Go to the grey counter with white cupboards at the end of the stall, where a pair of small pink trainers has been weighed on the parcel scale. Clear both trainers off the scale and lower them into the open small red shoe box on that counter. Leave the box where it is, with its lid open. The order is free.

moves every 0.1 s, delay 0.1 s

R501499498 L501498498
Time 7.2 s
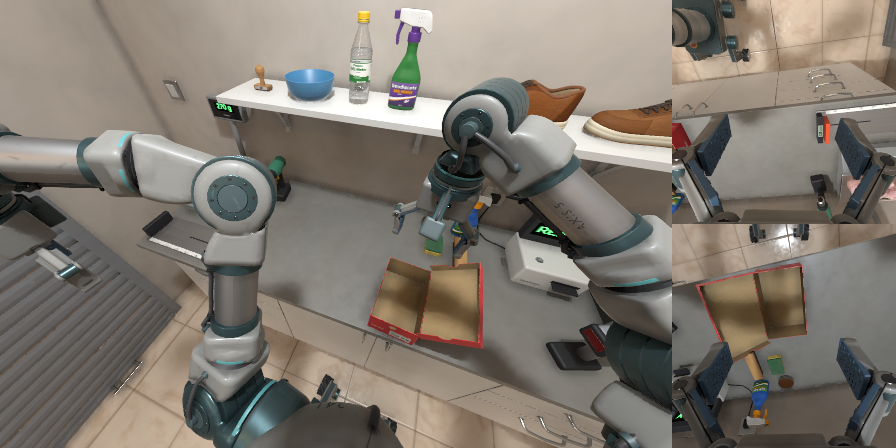C547 R540582314500600500413501549096e588564260 L392583300499600500413499549096e468548308 E530547

B499502498
B496506491
R499498498 L499499498 B491512482
B486518474
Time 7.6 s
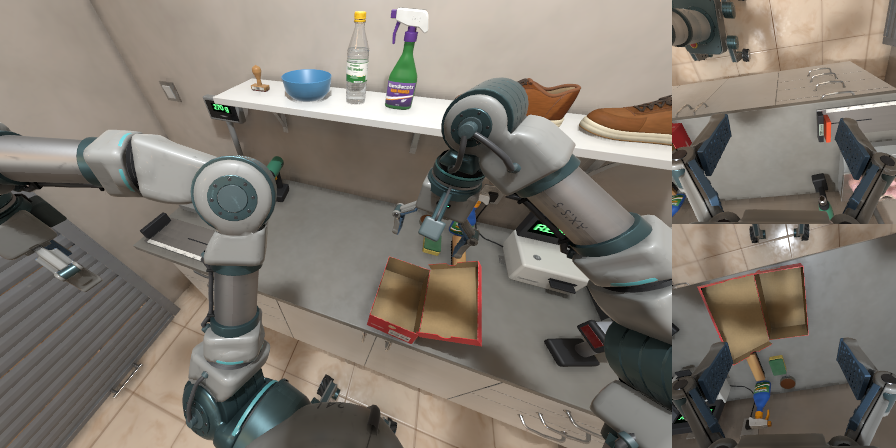C547 R540582314500600499413500549096e586564261 L391582300499600500413499549096e467548308 E530547

B482524466
B479530458
B476535450
B473540443
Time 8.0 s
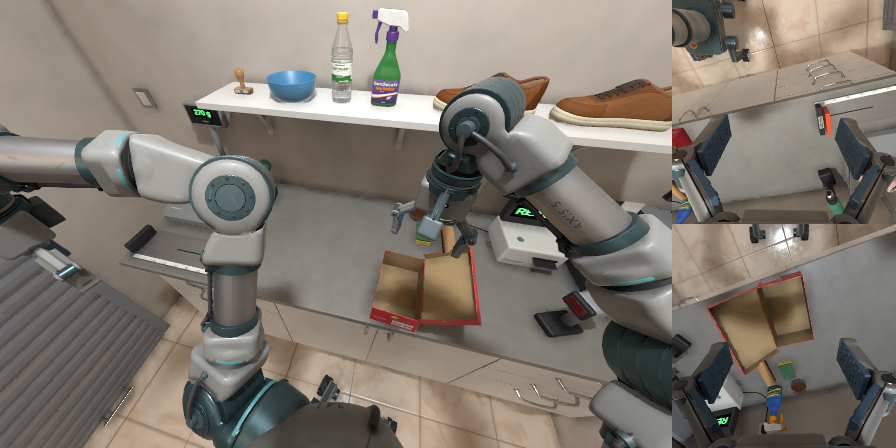C547 R539582314500600500413500549096e586564264 L390582300499600500413499549096e466548309 E530547

B470544437
B467548433
B465551428
B464553425
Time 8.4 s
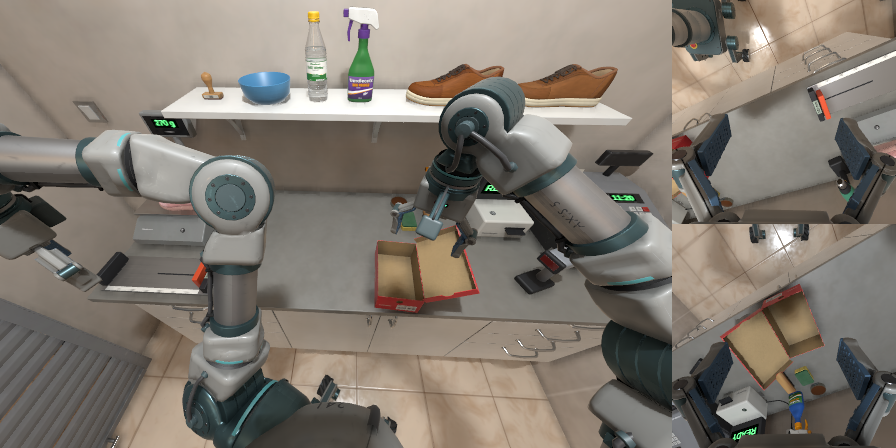C547 R539582314500600500413500549096e588564264 L391582300499600500413499549096e467549308 E530547

B463555422
B463557420
B462558419
L498500501 B462558419
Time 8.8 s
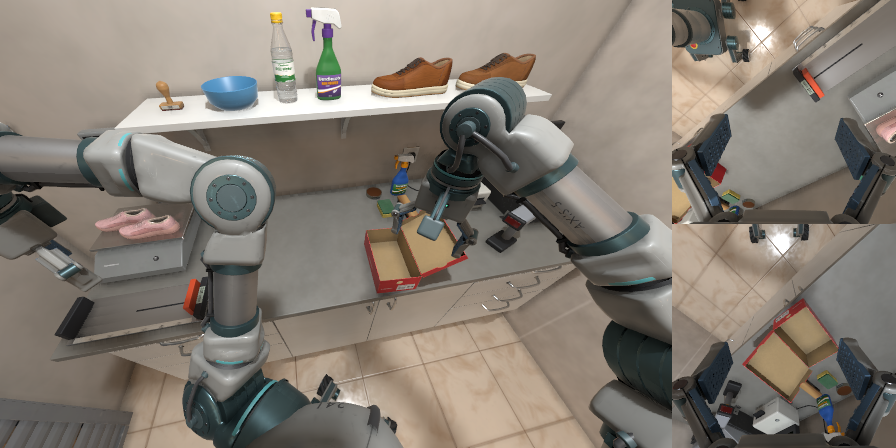C547 R540582314500600500413500549096e588564265 L391582300499600500413499549096e467549309 E530547

B463556422
B464555424
B465553426
B467549431
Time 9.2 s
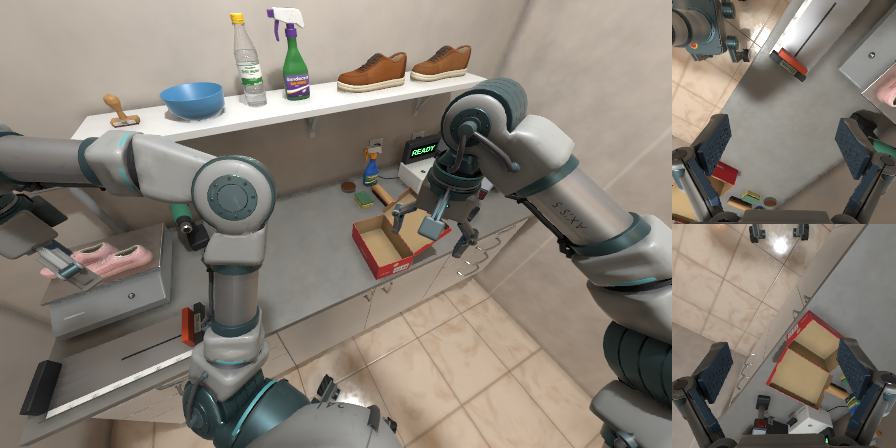C547 R540582314500600500413500549096e589564264 L391583300499600500413499549096e469549308 E530547

B469545435
B472541441
B475537448
B478532454
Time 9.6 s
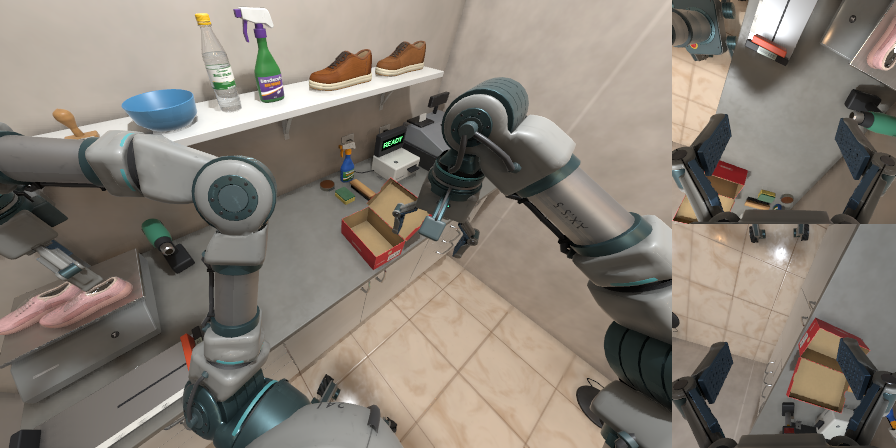C547 R541582314501600500413501549096e590564262 L392583300500600500413500549096e470549308 E530547

B481526462
B485520471
B489515479
B494509487
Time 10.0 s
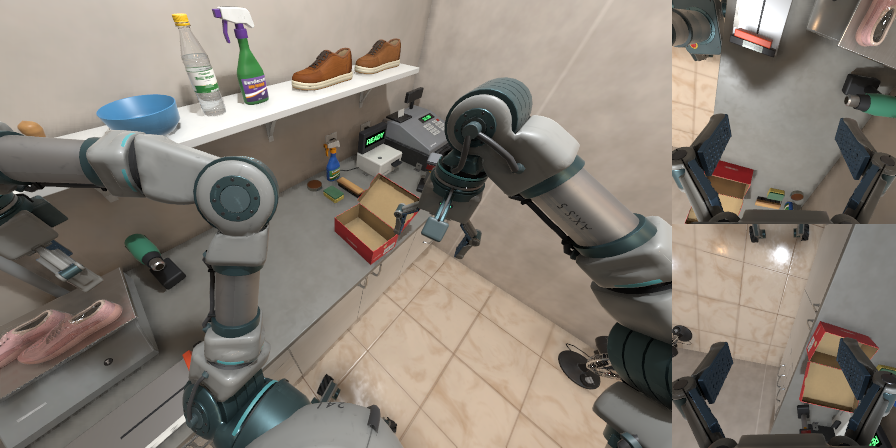C547 R542582313501600499413501550096e591564260 L393583300500600500413500549096e471549307 E530547

hold
hold
hold
hold
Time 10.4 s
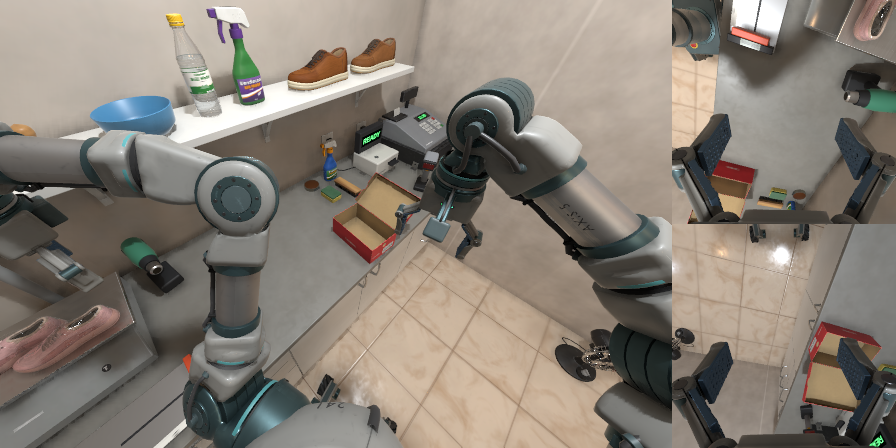C547 R542582313500600499413501550096e589564259 L393583299499600500413499549096e470549307 E530547

hold
hold
hold
hold
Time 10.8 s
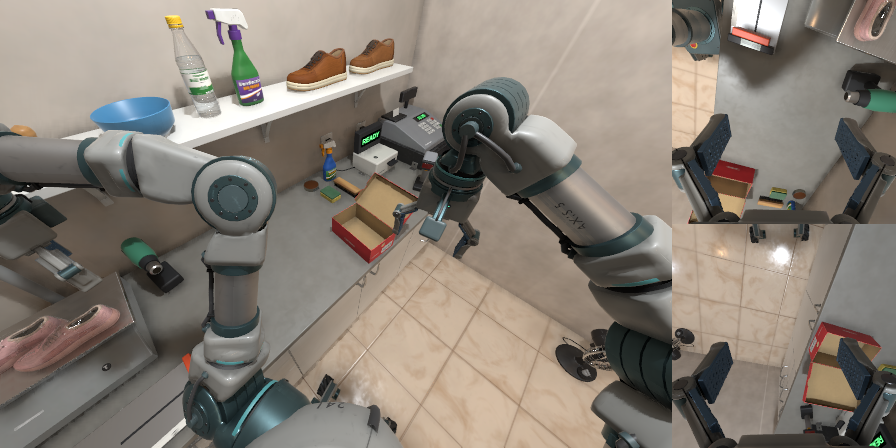C547 R540582314500600499413501549096e587564260 L392583300499600500413499549096e468549308 E530547

hold
hold
E504500
E523500
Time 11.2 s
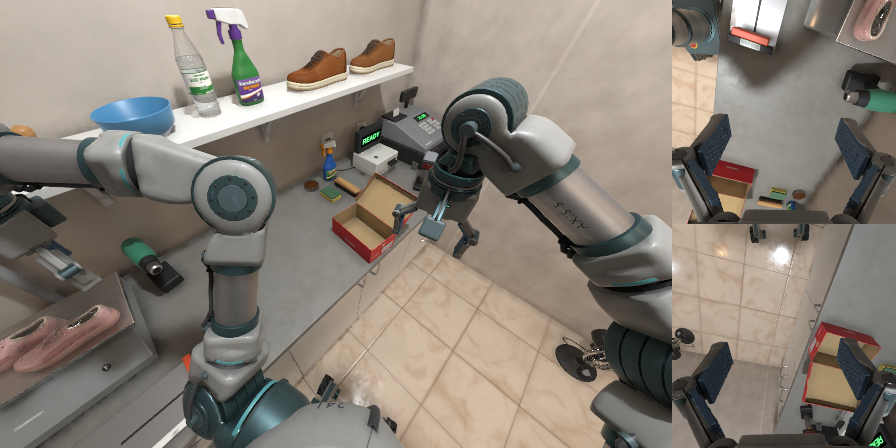C547 R540582314501600499413501550096e587564260 L392583300499600500413499549096e468549308 E530547

E554500
E588500
E612500
E621500
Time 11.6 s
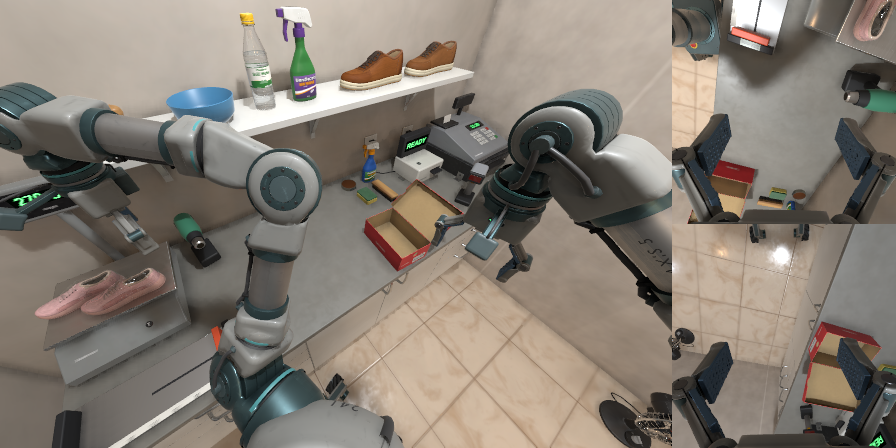C547 R560582301500600499428501570096e592564237 L413583325499600500428499569096e488549313 E544547

E611500
E585500
E550500
hold
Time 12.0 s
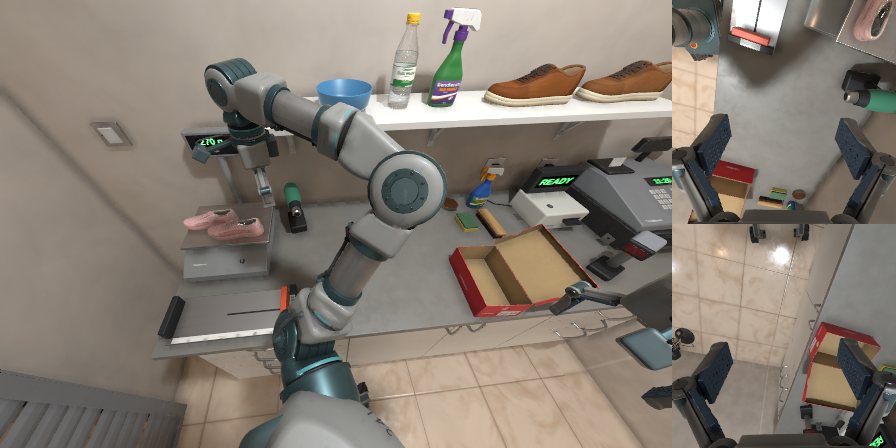C547 R585582267500600499466501594096e586564196 L463583354499600500466499594096e526549310 E570547

hold
hold
hold
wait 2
R499499497 L491511503500502500497
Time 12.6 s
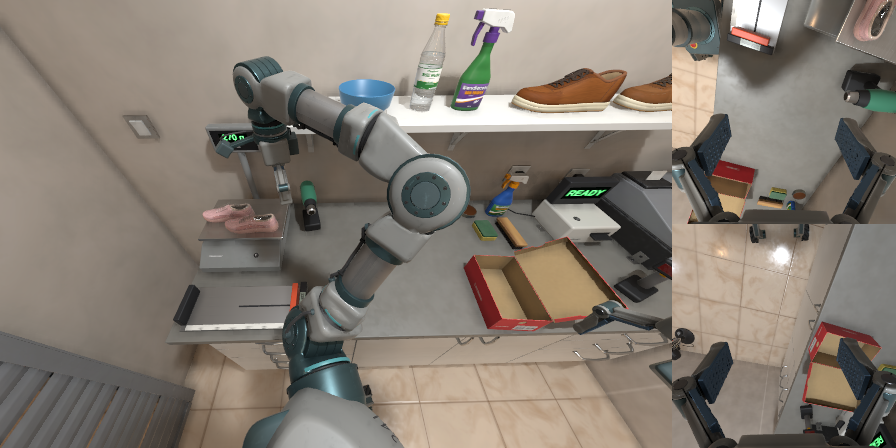C547 R587582263500600499471501596096e584564192 L469583355499600500470499596096e530549309 E573547

R500499494e498497496 L483525508500503500492
R500498490e497495491 L477535511500504499500
R500498487e498495487 L473540513500505499495
R502499483e499494484 L472542514500505500500
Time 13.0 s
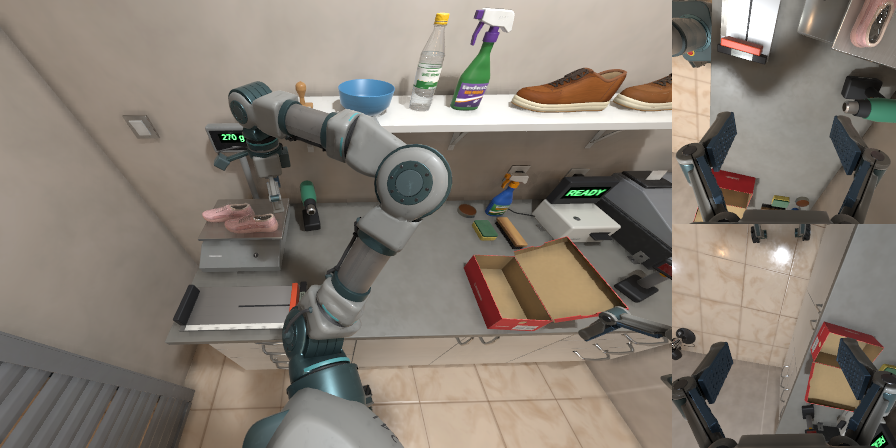C547 R587582261500600499471501596096e583562189 L461595360500600500475500597086e526548313 E573547

R503498479e497493480 L473542514500506501496
R504498477e495493478 L473542514501506501500
R504498475e494493477 L472542514501505500495
R503498474e494493477 L472542514501505500500
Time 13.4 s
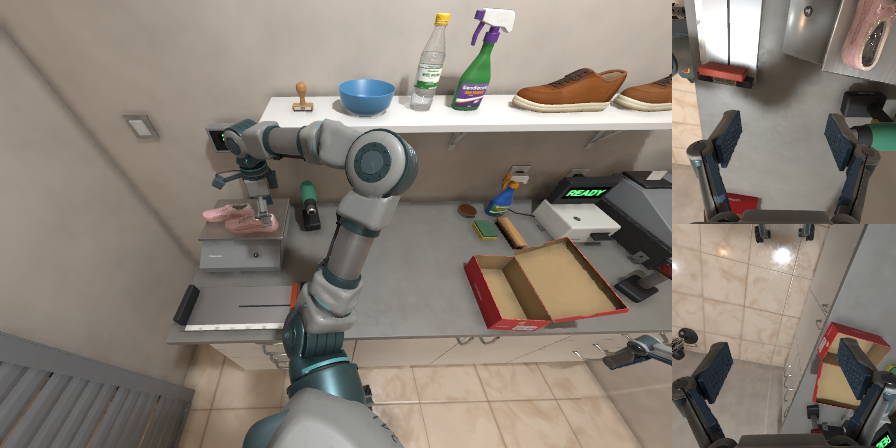C547 R589582252500600499471501596096e582559180 L450614367500600499484501599077e517549324 E573547

R503498476e493493478 L473542515501506501495e476512531
R504499477e492493480 L474539521501506501500e482523540
R504499479e492494482 L475535528502505501495e479525538
R503498482e495497486 L478526537503504501500e480526534
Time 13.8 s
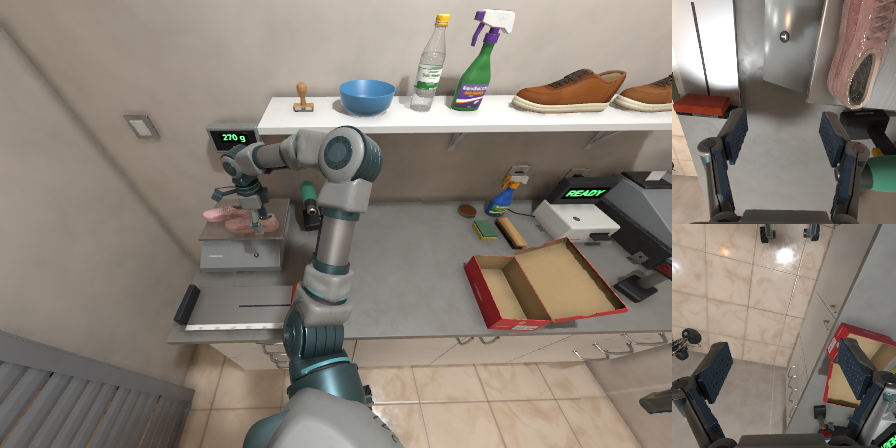C547 R592582242500600499471501596096e579556169 L438633376500600499492501600067e506554339 E573547

R501498485 L481517543504503501500e483527531
R501499489 L486509539504502501500e485521522
R501499492 L492505529503502500500
L496501515
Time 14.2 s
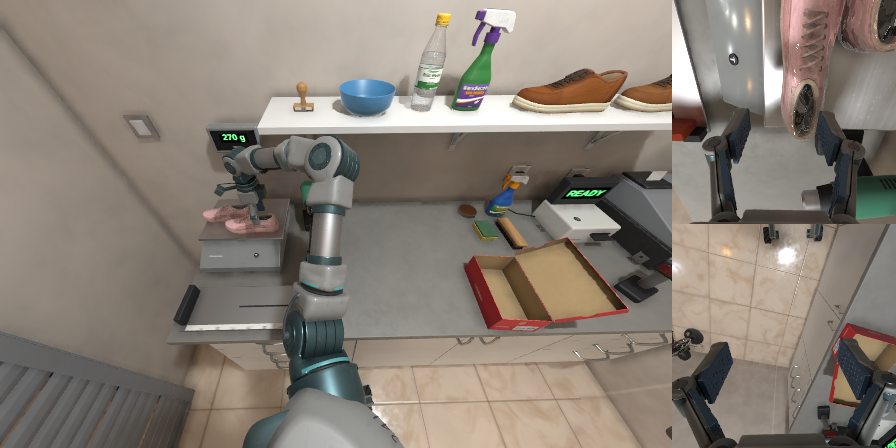C547 R593582237500600499471501596096e578556163 L431640393500600503496497600064e498564351 E573547

L499498504502500500497
hold
hold
R500499498
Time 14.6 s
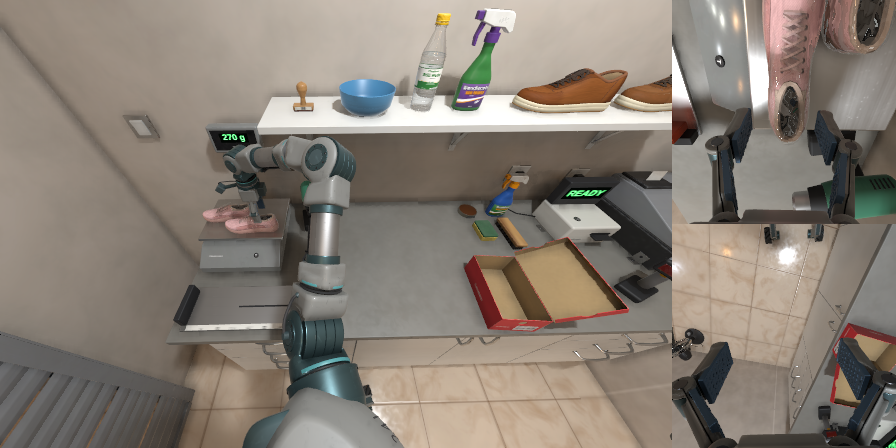C547 R593582236500600499471501596096e578556162 L431640395500600504497496600062e496566352 E573547

hold
hold
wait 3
R498498497 L498497498
R498497497
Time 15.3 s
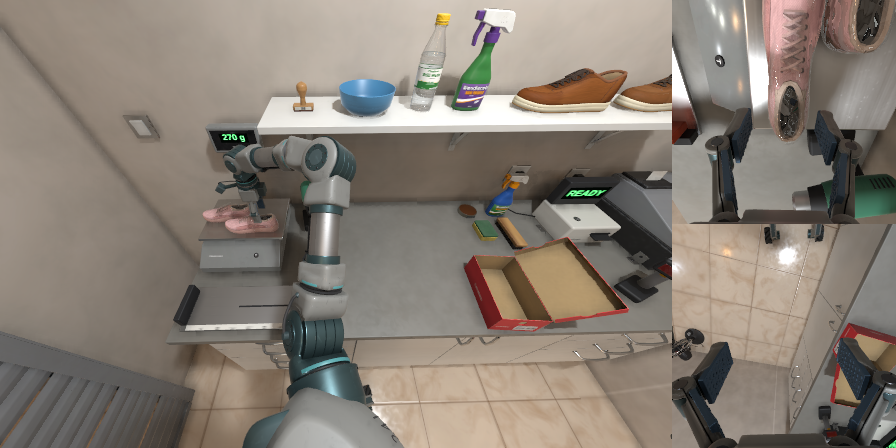C547 R593582236500600499471501596096e578556162 L431640395500600504497496600061e496566352 E573547

hold
L499498498
hold
L500500499
L503507502500501500500
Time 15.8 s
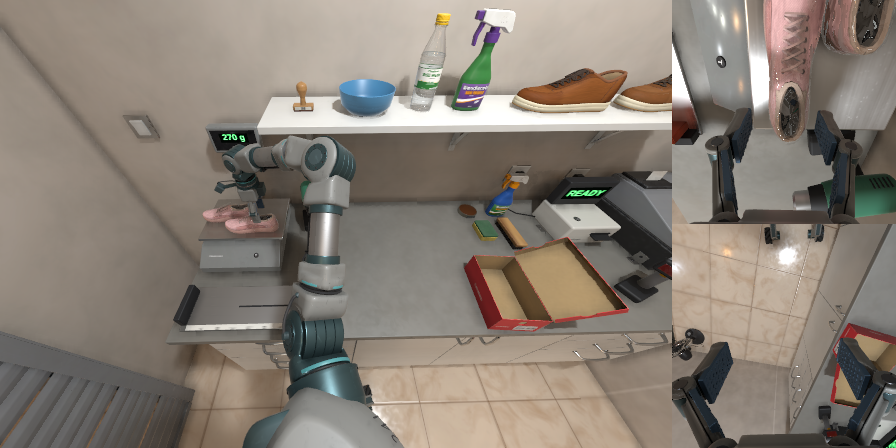C547 R593581236500600499471501596096e578556162 L431640395500600504497496600061e496565352 E573547

L505515506
L504519505
L501519502
L500511499
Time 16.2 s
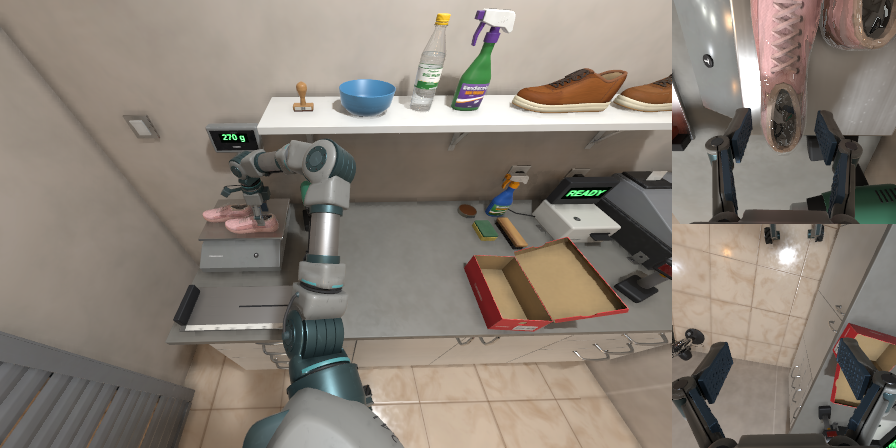C547 R593581236500600499471501596096e578556162 L432647398500600504498496600061e496568354 E573547

L499502498
hold
L500498498501500500460
L500498499500500500460
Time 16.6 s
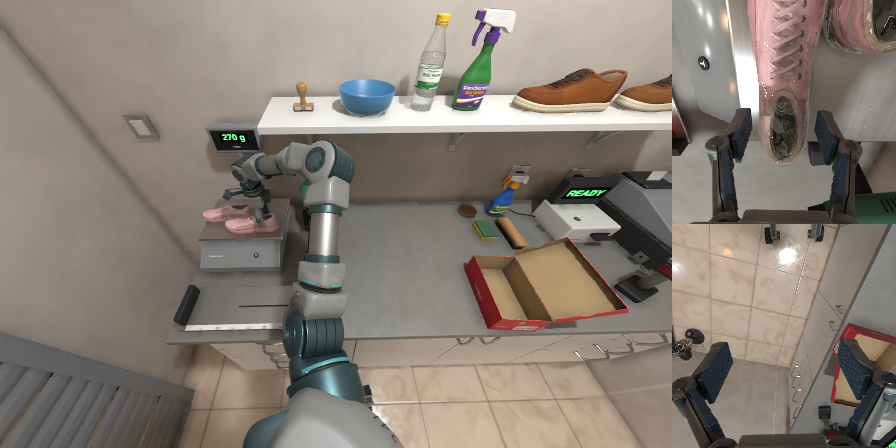C547 R593581236500600499471501596096e578556162 L432650398500600504498496600061e496569355 E573547

L499498499500500500460
L499498499500500500460
L499499498500500500490
L499499498500501500490
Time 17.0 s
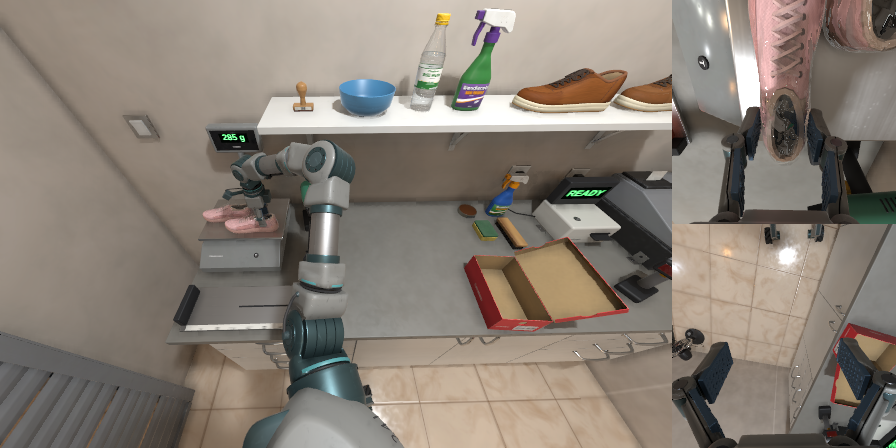C547 R593581236500600499471501596096e578556162 L433649398500600504498496600043e496569355 E573547

L499499498500500500490
hold
hold
hold
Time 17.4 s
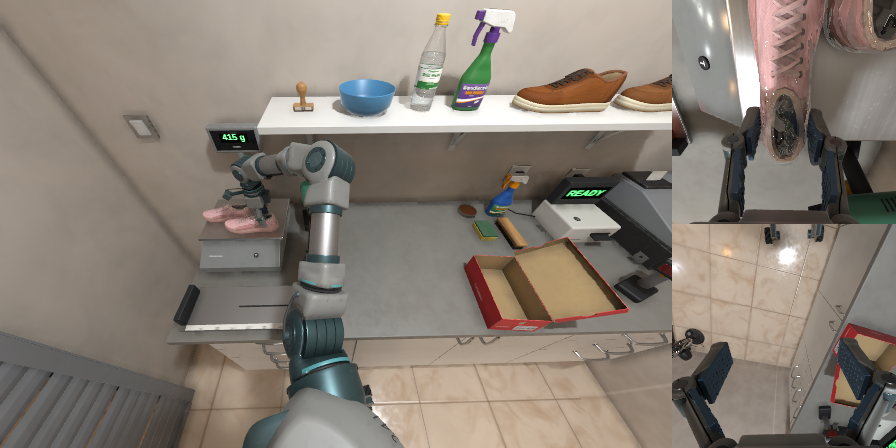C547 R593581236500600499471501596096e578556162 L432649398500600504498496600043e496569355 E573547

hold
L501486497
L505475493500502500500
L518478481500507500500
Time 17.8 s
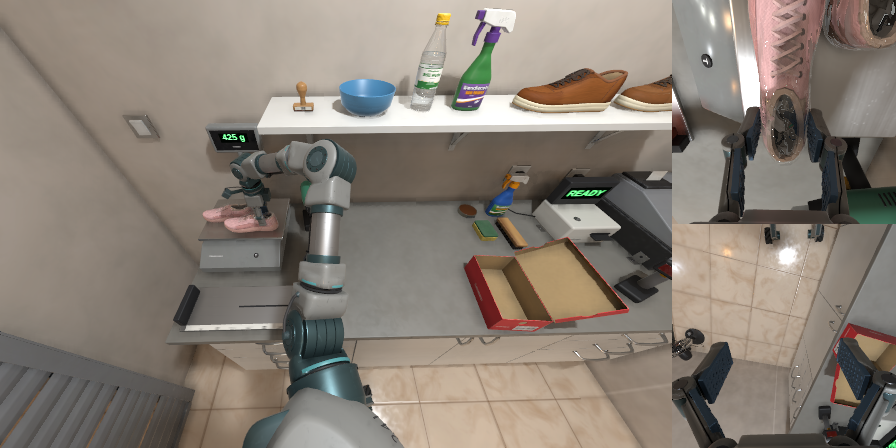C547 R593581236500600499471501596096e578556162 L433646397500600504498496600043e496568354 E573547

L531489469500511500500
L540495466500512500500
L546496468500513499500
L549497472499513499500e533486469
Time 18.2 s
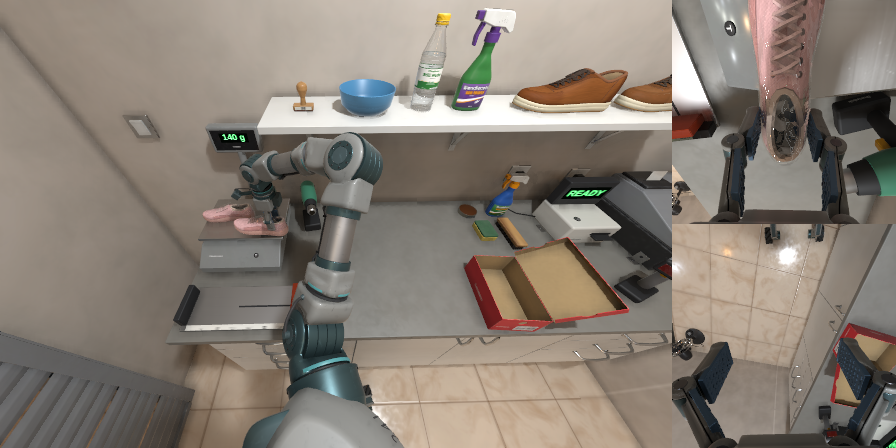C547 R593581236500600499471501596096e578556162 L448642385501600505514495599043e508560344 E573547

L549498476499512499500
R498499499 L550498480499511499500
L552497483500511499500
L553497485500511499500
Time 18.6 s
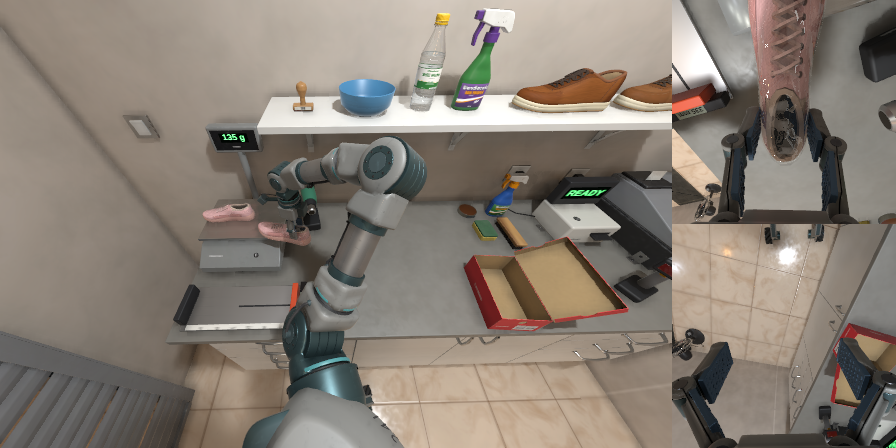C547 R592581236500600499471501596096e578556163 L470642376502600504531495595043e523555330 E573547

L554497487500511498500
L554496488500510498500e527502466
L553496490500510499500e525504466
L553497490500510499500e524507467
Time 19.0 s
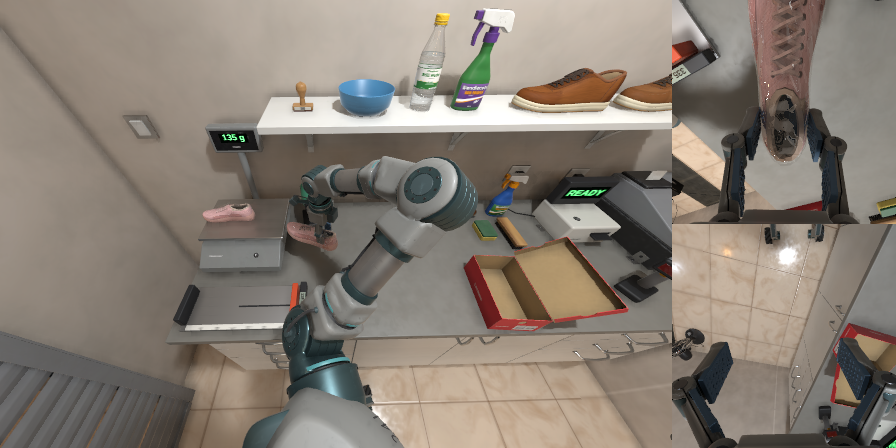C547 R592582236500600499471501596096e578556163 L493642371504600504546494589043e537555315 E573547

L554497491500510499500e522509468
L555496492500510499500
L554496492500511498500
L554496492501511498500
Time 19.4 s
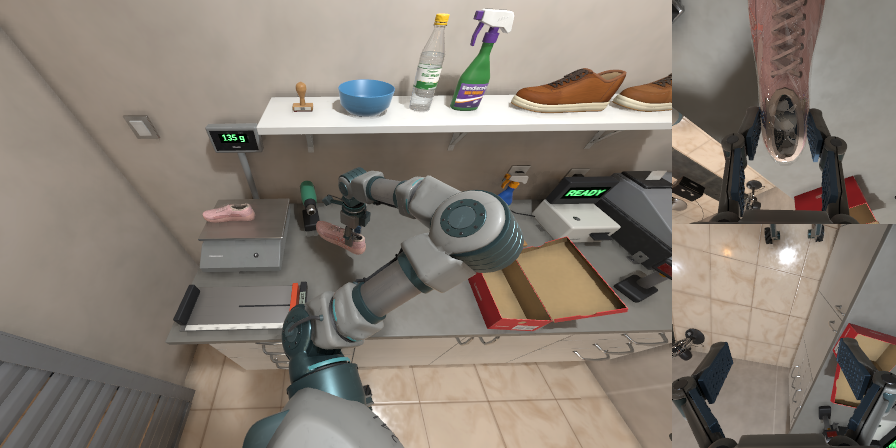C547 R592582236500600499471501596096e577556163 L517641367505600503559495580043e547559300 E573547

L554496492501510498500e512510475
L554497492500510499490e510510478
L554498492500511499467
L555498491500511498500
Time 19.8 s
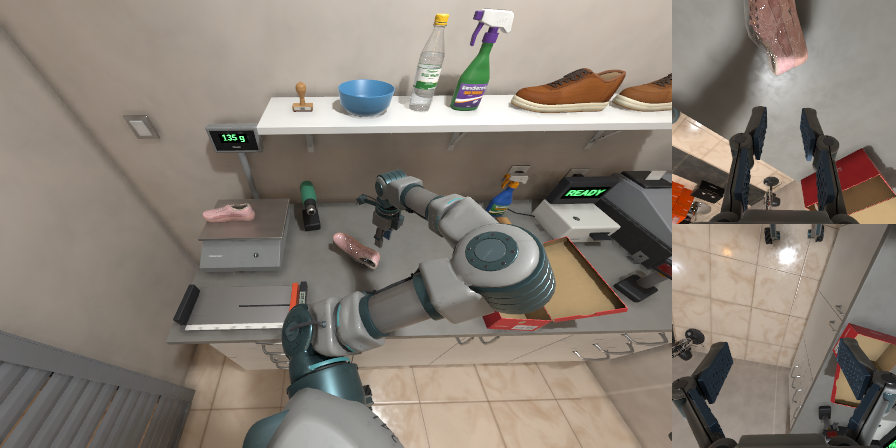C547 R592582237500600499471501596096e577556163 L541640364506600503572494570030e553564289 E573547

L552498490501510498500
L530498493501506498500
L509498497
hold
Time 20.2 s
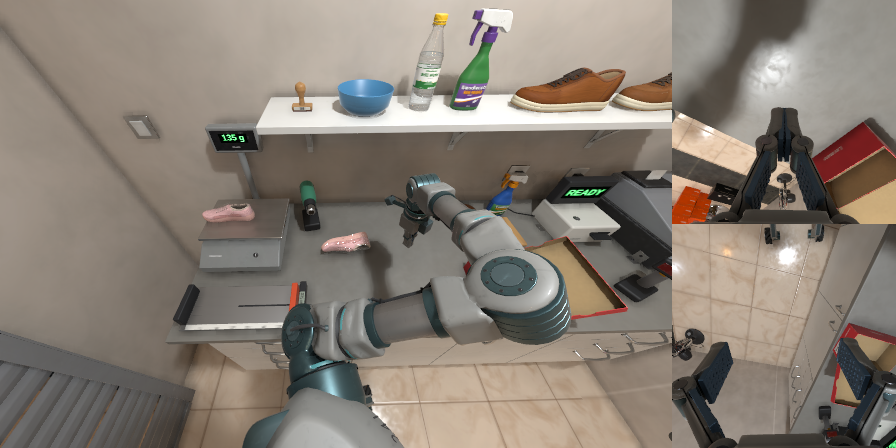C547 R592582237500600499471501596096e577556164 L558640361507600503579492561000e556568282 E573547

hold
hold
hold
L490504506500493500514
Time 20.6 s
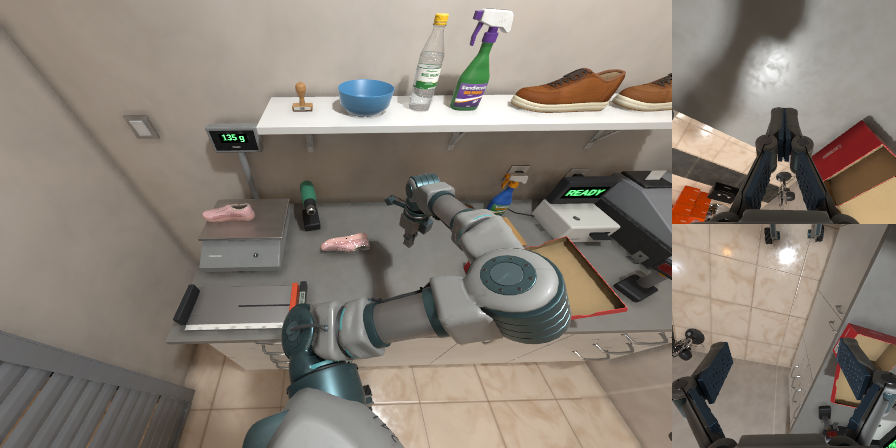C547 R592581237500600499471501596096e577556163 L558640361508600503579492561000e556568282 E573547

L481509513501485500531
L476512518501482500500
L474512519500480501537
L473513519500479501500
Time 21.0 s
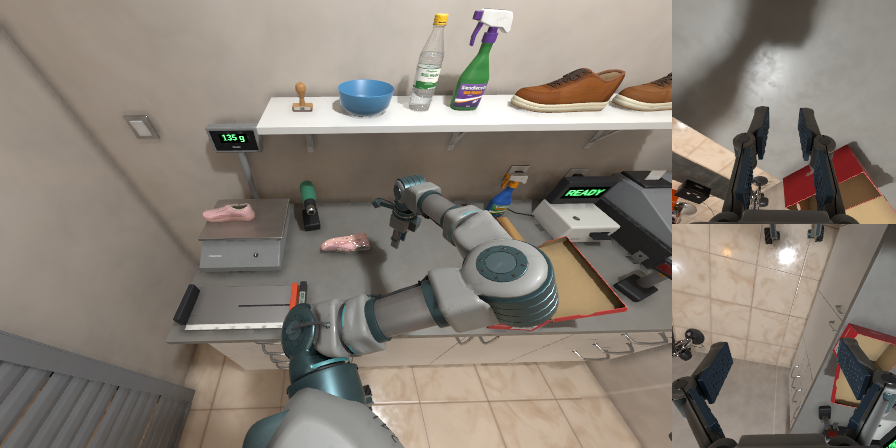C547 R592581237500600499471501596096e577556163 L549646369507600505561492579045e558571290 E573547

L473514519501479500519
L473513519502480500500e502508524
L473513519501480501526e501508525
L473513519501479501500
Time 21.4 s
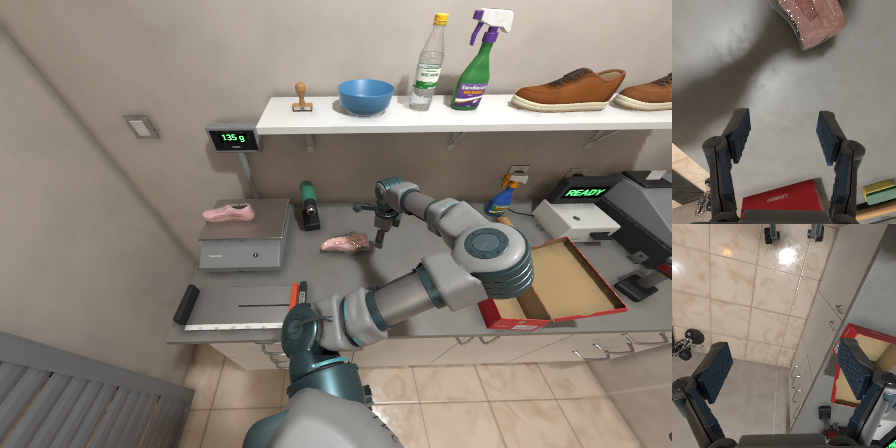C547 R592581236500600499471501596096e577556163 L539651376505600507537491593067e558573298 E573547

L474513518501479501524
L475515517501480501500
L476517517501480501500
L476518516502479500500
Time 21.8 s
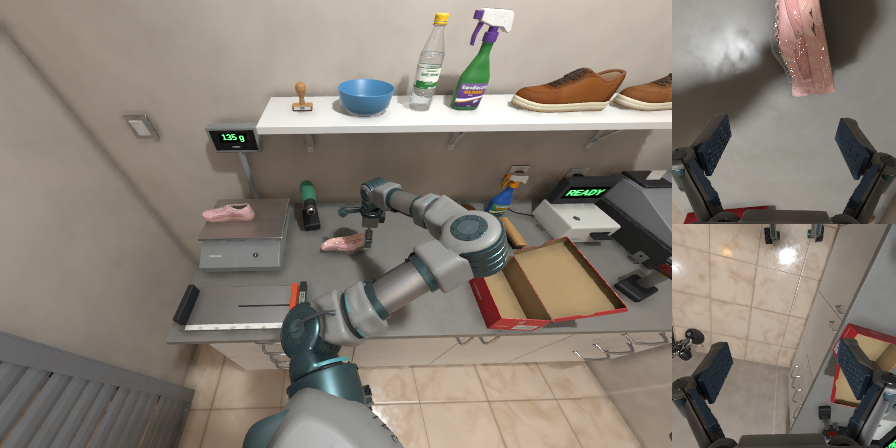C547 R592581236500600499471501596096e577556163 L528659385501600509506491599096e559578310 E573547

L478519515502480500500
L481517512501483501500
L485514509501486501500
L492507504501492500500
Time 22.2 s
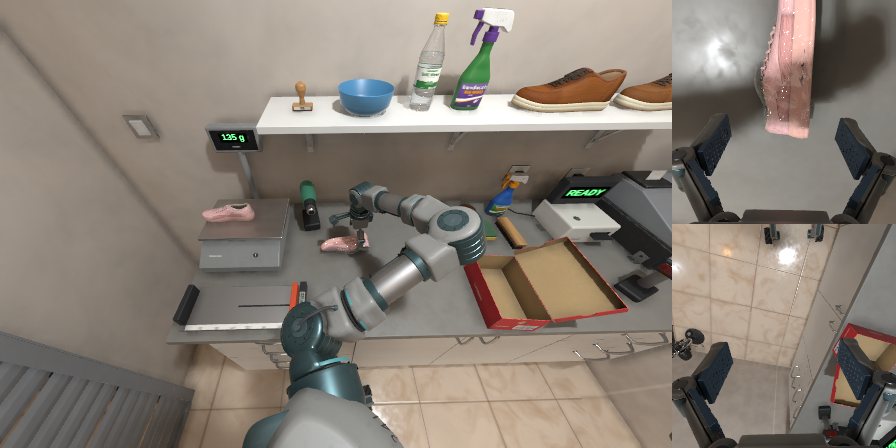C547 R592581236500600499471501596096e577556163 L519667391498600510478490597096e558585320 E573547

L497501500
hold
hold
hold
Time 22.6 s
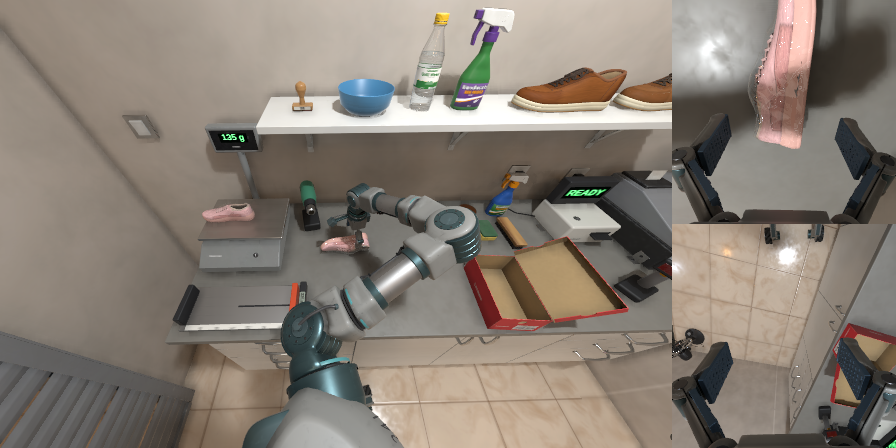C547 R592581236500600499471501596096e577556163 L518669392497599510473490596096e558587323 E573547

hold
L499507498e499501503
L498516498e500507506
L497520498e502513507
L497521498e502513507
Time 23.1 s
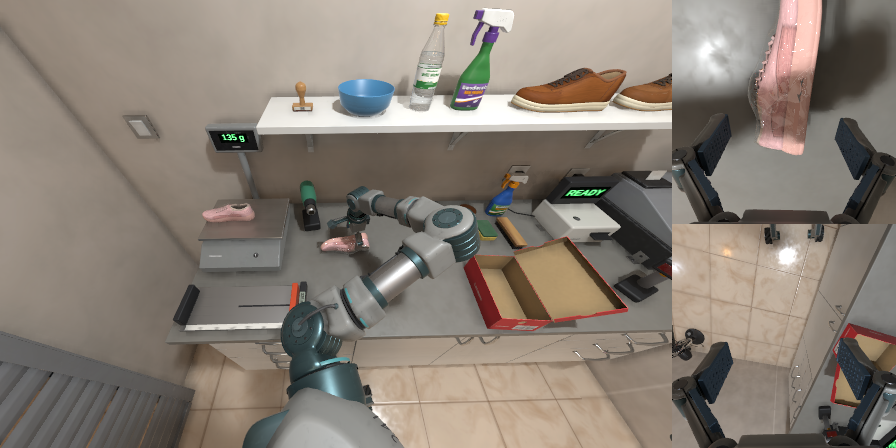C547 R592581236500600499471501596096e577556163 L518673392497599510473490596096e558588324 E573547

L497519498e500510507
L497515498
L498507498
L499501498500499500500
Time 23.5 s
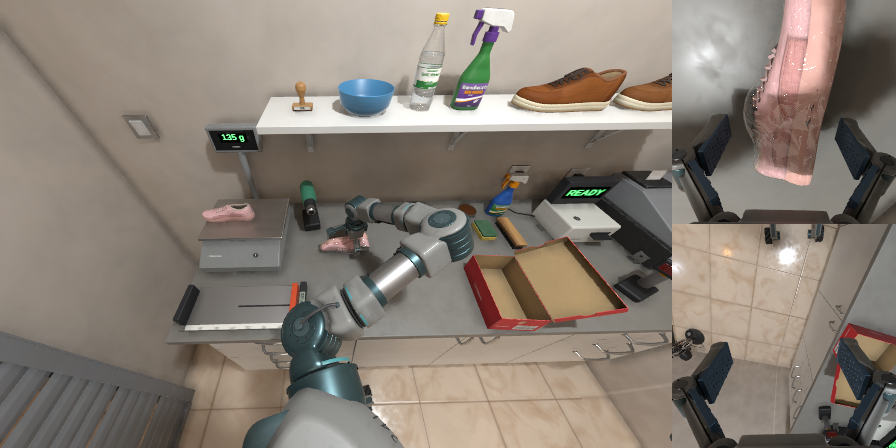C547 R592581236500600499471501596096e577556163 L516682392497599510474490596096e558593327 E573547

hold
L499498499500500500460
L499498499500500500460
L499498499500500500460
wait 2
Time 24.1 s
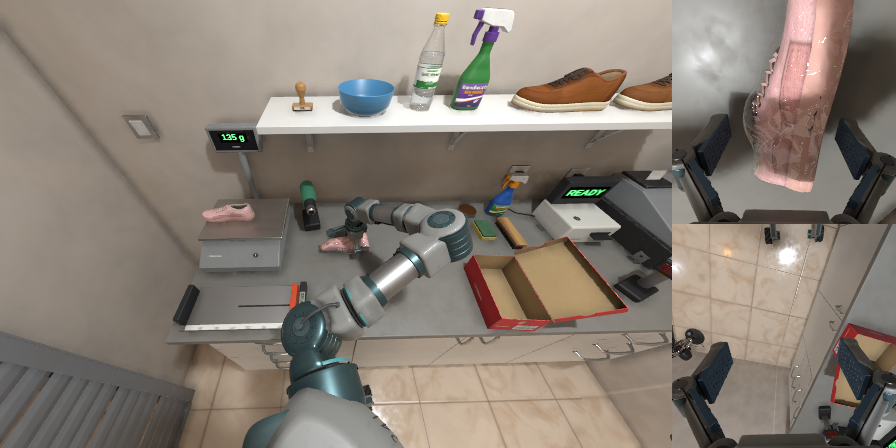C547 R592581236500600499471501596096e577556163 L516683392497599510473490596096e558593327 E573547

hold
L500498498500500500460
L500498498500500500460
L499498499500500500490
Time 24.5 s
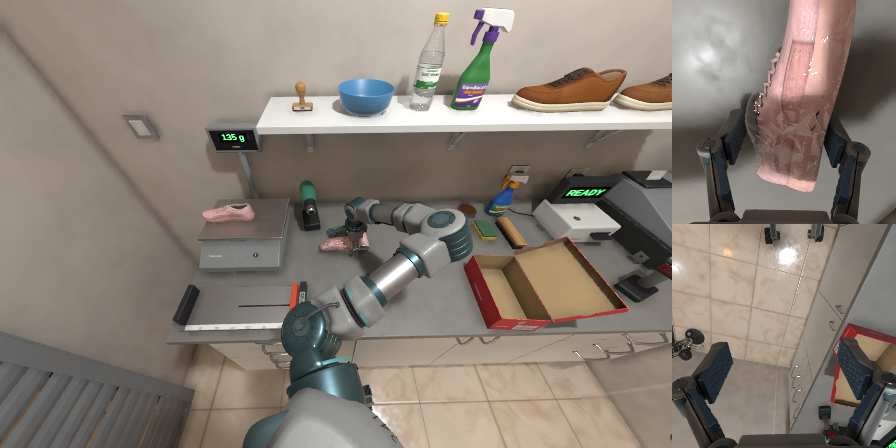C547 R592581236500600499471501596096e577556163 L516683392497599510473490596069e558593327 E573547

L499498499500500500490
L499498499501500500490
hold
L500498499500500500500
hold
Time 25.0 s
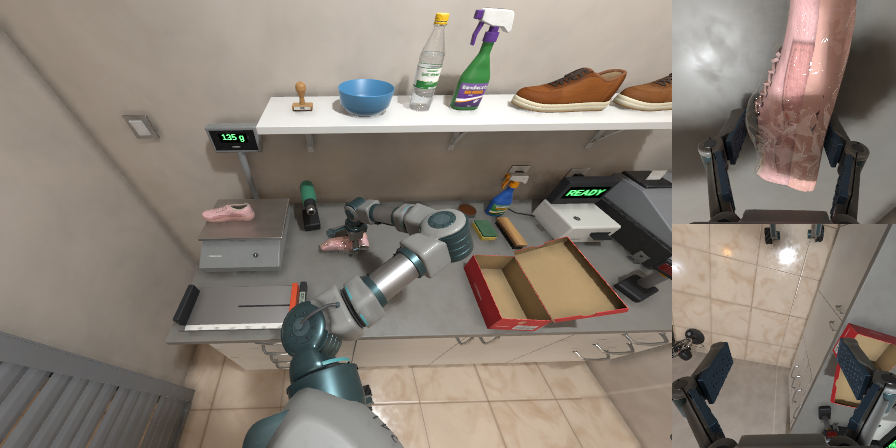C547 R592581236500600499471501596096e577556163 L516683392497599510473489596069e558593327 E573547

hold
hold
hold
L498491497499502500500
L498485495497504499500
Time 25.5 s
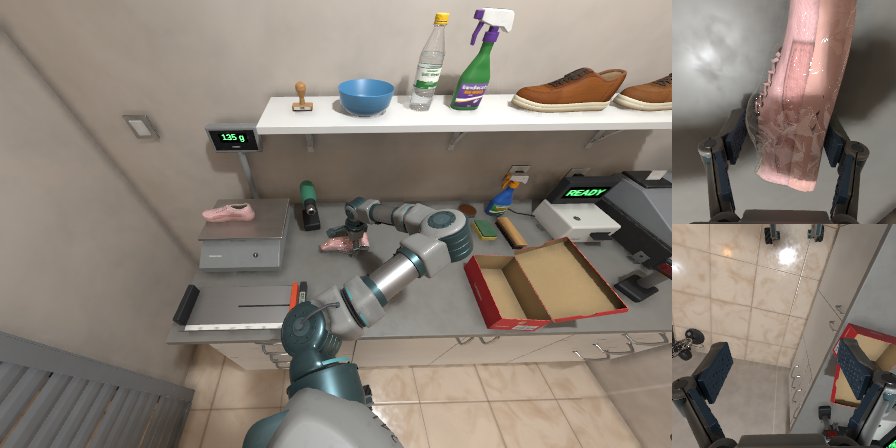C547 R592581236500600499471501596096e577556163 L516682391497600510473490596069e558593327 E573547

L497485493493507498500
L496488493490511499500
L497491492488513499500
L497492491487513498500
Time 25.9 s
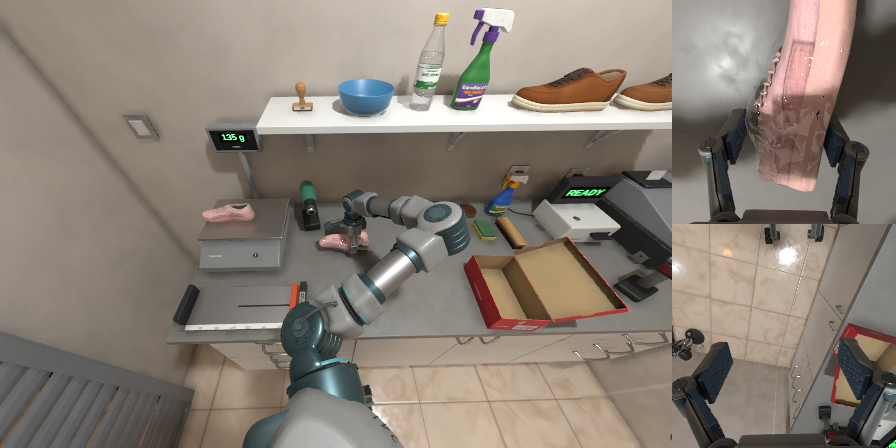C547 R592581236500600499471501596096e577556163 L515677389499600498486502599069e556590329 E573547

L497492491487513498500
L497492491488513499500
L498494492488512501500
L499495492487513502500
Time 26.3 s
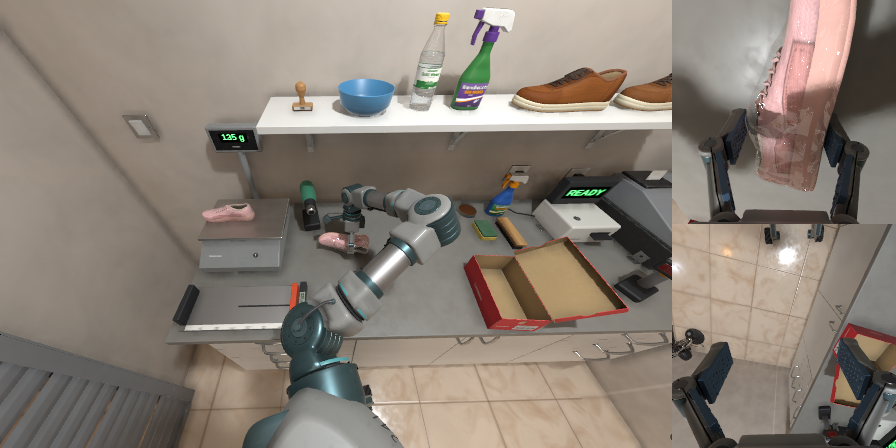C547 R592581236500600499471501596096e577556163 L514675385498598479506521598069e552588333 E573547

L499496492487513502500
L499496492488513502500
L499496492488512502500
L500496493488512503500
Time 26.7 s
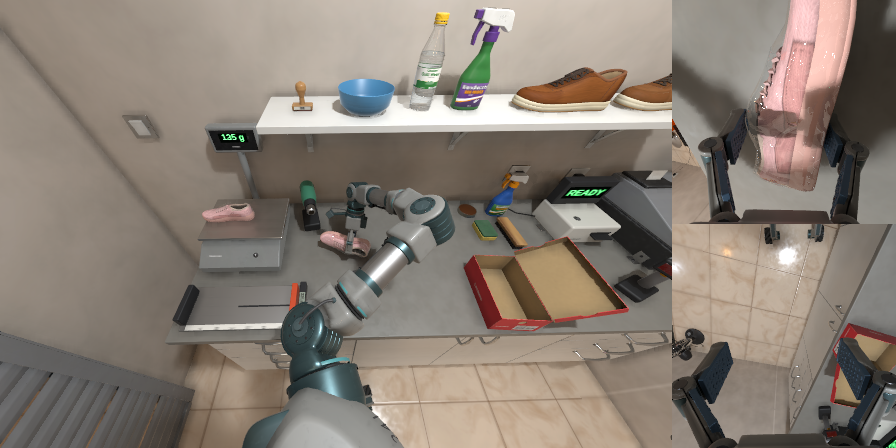C547 R592581236500600499471501596096e577556162 L514674382489592462524540589069e551591336 E573547

L500497492489513504500
L501498491489513505500
L502498491489513506500e505513500
L501498492489513507500e505512499
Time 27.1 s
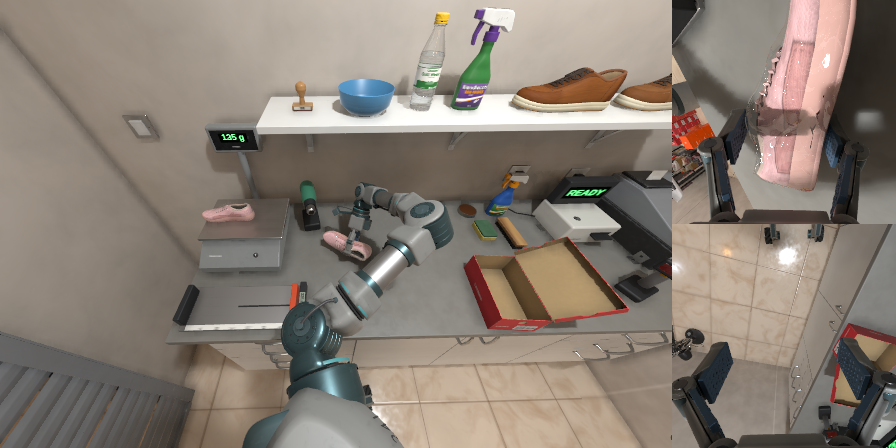C547 R592581236500600499471501596096e577556162 L515673379474582450536557574069e552596337 E573547

L501498492489513506500e506514498
L502499492489512506500
L502500492490512507500
L502501491491513507500
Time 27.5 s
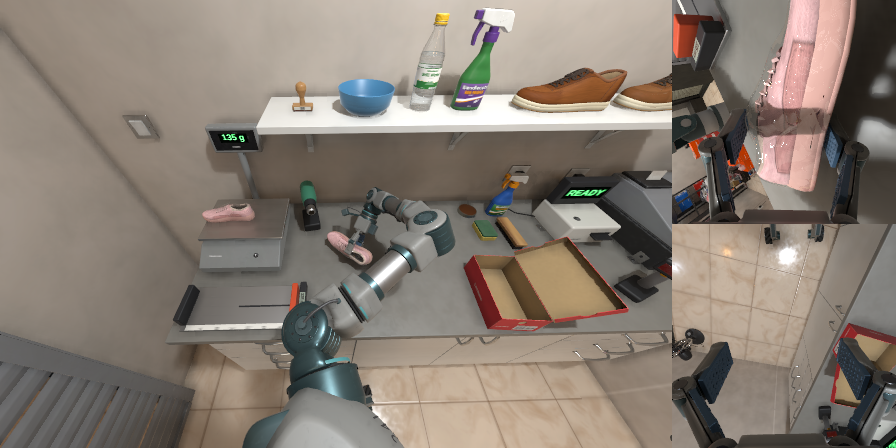C547 R592581236500600499471501596096e577556162 L516674376455570444542572555069e555602336 E573547

L503503490491513508500
L503504489491512509500
L503504490492512509500
L503504491493512508500
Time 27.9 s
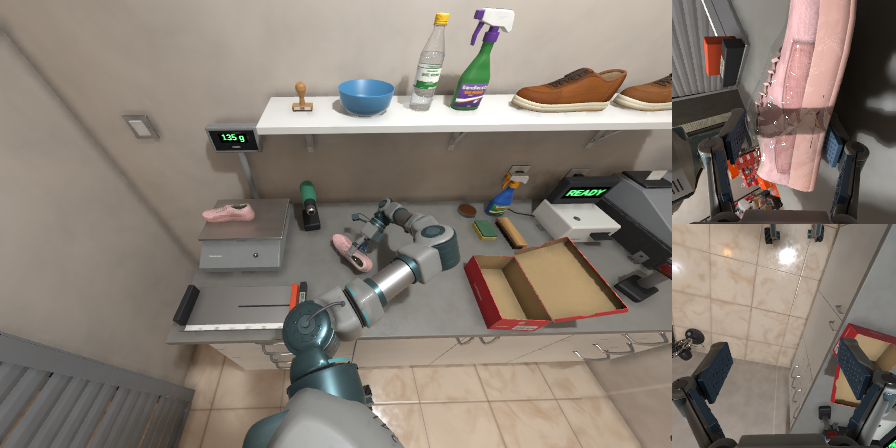C547 R592581236500600499471501596096e577556162 L517676372436555445541584536069e560610331 E573547

L502501494495508505500
L500499497
hold
hold
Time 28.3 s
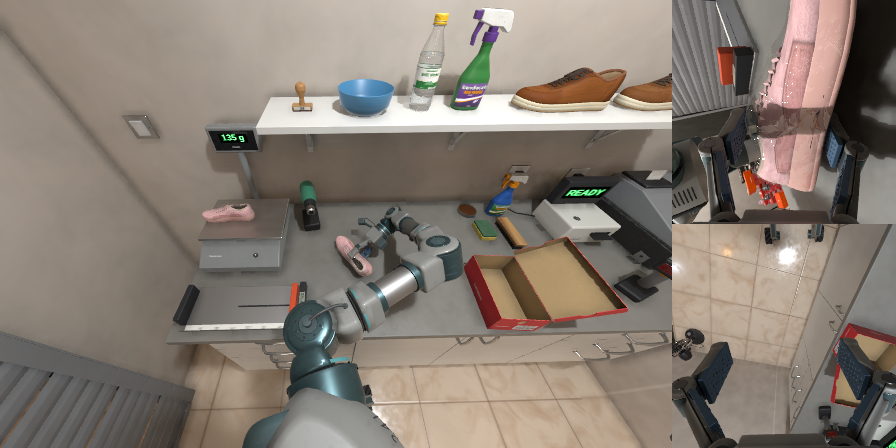C547 R592581236500600499471501596096e577556163 L518677371428547449539588527069e562615328 E573547

L499498499500500500514
L500498499500500500511
hold
hold
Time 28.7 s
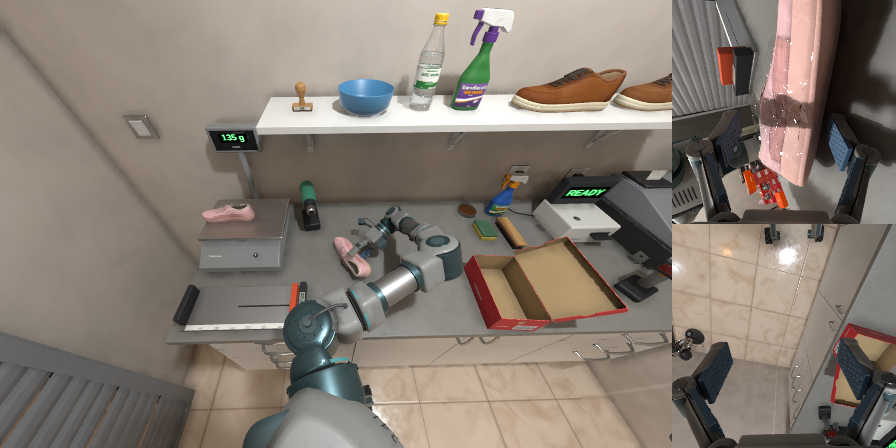C547 R592581236500600499471501596096e577556163 L518677371428547449539588527080e562615328 E573547

L500497499
L507493504
L514488509501500500500
L517486512
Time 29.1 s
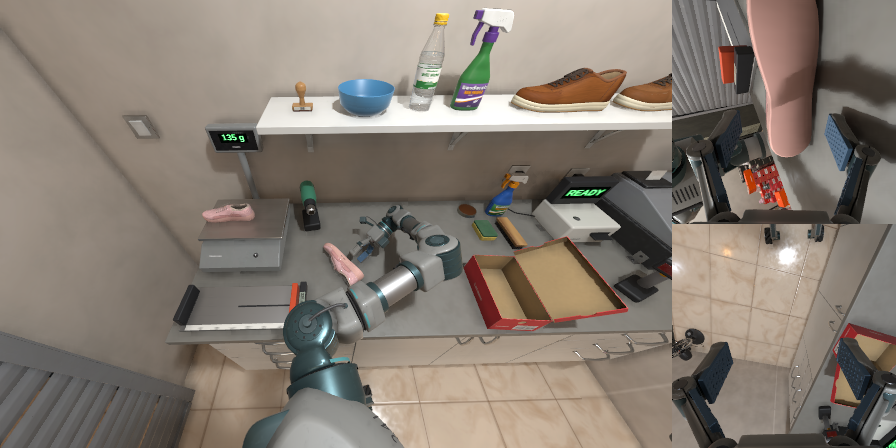C547 R592581236500600499471501596096e577556163 L521676373428547449539588527080e562614328 E573547

L516485512e493496512
L513484509503499497500e495490507
L509484506506499492500e498482498
L505483502508500488500e500474493
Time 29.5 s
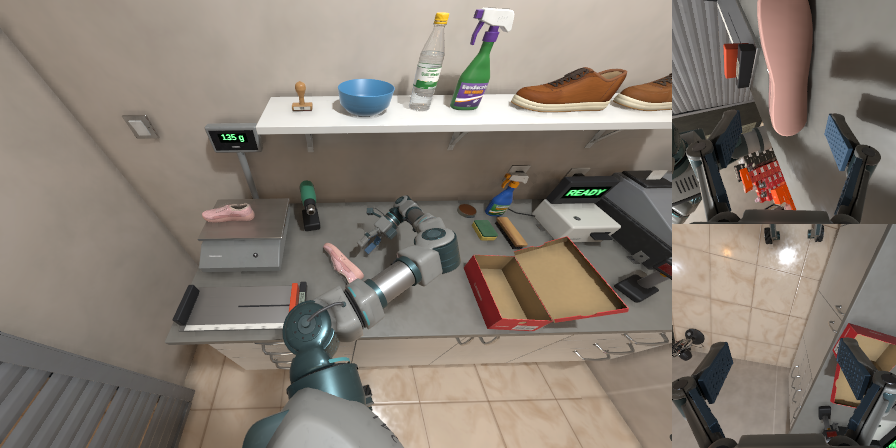C547 R592581236500600499471501596096e577556162 L527669377430551450541586531080e560611331 E573547

L504483501510500486500e500469488
L503484499511500485500e499467487
L501486497511500485497
L499489496511500485497
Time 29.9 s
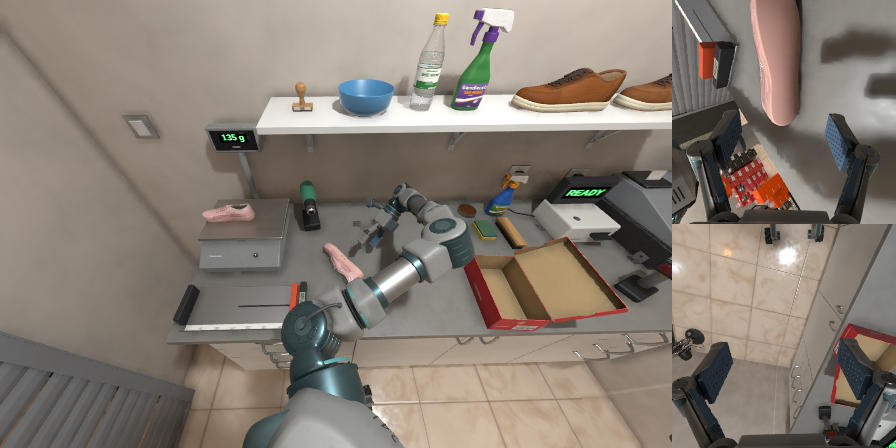C547 R592582236500600499471501596096e577556162 L529663378444572459558569542079e560598326 E573547

L498493494511500485496
L498496492511500485500
L497498491511501486497
L496500490511501486500
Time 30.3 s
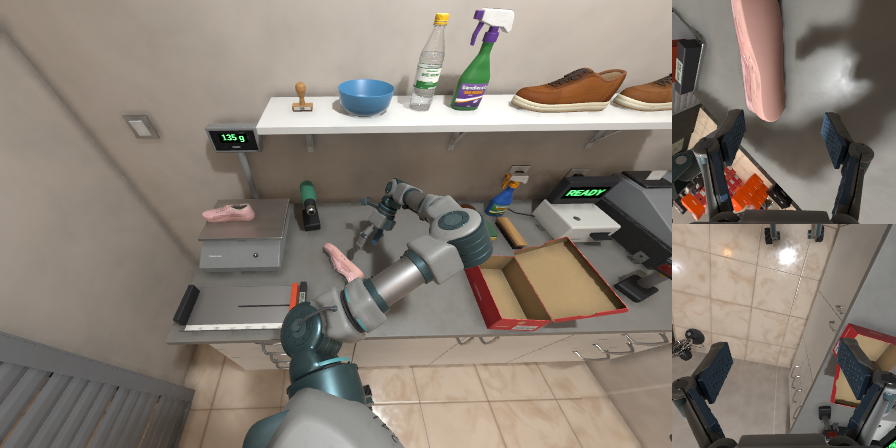C547 R592581236500600499471501596096e577556163 L528661376462589473572546552071e559584318 E573547

L496501489511500485496e489472485
L495501489511500485500
L495502488511500485496
L495502488511500485500
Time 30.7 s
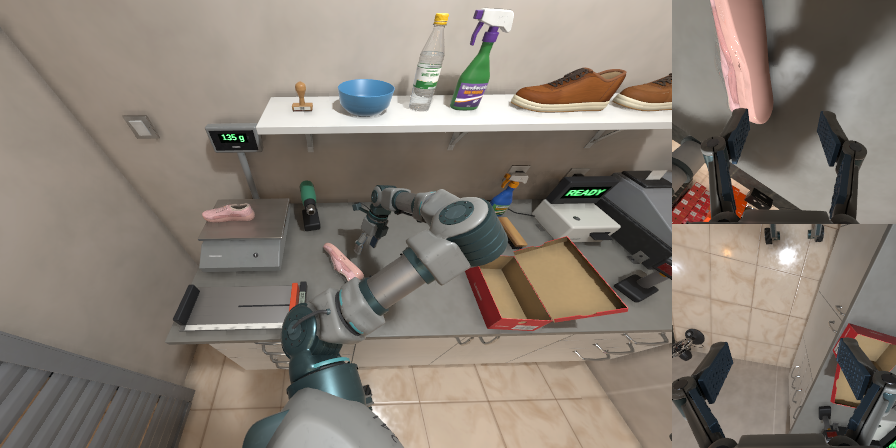C547 R592581236500600499471501596096e577556163 L527663371487599491580516558062e552569310 E573547

L496501489510500487500
L497500492506500492500
hold
hold
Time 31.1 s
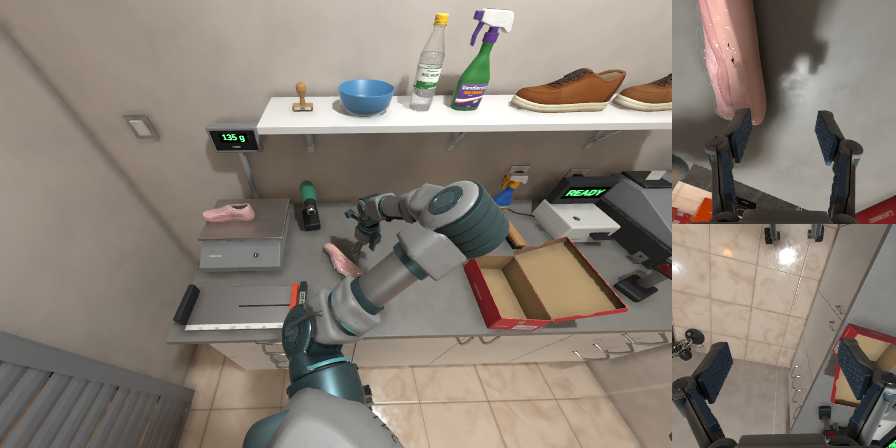C547 R592581236500600499471501596096e577556163 L526664369500600501581500558062e547561308 E573547

hold
hold
L485502495502498497514
L471505491504495495533
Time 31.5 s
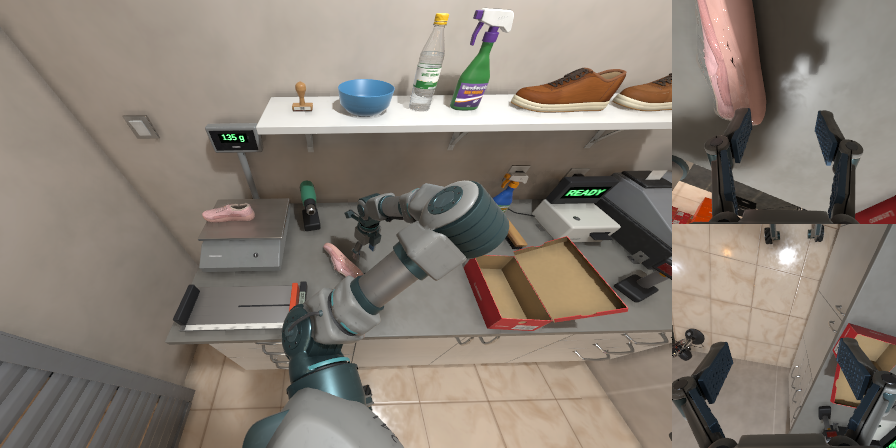C547 R592581236500600499471501596096e577556163 L525664369500600501581499558062e546561308 E573547

L462508488505493493500
L461512487505493493523e455477527
L473519490503496495500e462488530
L488525495e479502530
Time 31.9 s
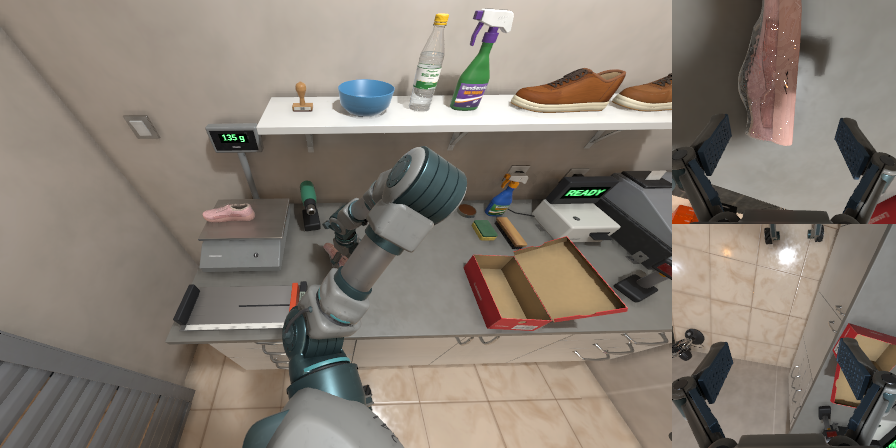C547 R592581237500600499471501596096e577556163 L510670365510599508574487566096e532553317 E573547

L497526498e488508527
L500521499e489508523
L500511498
hold
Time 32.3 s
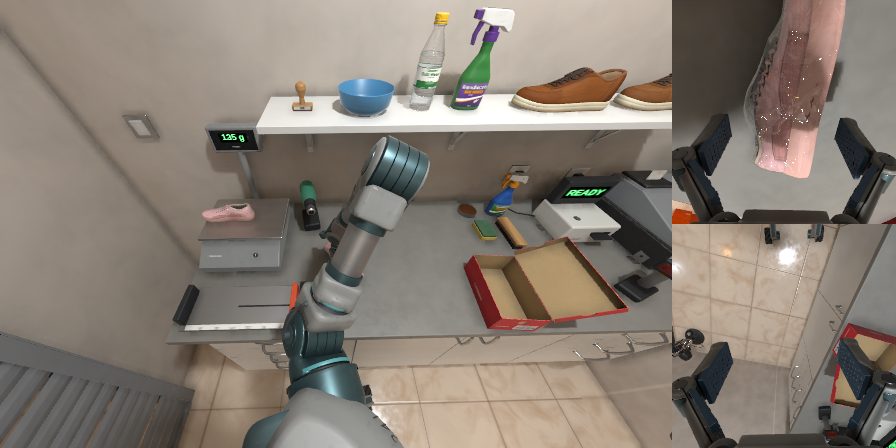C547 R592581236500600499471501596096e577556163 L508680364511599508574486566096e523555329 E573547

L499498498
L500498499501500500460
L500499499501500500460
L499499499500500500460
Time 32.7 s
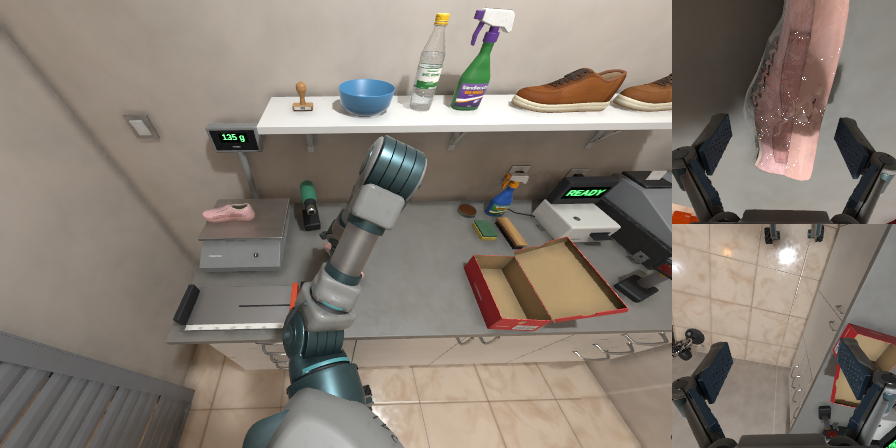C547 R592581236500600499471501596096e577556163 L508681364511599509574486566091e522555330 E573547

L499498499500500500460
L499498499500500500460
L500500499500500500490
L500500499500500500490
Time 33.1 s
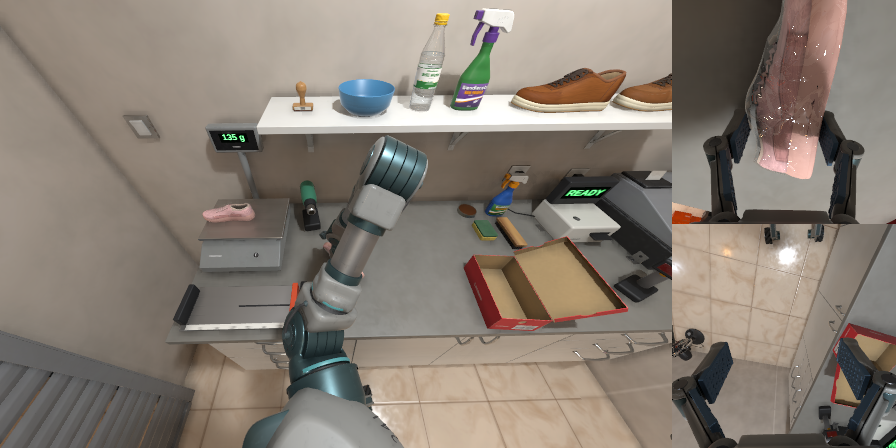C547 R592581236500600499471501596096e577556163 L508680364510599509574486566063e523555330 E573547

L499500499500500500490
hold
hold
hold
hold
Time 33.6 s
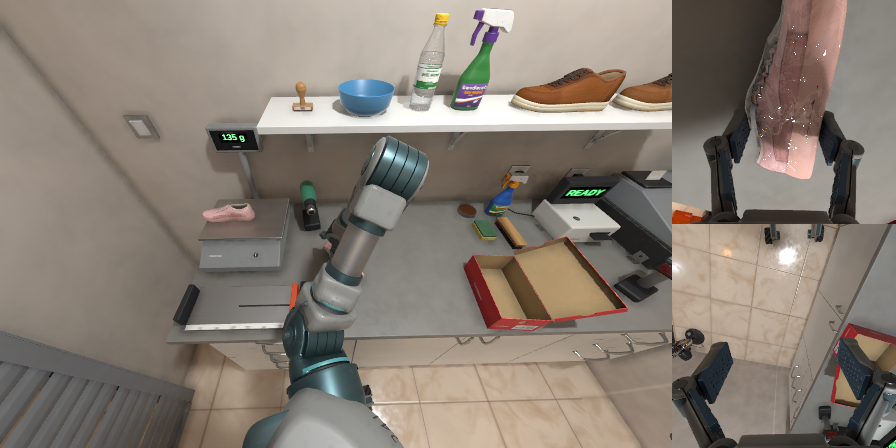C547 R592581236500600499471501596096e577556163 L508680364510599509574486566063e523555330 E573547

L501494502496501505500
L502489504491502510500
L504490503490502513490
L504492503490503513490
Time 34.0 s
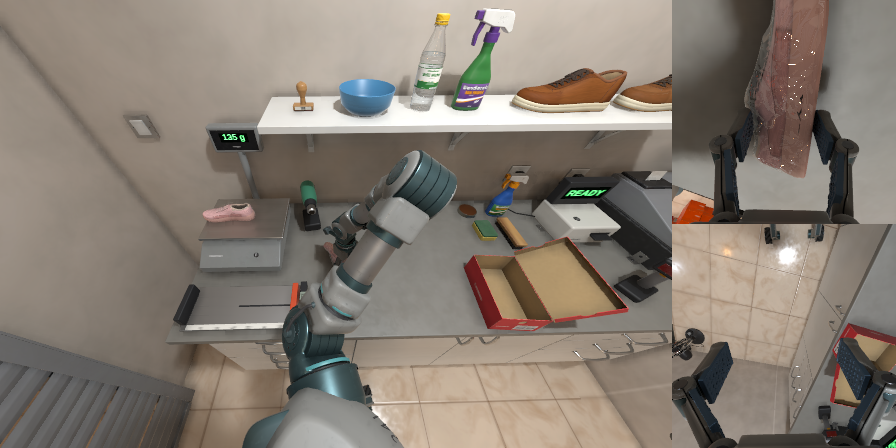C547 R592581236500600499471501596096e578556163 L509678365500600500576500565056e534559326 E573547

L503494503490503513490
L502495503489502513490
L502496504489502513490
L503496504490503513490
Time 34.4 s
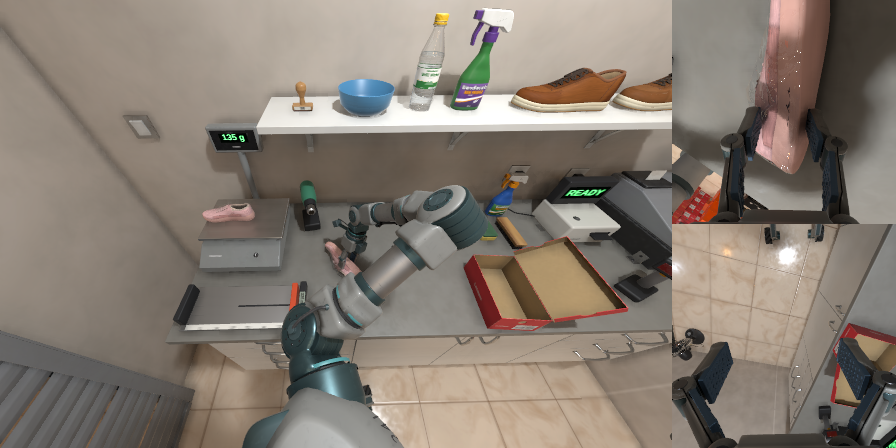C547 R592581236500600499471501596096e577556163 L511676367480597484576526560041e551573321 E573547

L504496503490503514461
L504497503490503514500
L498499498502499497500
hold
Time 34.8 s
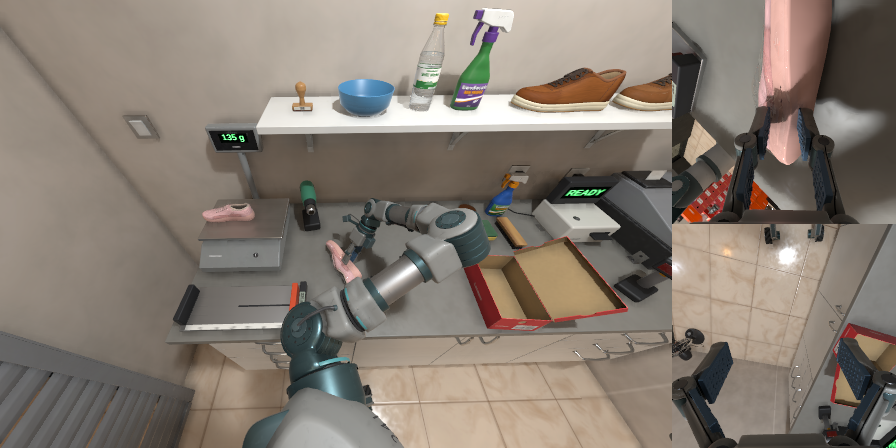C547 R592581236500600499471501596096e577556163 L512674369461588472571548552026e559586320 E573547

hold
hold
hold
L499503499500500499533
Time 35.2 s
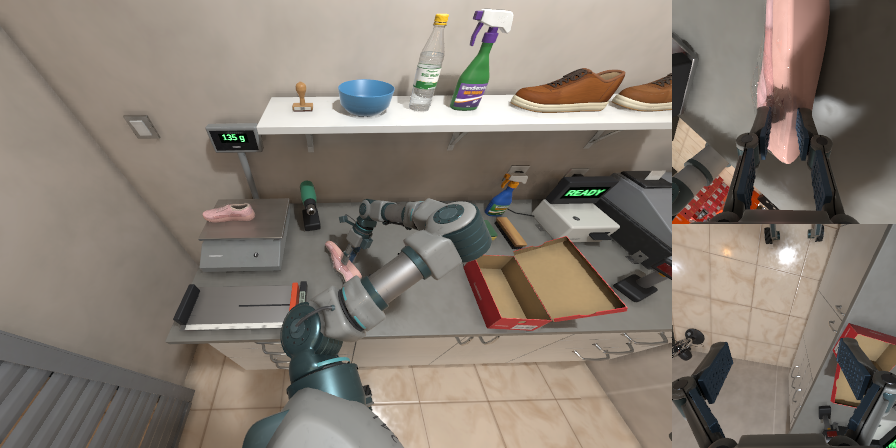C547 R592581237500600499471501596096e577556164 L512674368468592476573540555024e557581320 E573547

hold
hold
hold
L500498499
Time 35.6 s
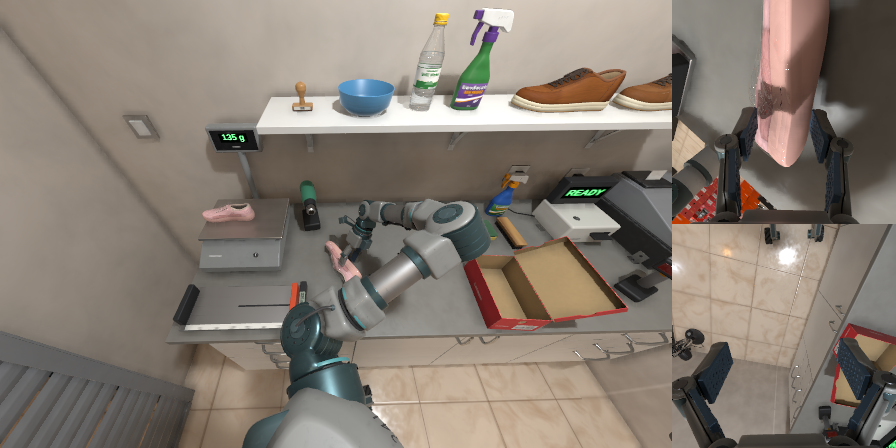C547 R592581236500600499471501596096e577556163 L511675368468592476573540555057e557582320 E573547

hold
L499498498501500498516
L496499497505501491500
L494500495508501484531
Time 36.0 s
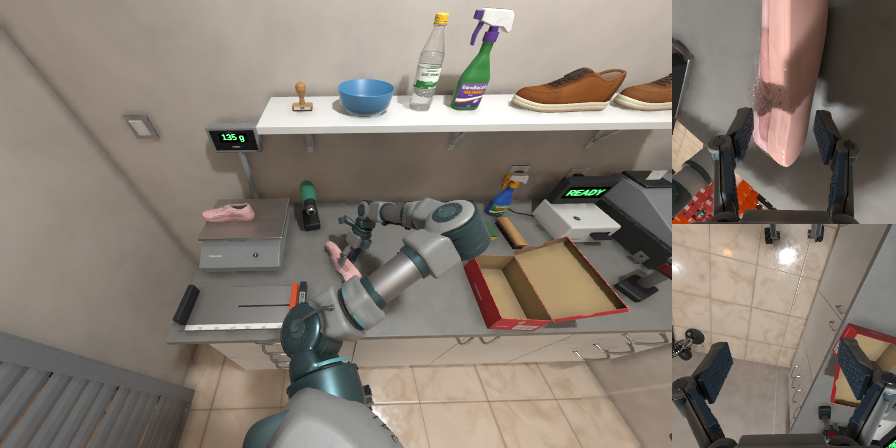C547 R592581236500600499471501596096e577556163 L511675368471593478575536556064e556581320 E573547

L492500494509500480500
L492500494510500479510
L493501494510501479500
L494501494510501479500
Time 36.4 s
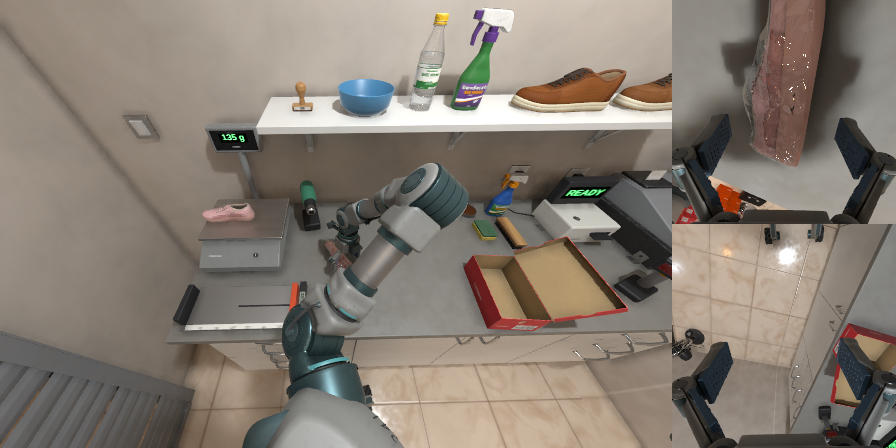C547 R592581236500600499471501596096e577556163 L508676366505600494581500558096e533560328 E573547

L494501494510501480500e429474522
L493501494510501480500e440487520
L493502494509500480500e452499521
L494501495509500481500e466507522
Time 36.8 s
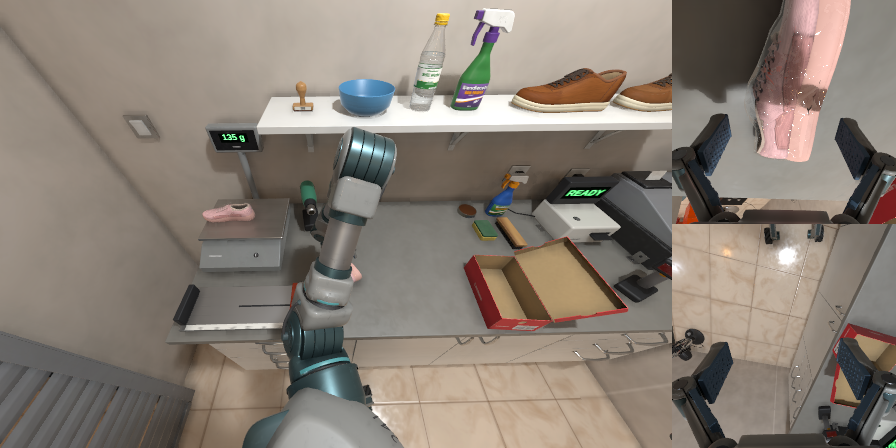C547 R592581236500600499471501596096e578556163 L506677364532595506578470556096e511553335 E573547

L497500497507501488500e484507515
L499499499
hold
hold
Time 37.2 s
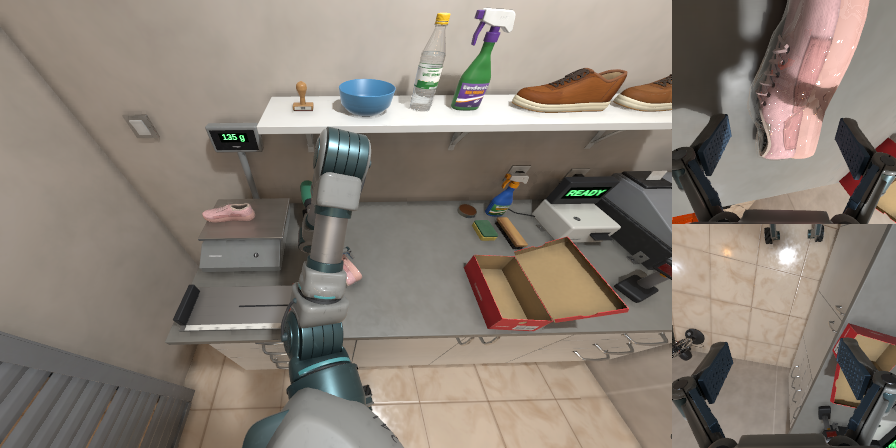C547 R592581236500600499471501596096e578556163 L505678363545588513573455552096e502555340 E573547

hold
hold
L501502500e505505504
L504507502499500500500e510509508
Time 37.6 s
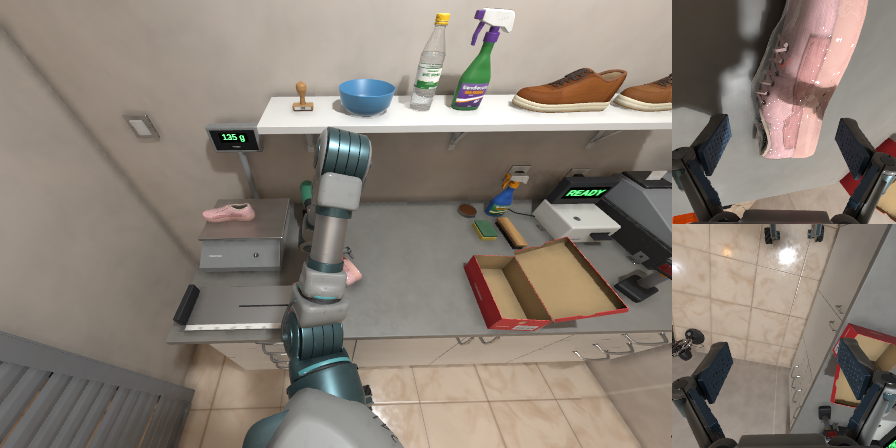C547 R592581236500600499471501596096e578556163 L505678363545588513573455552096e502555341 E573547

L505508502e512511509
L505507502e512510508
hold
hold
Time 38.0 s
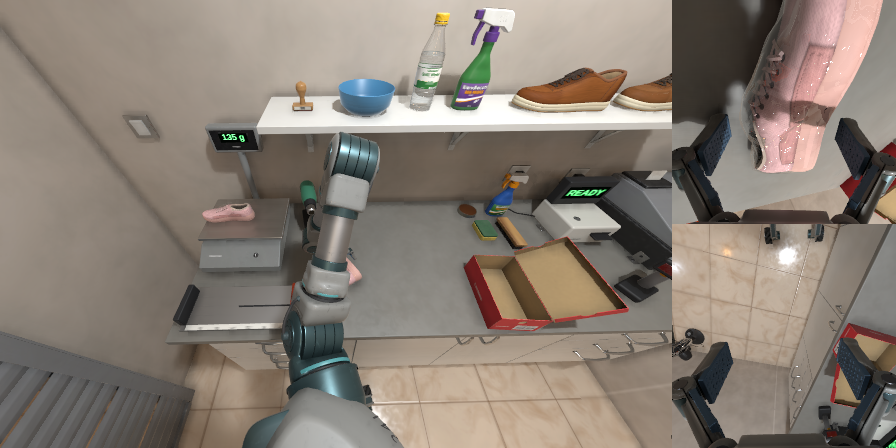C547 R592581236500600499471501596096e577556163 L507682365545589512573456553096e506559344 E573547

L499498498
L499499498500500500460
L499499499500500500460
L499498499500500500460
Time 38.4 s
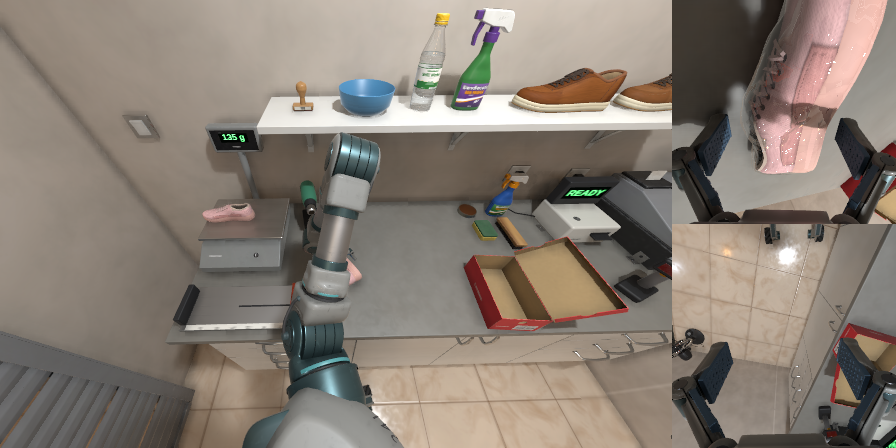C547 R592581236500600499471501596096e578556163 L507682365545589512573456553094e507559344 E573547

L500498499500500500460
L500499499501500500460
L499499499500500500490
L499499499500500500490
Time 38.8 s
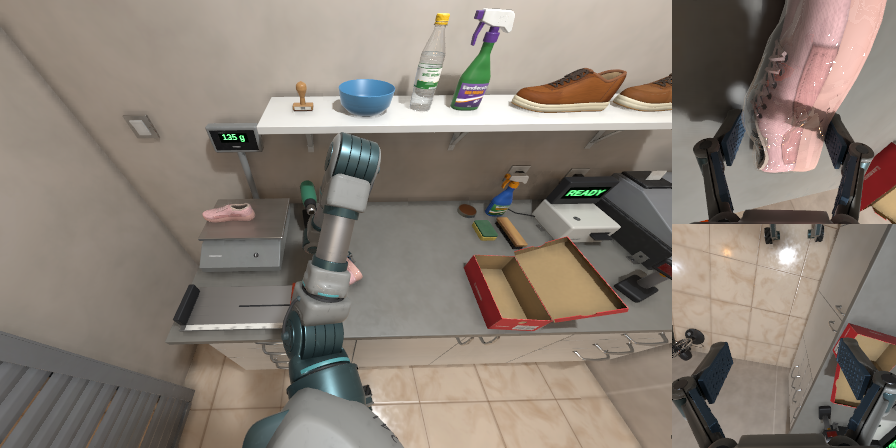C547 R592581236500600499471501596096e578556163 L507682365545589512573456553073e507559344 E573547

L499499499500500500490
hold
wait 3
L501492501496500507500e532500487
L502486503492501514500e555500474
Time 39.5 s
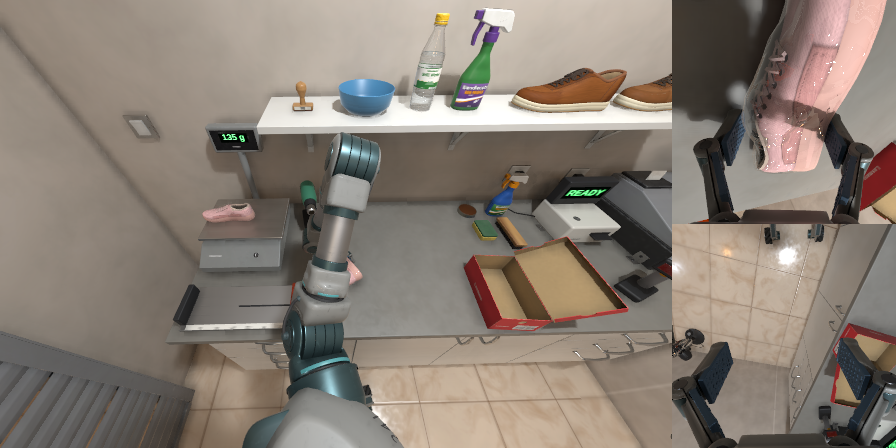C547 R592581236500600499471501596096e578556163 L507682365545589512573456553073e507559344 E573547

L504487503490502516500e554505473
L504491502490501515500
L503493502490501515500
L503493503490501515500
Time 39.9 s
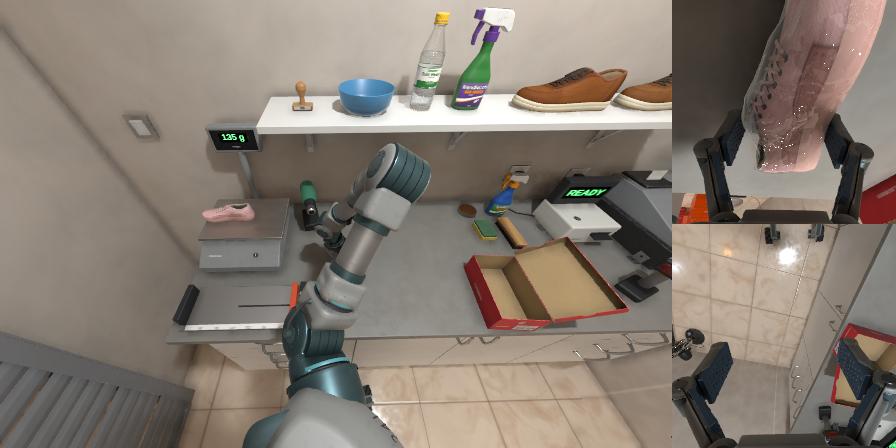C547 R592581236500600499471501596096e577556163 L508678366524597498581481556073e529561333 E573547

L504494504490501516500
L504494504490501516500
L504495504490502515500
L505496503490502515500
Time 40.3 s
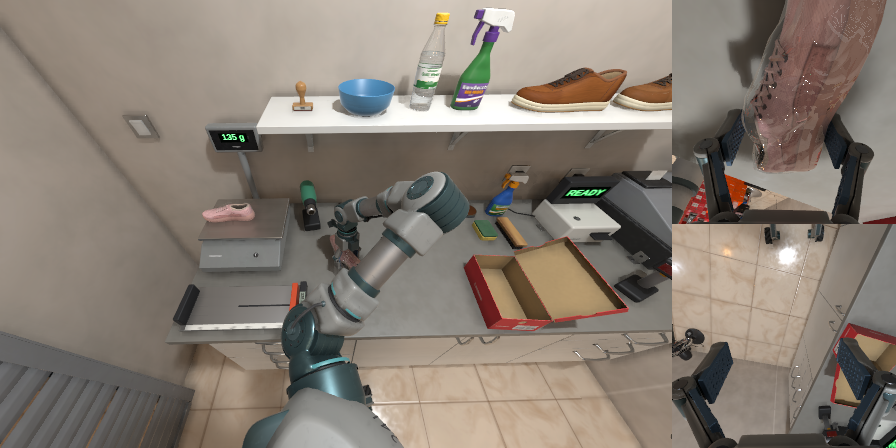C547 R592581236500600499471501596096e577556163 L511676368499598482583511555073e546572327 E573547

L505497503490501515500
L505498503490501515500
L505498503491501515500
L505499503491501516500
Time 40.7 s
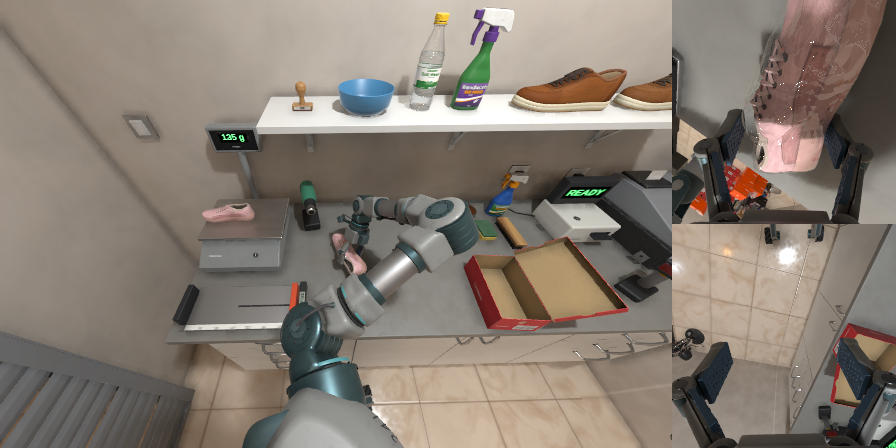C547 R592581236500600499471501596096e577556163 L513675370476591467578538549073e556585325 E573547

L505499503490501516500
L505500503490501515500
L505502503490501515500
L505503503490502516500
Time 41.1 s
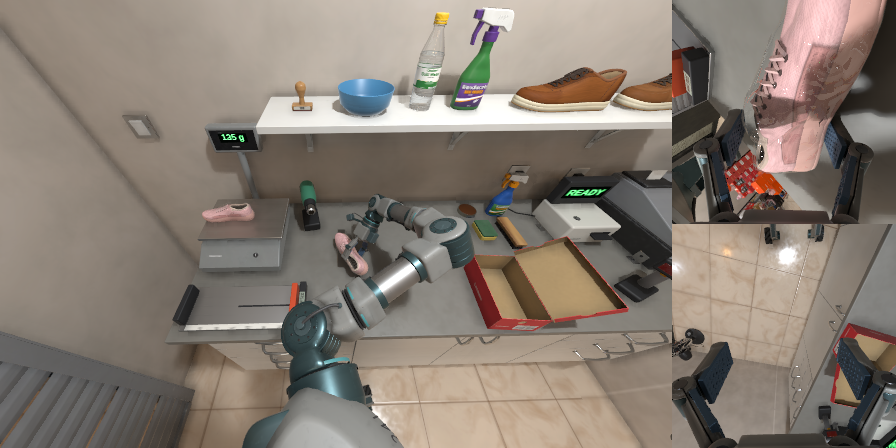C547 R592581236500600499471501596096e577556163 L516675371454577455566563540073e560599327 E573547

L505504503491502516500
L505504502492501514500
L502501500495500509500
L500499499
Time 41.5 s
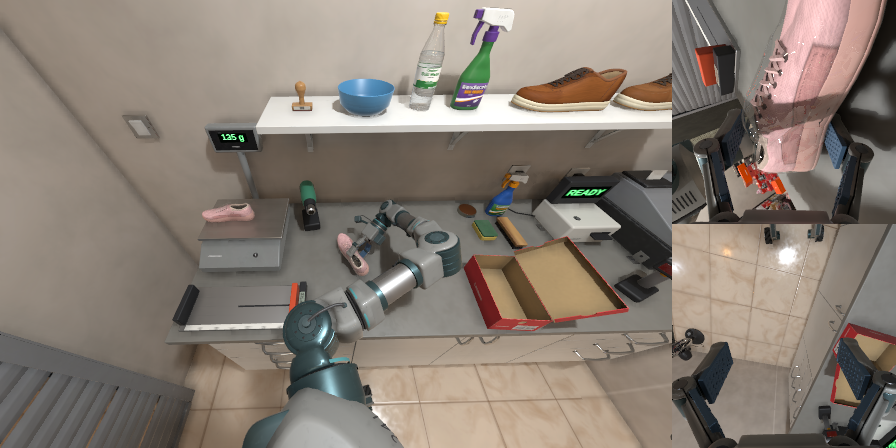C547 R592581236500600499471501596096e577556163 L519678373437556446549582529073e561614330 E573547

hold
hold
L499498498500500500514
L499498499500500500511e498498503
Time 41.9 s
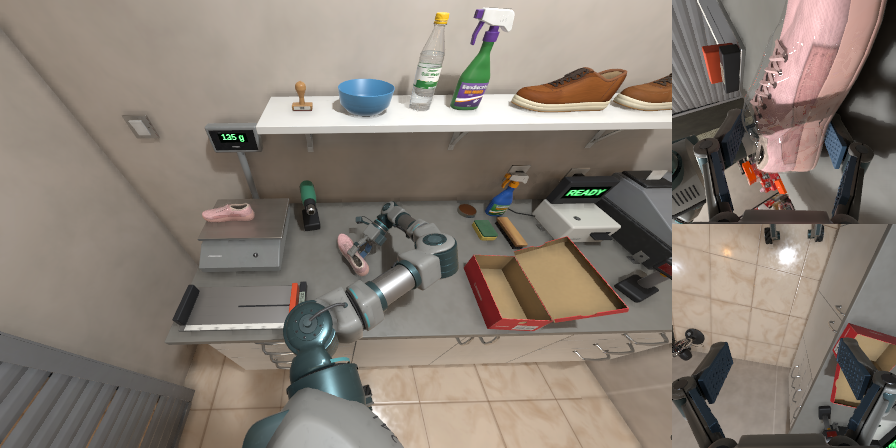C547 R592581236500600499471501596096e577556163 L519678373436554445547584527073e561616330 E573547

hold
hold
L501499500
L507497503
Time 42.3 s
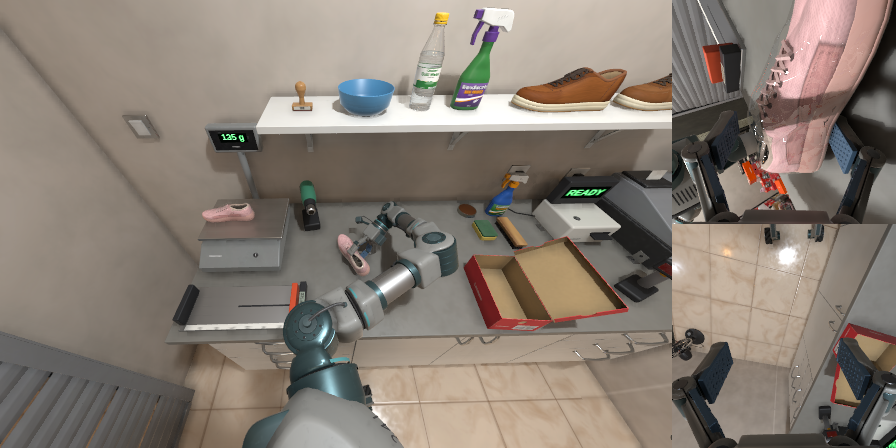C547 R592581236500600499471501596096e577556163 L519678373436553445547584527084e561615331 E573547

L514495507500501499500
L516494509
L516494508500500499500
L513492506502500496500
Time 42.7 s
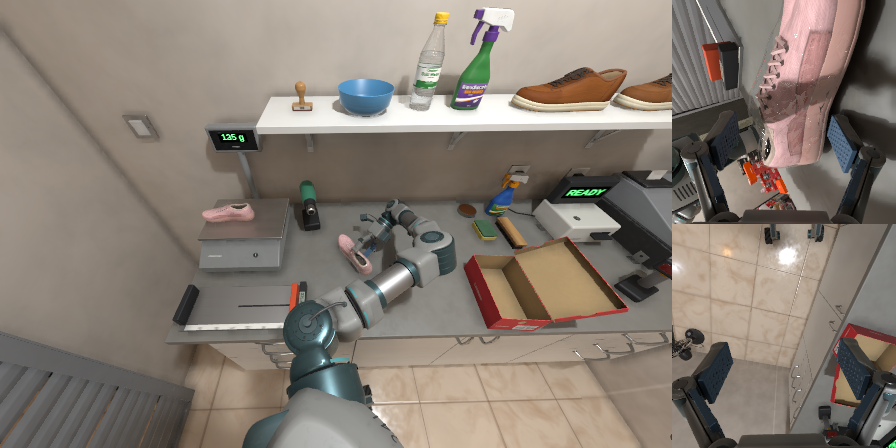C547 R592581236500600499471501596096e577556163 L524677376435554446547584527084e560615332 E573547

L509489504505501493500
L505485501508501490500
L501483499510501487500
L499483498511501486500
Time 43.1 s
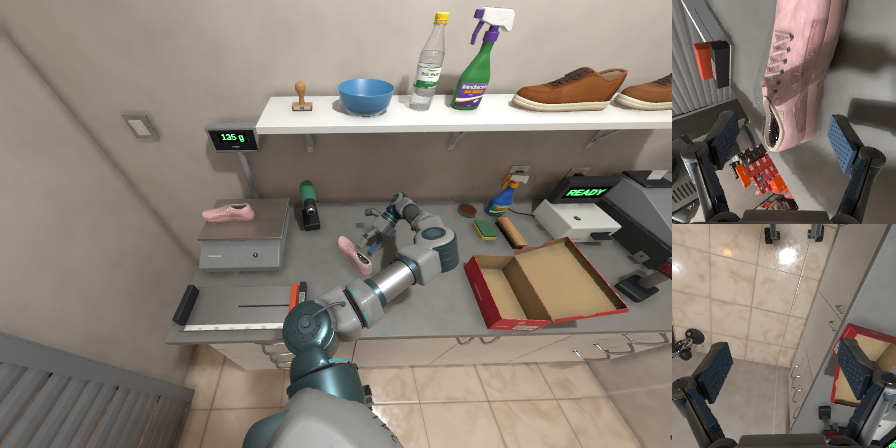C547 R592581236500600499471501596096e577556162 L529673378440563450555577531084e560609330 E573547

L499484497511501487500
L498486496511501487500e499468484
L497489494511501486494e497468484
L496491492511502486500e497471482
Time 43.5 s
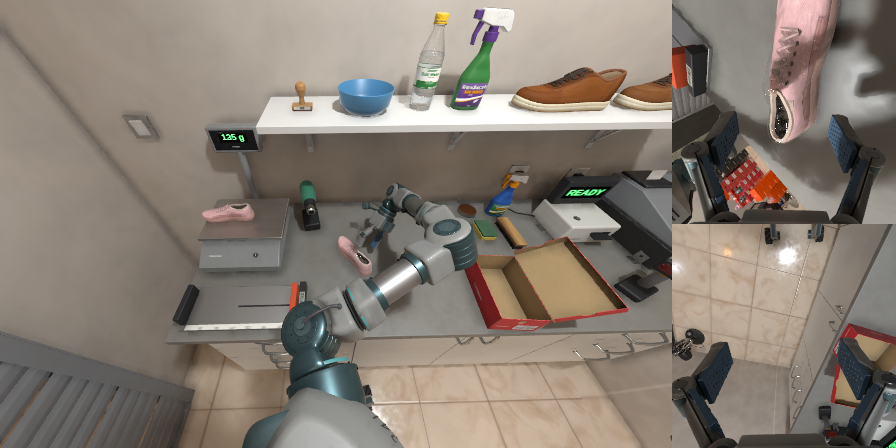C547 R592581236500600499471501596096e577556163 L528667378455582463570557542084e561595323 E573547

L495493491511502487489e496474482
L495494490511501487500e494474483
L495496488510501487494e492474484
L494497488510502487500
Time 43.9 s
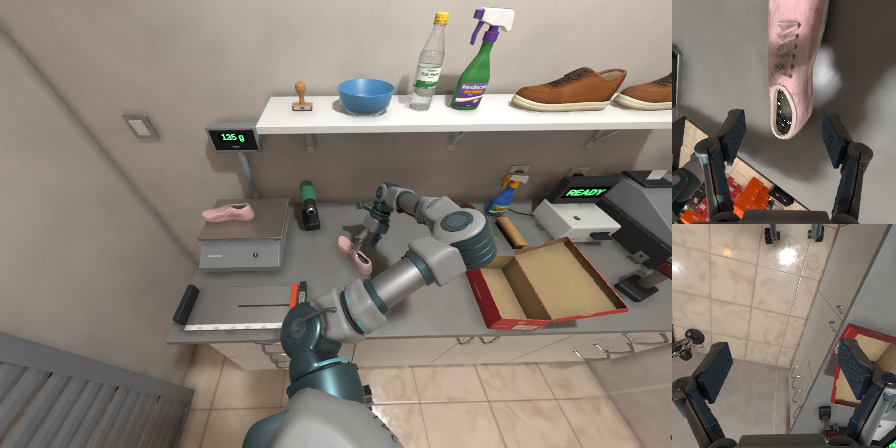C547 R592581236500600499471501596096e577556163 L527664375474594479581533548073e558581315 E573547

L493498487511502486495
L494498487511501486500
L494498488509501488500
L496498492505501493500
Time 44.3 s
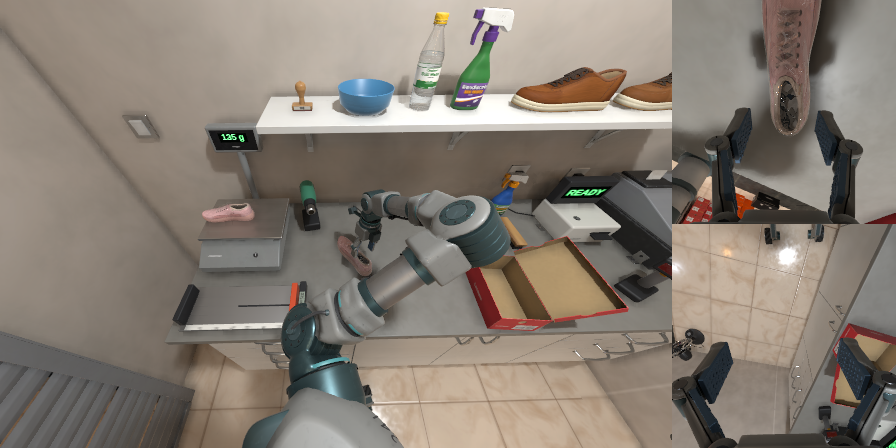C547 R592581236500600499471501596096e577556163 L524664370494600495587507549062e552568309 E573547

L498498497502500498500
hold
hold
L502505501500493501500
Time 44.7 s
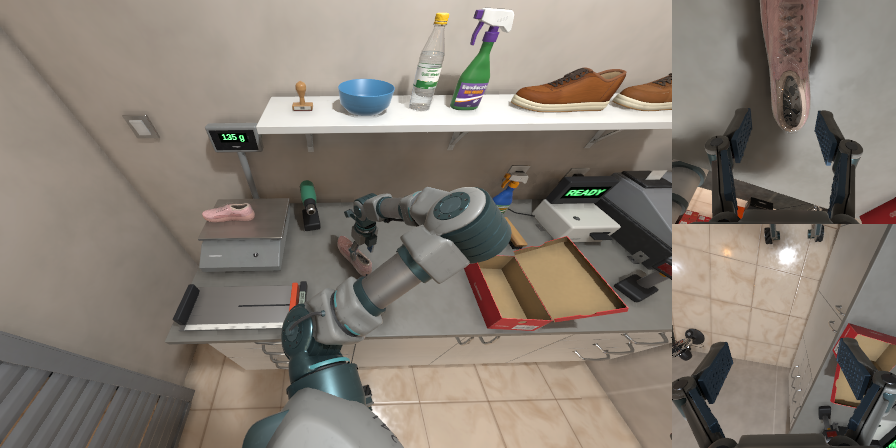C547 R592581236500600499471501596096e577556163 L523664369501600500587499549062e549564308 E573547

L504512502500487501500
L504517502500489500500
L503519501500494500500
L500519500
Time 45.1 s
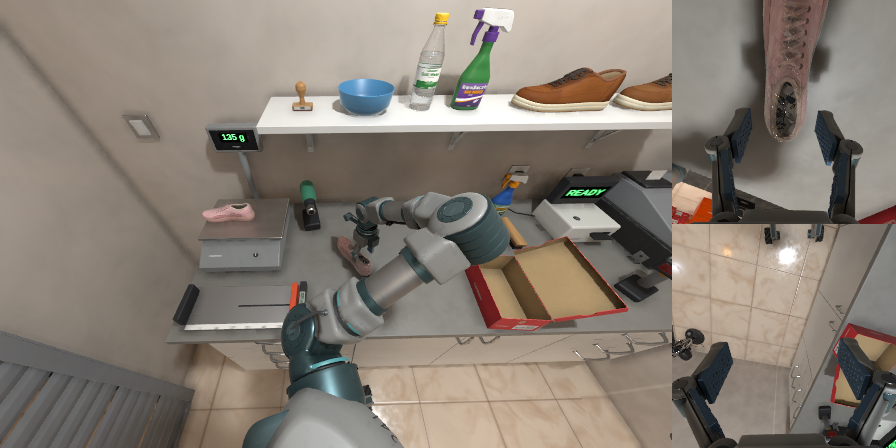C547 R592581236500600499471501596096e577556163 L525669370500600500580500560062e552569311 E573547

L499516499
L499508498
L499501498
hold
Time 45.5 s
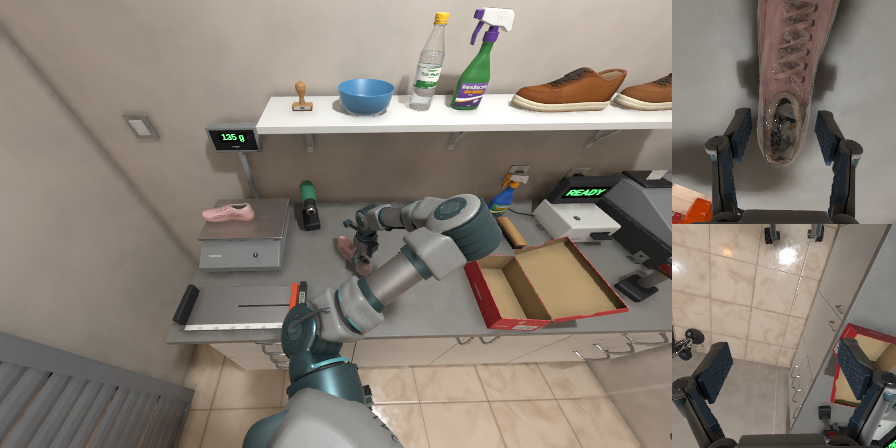C547 R592581236500600499471501596096e577556163 L525677370500600500579501562062e553572314 E573547

L500498498500500500460
L500498499500500500460
L499498499500500500460
L499498499500500500460
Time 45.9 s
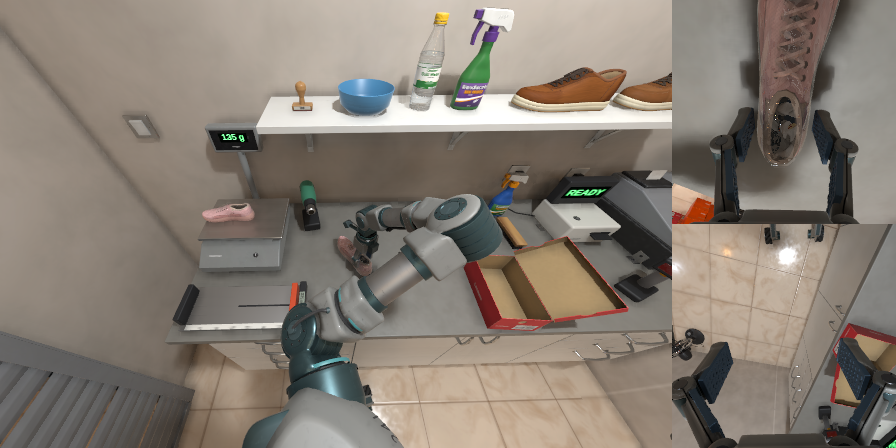C547 R592581236500600499471501596096e577556163 L525677370500600500579501562050e554572314 E573547

L499499499500500500490
L499499499500500500490
L499499499500500500490
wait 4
L501487499
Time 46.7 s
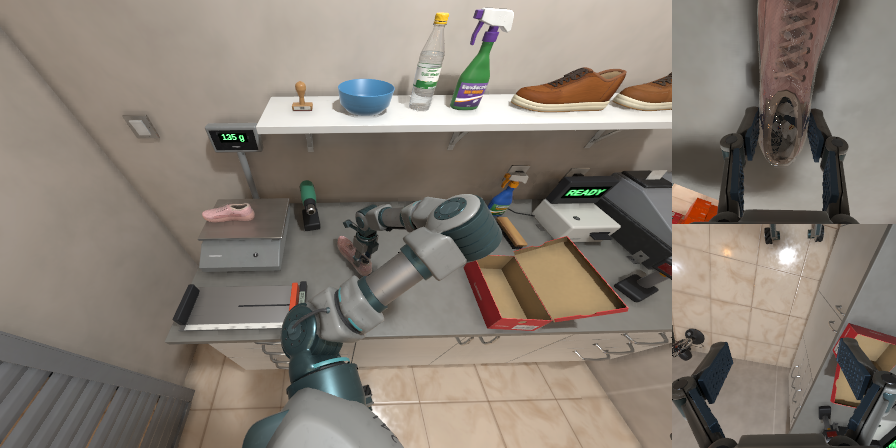C547 R592581236500600499471501596096e577556163 L525677370500600500579501562045e553573314 E573547

L505475498e499490485
L519474494501502499500
L533478491501505499500
L543483490500506499500
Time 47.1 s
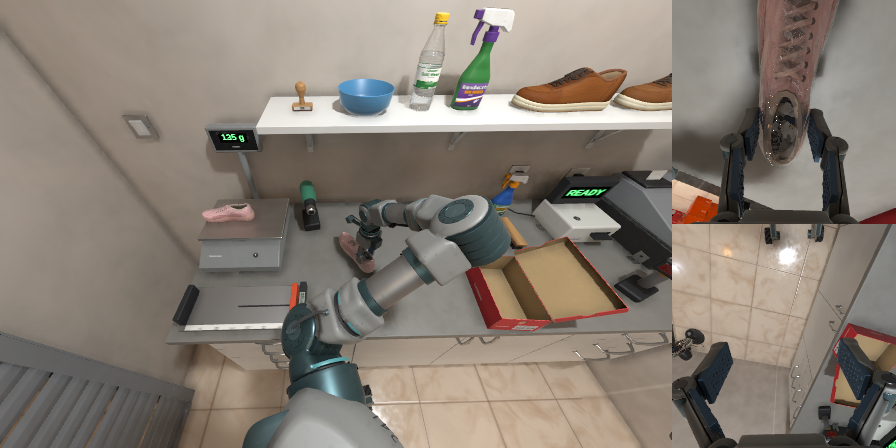C547 R592581236500600499471501596096e577556163 L529669369500600500579500561045e554569308 E573547

L548485490500506499500
L549487490500506499500
L548487490500507498500
L547487490500507498500e505505482
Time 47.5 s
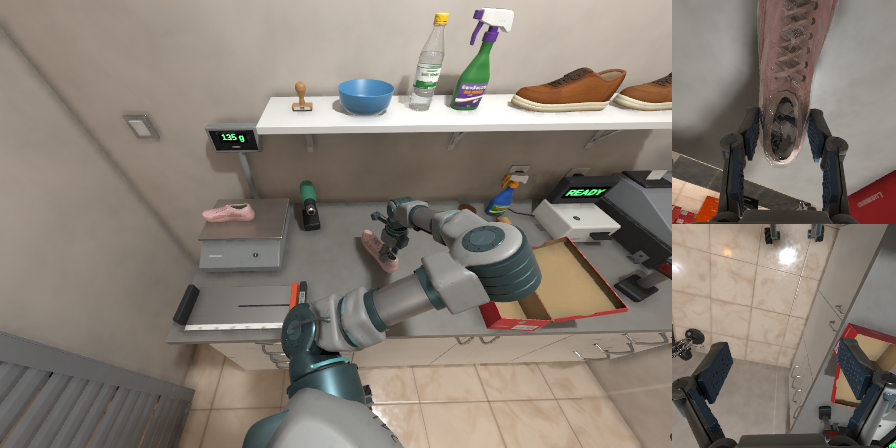C547 R592581236500600499471501596096e577556163 L550663365500600500585500553045e558571295 E573547

L547487490500506498500e504505485
L548487489501506498500e505507486
L548488488501507498500e505507488
L548488487500507498500e505508491
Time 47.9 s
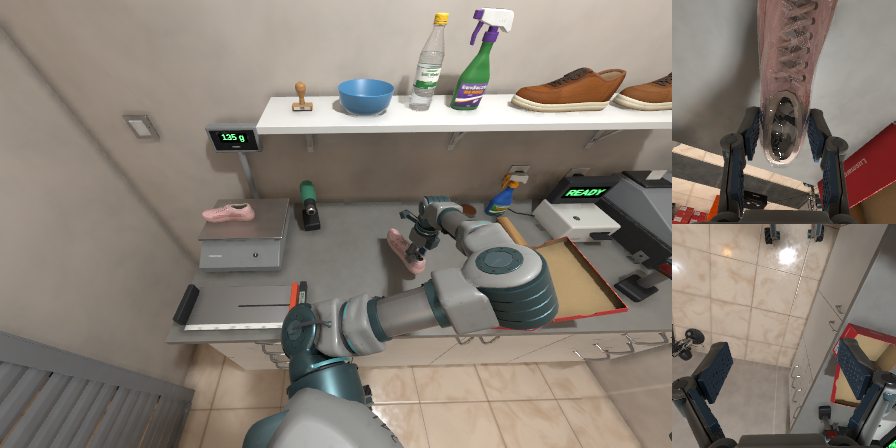C547 R592581236500600499471501596096e577556163 L571658360502600500590498544045e560574287 E573547

L547488485500507498500e505509493
L546488483501508498500e504508493
L546488482501508498500e504507495
L546489480500508498500
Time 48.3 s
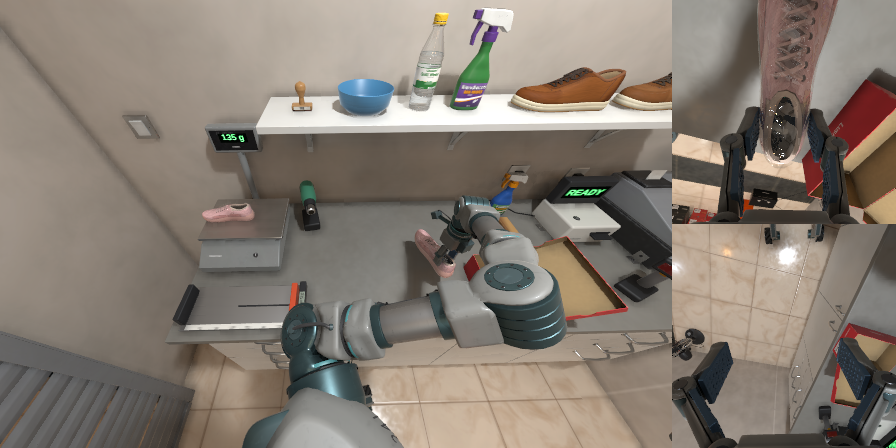C547 R592581236500600499471501596096e577556163 L592654354504600500594497534045e561577282 E573547

L544489479500509498500
L543490477501509498500
L543490475501509498500
L542491473501510498500
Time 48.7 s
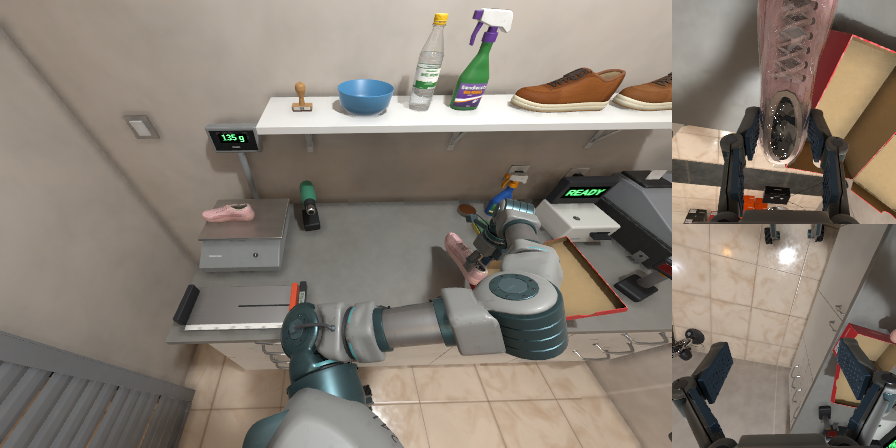C547 R592581236500600499471501596096e577556163 L615650343505600500598495520045e564582280 E573547

L541491472500510498500
L540492472500509498500
L538493473500507498500
L531495477500504498500
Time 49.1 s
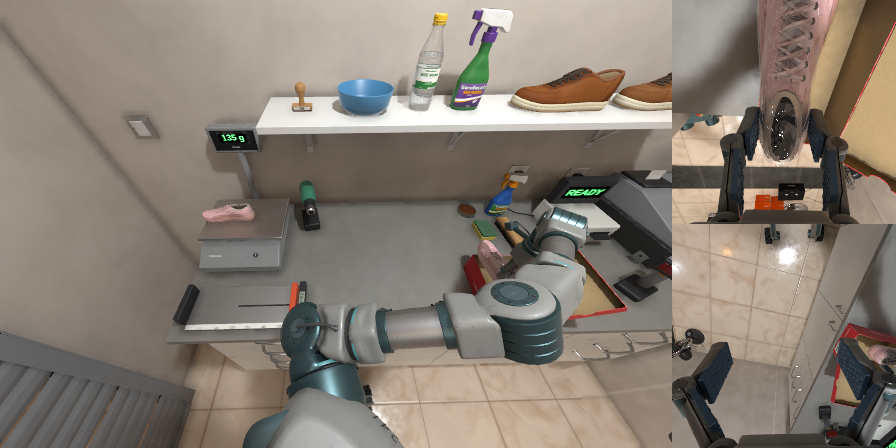C547 R592581236500600499471501596096e576556163 L631647332506600500600494507045e566586281 E573547

L521496483
L510496492
hold
L498498501
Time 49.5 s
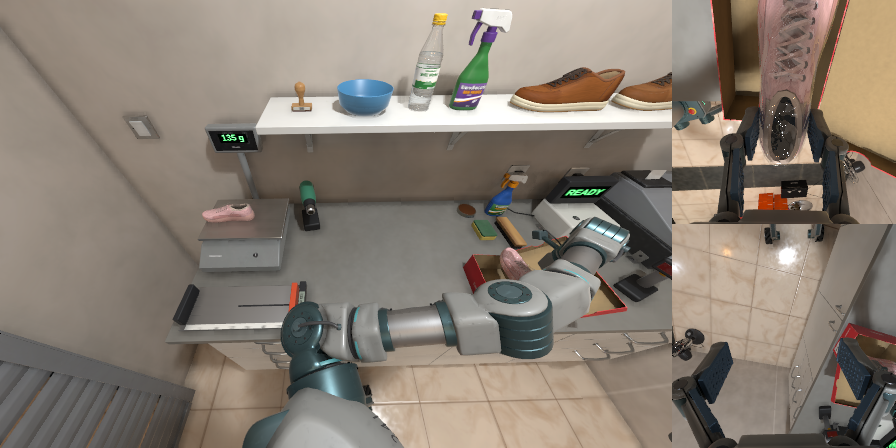C547 R591581236500600499471501596096e576556164 L641646324507600500600493503045e567590284 E573547

hold
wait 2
L497498501
L497498502
hold
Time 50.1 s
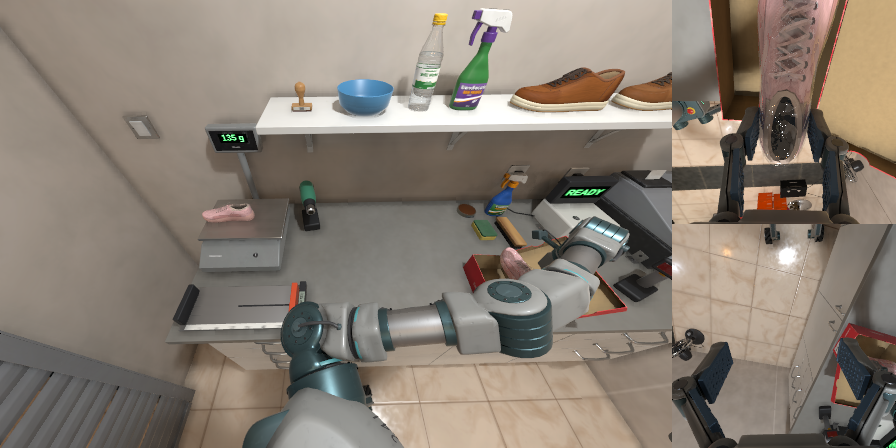C547 R591581236500600499471501596096e576556163 L641646325508600499600492503045e567590284 E573547

hold
hold
L504509498501501500500
L510521498
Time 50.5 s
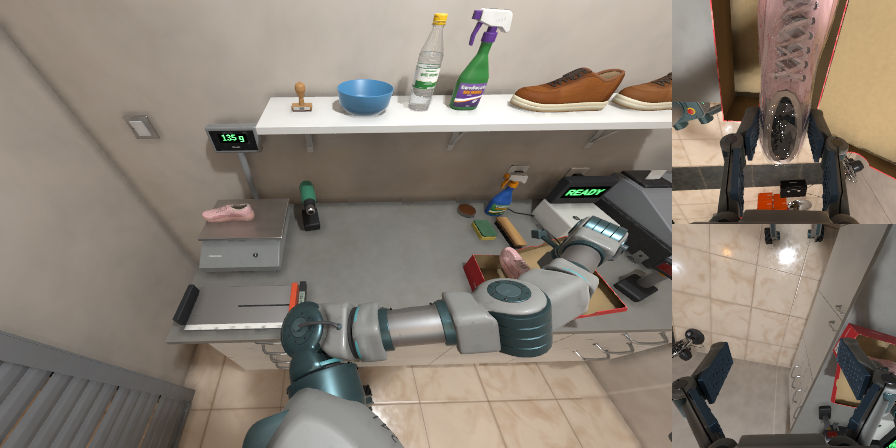C547 R591581236500600499471501596096e576556163 L642646325508600500600492503045e568590284 E573547

L508529499
L504532500
L500532500
L499530500e503516504
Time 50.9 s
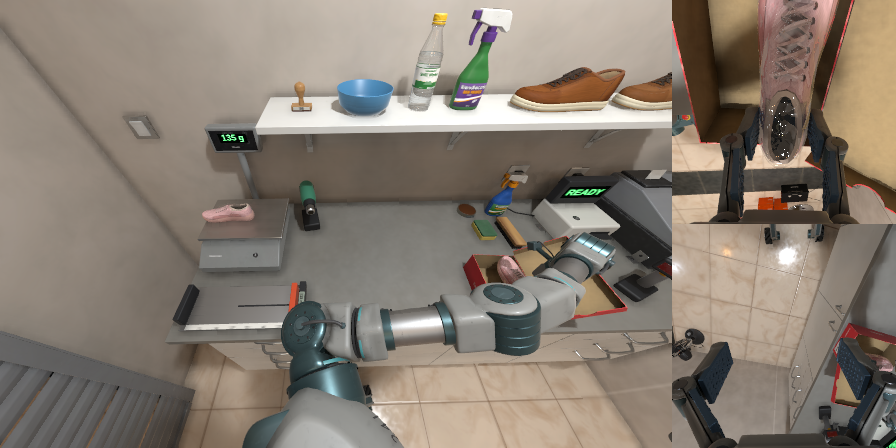C547 R591581236500600499471501596096e576556163 L645660324507600500600493502045e570598286 E573547

L499525499e503513506
L500521500
L499517500
L498513500
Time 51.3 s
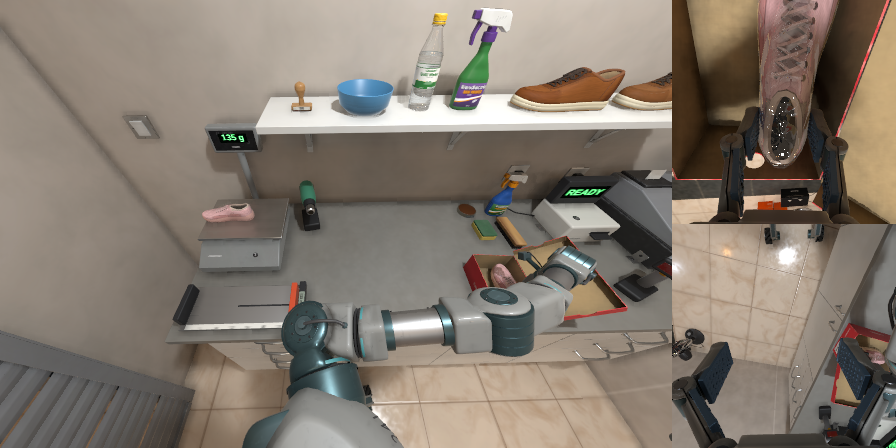C547 R591581236500600499471501596096e576556163 L646672324507600500600493502045e571603287 E573547

L498507500
hold
hold
hold
hold
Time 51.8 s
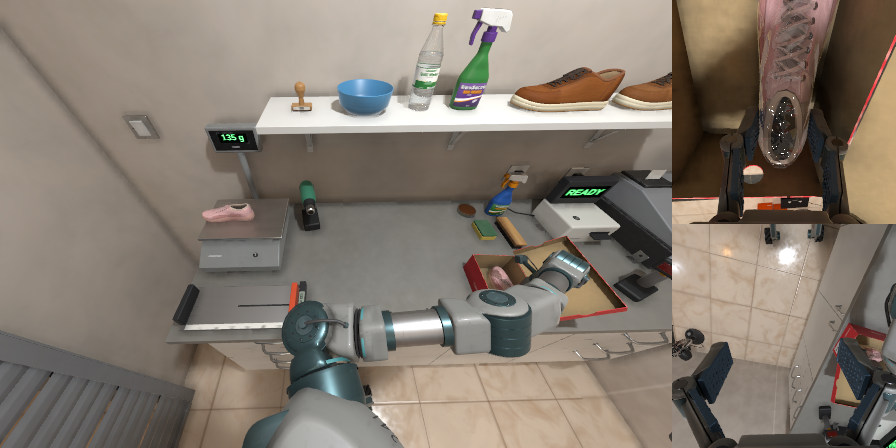C547 R591581236500600499471501596096e576556163 L646675324508600500600492502045e572605287 E573547

hold
L497497499
hold
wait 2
L498498500500500500515
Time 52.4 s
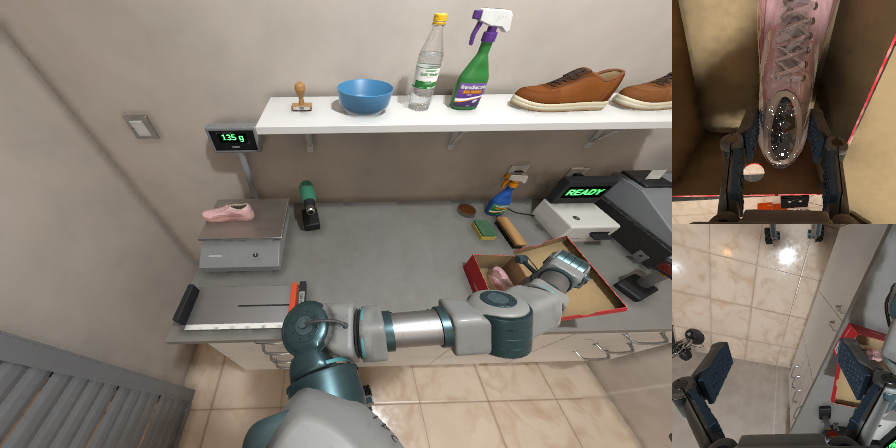C547 R591581236500600499471501596096e576556163 L646675324508600500600492502045e572605287 E573547

L498498500500500499507
hold
hold
L498493499
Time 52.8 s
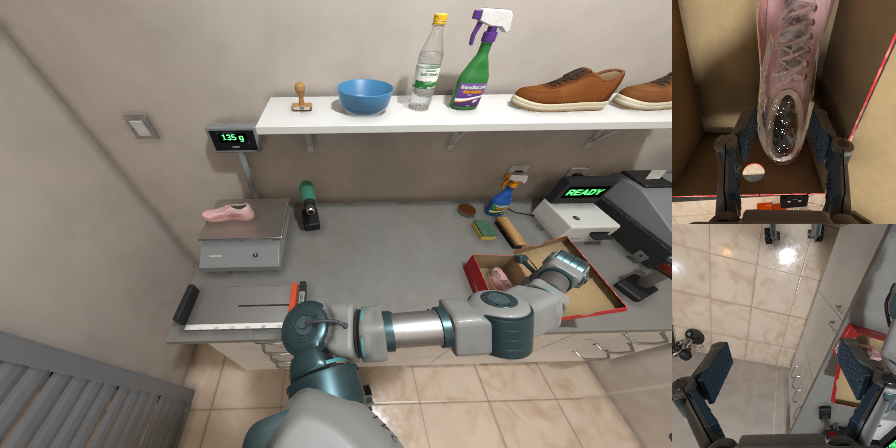C547 R591581236500600499471501596096e576556164 L646675324508600500600492502052e572605286 E573547

L497481500
L496467500
L495455500
L487453505
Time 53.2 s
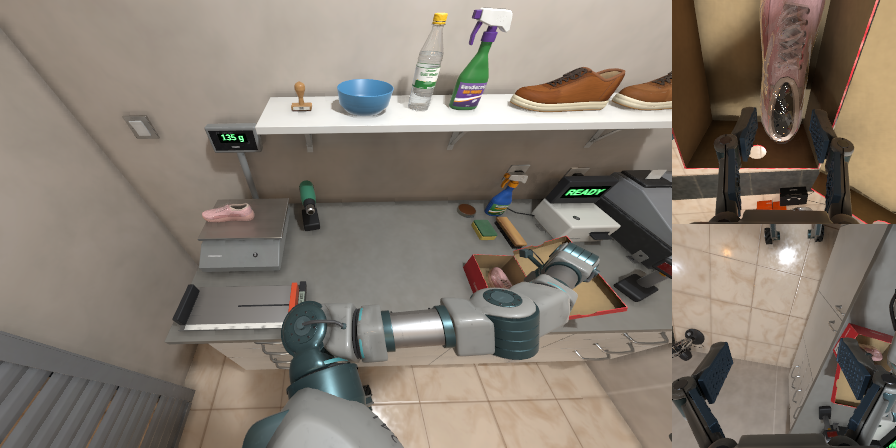C547 R591581236500600499471501596096e576556163 L645665324508600500600492502052e571601285 E573547

L476460514500498501500
L465472522499496501500
L457484528499496501500
L453492530499495501500e491480498
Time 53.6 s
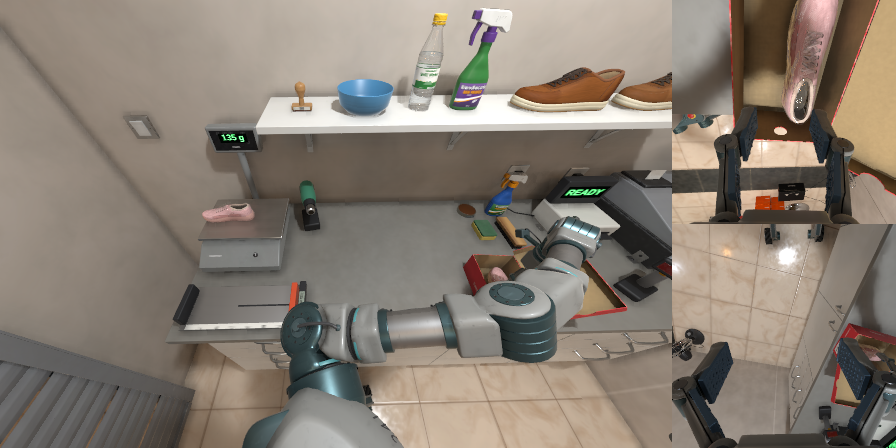C547 R591581236500600499471501596096e576556164 L634650332508600500599492506052e567589282 E573547

L451495529499492501500e490478503
L450496527500491501500e488476506
L449496525500491501500e489480505
L448496524500490501503e491484505
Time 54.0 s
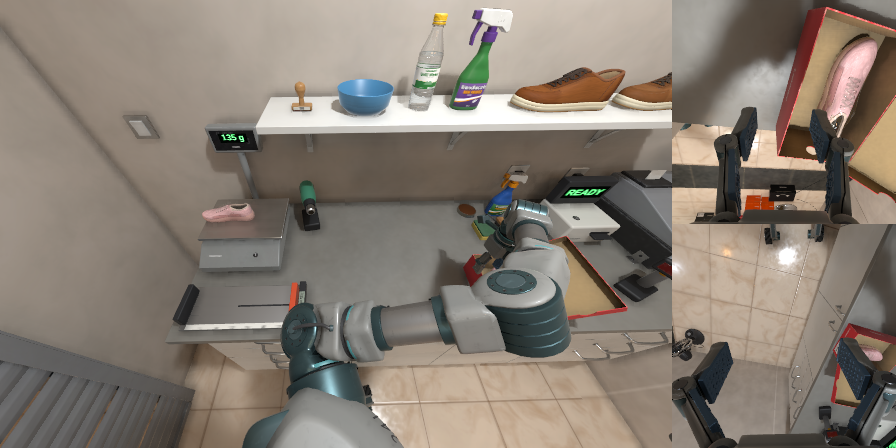C547 R591581236500600499471501596096e576556164 L613648344508600500598492518052e562578281 E573547

L447496522499490502500
L447496520499490502500
L447497519500490501500
L446497518500491501500
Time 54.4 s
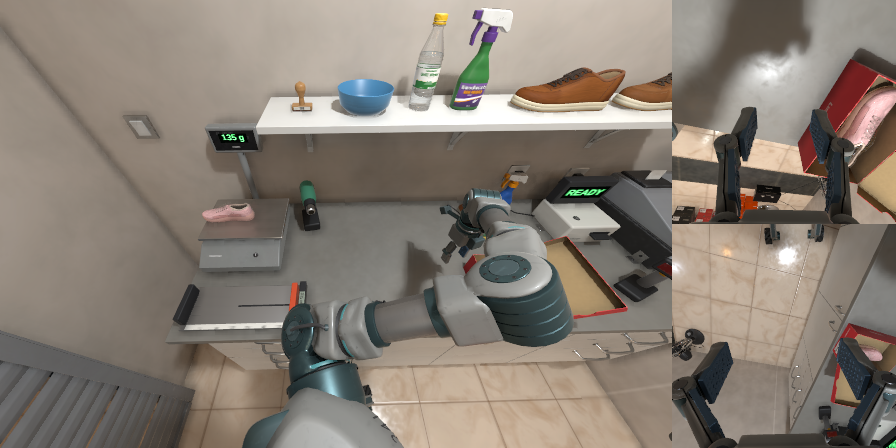C547 R592581236500600499471501596096e577556163 L591646353508600500594493532054e557570282 E573547

L445497516500491501500
L446497515500490501500e491488511
L445498514499490502500e490488514
L445498513499491502500e491490515
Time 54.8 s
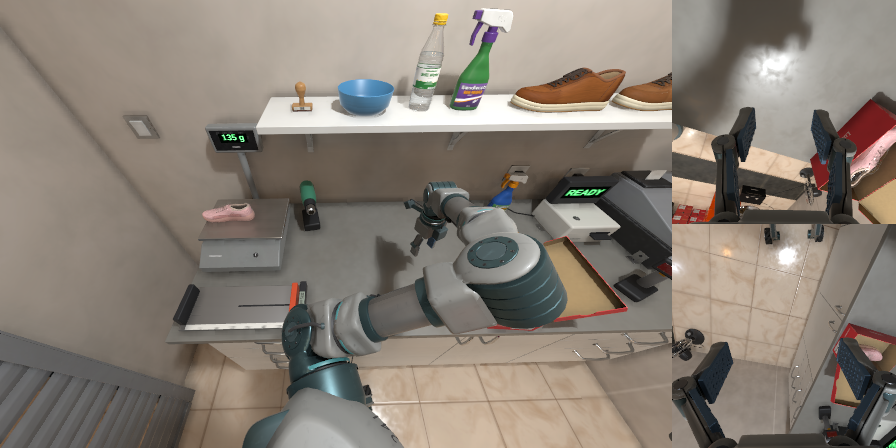C547 R592581237500600499471501596096e577556163 L568646361508600500589493546055e553564285 E573547

L444498512500491501500e490490515
L445498511500490501500e490490516
L445498510500490502500e489491518
L444498509500491502503
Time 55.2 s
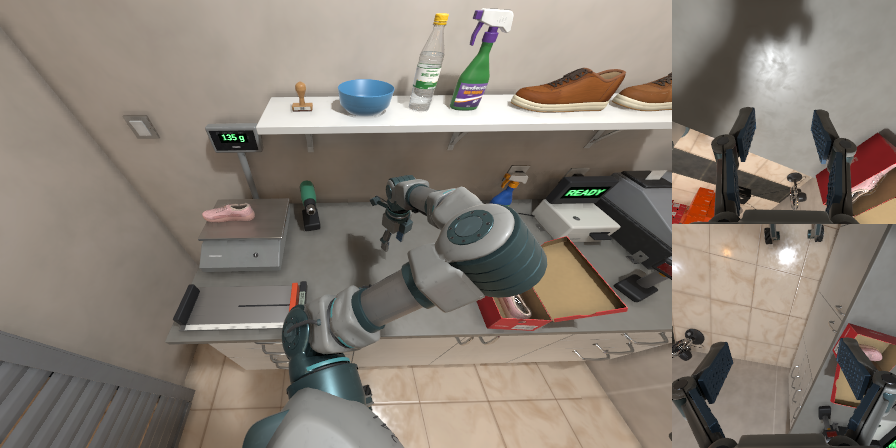C547 R592581237500600499471501596096e577556163 L544645366507600501581494558055e547558292 E573547

L444497509500491501500
L444497509500490501500
L445498509500490501500
L444498509500490502500e482494526
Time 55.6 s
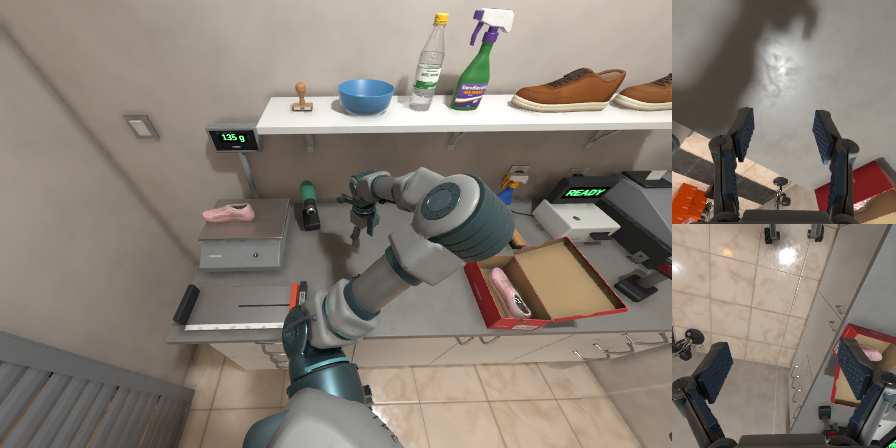C547 R592581237500600499471501596096e577556163 L520644370507600501572494569058e540554301 E573547

L444498509500490502500
L444497509500490502500
L445497509500490501500
L444497510500490501500
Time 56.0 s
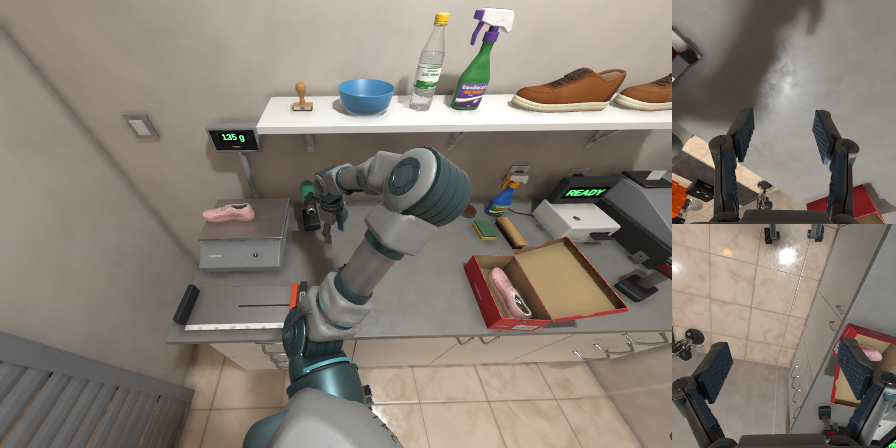C547 R592581236500600499471501596096e577556163 L496644374506600501561496579058e531550313 E573547

L445497511500490502500e475500529
L445497511500490502500
L445497512501489502500
L445497513501489502503
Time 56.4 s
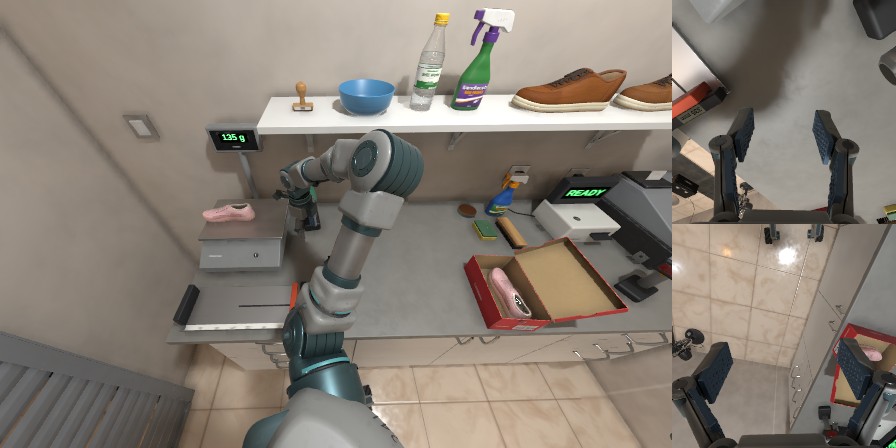C547 R592581236500600499471501596096e578556163 L472643379505600502548496588058e518550326 E573547

L445497515500489502500e478516534
L445496517500489502500e477519535
L446496519501489502500e477522535
L446496521501489501500e475526535
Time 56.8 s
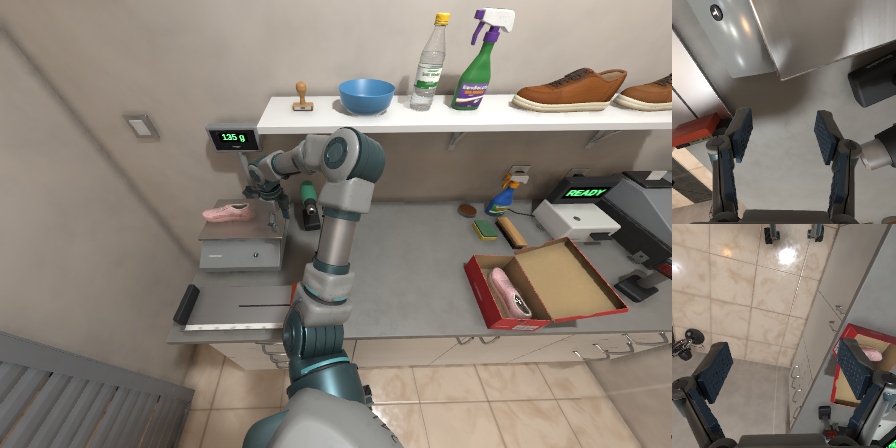C547 R592581236500600499471501596096e578556163 L449642386503600502533497594061e507555339 E573547

L448497522501489501500e470527532
L449497525501488502500e471533532
L450496528501488502500e470539532
L452495530501489501500e464540528
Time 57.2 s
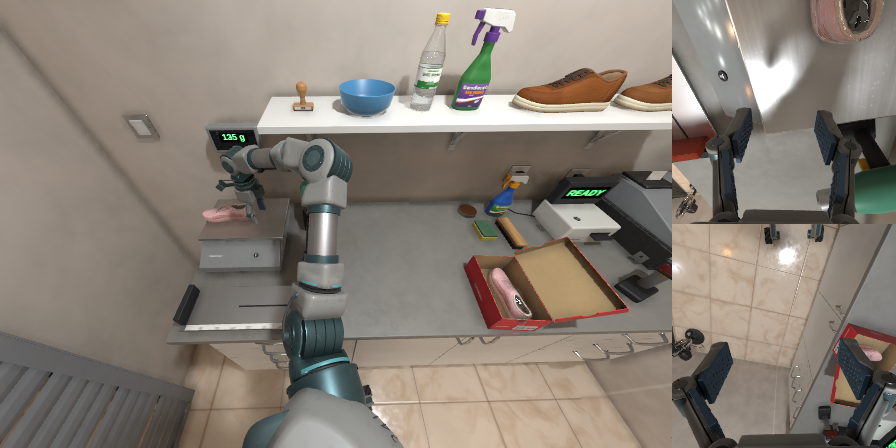C547 R592581236500600499471501596096e578556163 L427641397502600502516497599061e494567354 E573547

L453495533502489501500e460544524
L459496530502490502500e461546520
L468498524501492502500e466542513
L481498516501495501500e475529507
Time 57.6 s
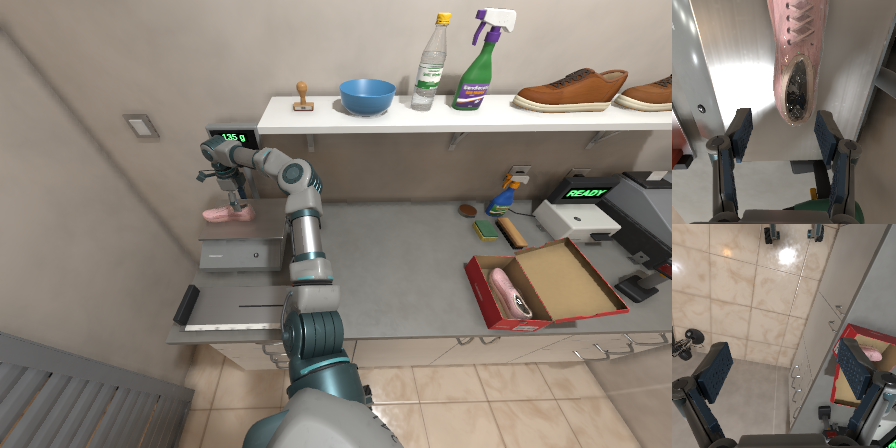C547 R593581236500600499471501596096e578556162 L409640409501600503501497600061e478586364 E573547

L492498506e489514503
hold
hold
hold
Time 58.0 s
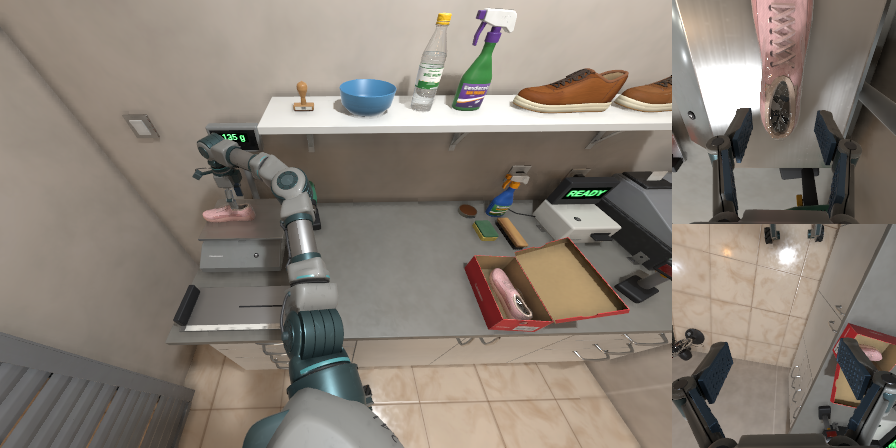C547 R593581236500600499471501596096e579556162 L406640412500600503498497600061e471593365 E573547

hold
hold
L500499498
hold
hold
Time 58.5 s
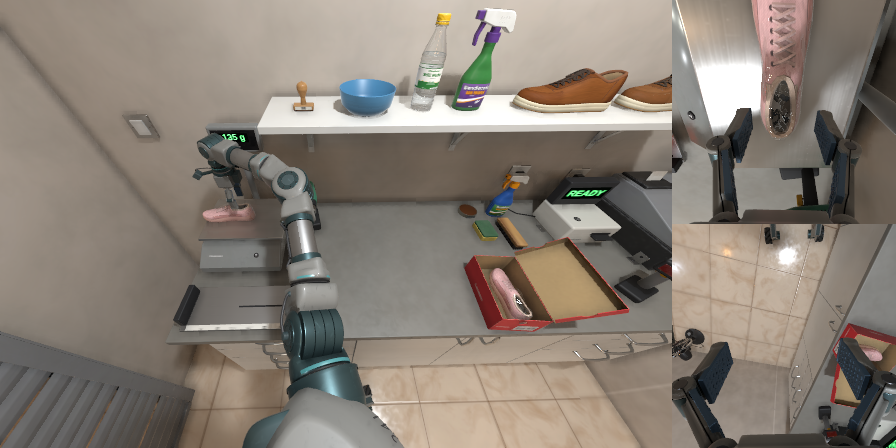C547 R593581236500600499471501596096e579556162 L406640412500600503498497600061e472593366 E573547

L500509498499500500500
L501520498
L501523498498500500500
L500518498498500500500
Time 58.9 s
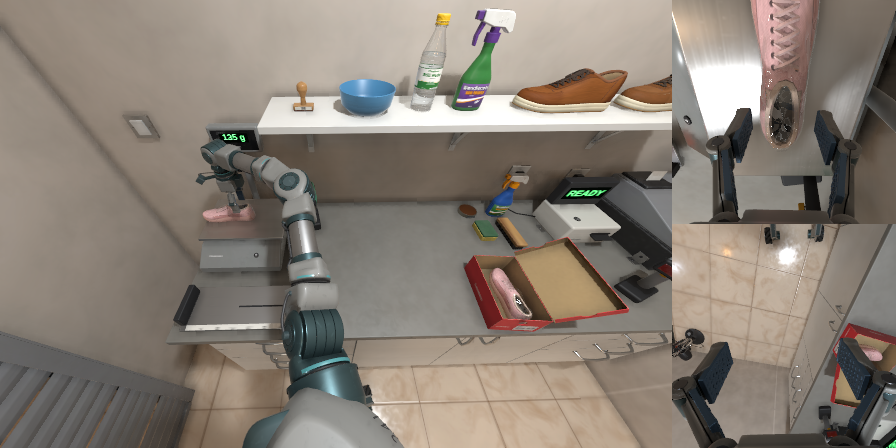C547 R593581236500600499471501596096e578556162 L407646412500600502498498600061e473594366 E573547

L500510498
hold
hold
L499498498500500500460
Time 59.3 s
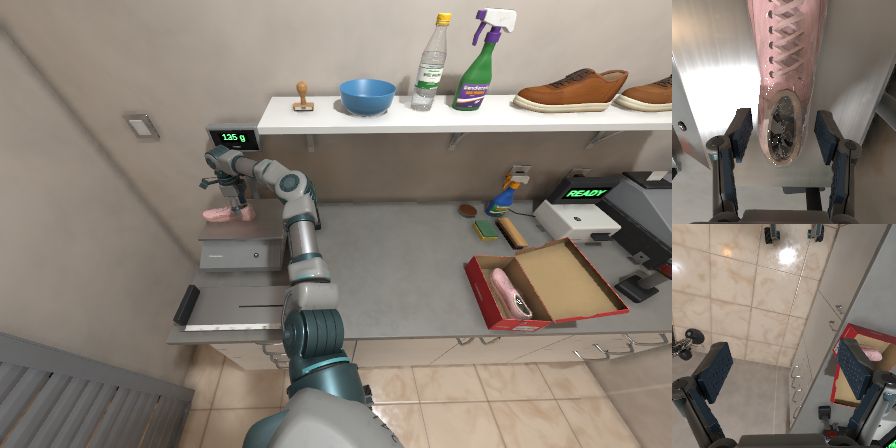C547 R593581236500600499471501596096e578556162 L407650412500600501498499600061e473596367 E573547

L499499498500500500460
L499499498500500499460
L500498499500500499460
L500498499500500500490
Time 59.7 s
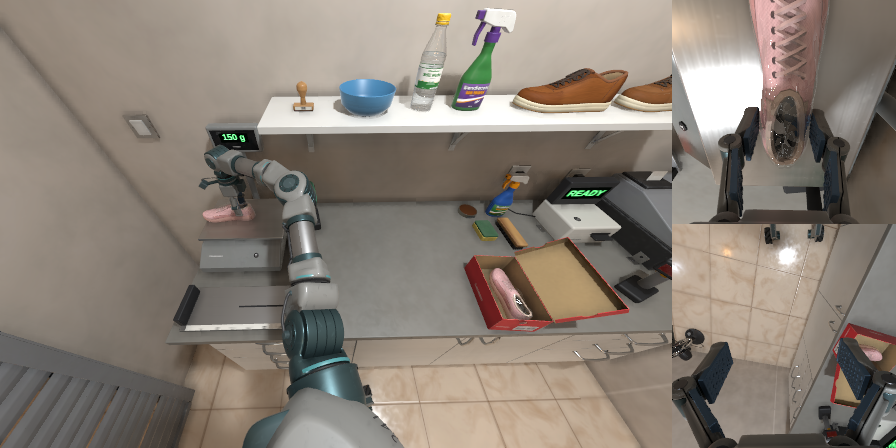C547 R593581236500600499471501596096e578556162 L407650412500600500498500600047e472596367 E573547

L500498498500500500490
L499498498500500500490
hold
hold
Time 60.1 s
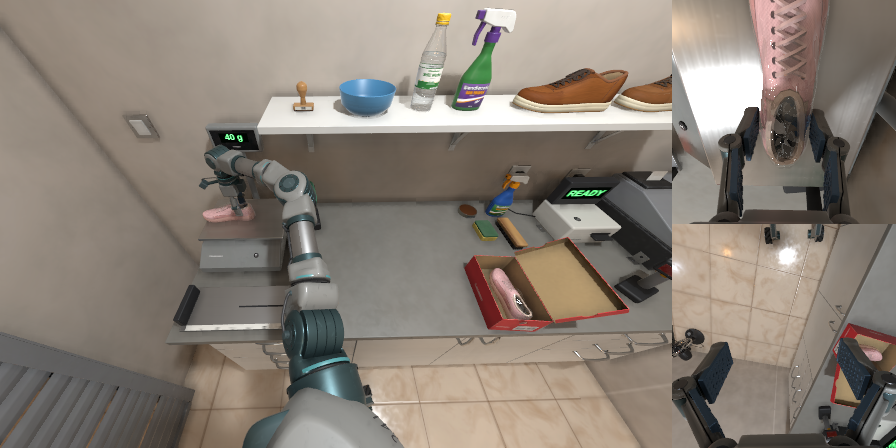C547 R593581236500600499471501596096e578556162 L407650412500600500498500600046e472597367 E573547

hold
hold
hold
L500498498
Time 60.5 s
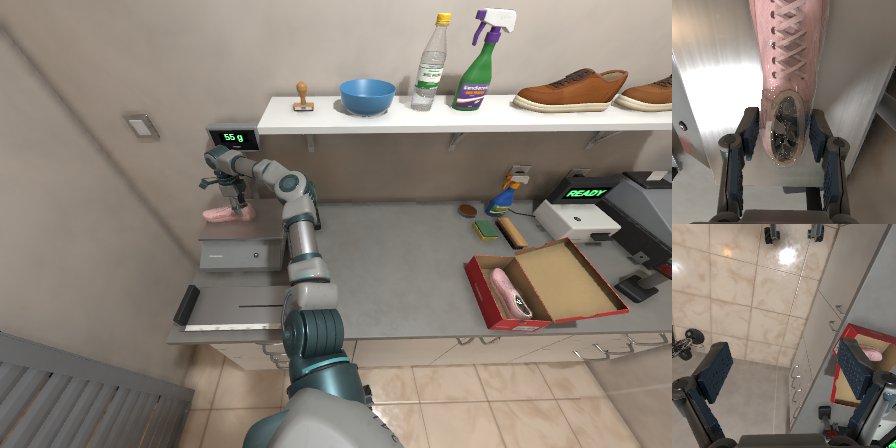C547 R593581236500600499471501596096e578556162 L407650412500600500498500600046e472597367 E573547

hold
hold
L502485497
L506474494
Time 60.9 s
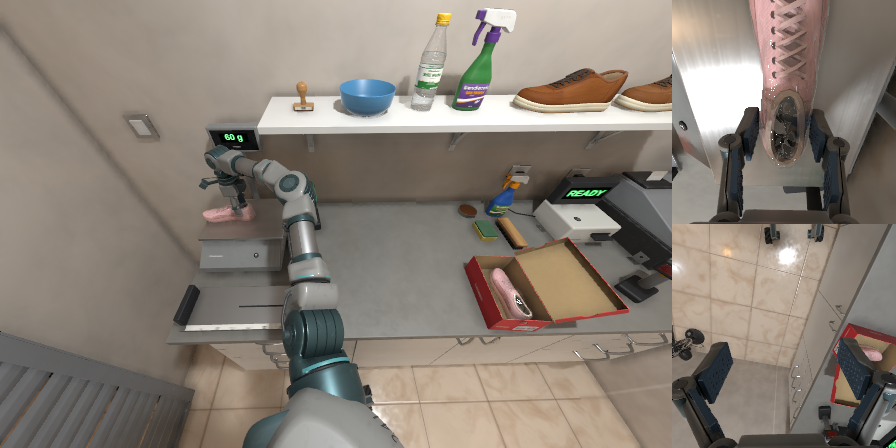C547 R593581236500600499471501596096e578556162 L407650412500600500498500600047e473596367 E573547

L519477484500503500500
L533487474500507501500
L542493470499508501500
L545496469498508500500
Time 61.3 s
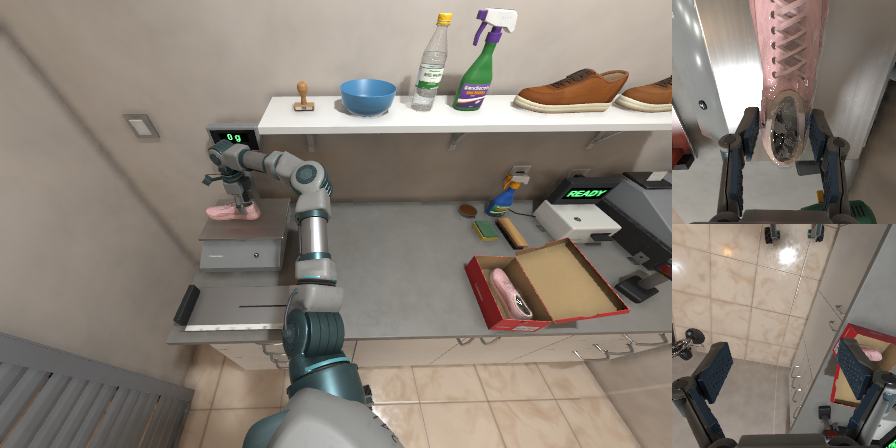C547 R593581236500600499471501596096e579556162 L418643404499600501504499600046e485588365 E573547

L546498469498508500500
L546499470499508500500
L547499472499508500500
L548498474499508500500
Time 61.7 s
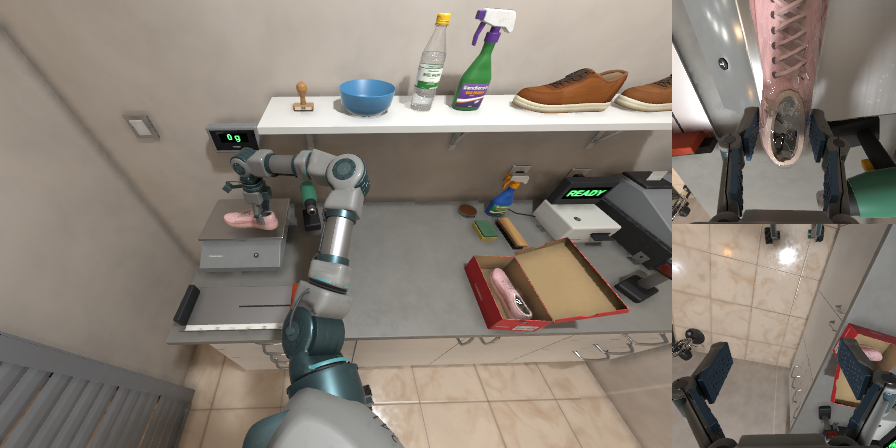C547 R593581236500600499471501596096e578556162 L438643392499600501516499599047e507580359 E573547

L548498476499508500500
L549498477499509500500
L549498478499509500500
L550498480499508500500
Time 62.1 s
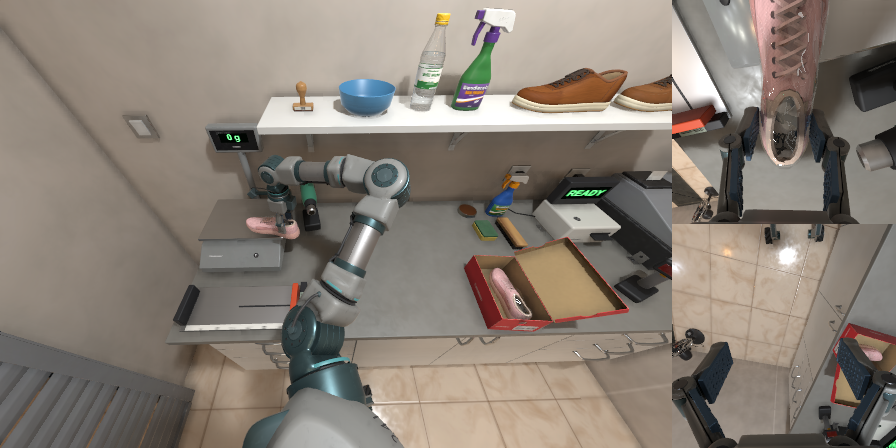C547 R593581236500600499471501596096e578556162 L459643382498600501529500596047e528576348 E573547

L550497482499508500500
L551497483499509500500
L551497484499509500500
L551497485500509500500
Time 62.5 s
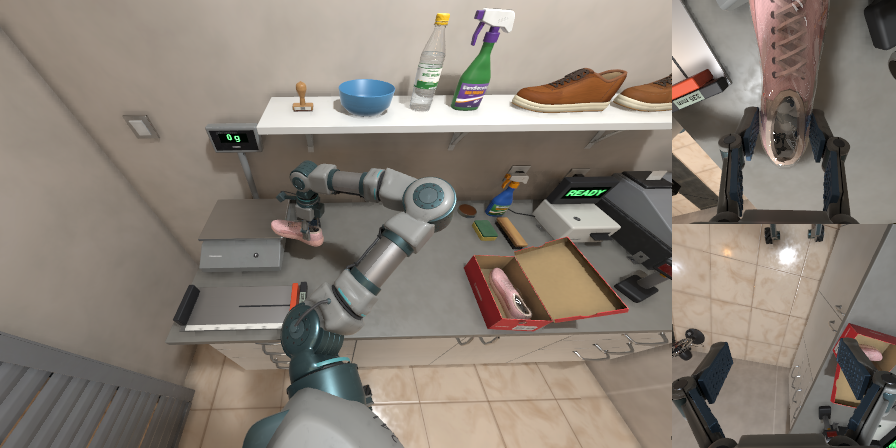C547 R592582236500600499471501596096e578556162 L482643375497600500541501591047e546577333 E573547

L552497487500509500500
L552497489499508500500
L552497490499508500500
L552496490500509499500e517509459
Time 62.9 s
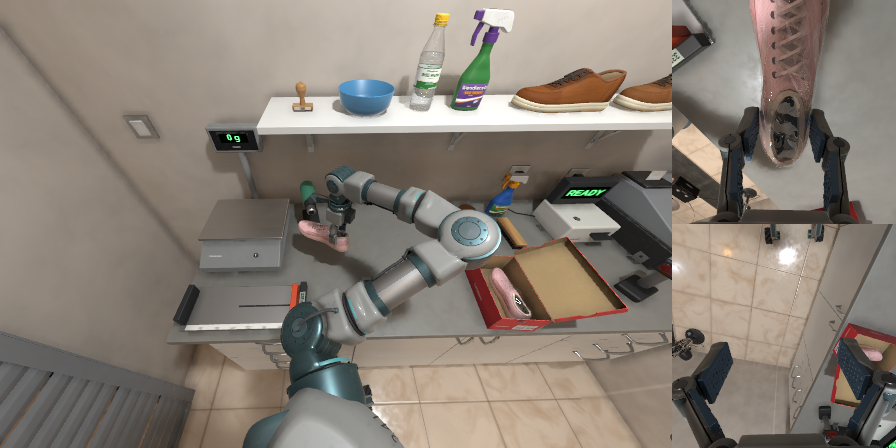C547 R592582236500600499471501596096e577556163 L505643370496600500552502585047e559582315 E573547

L552496491500509499500e513507461
L552496493500509500500
L553496493500509500500
L554496493500509500500
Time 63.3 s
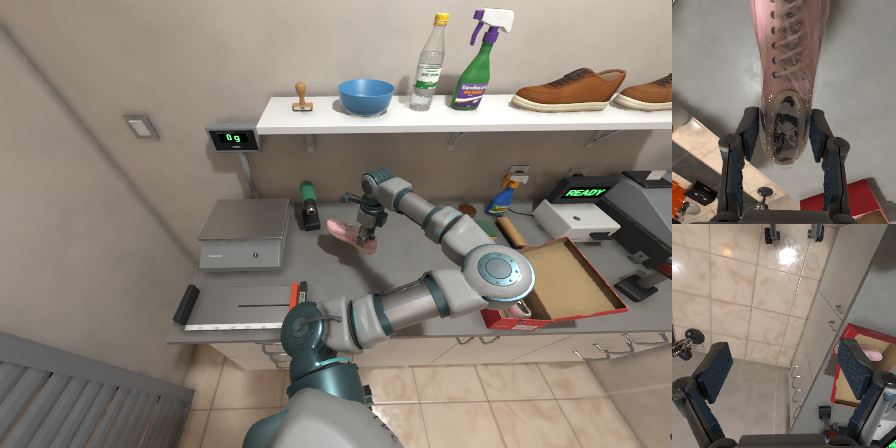C547 R592581236500600499471501596096e577556163 L528642367496600500564503577047e566586298 E573547

L554496494500509499500
L553495495500510499500
L553495495500510500500e502505484
L554495494500510500500
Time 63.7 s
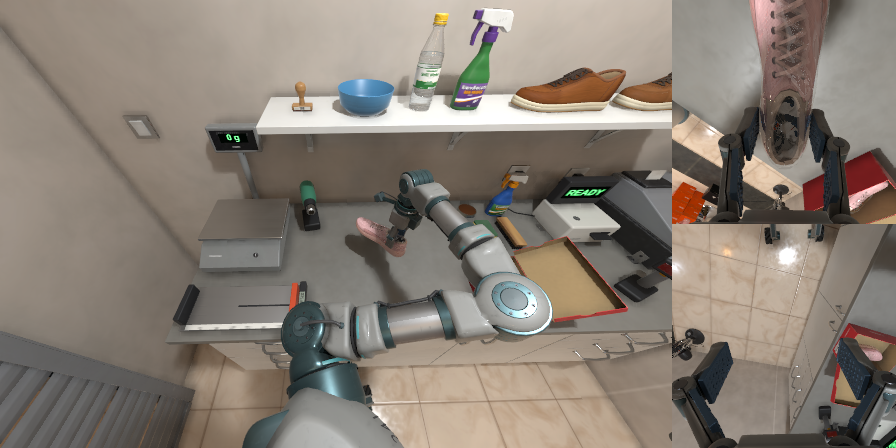C547 R592581236500600499471501596096e577556163 L551641364495600500574504567047e568591287 E573547

L554496494500510499500e500501491
L554496493500510499500e497492495
L554495492500510499500e497492498
L554495492500511499500e500500502
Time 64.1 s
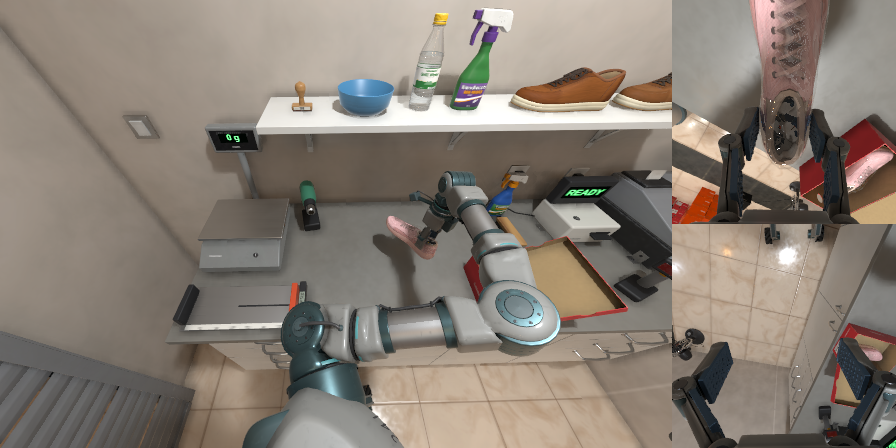C547 R592581236500600499471501596096e577556163 L575640361494600500583505555047e568590283 E573547

L554496490500511499500e502505505
L553497489500511499500e502505507
L552498486500512499500
L551498482499513499500
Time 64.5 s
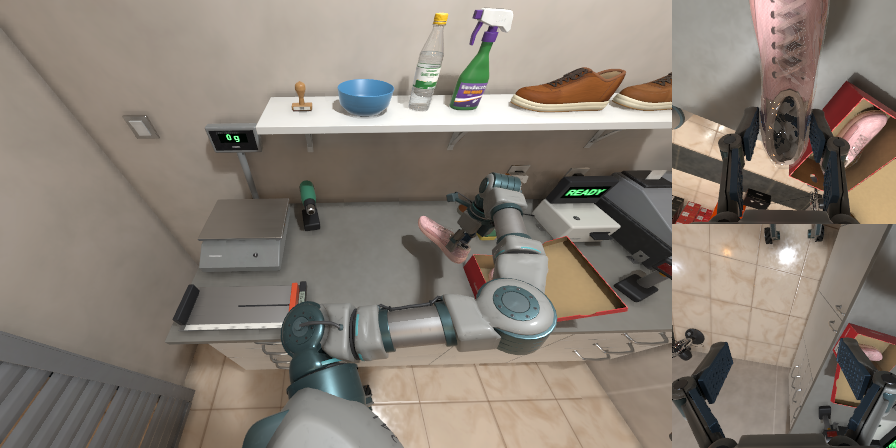C547 R592581236500600499471501596096e576556163 L598640357493600500591506540047e568591284 E573547

L549500478499513499500
L546501474499513499500
L542503468499514499500
L537505463499514499500
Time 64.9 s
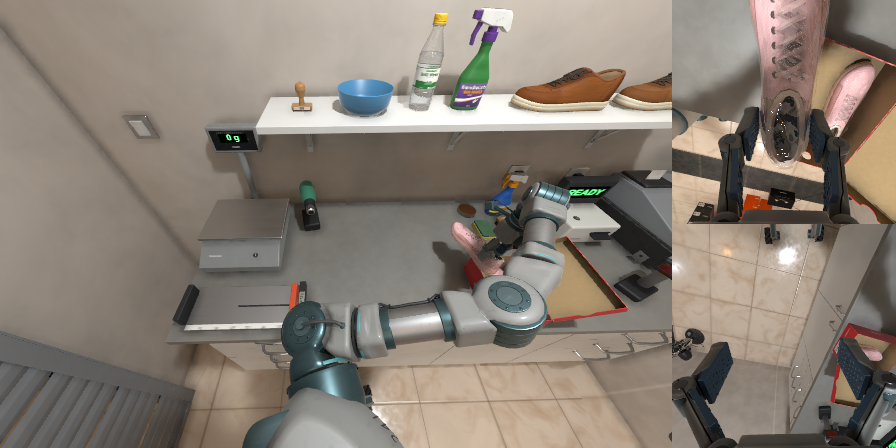C547 R591581236500600499471501596096e576556163 L619641346492600500598507521047e569594287 E573547

L530507457499514500500
L522509455499513500500e501506488
L515508460499510499500e498492490
L509504470500508499500e497486496
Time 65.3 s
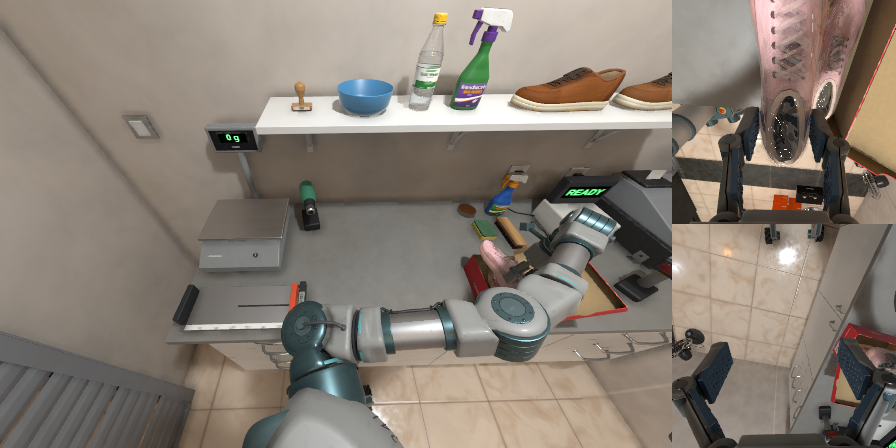C547 R591581236500600499471501596096e576556163 L631646328492600500600508501047e570598283 E573547

L504500483e499492501
L500499495500501500500e500499505
hold
L498498502
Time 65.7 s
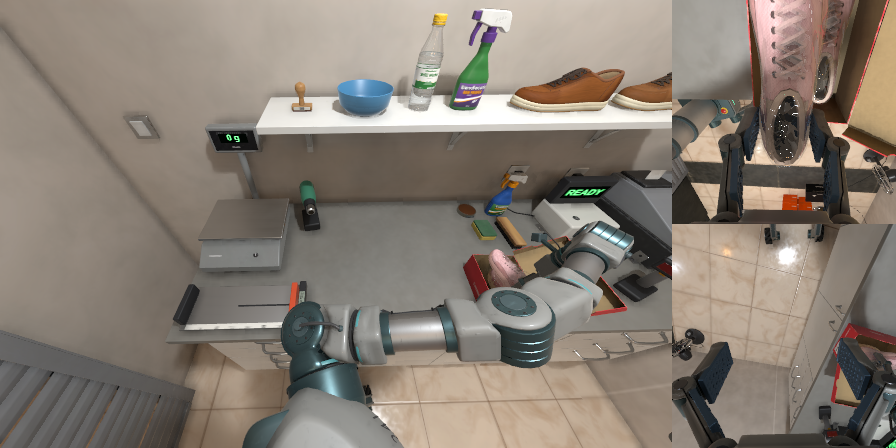C547 R591581237500600499471501596096e576556164 L634647322492600500600508496047e568593281 E573547

L498500502
L496509504
L495520507
L496528506e503510504
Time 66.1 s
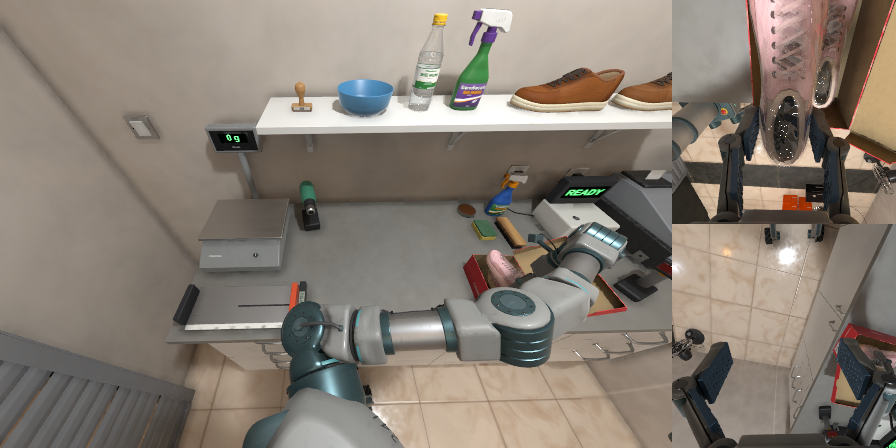C547 R591581237500600499471501596096e576556164 L633650324492600500600508496047e569594282 E573547

L497531503e503510504
L497530501e503511503
L497529500e503512503
L497524499e503511503
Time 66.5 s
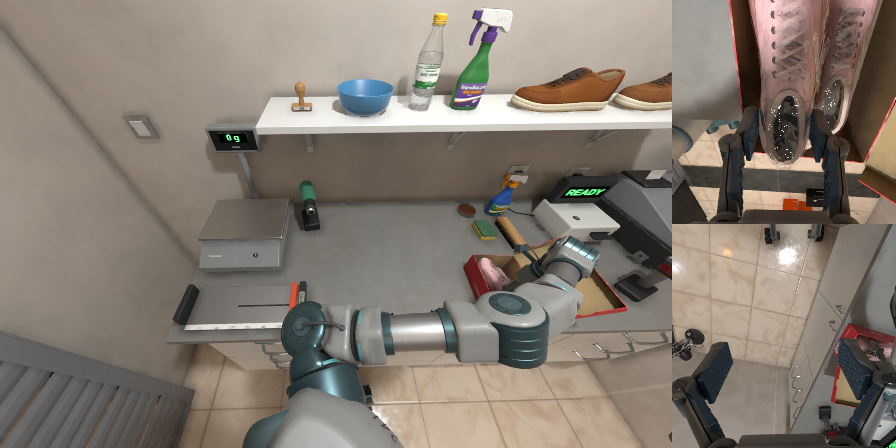C547 R591581236500600499471501596096e576556163 L632664325492600500600508496047e570597282 E573547

L497520500e503511503
L497516500e502510502
L498513500e501509503
L498507499
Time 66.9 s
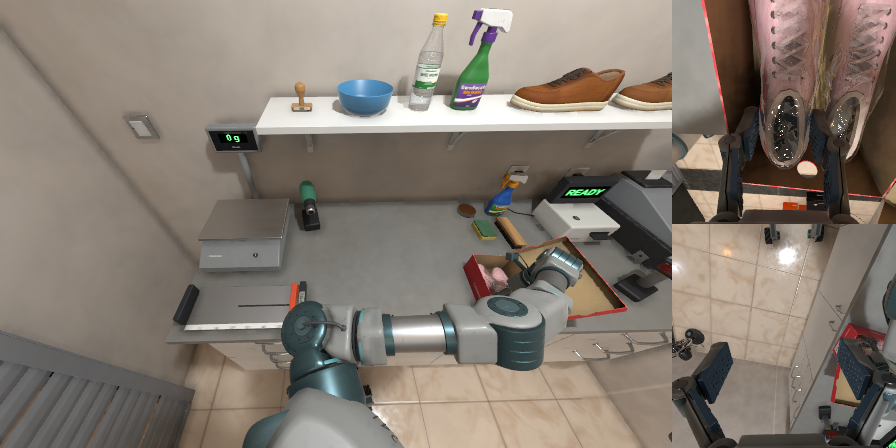C547 R591581236500600499471501596096e576555163 L632674325492600500600508496047e571601282 E573547

L498500500
hold
hold
hold
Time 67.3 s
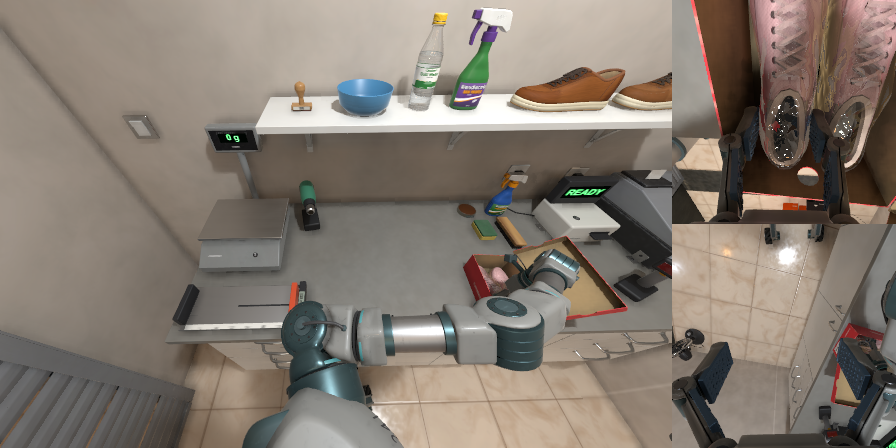C547 R591581236500600499471501596096e576556163 L632675325492600500600508496047e571601282 E573547

hold
L498498501
hold
hold
L498498500
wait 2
L498498500500500500514
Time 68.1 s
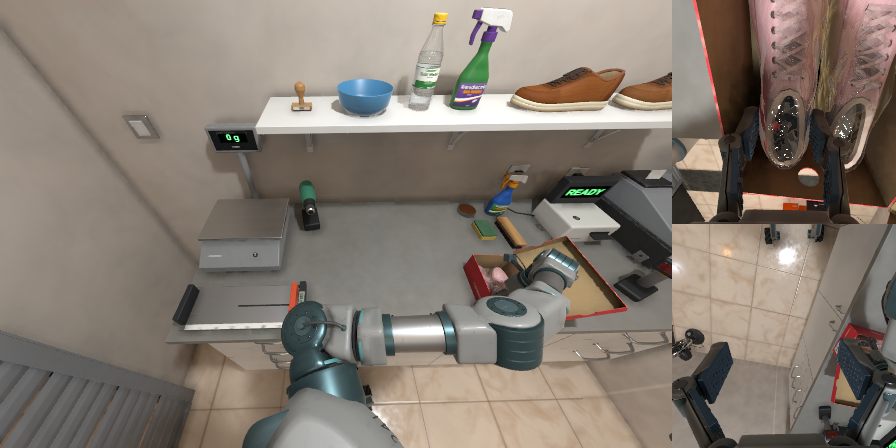C547 R591581236500600499471501596096e576556164 L632675325492600500600508496047e571601282 E573547

L498498500500500500507
hold
hold
L499494499
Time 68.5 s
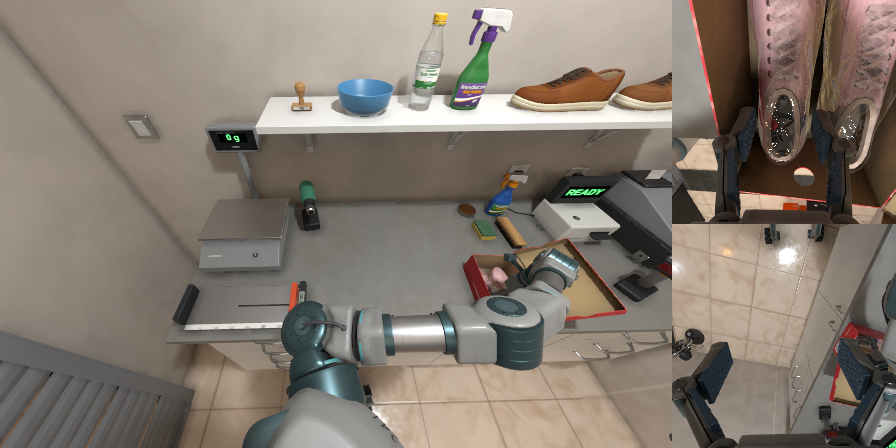C547 R591581236500600499471501596096e576556164 L632675326492600500600508496054e571601282 E573547

L501485498
L502473497501500500500
L501465498
L499459501
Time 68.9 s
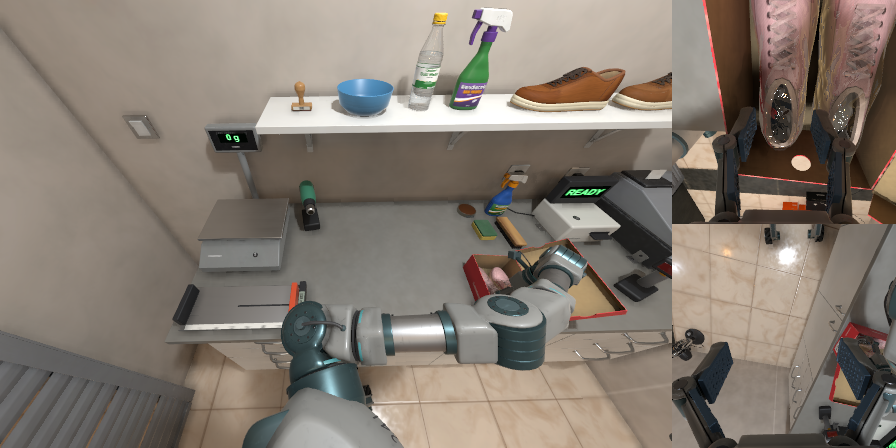C547 R591581236500600499471501596096e576556163 L633669325492600501600508496054e570599281 E573547

L497455506
L493455512499500498519
L488460520499500497500
L484464526499500496534e493479515
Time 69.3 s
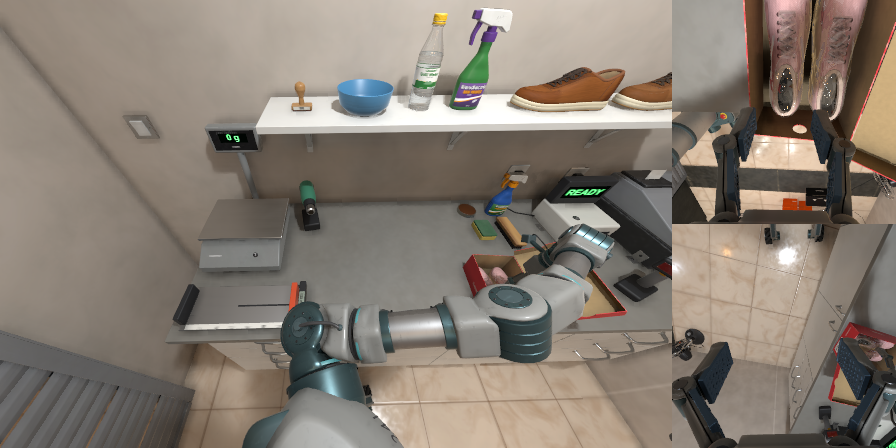C547 R591581236500600499471501596096e576556164 L632650327493600501600507496054e568591283 E573547

L483466528500500496500e492479516
L484471526500500497515
L487478520500500498500
L492487512
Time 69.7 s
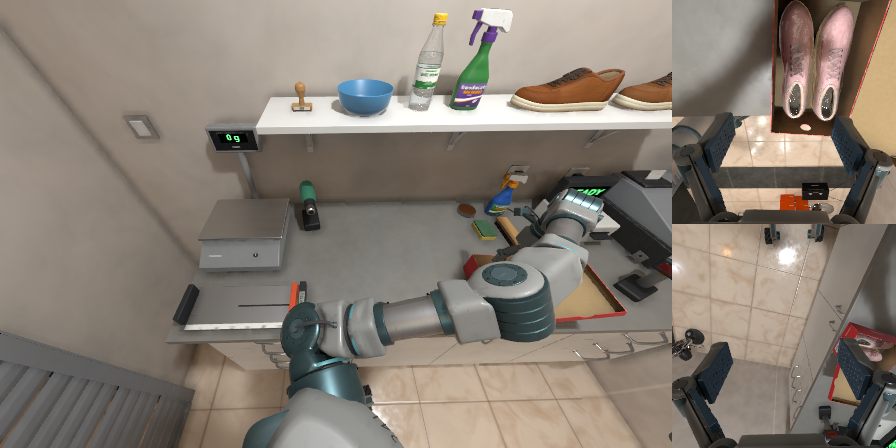C547 R591581236500600499471501596096e577556164 L626636339499600500600501496095e564582288 E573547

L496493505500500499500
hold
hold
hold
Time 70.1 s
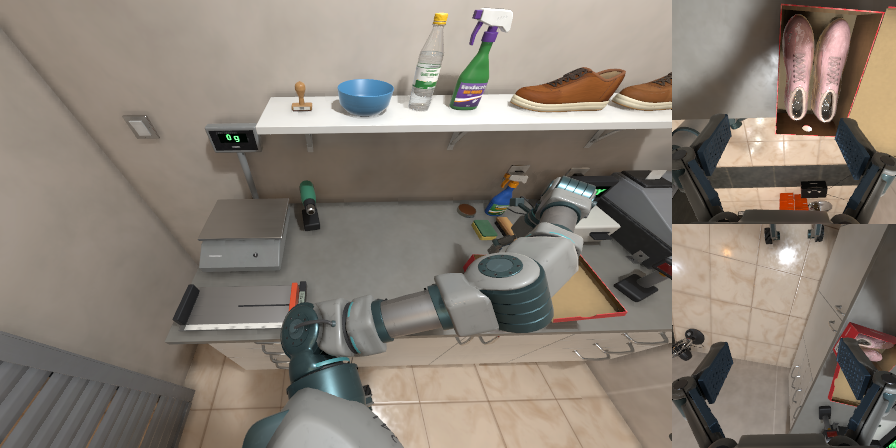C547 R592581236500600499471501596096e576556163 L624633342501600500600499496096e563580289 E573547

hold
L499499499
hold
L499499499
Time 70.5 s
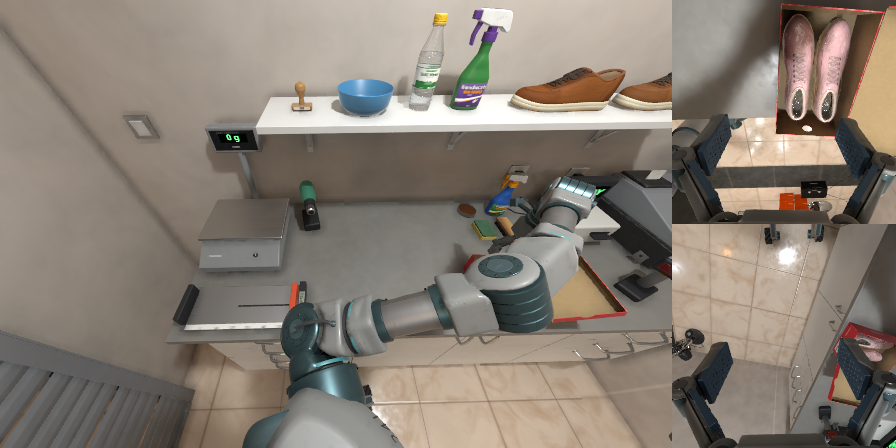C547 R591581236500600499471501596096e576556163 L624633342500600500600500496096e563580289 E573547

hold
hold
hold
hold
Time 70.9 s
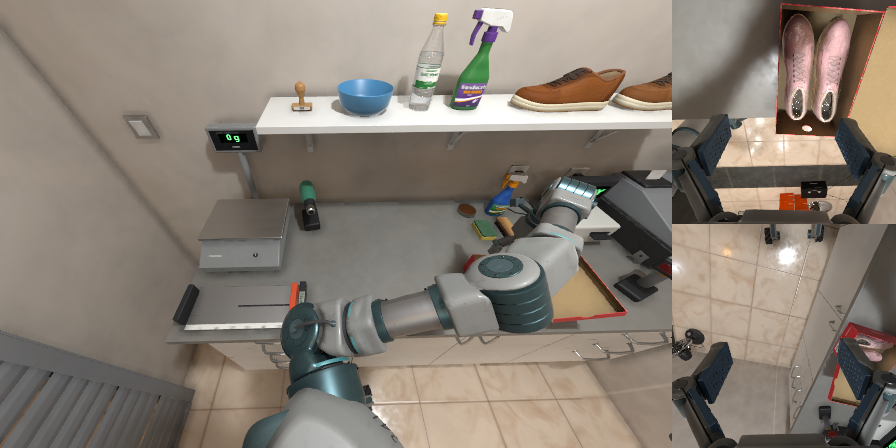C547 R591581236500600499471501596096e576556163 L624633342500600500600500496096e563580289 E573547

done
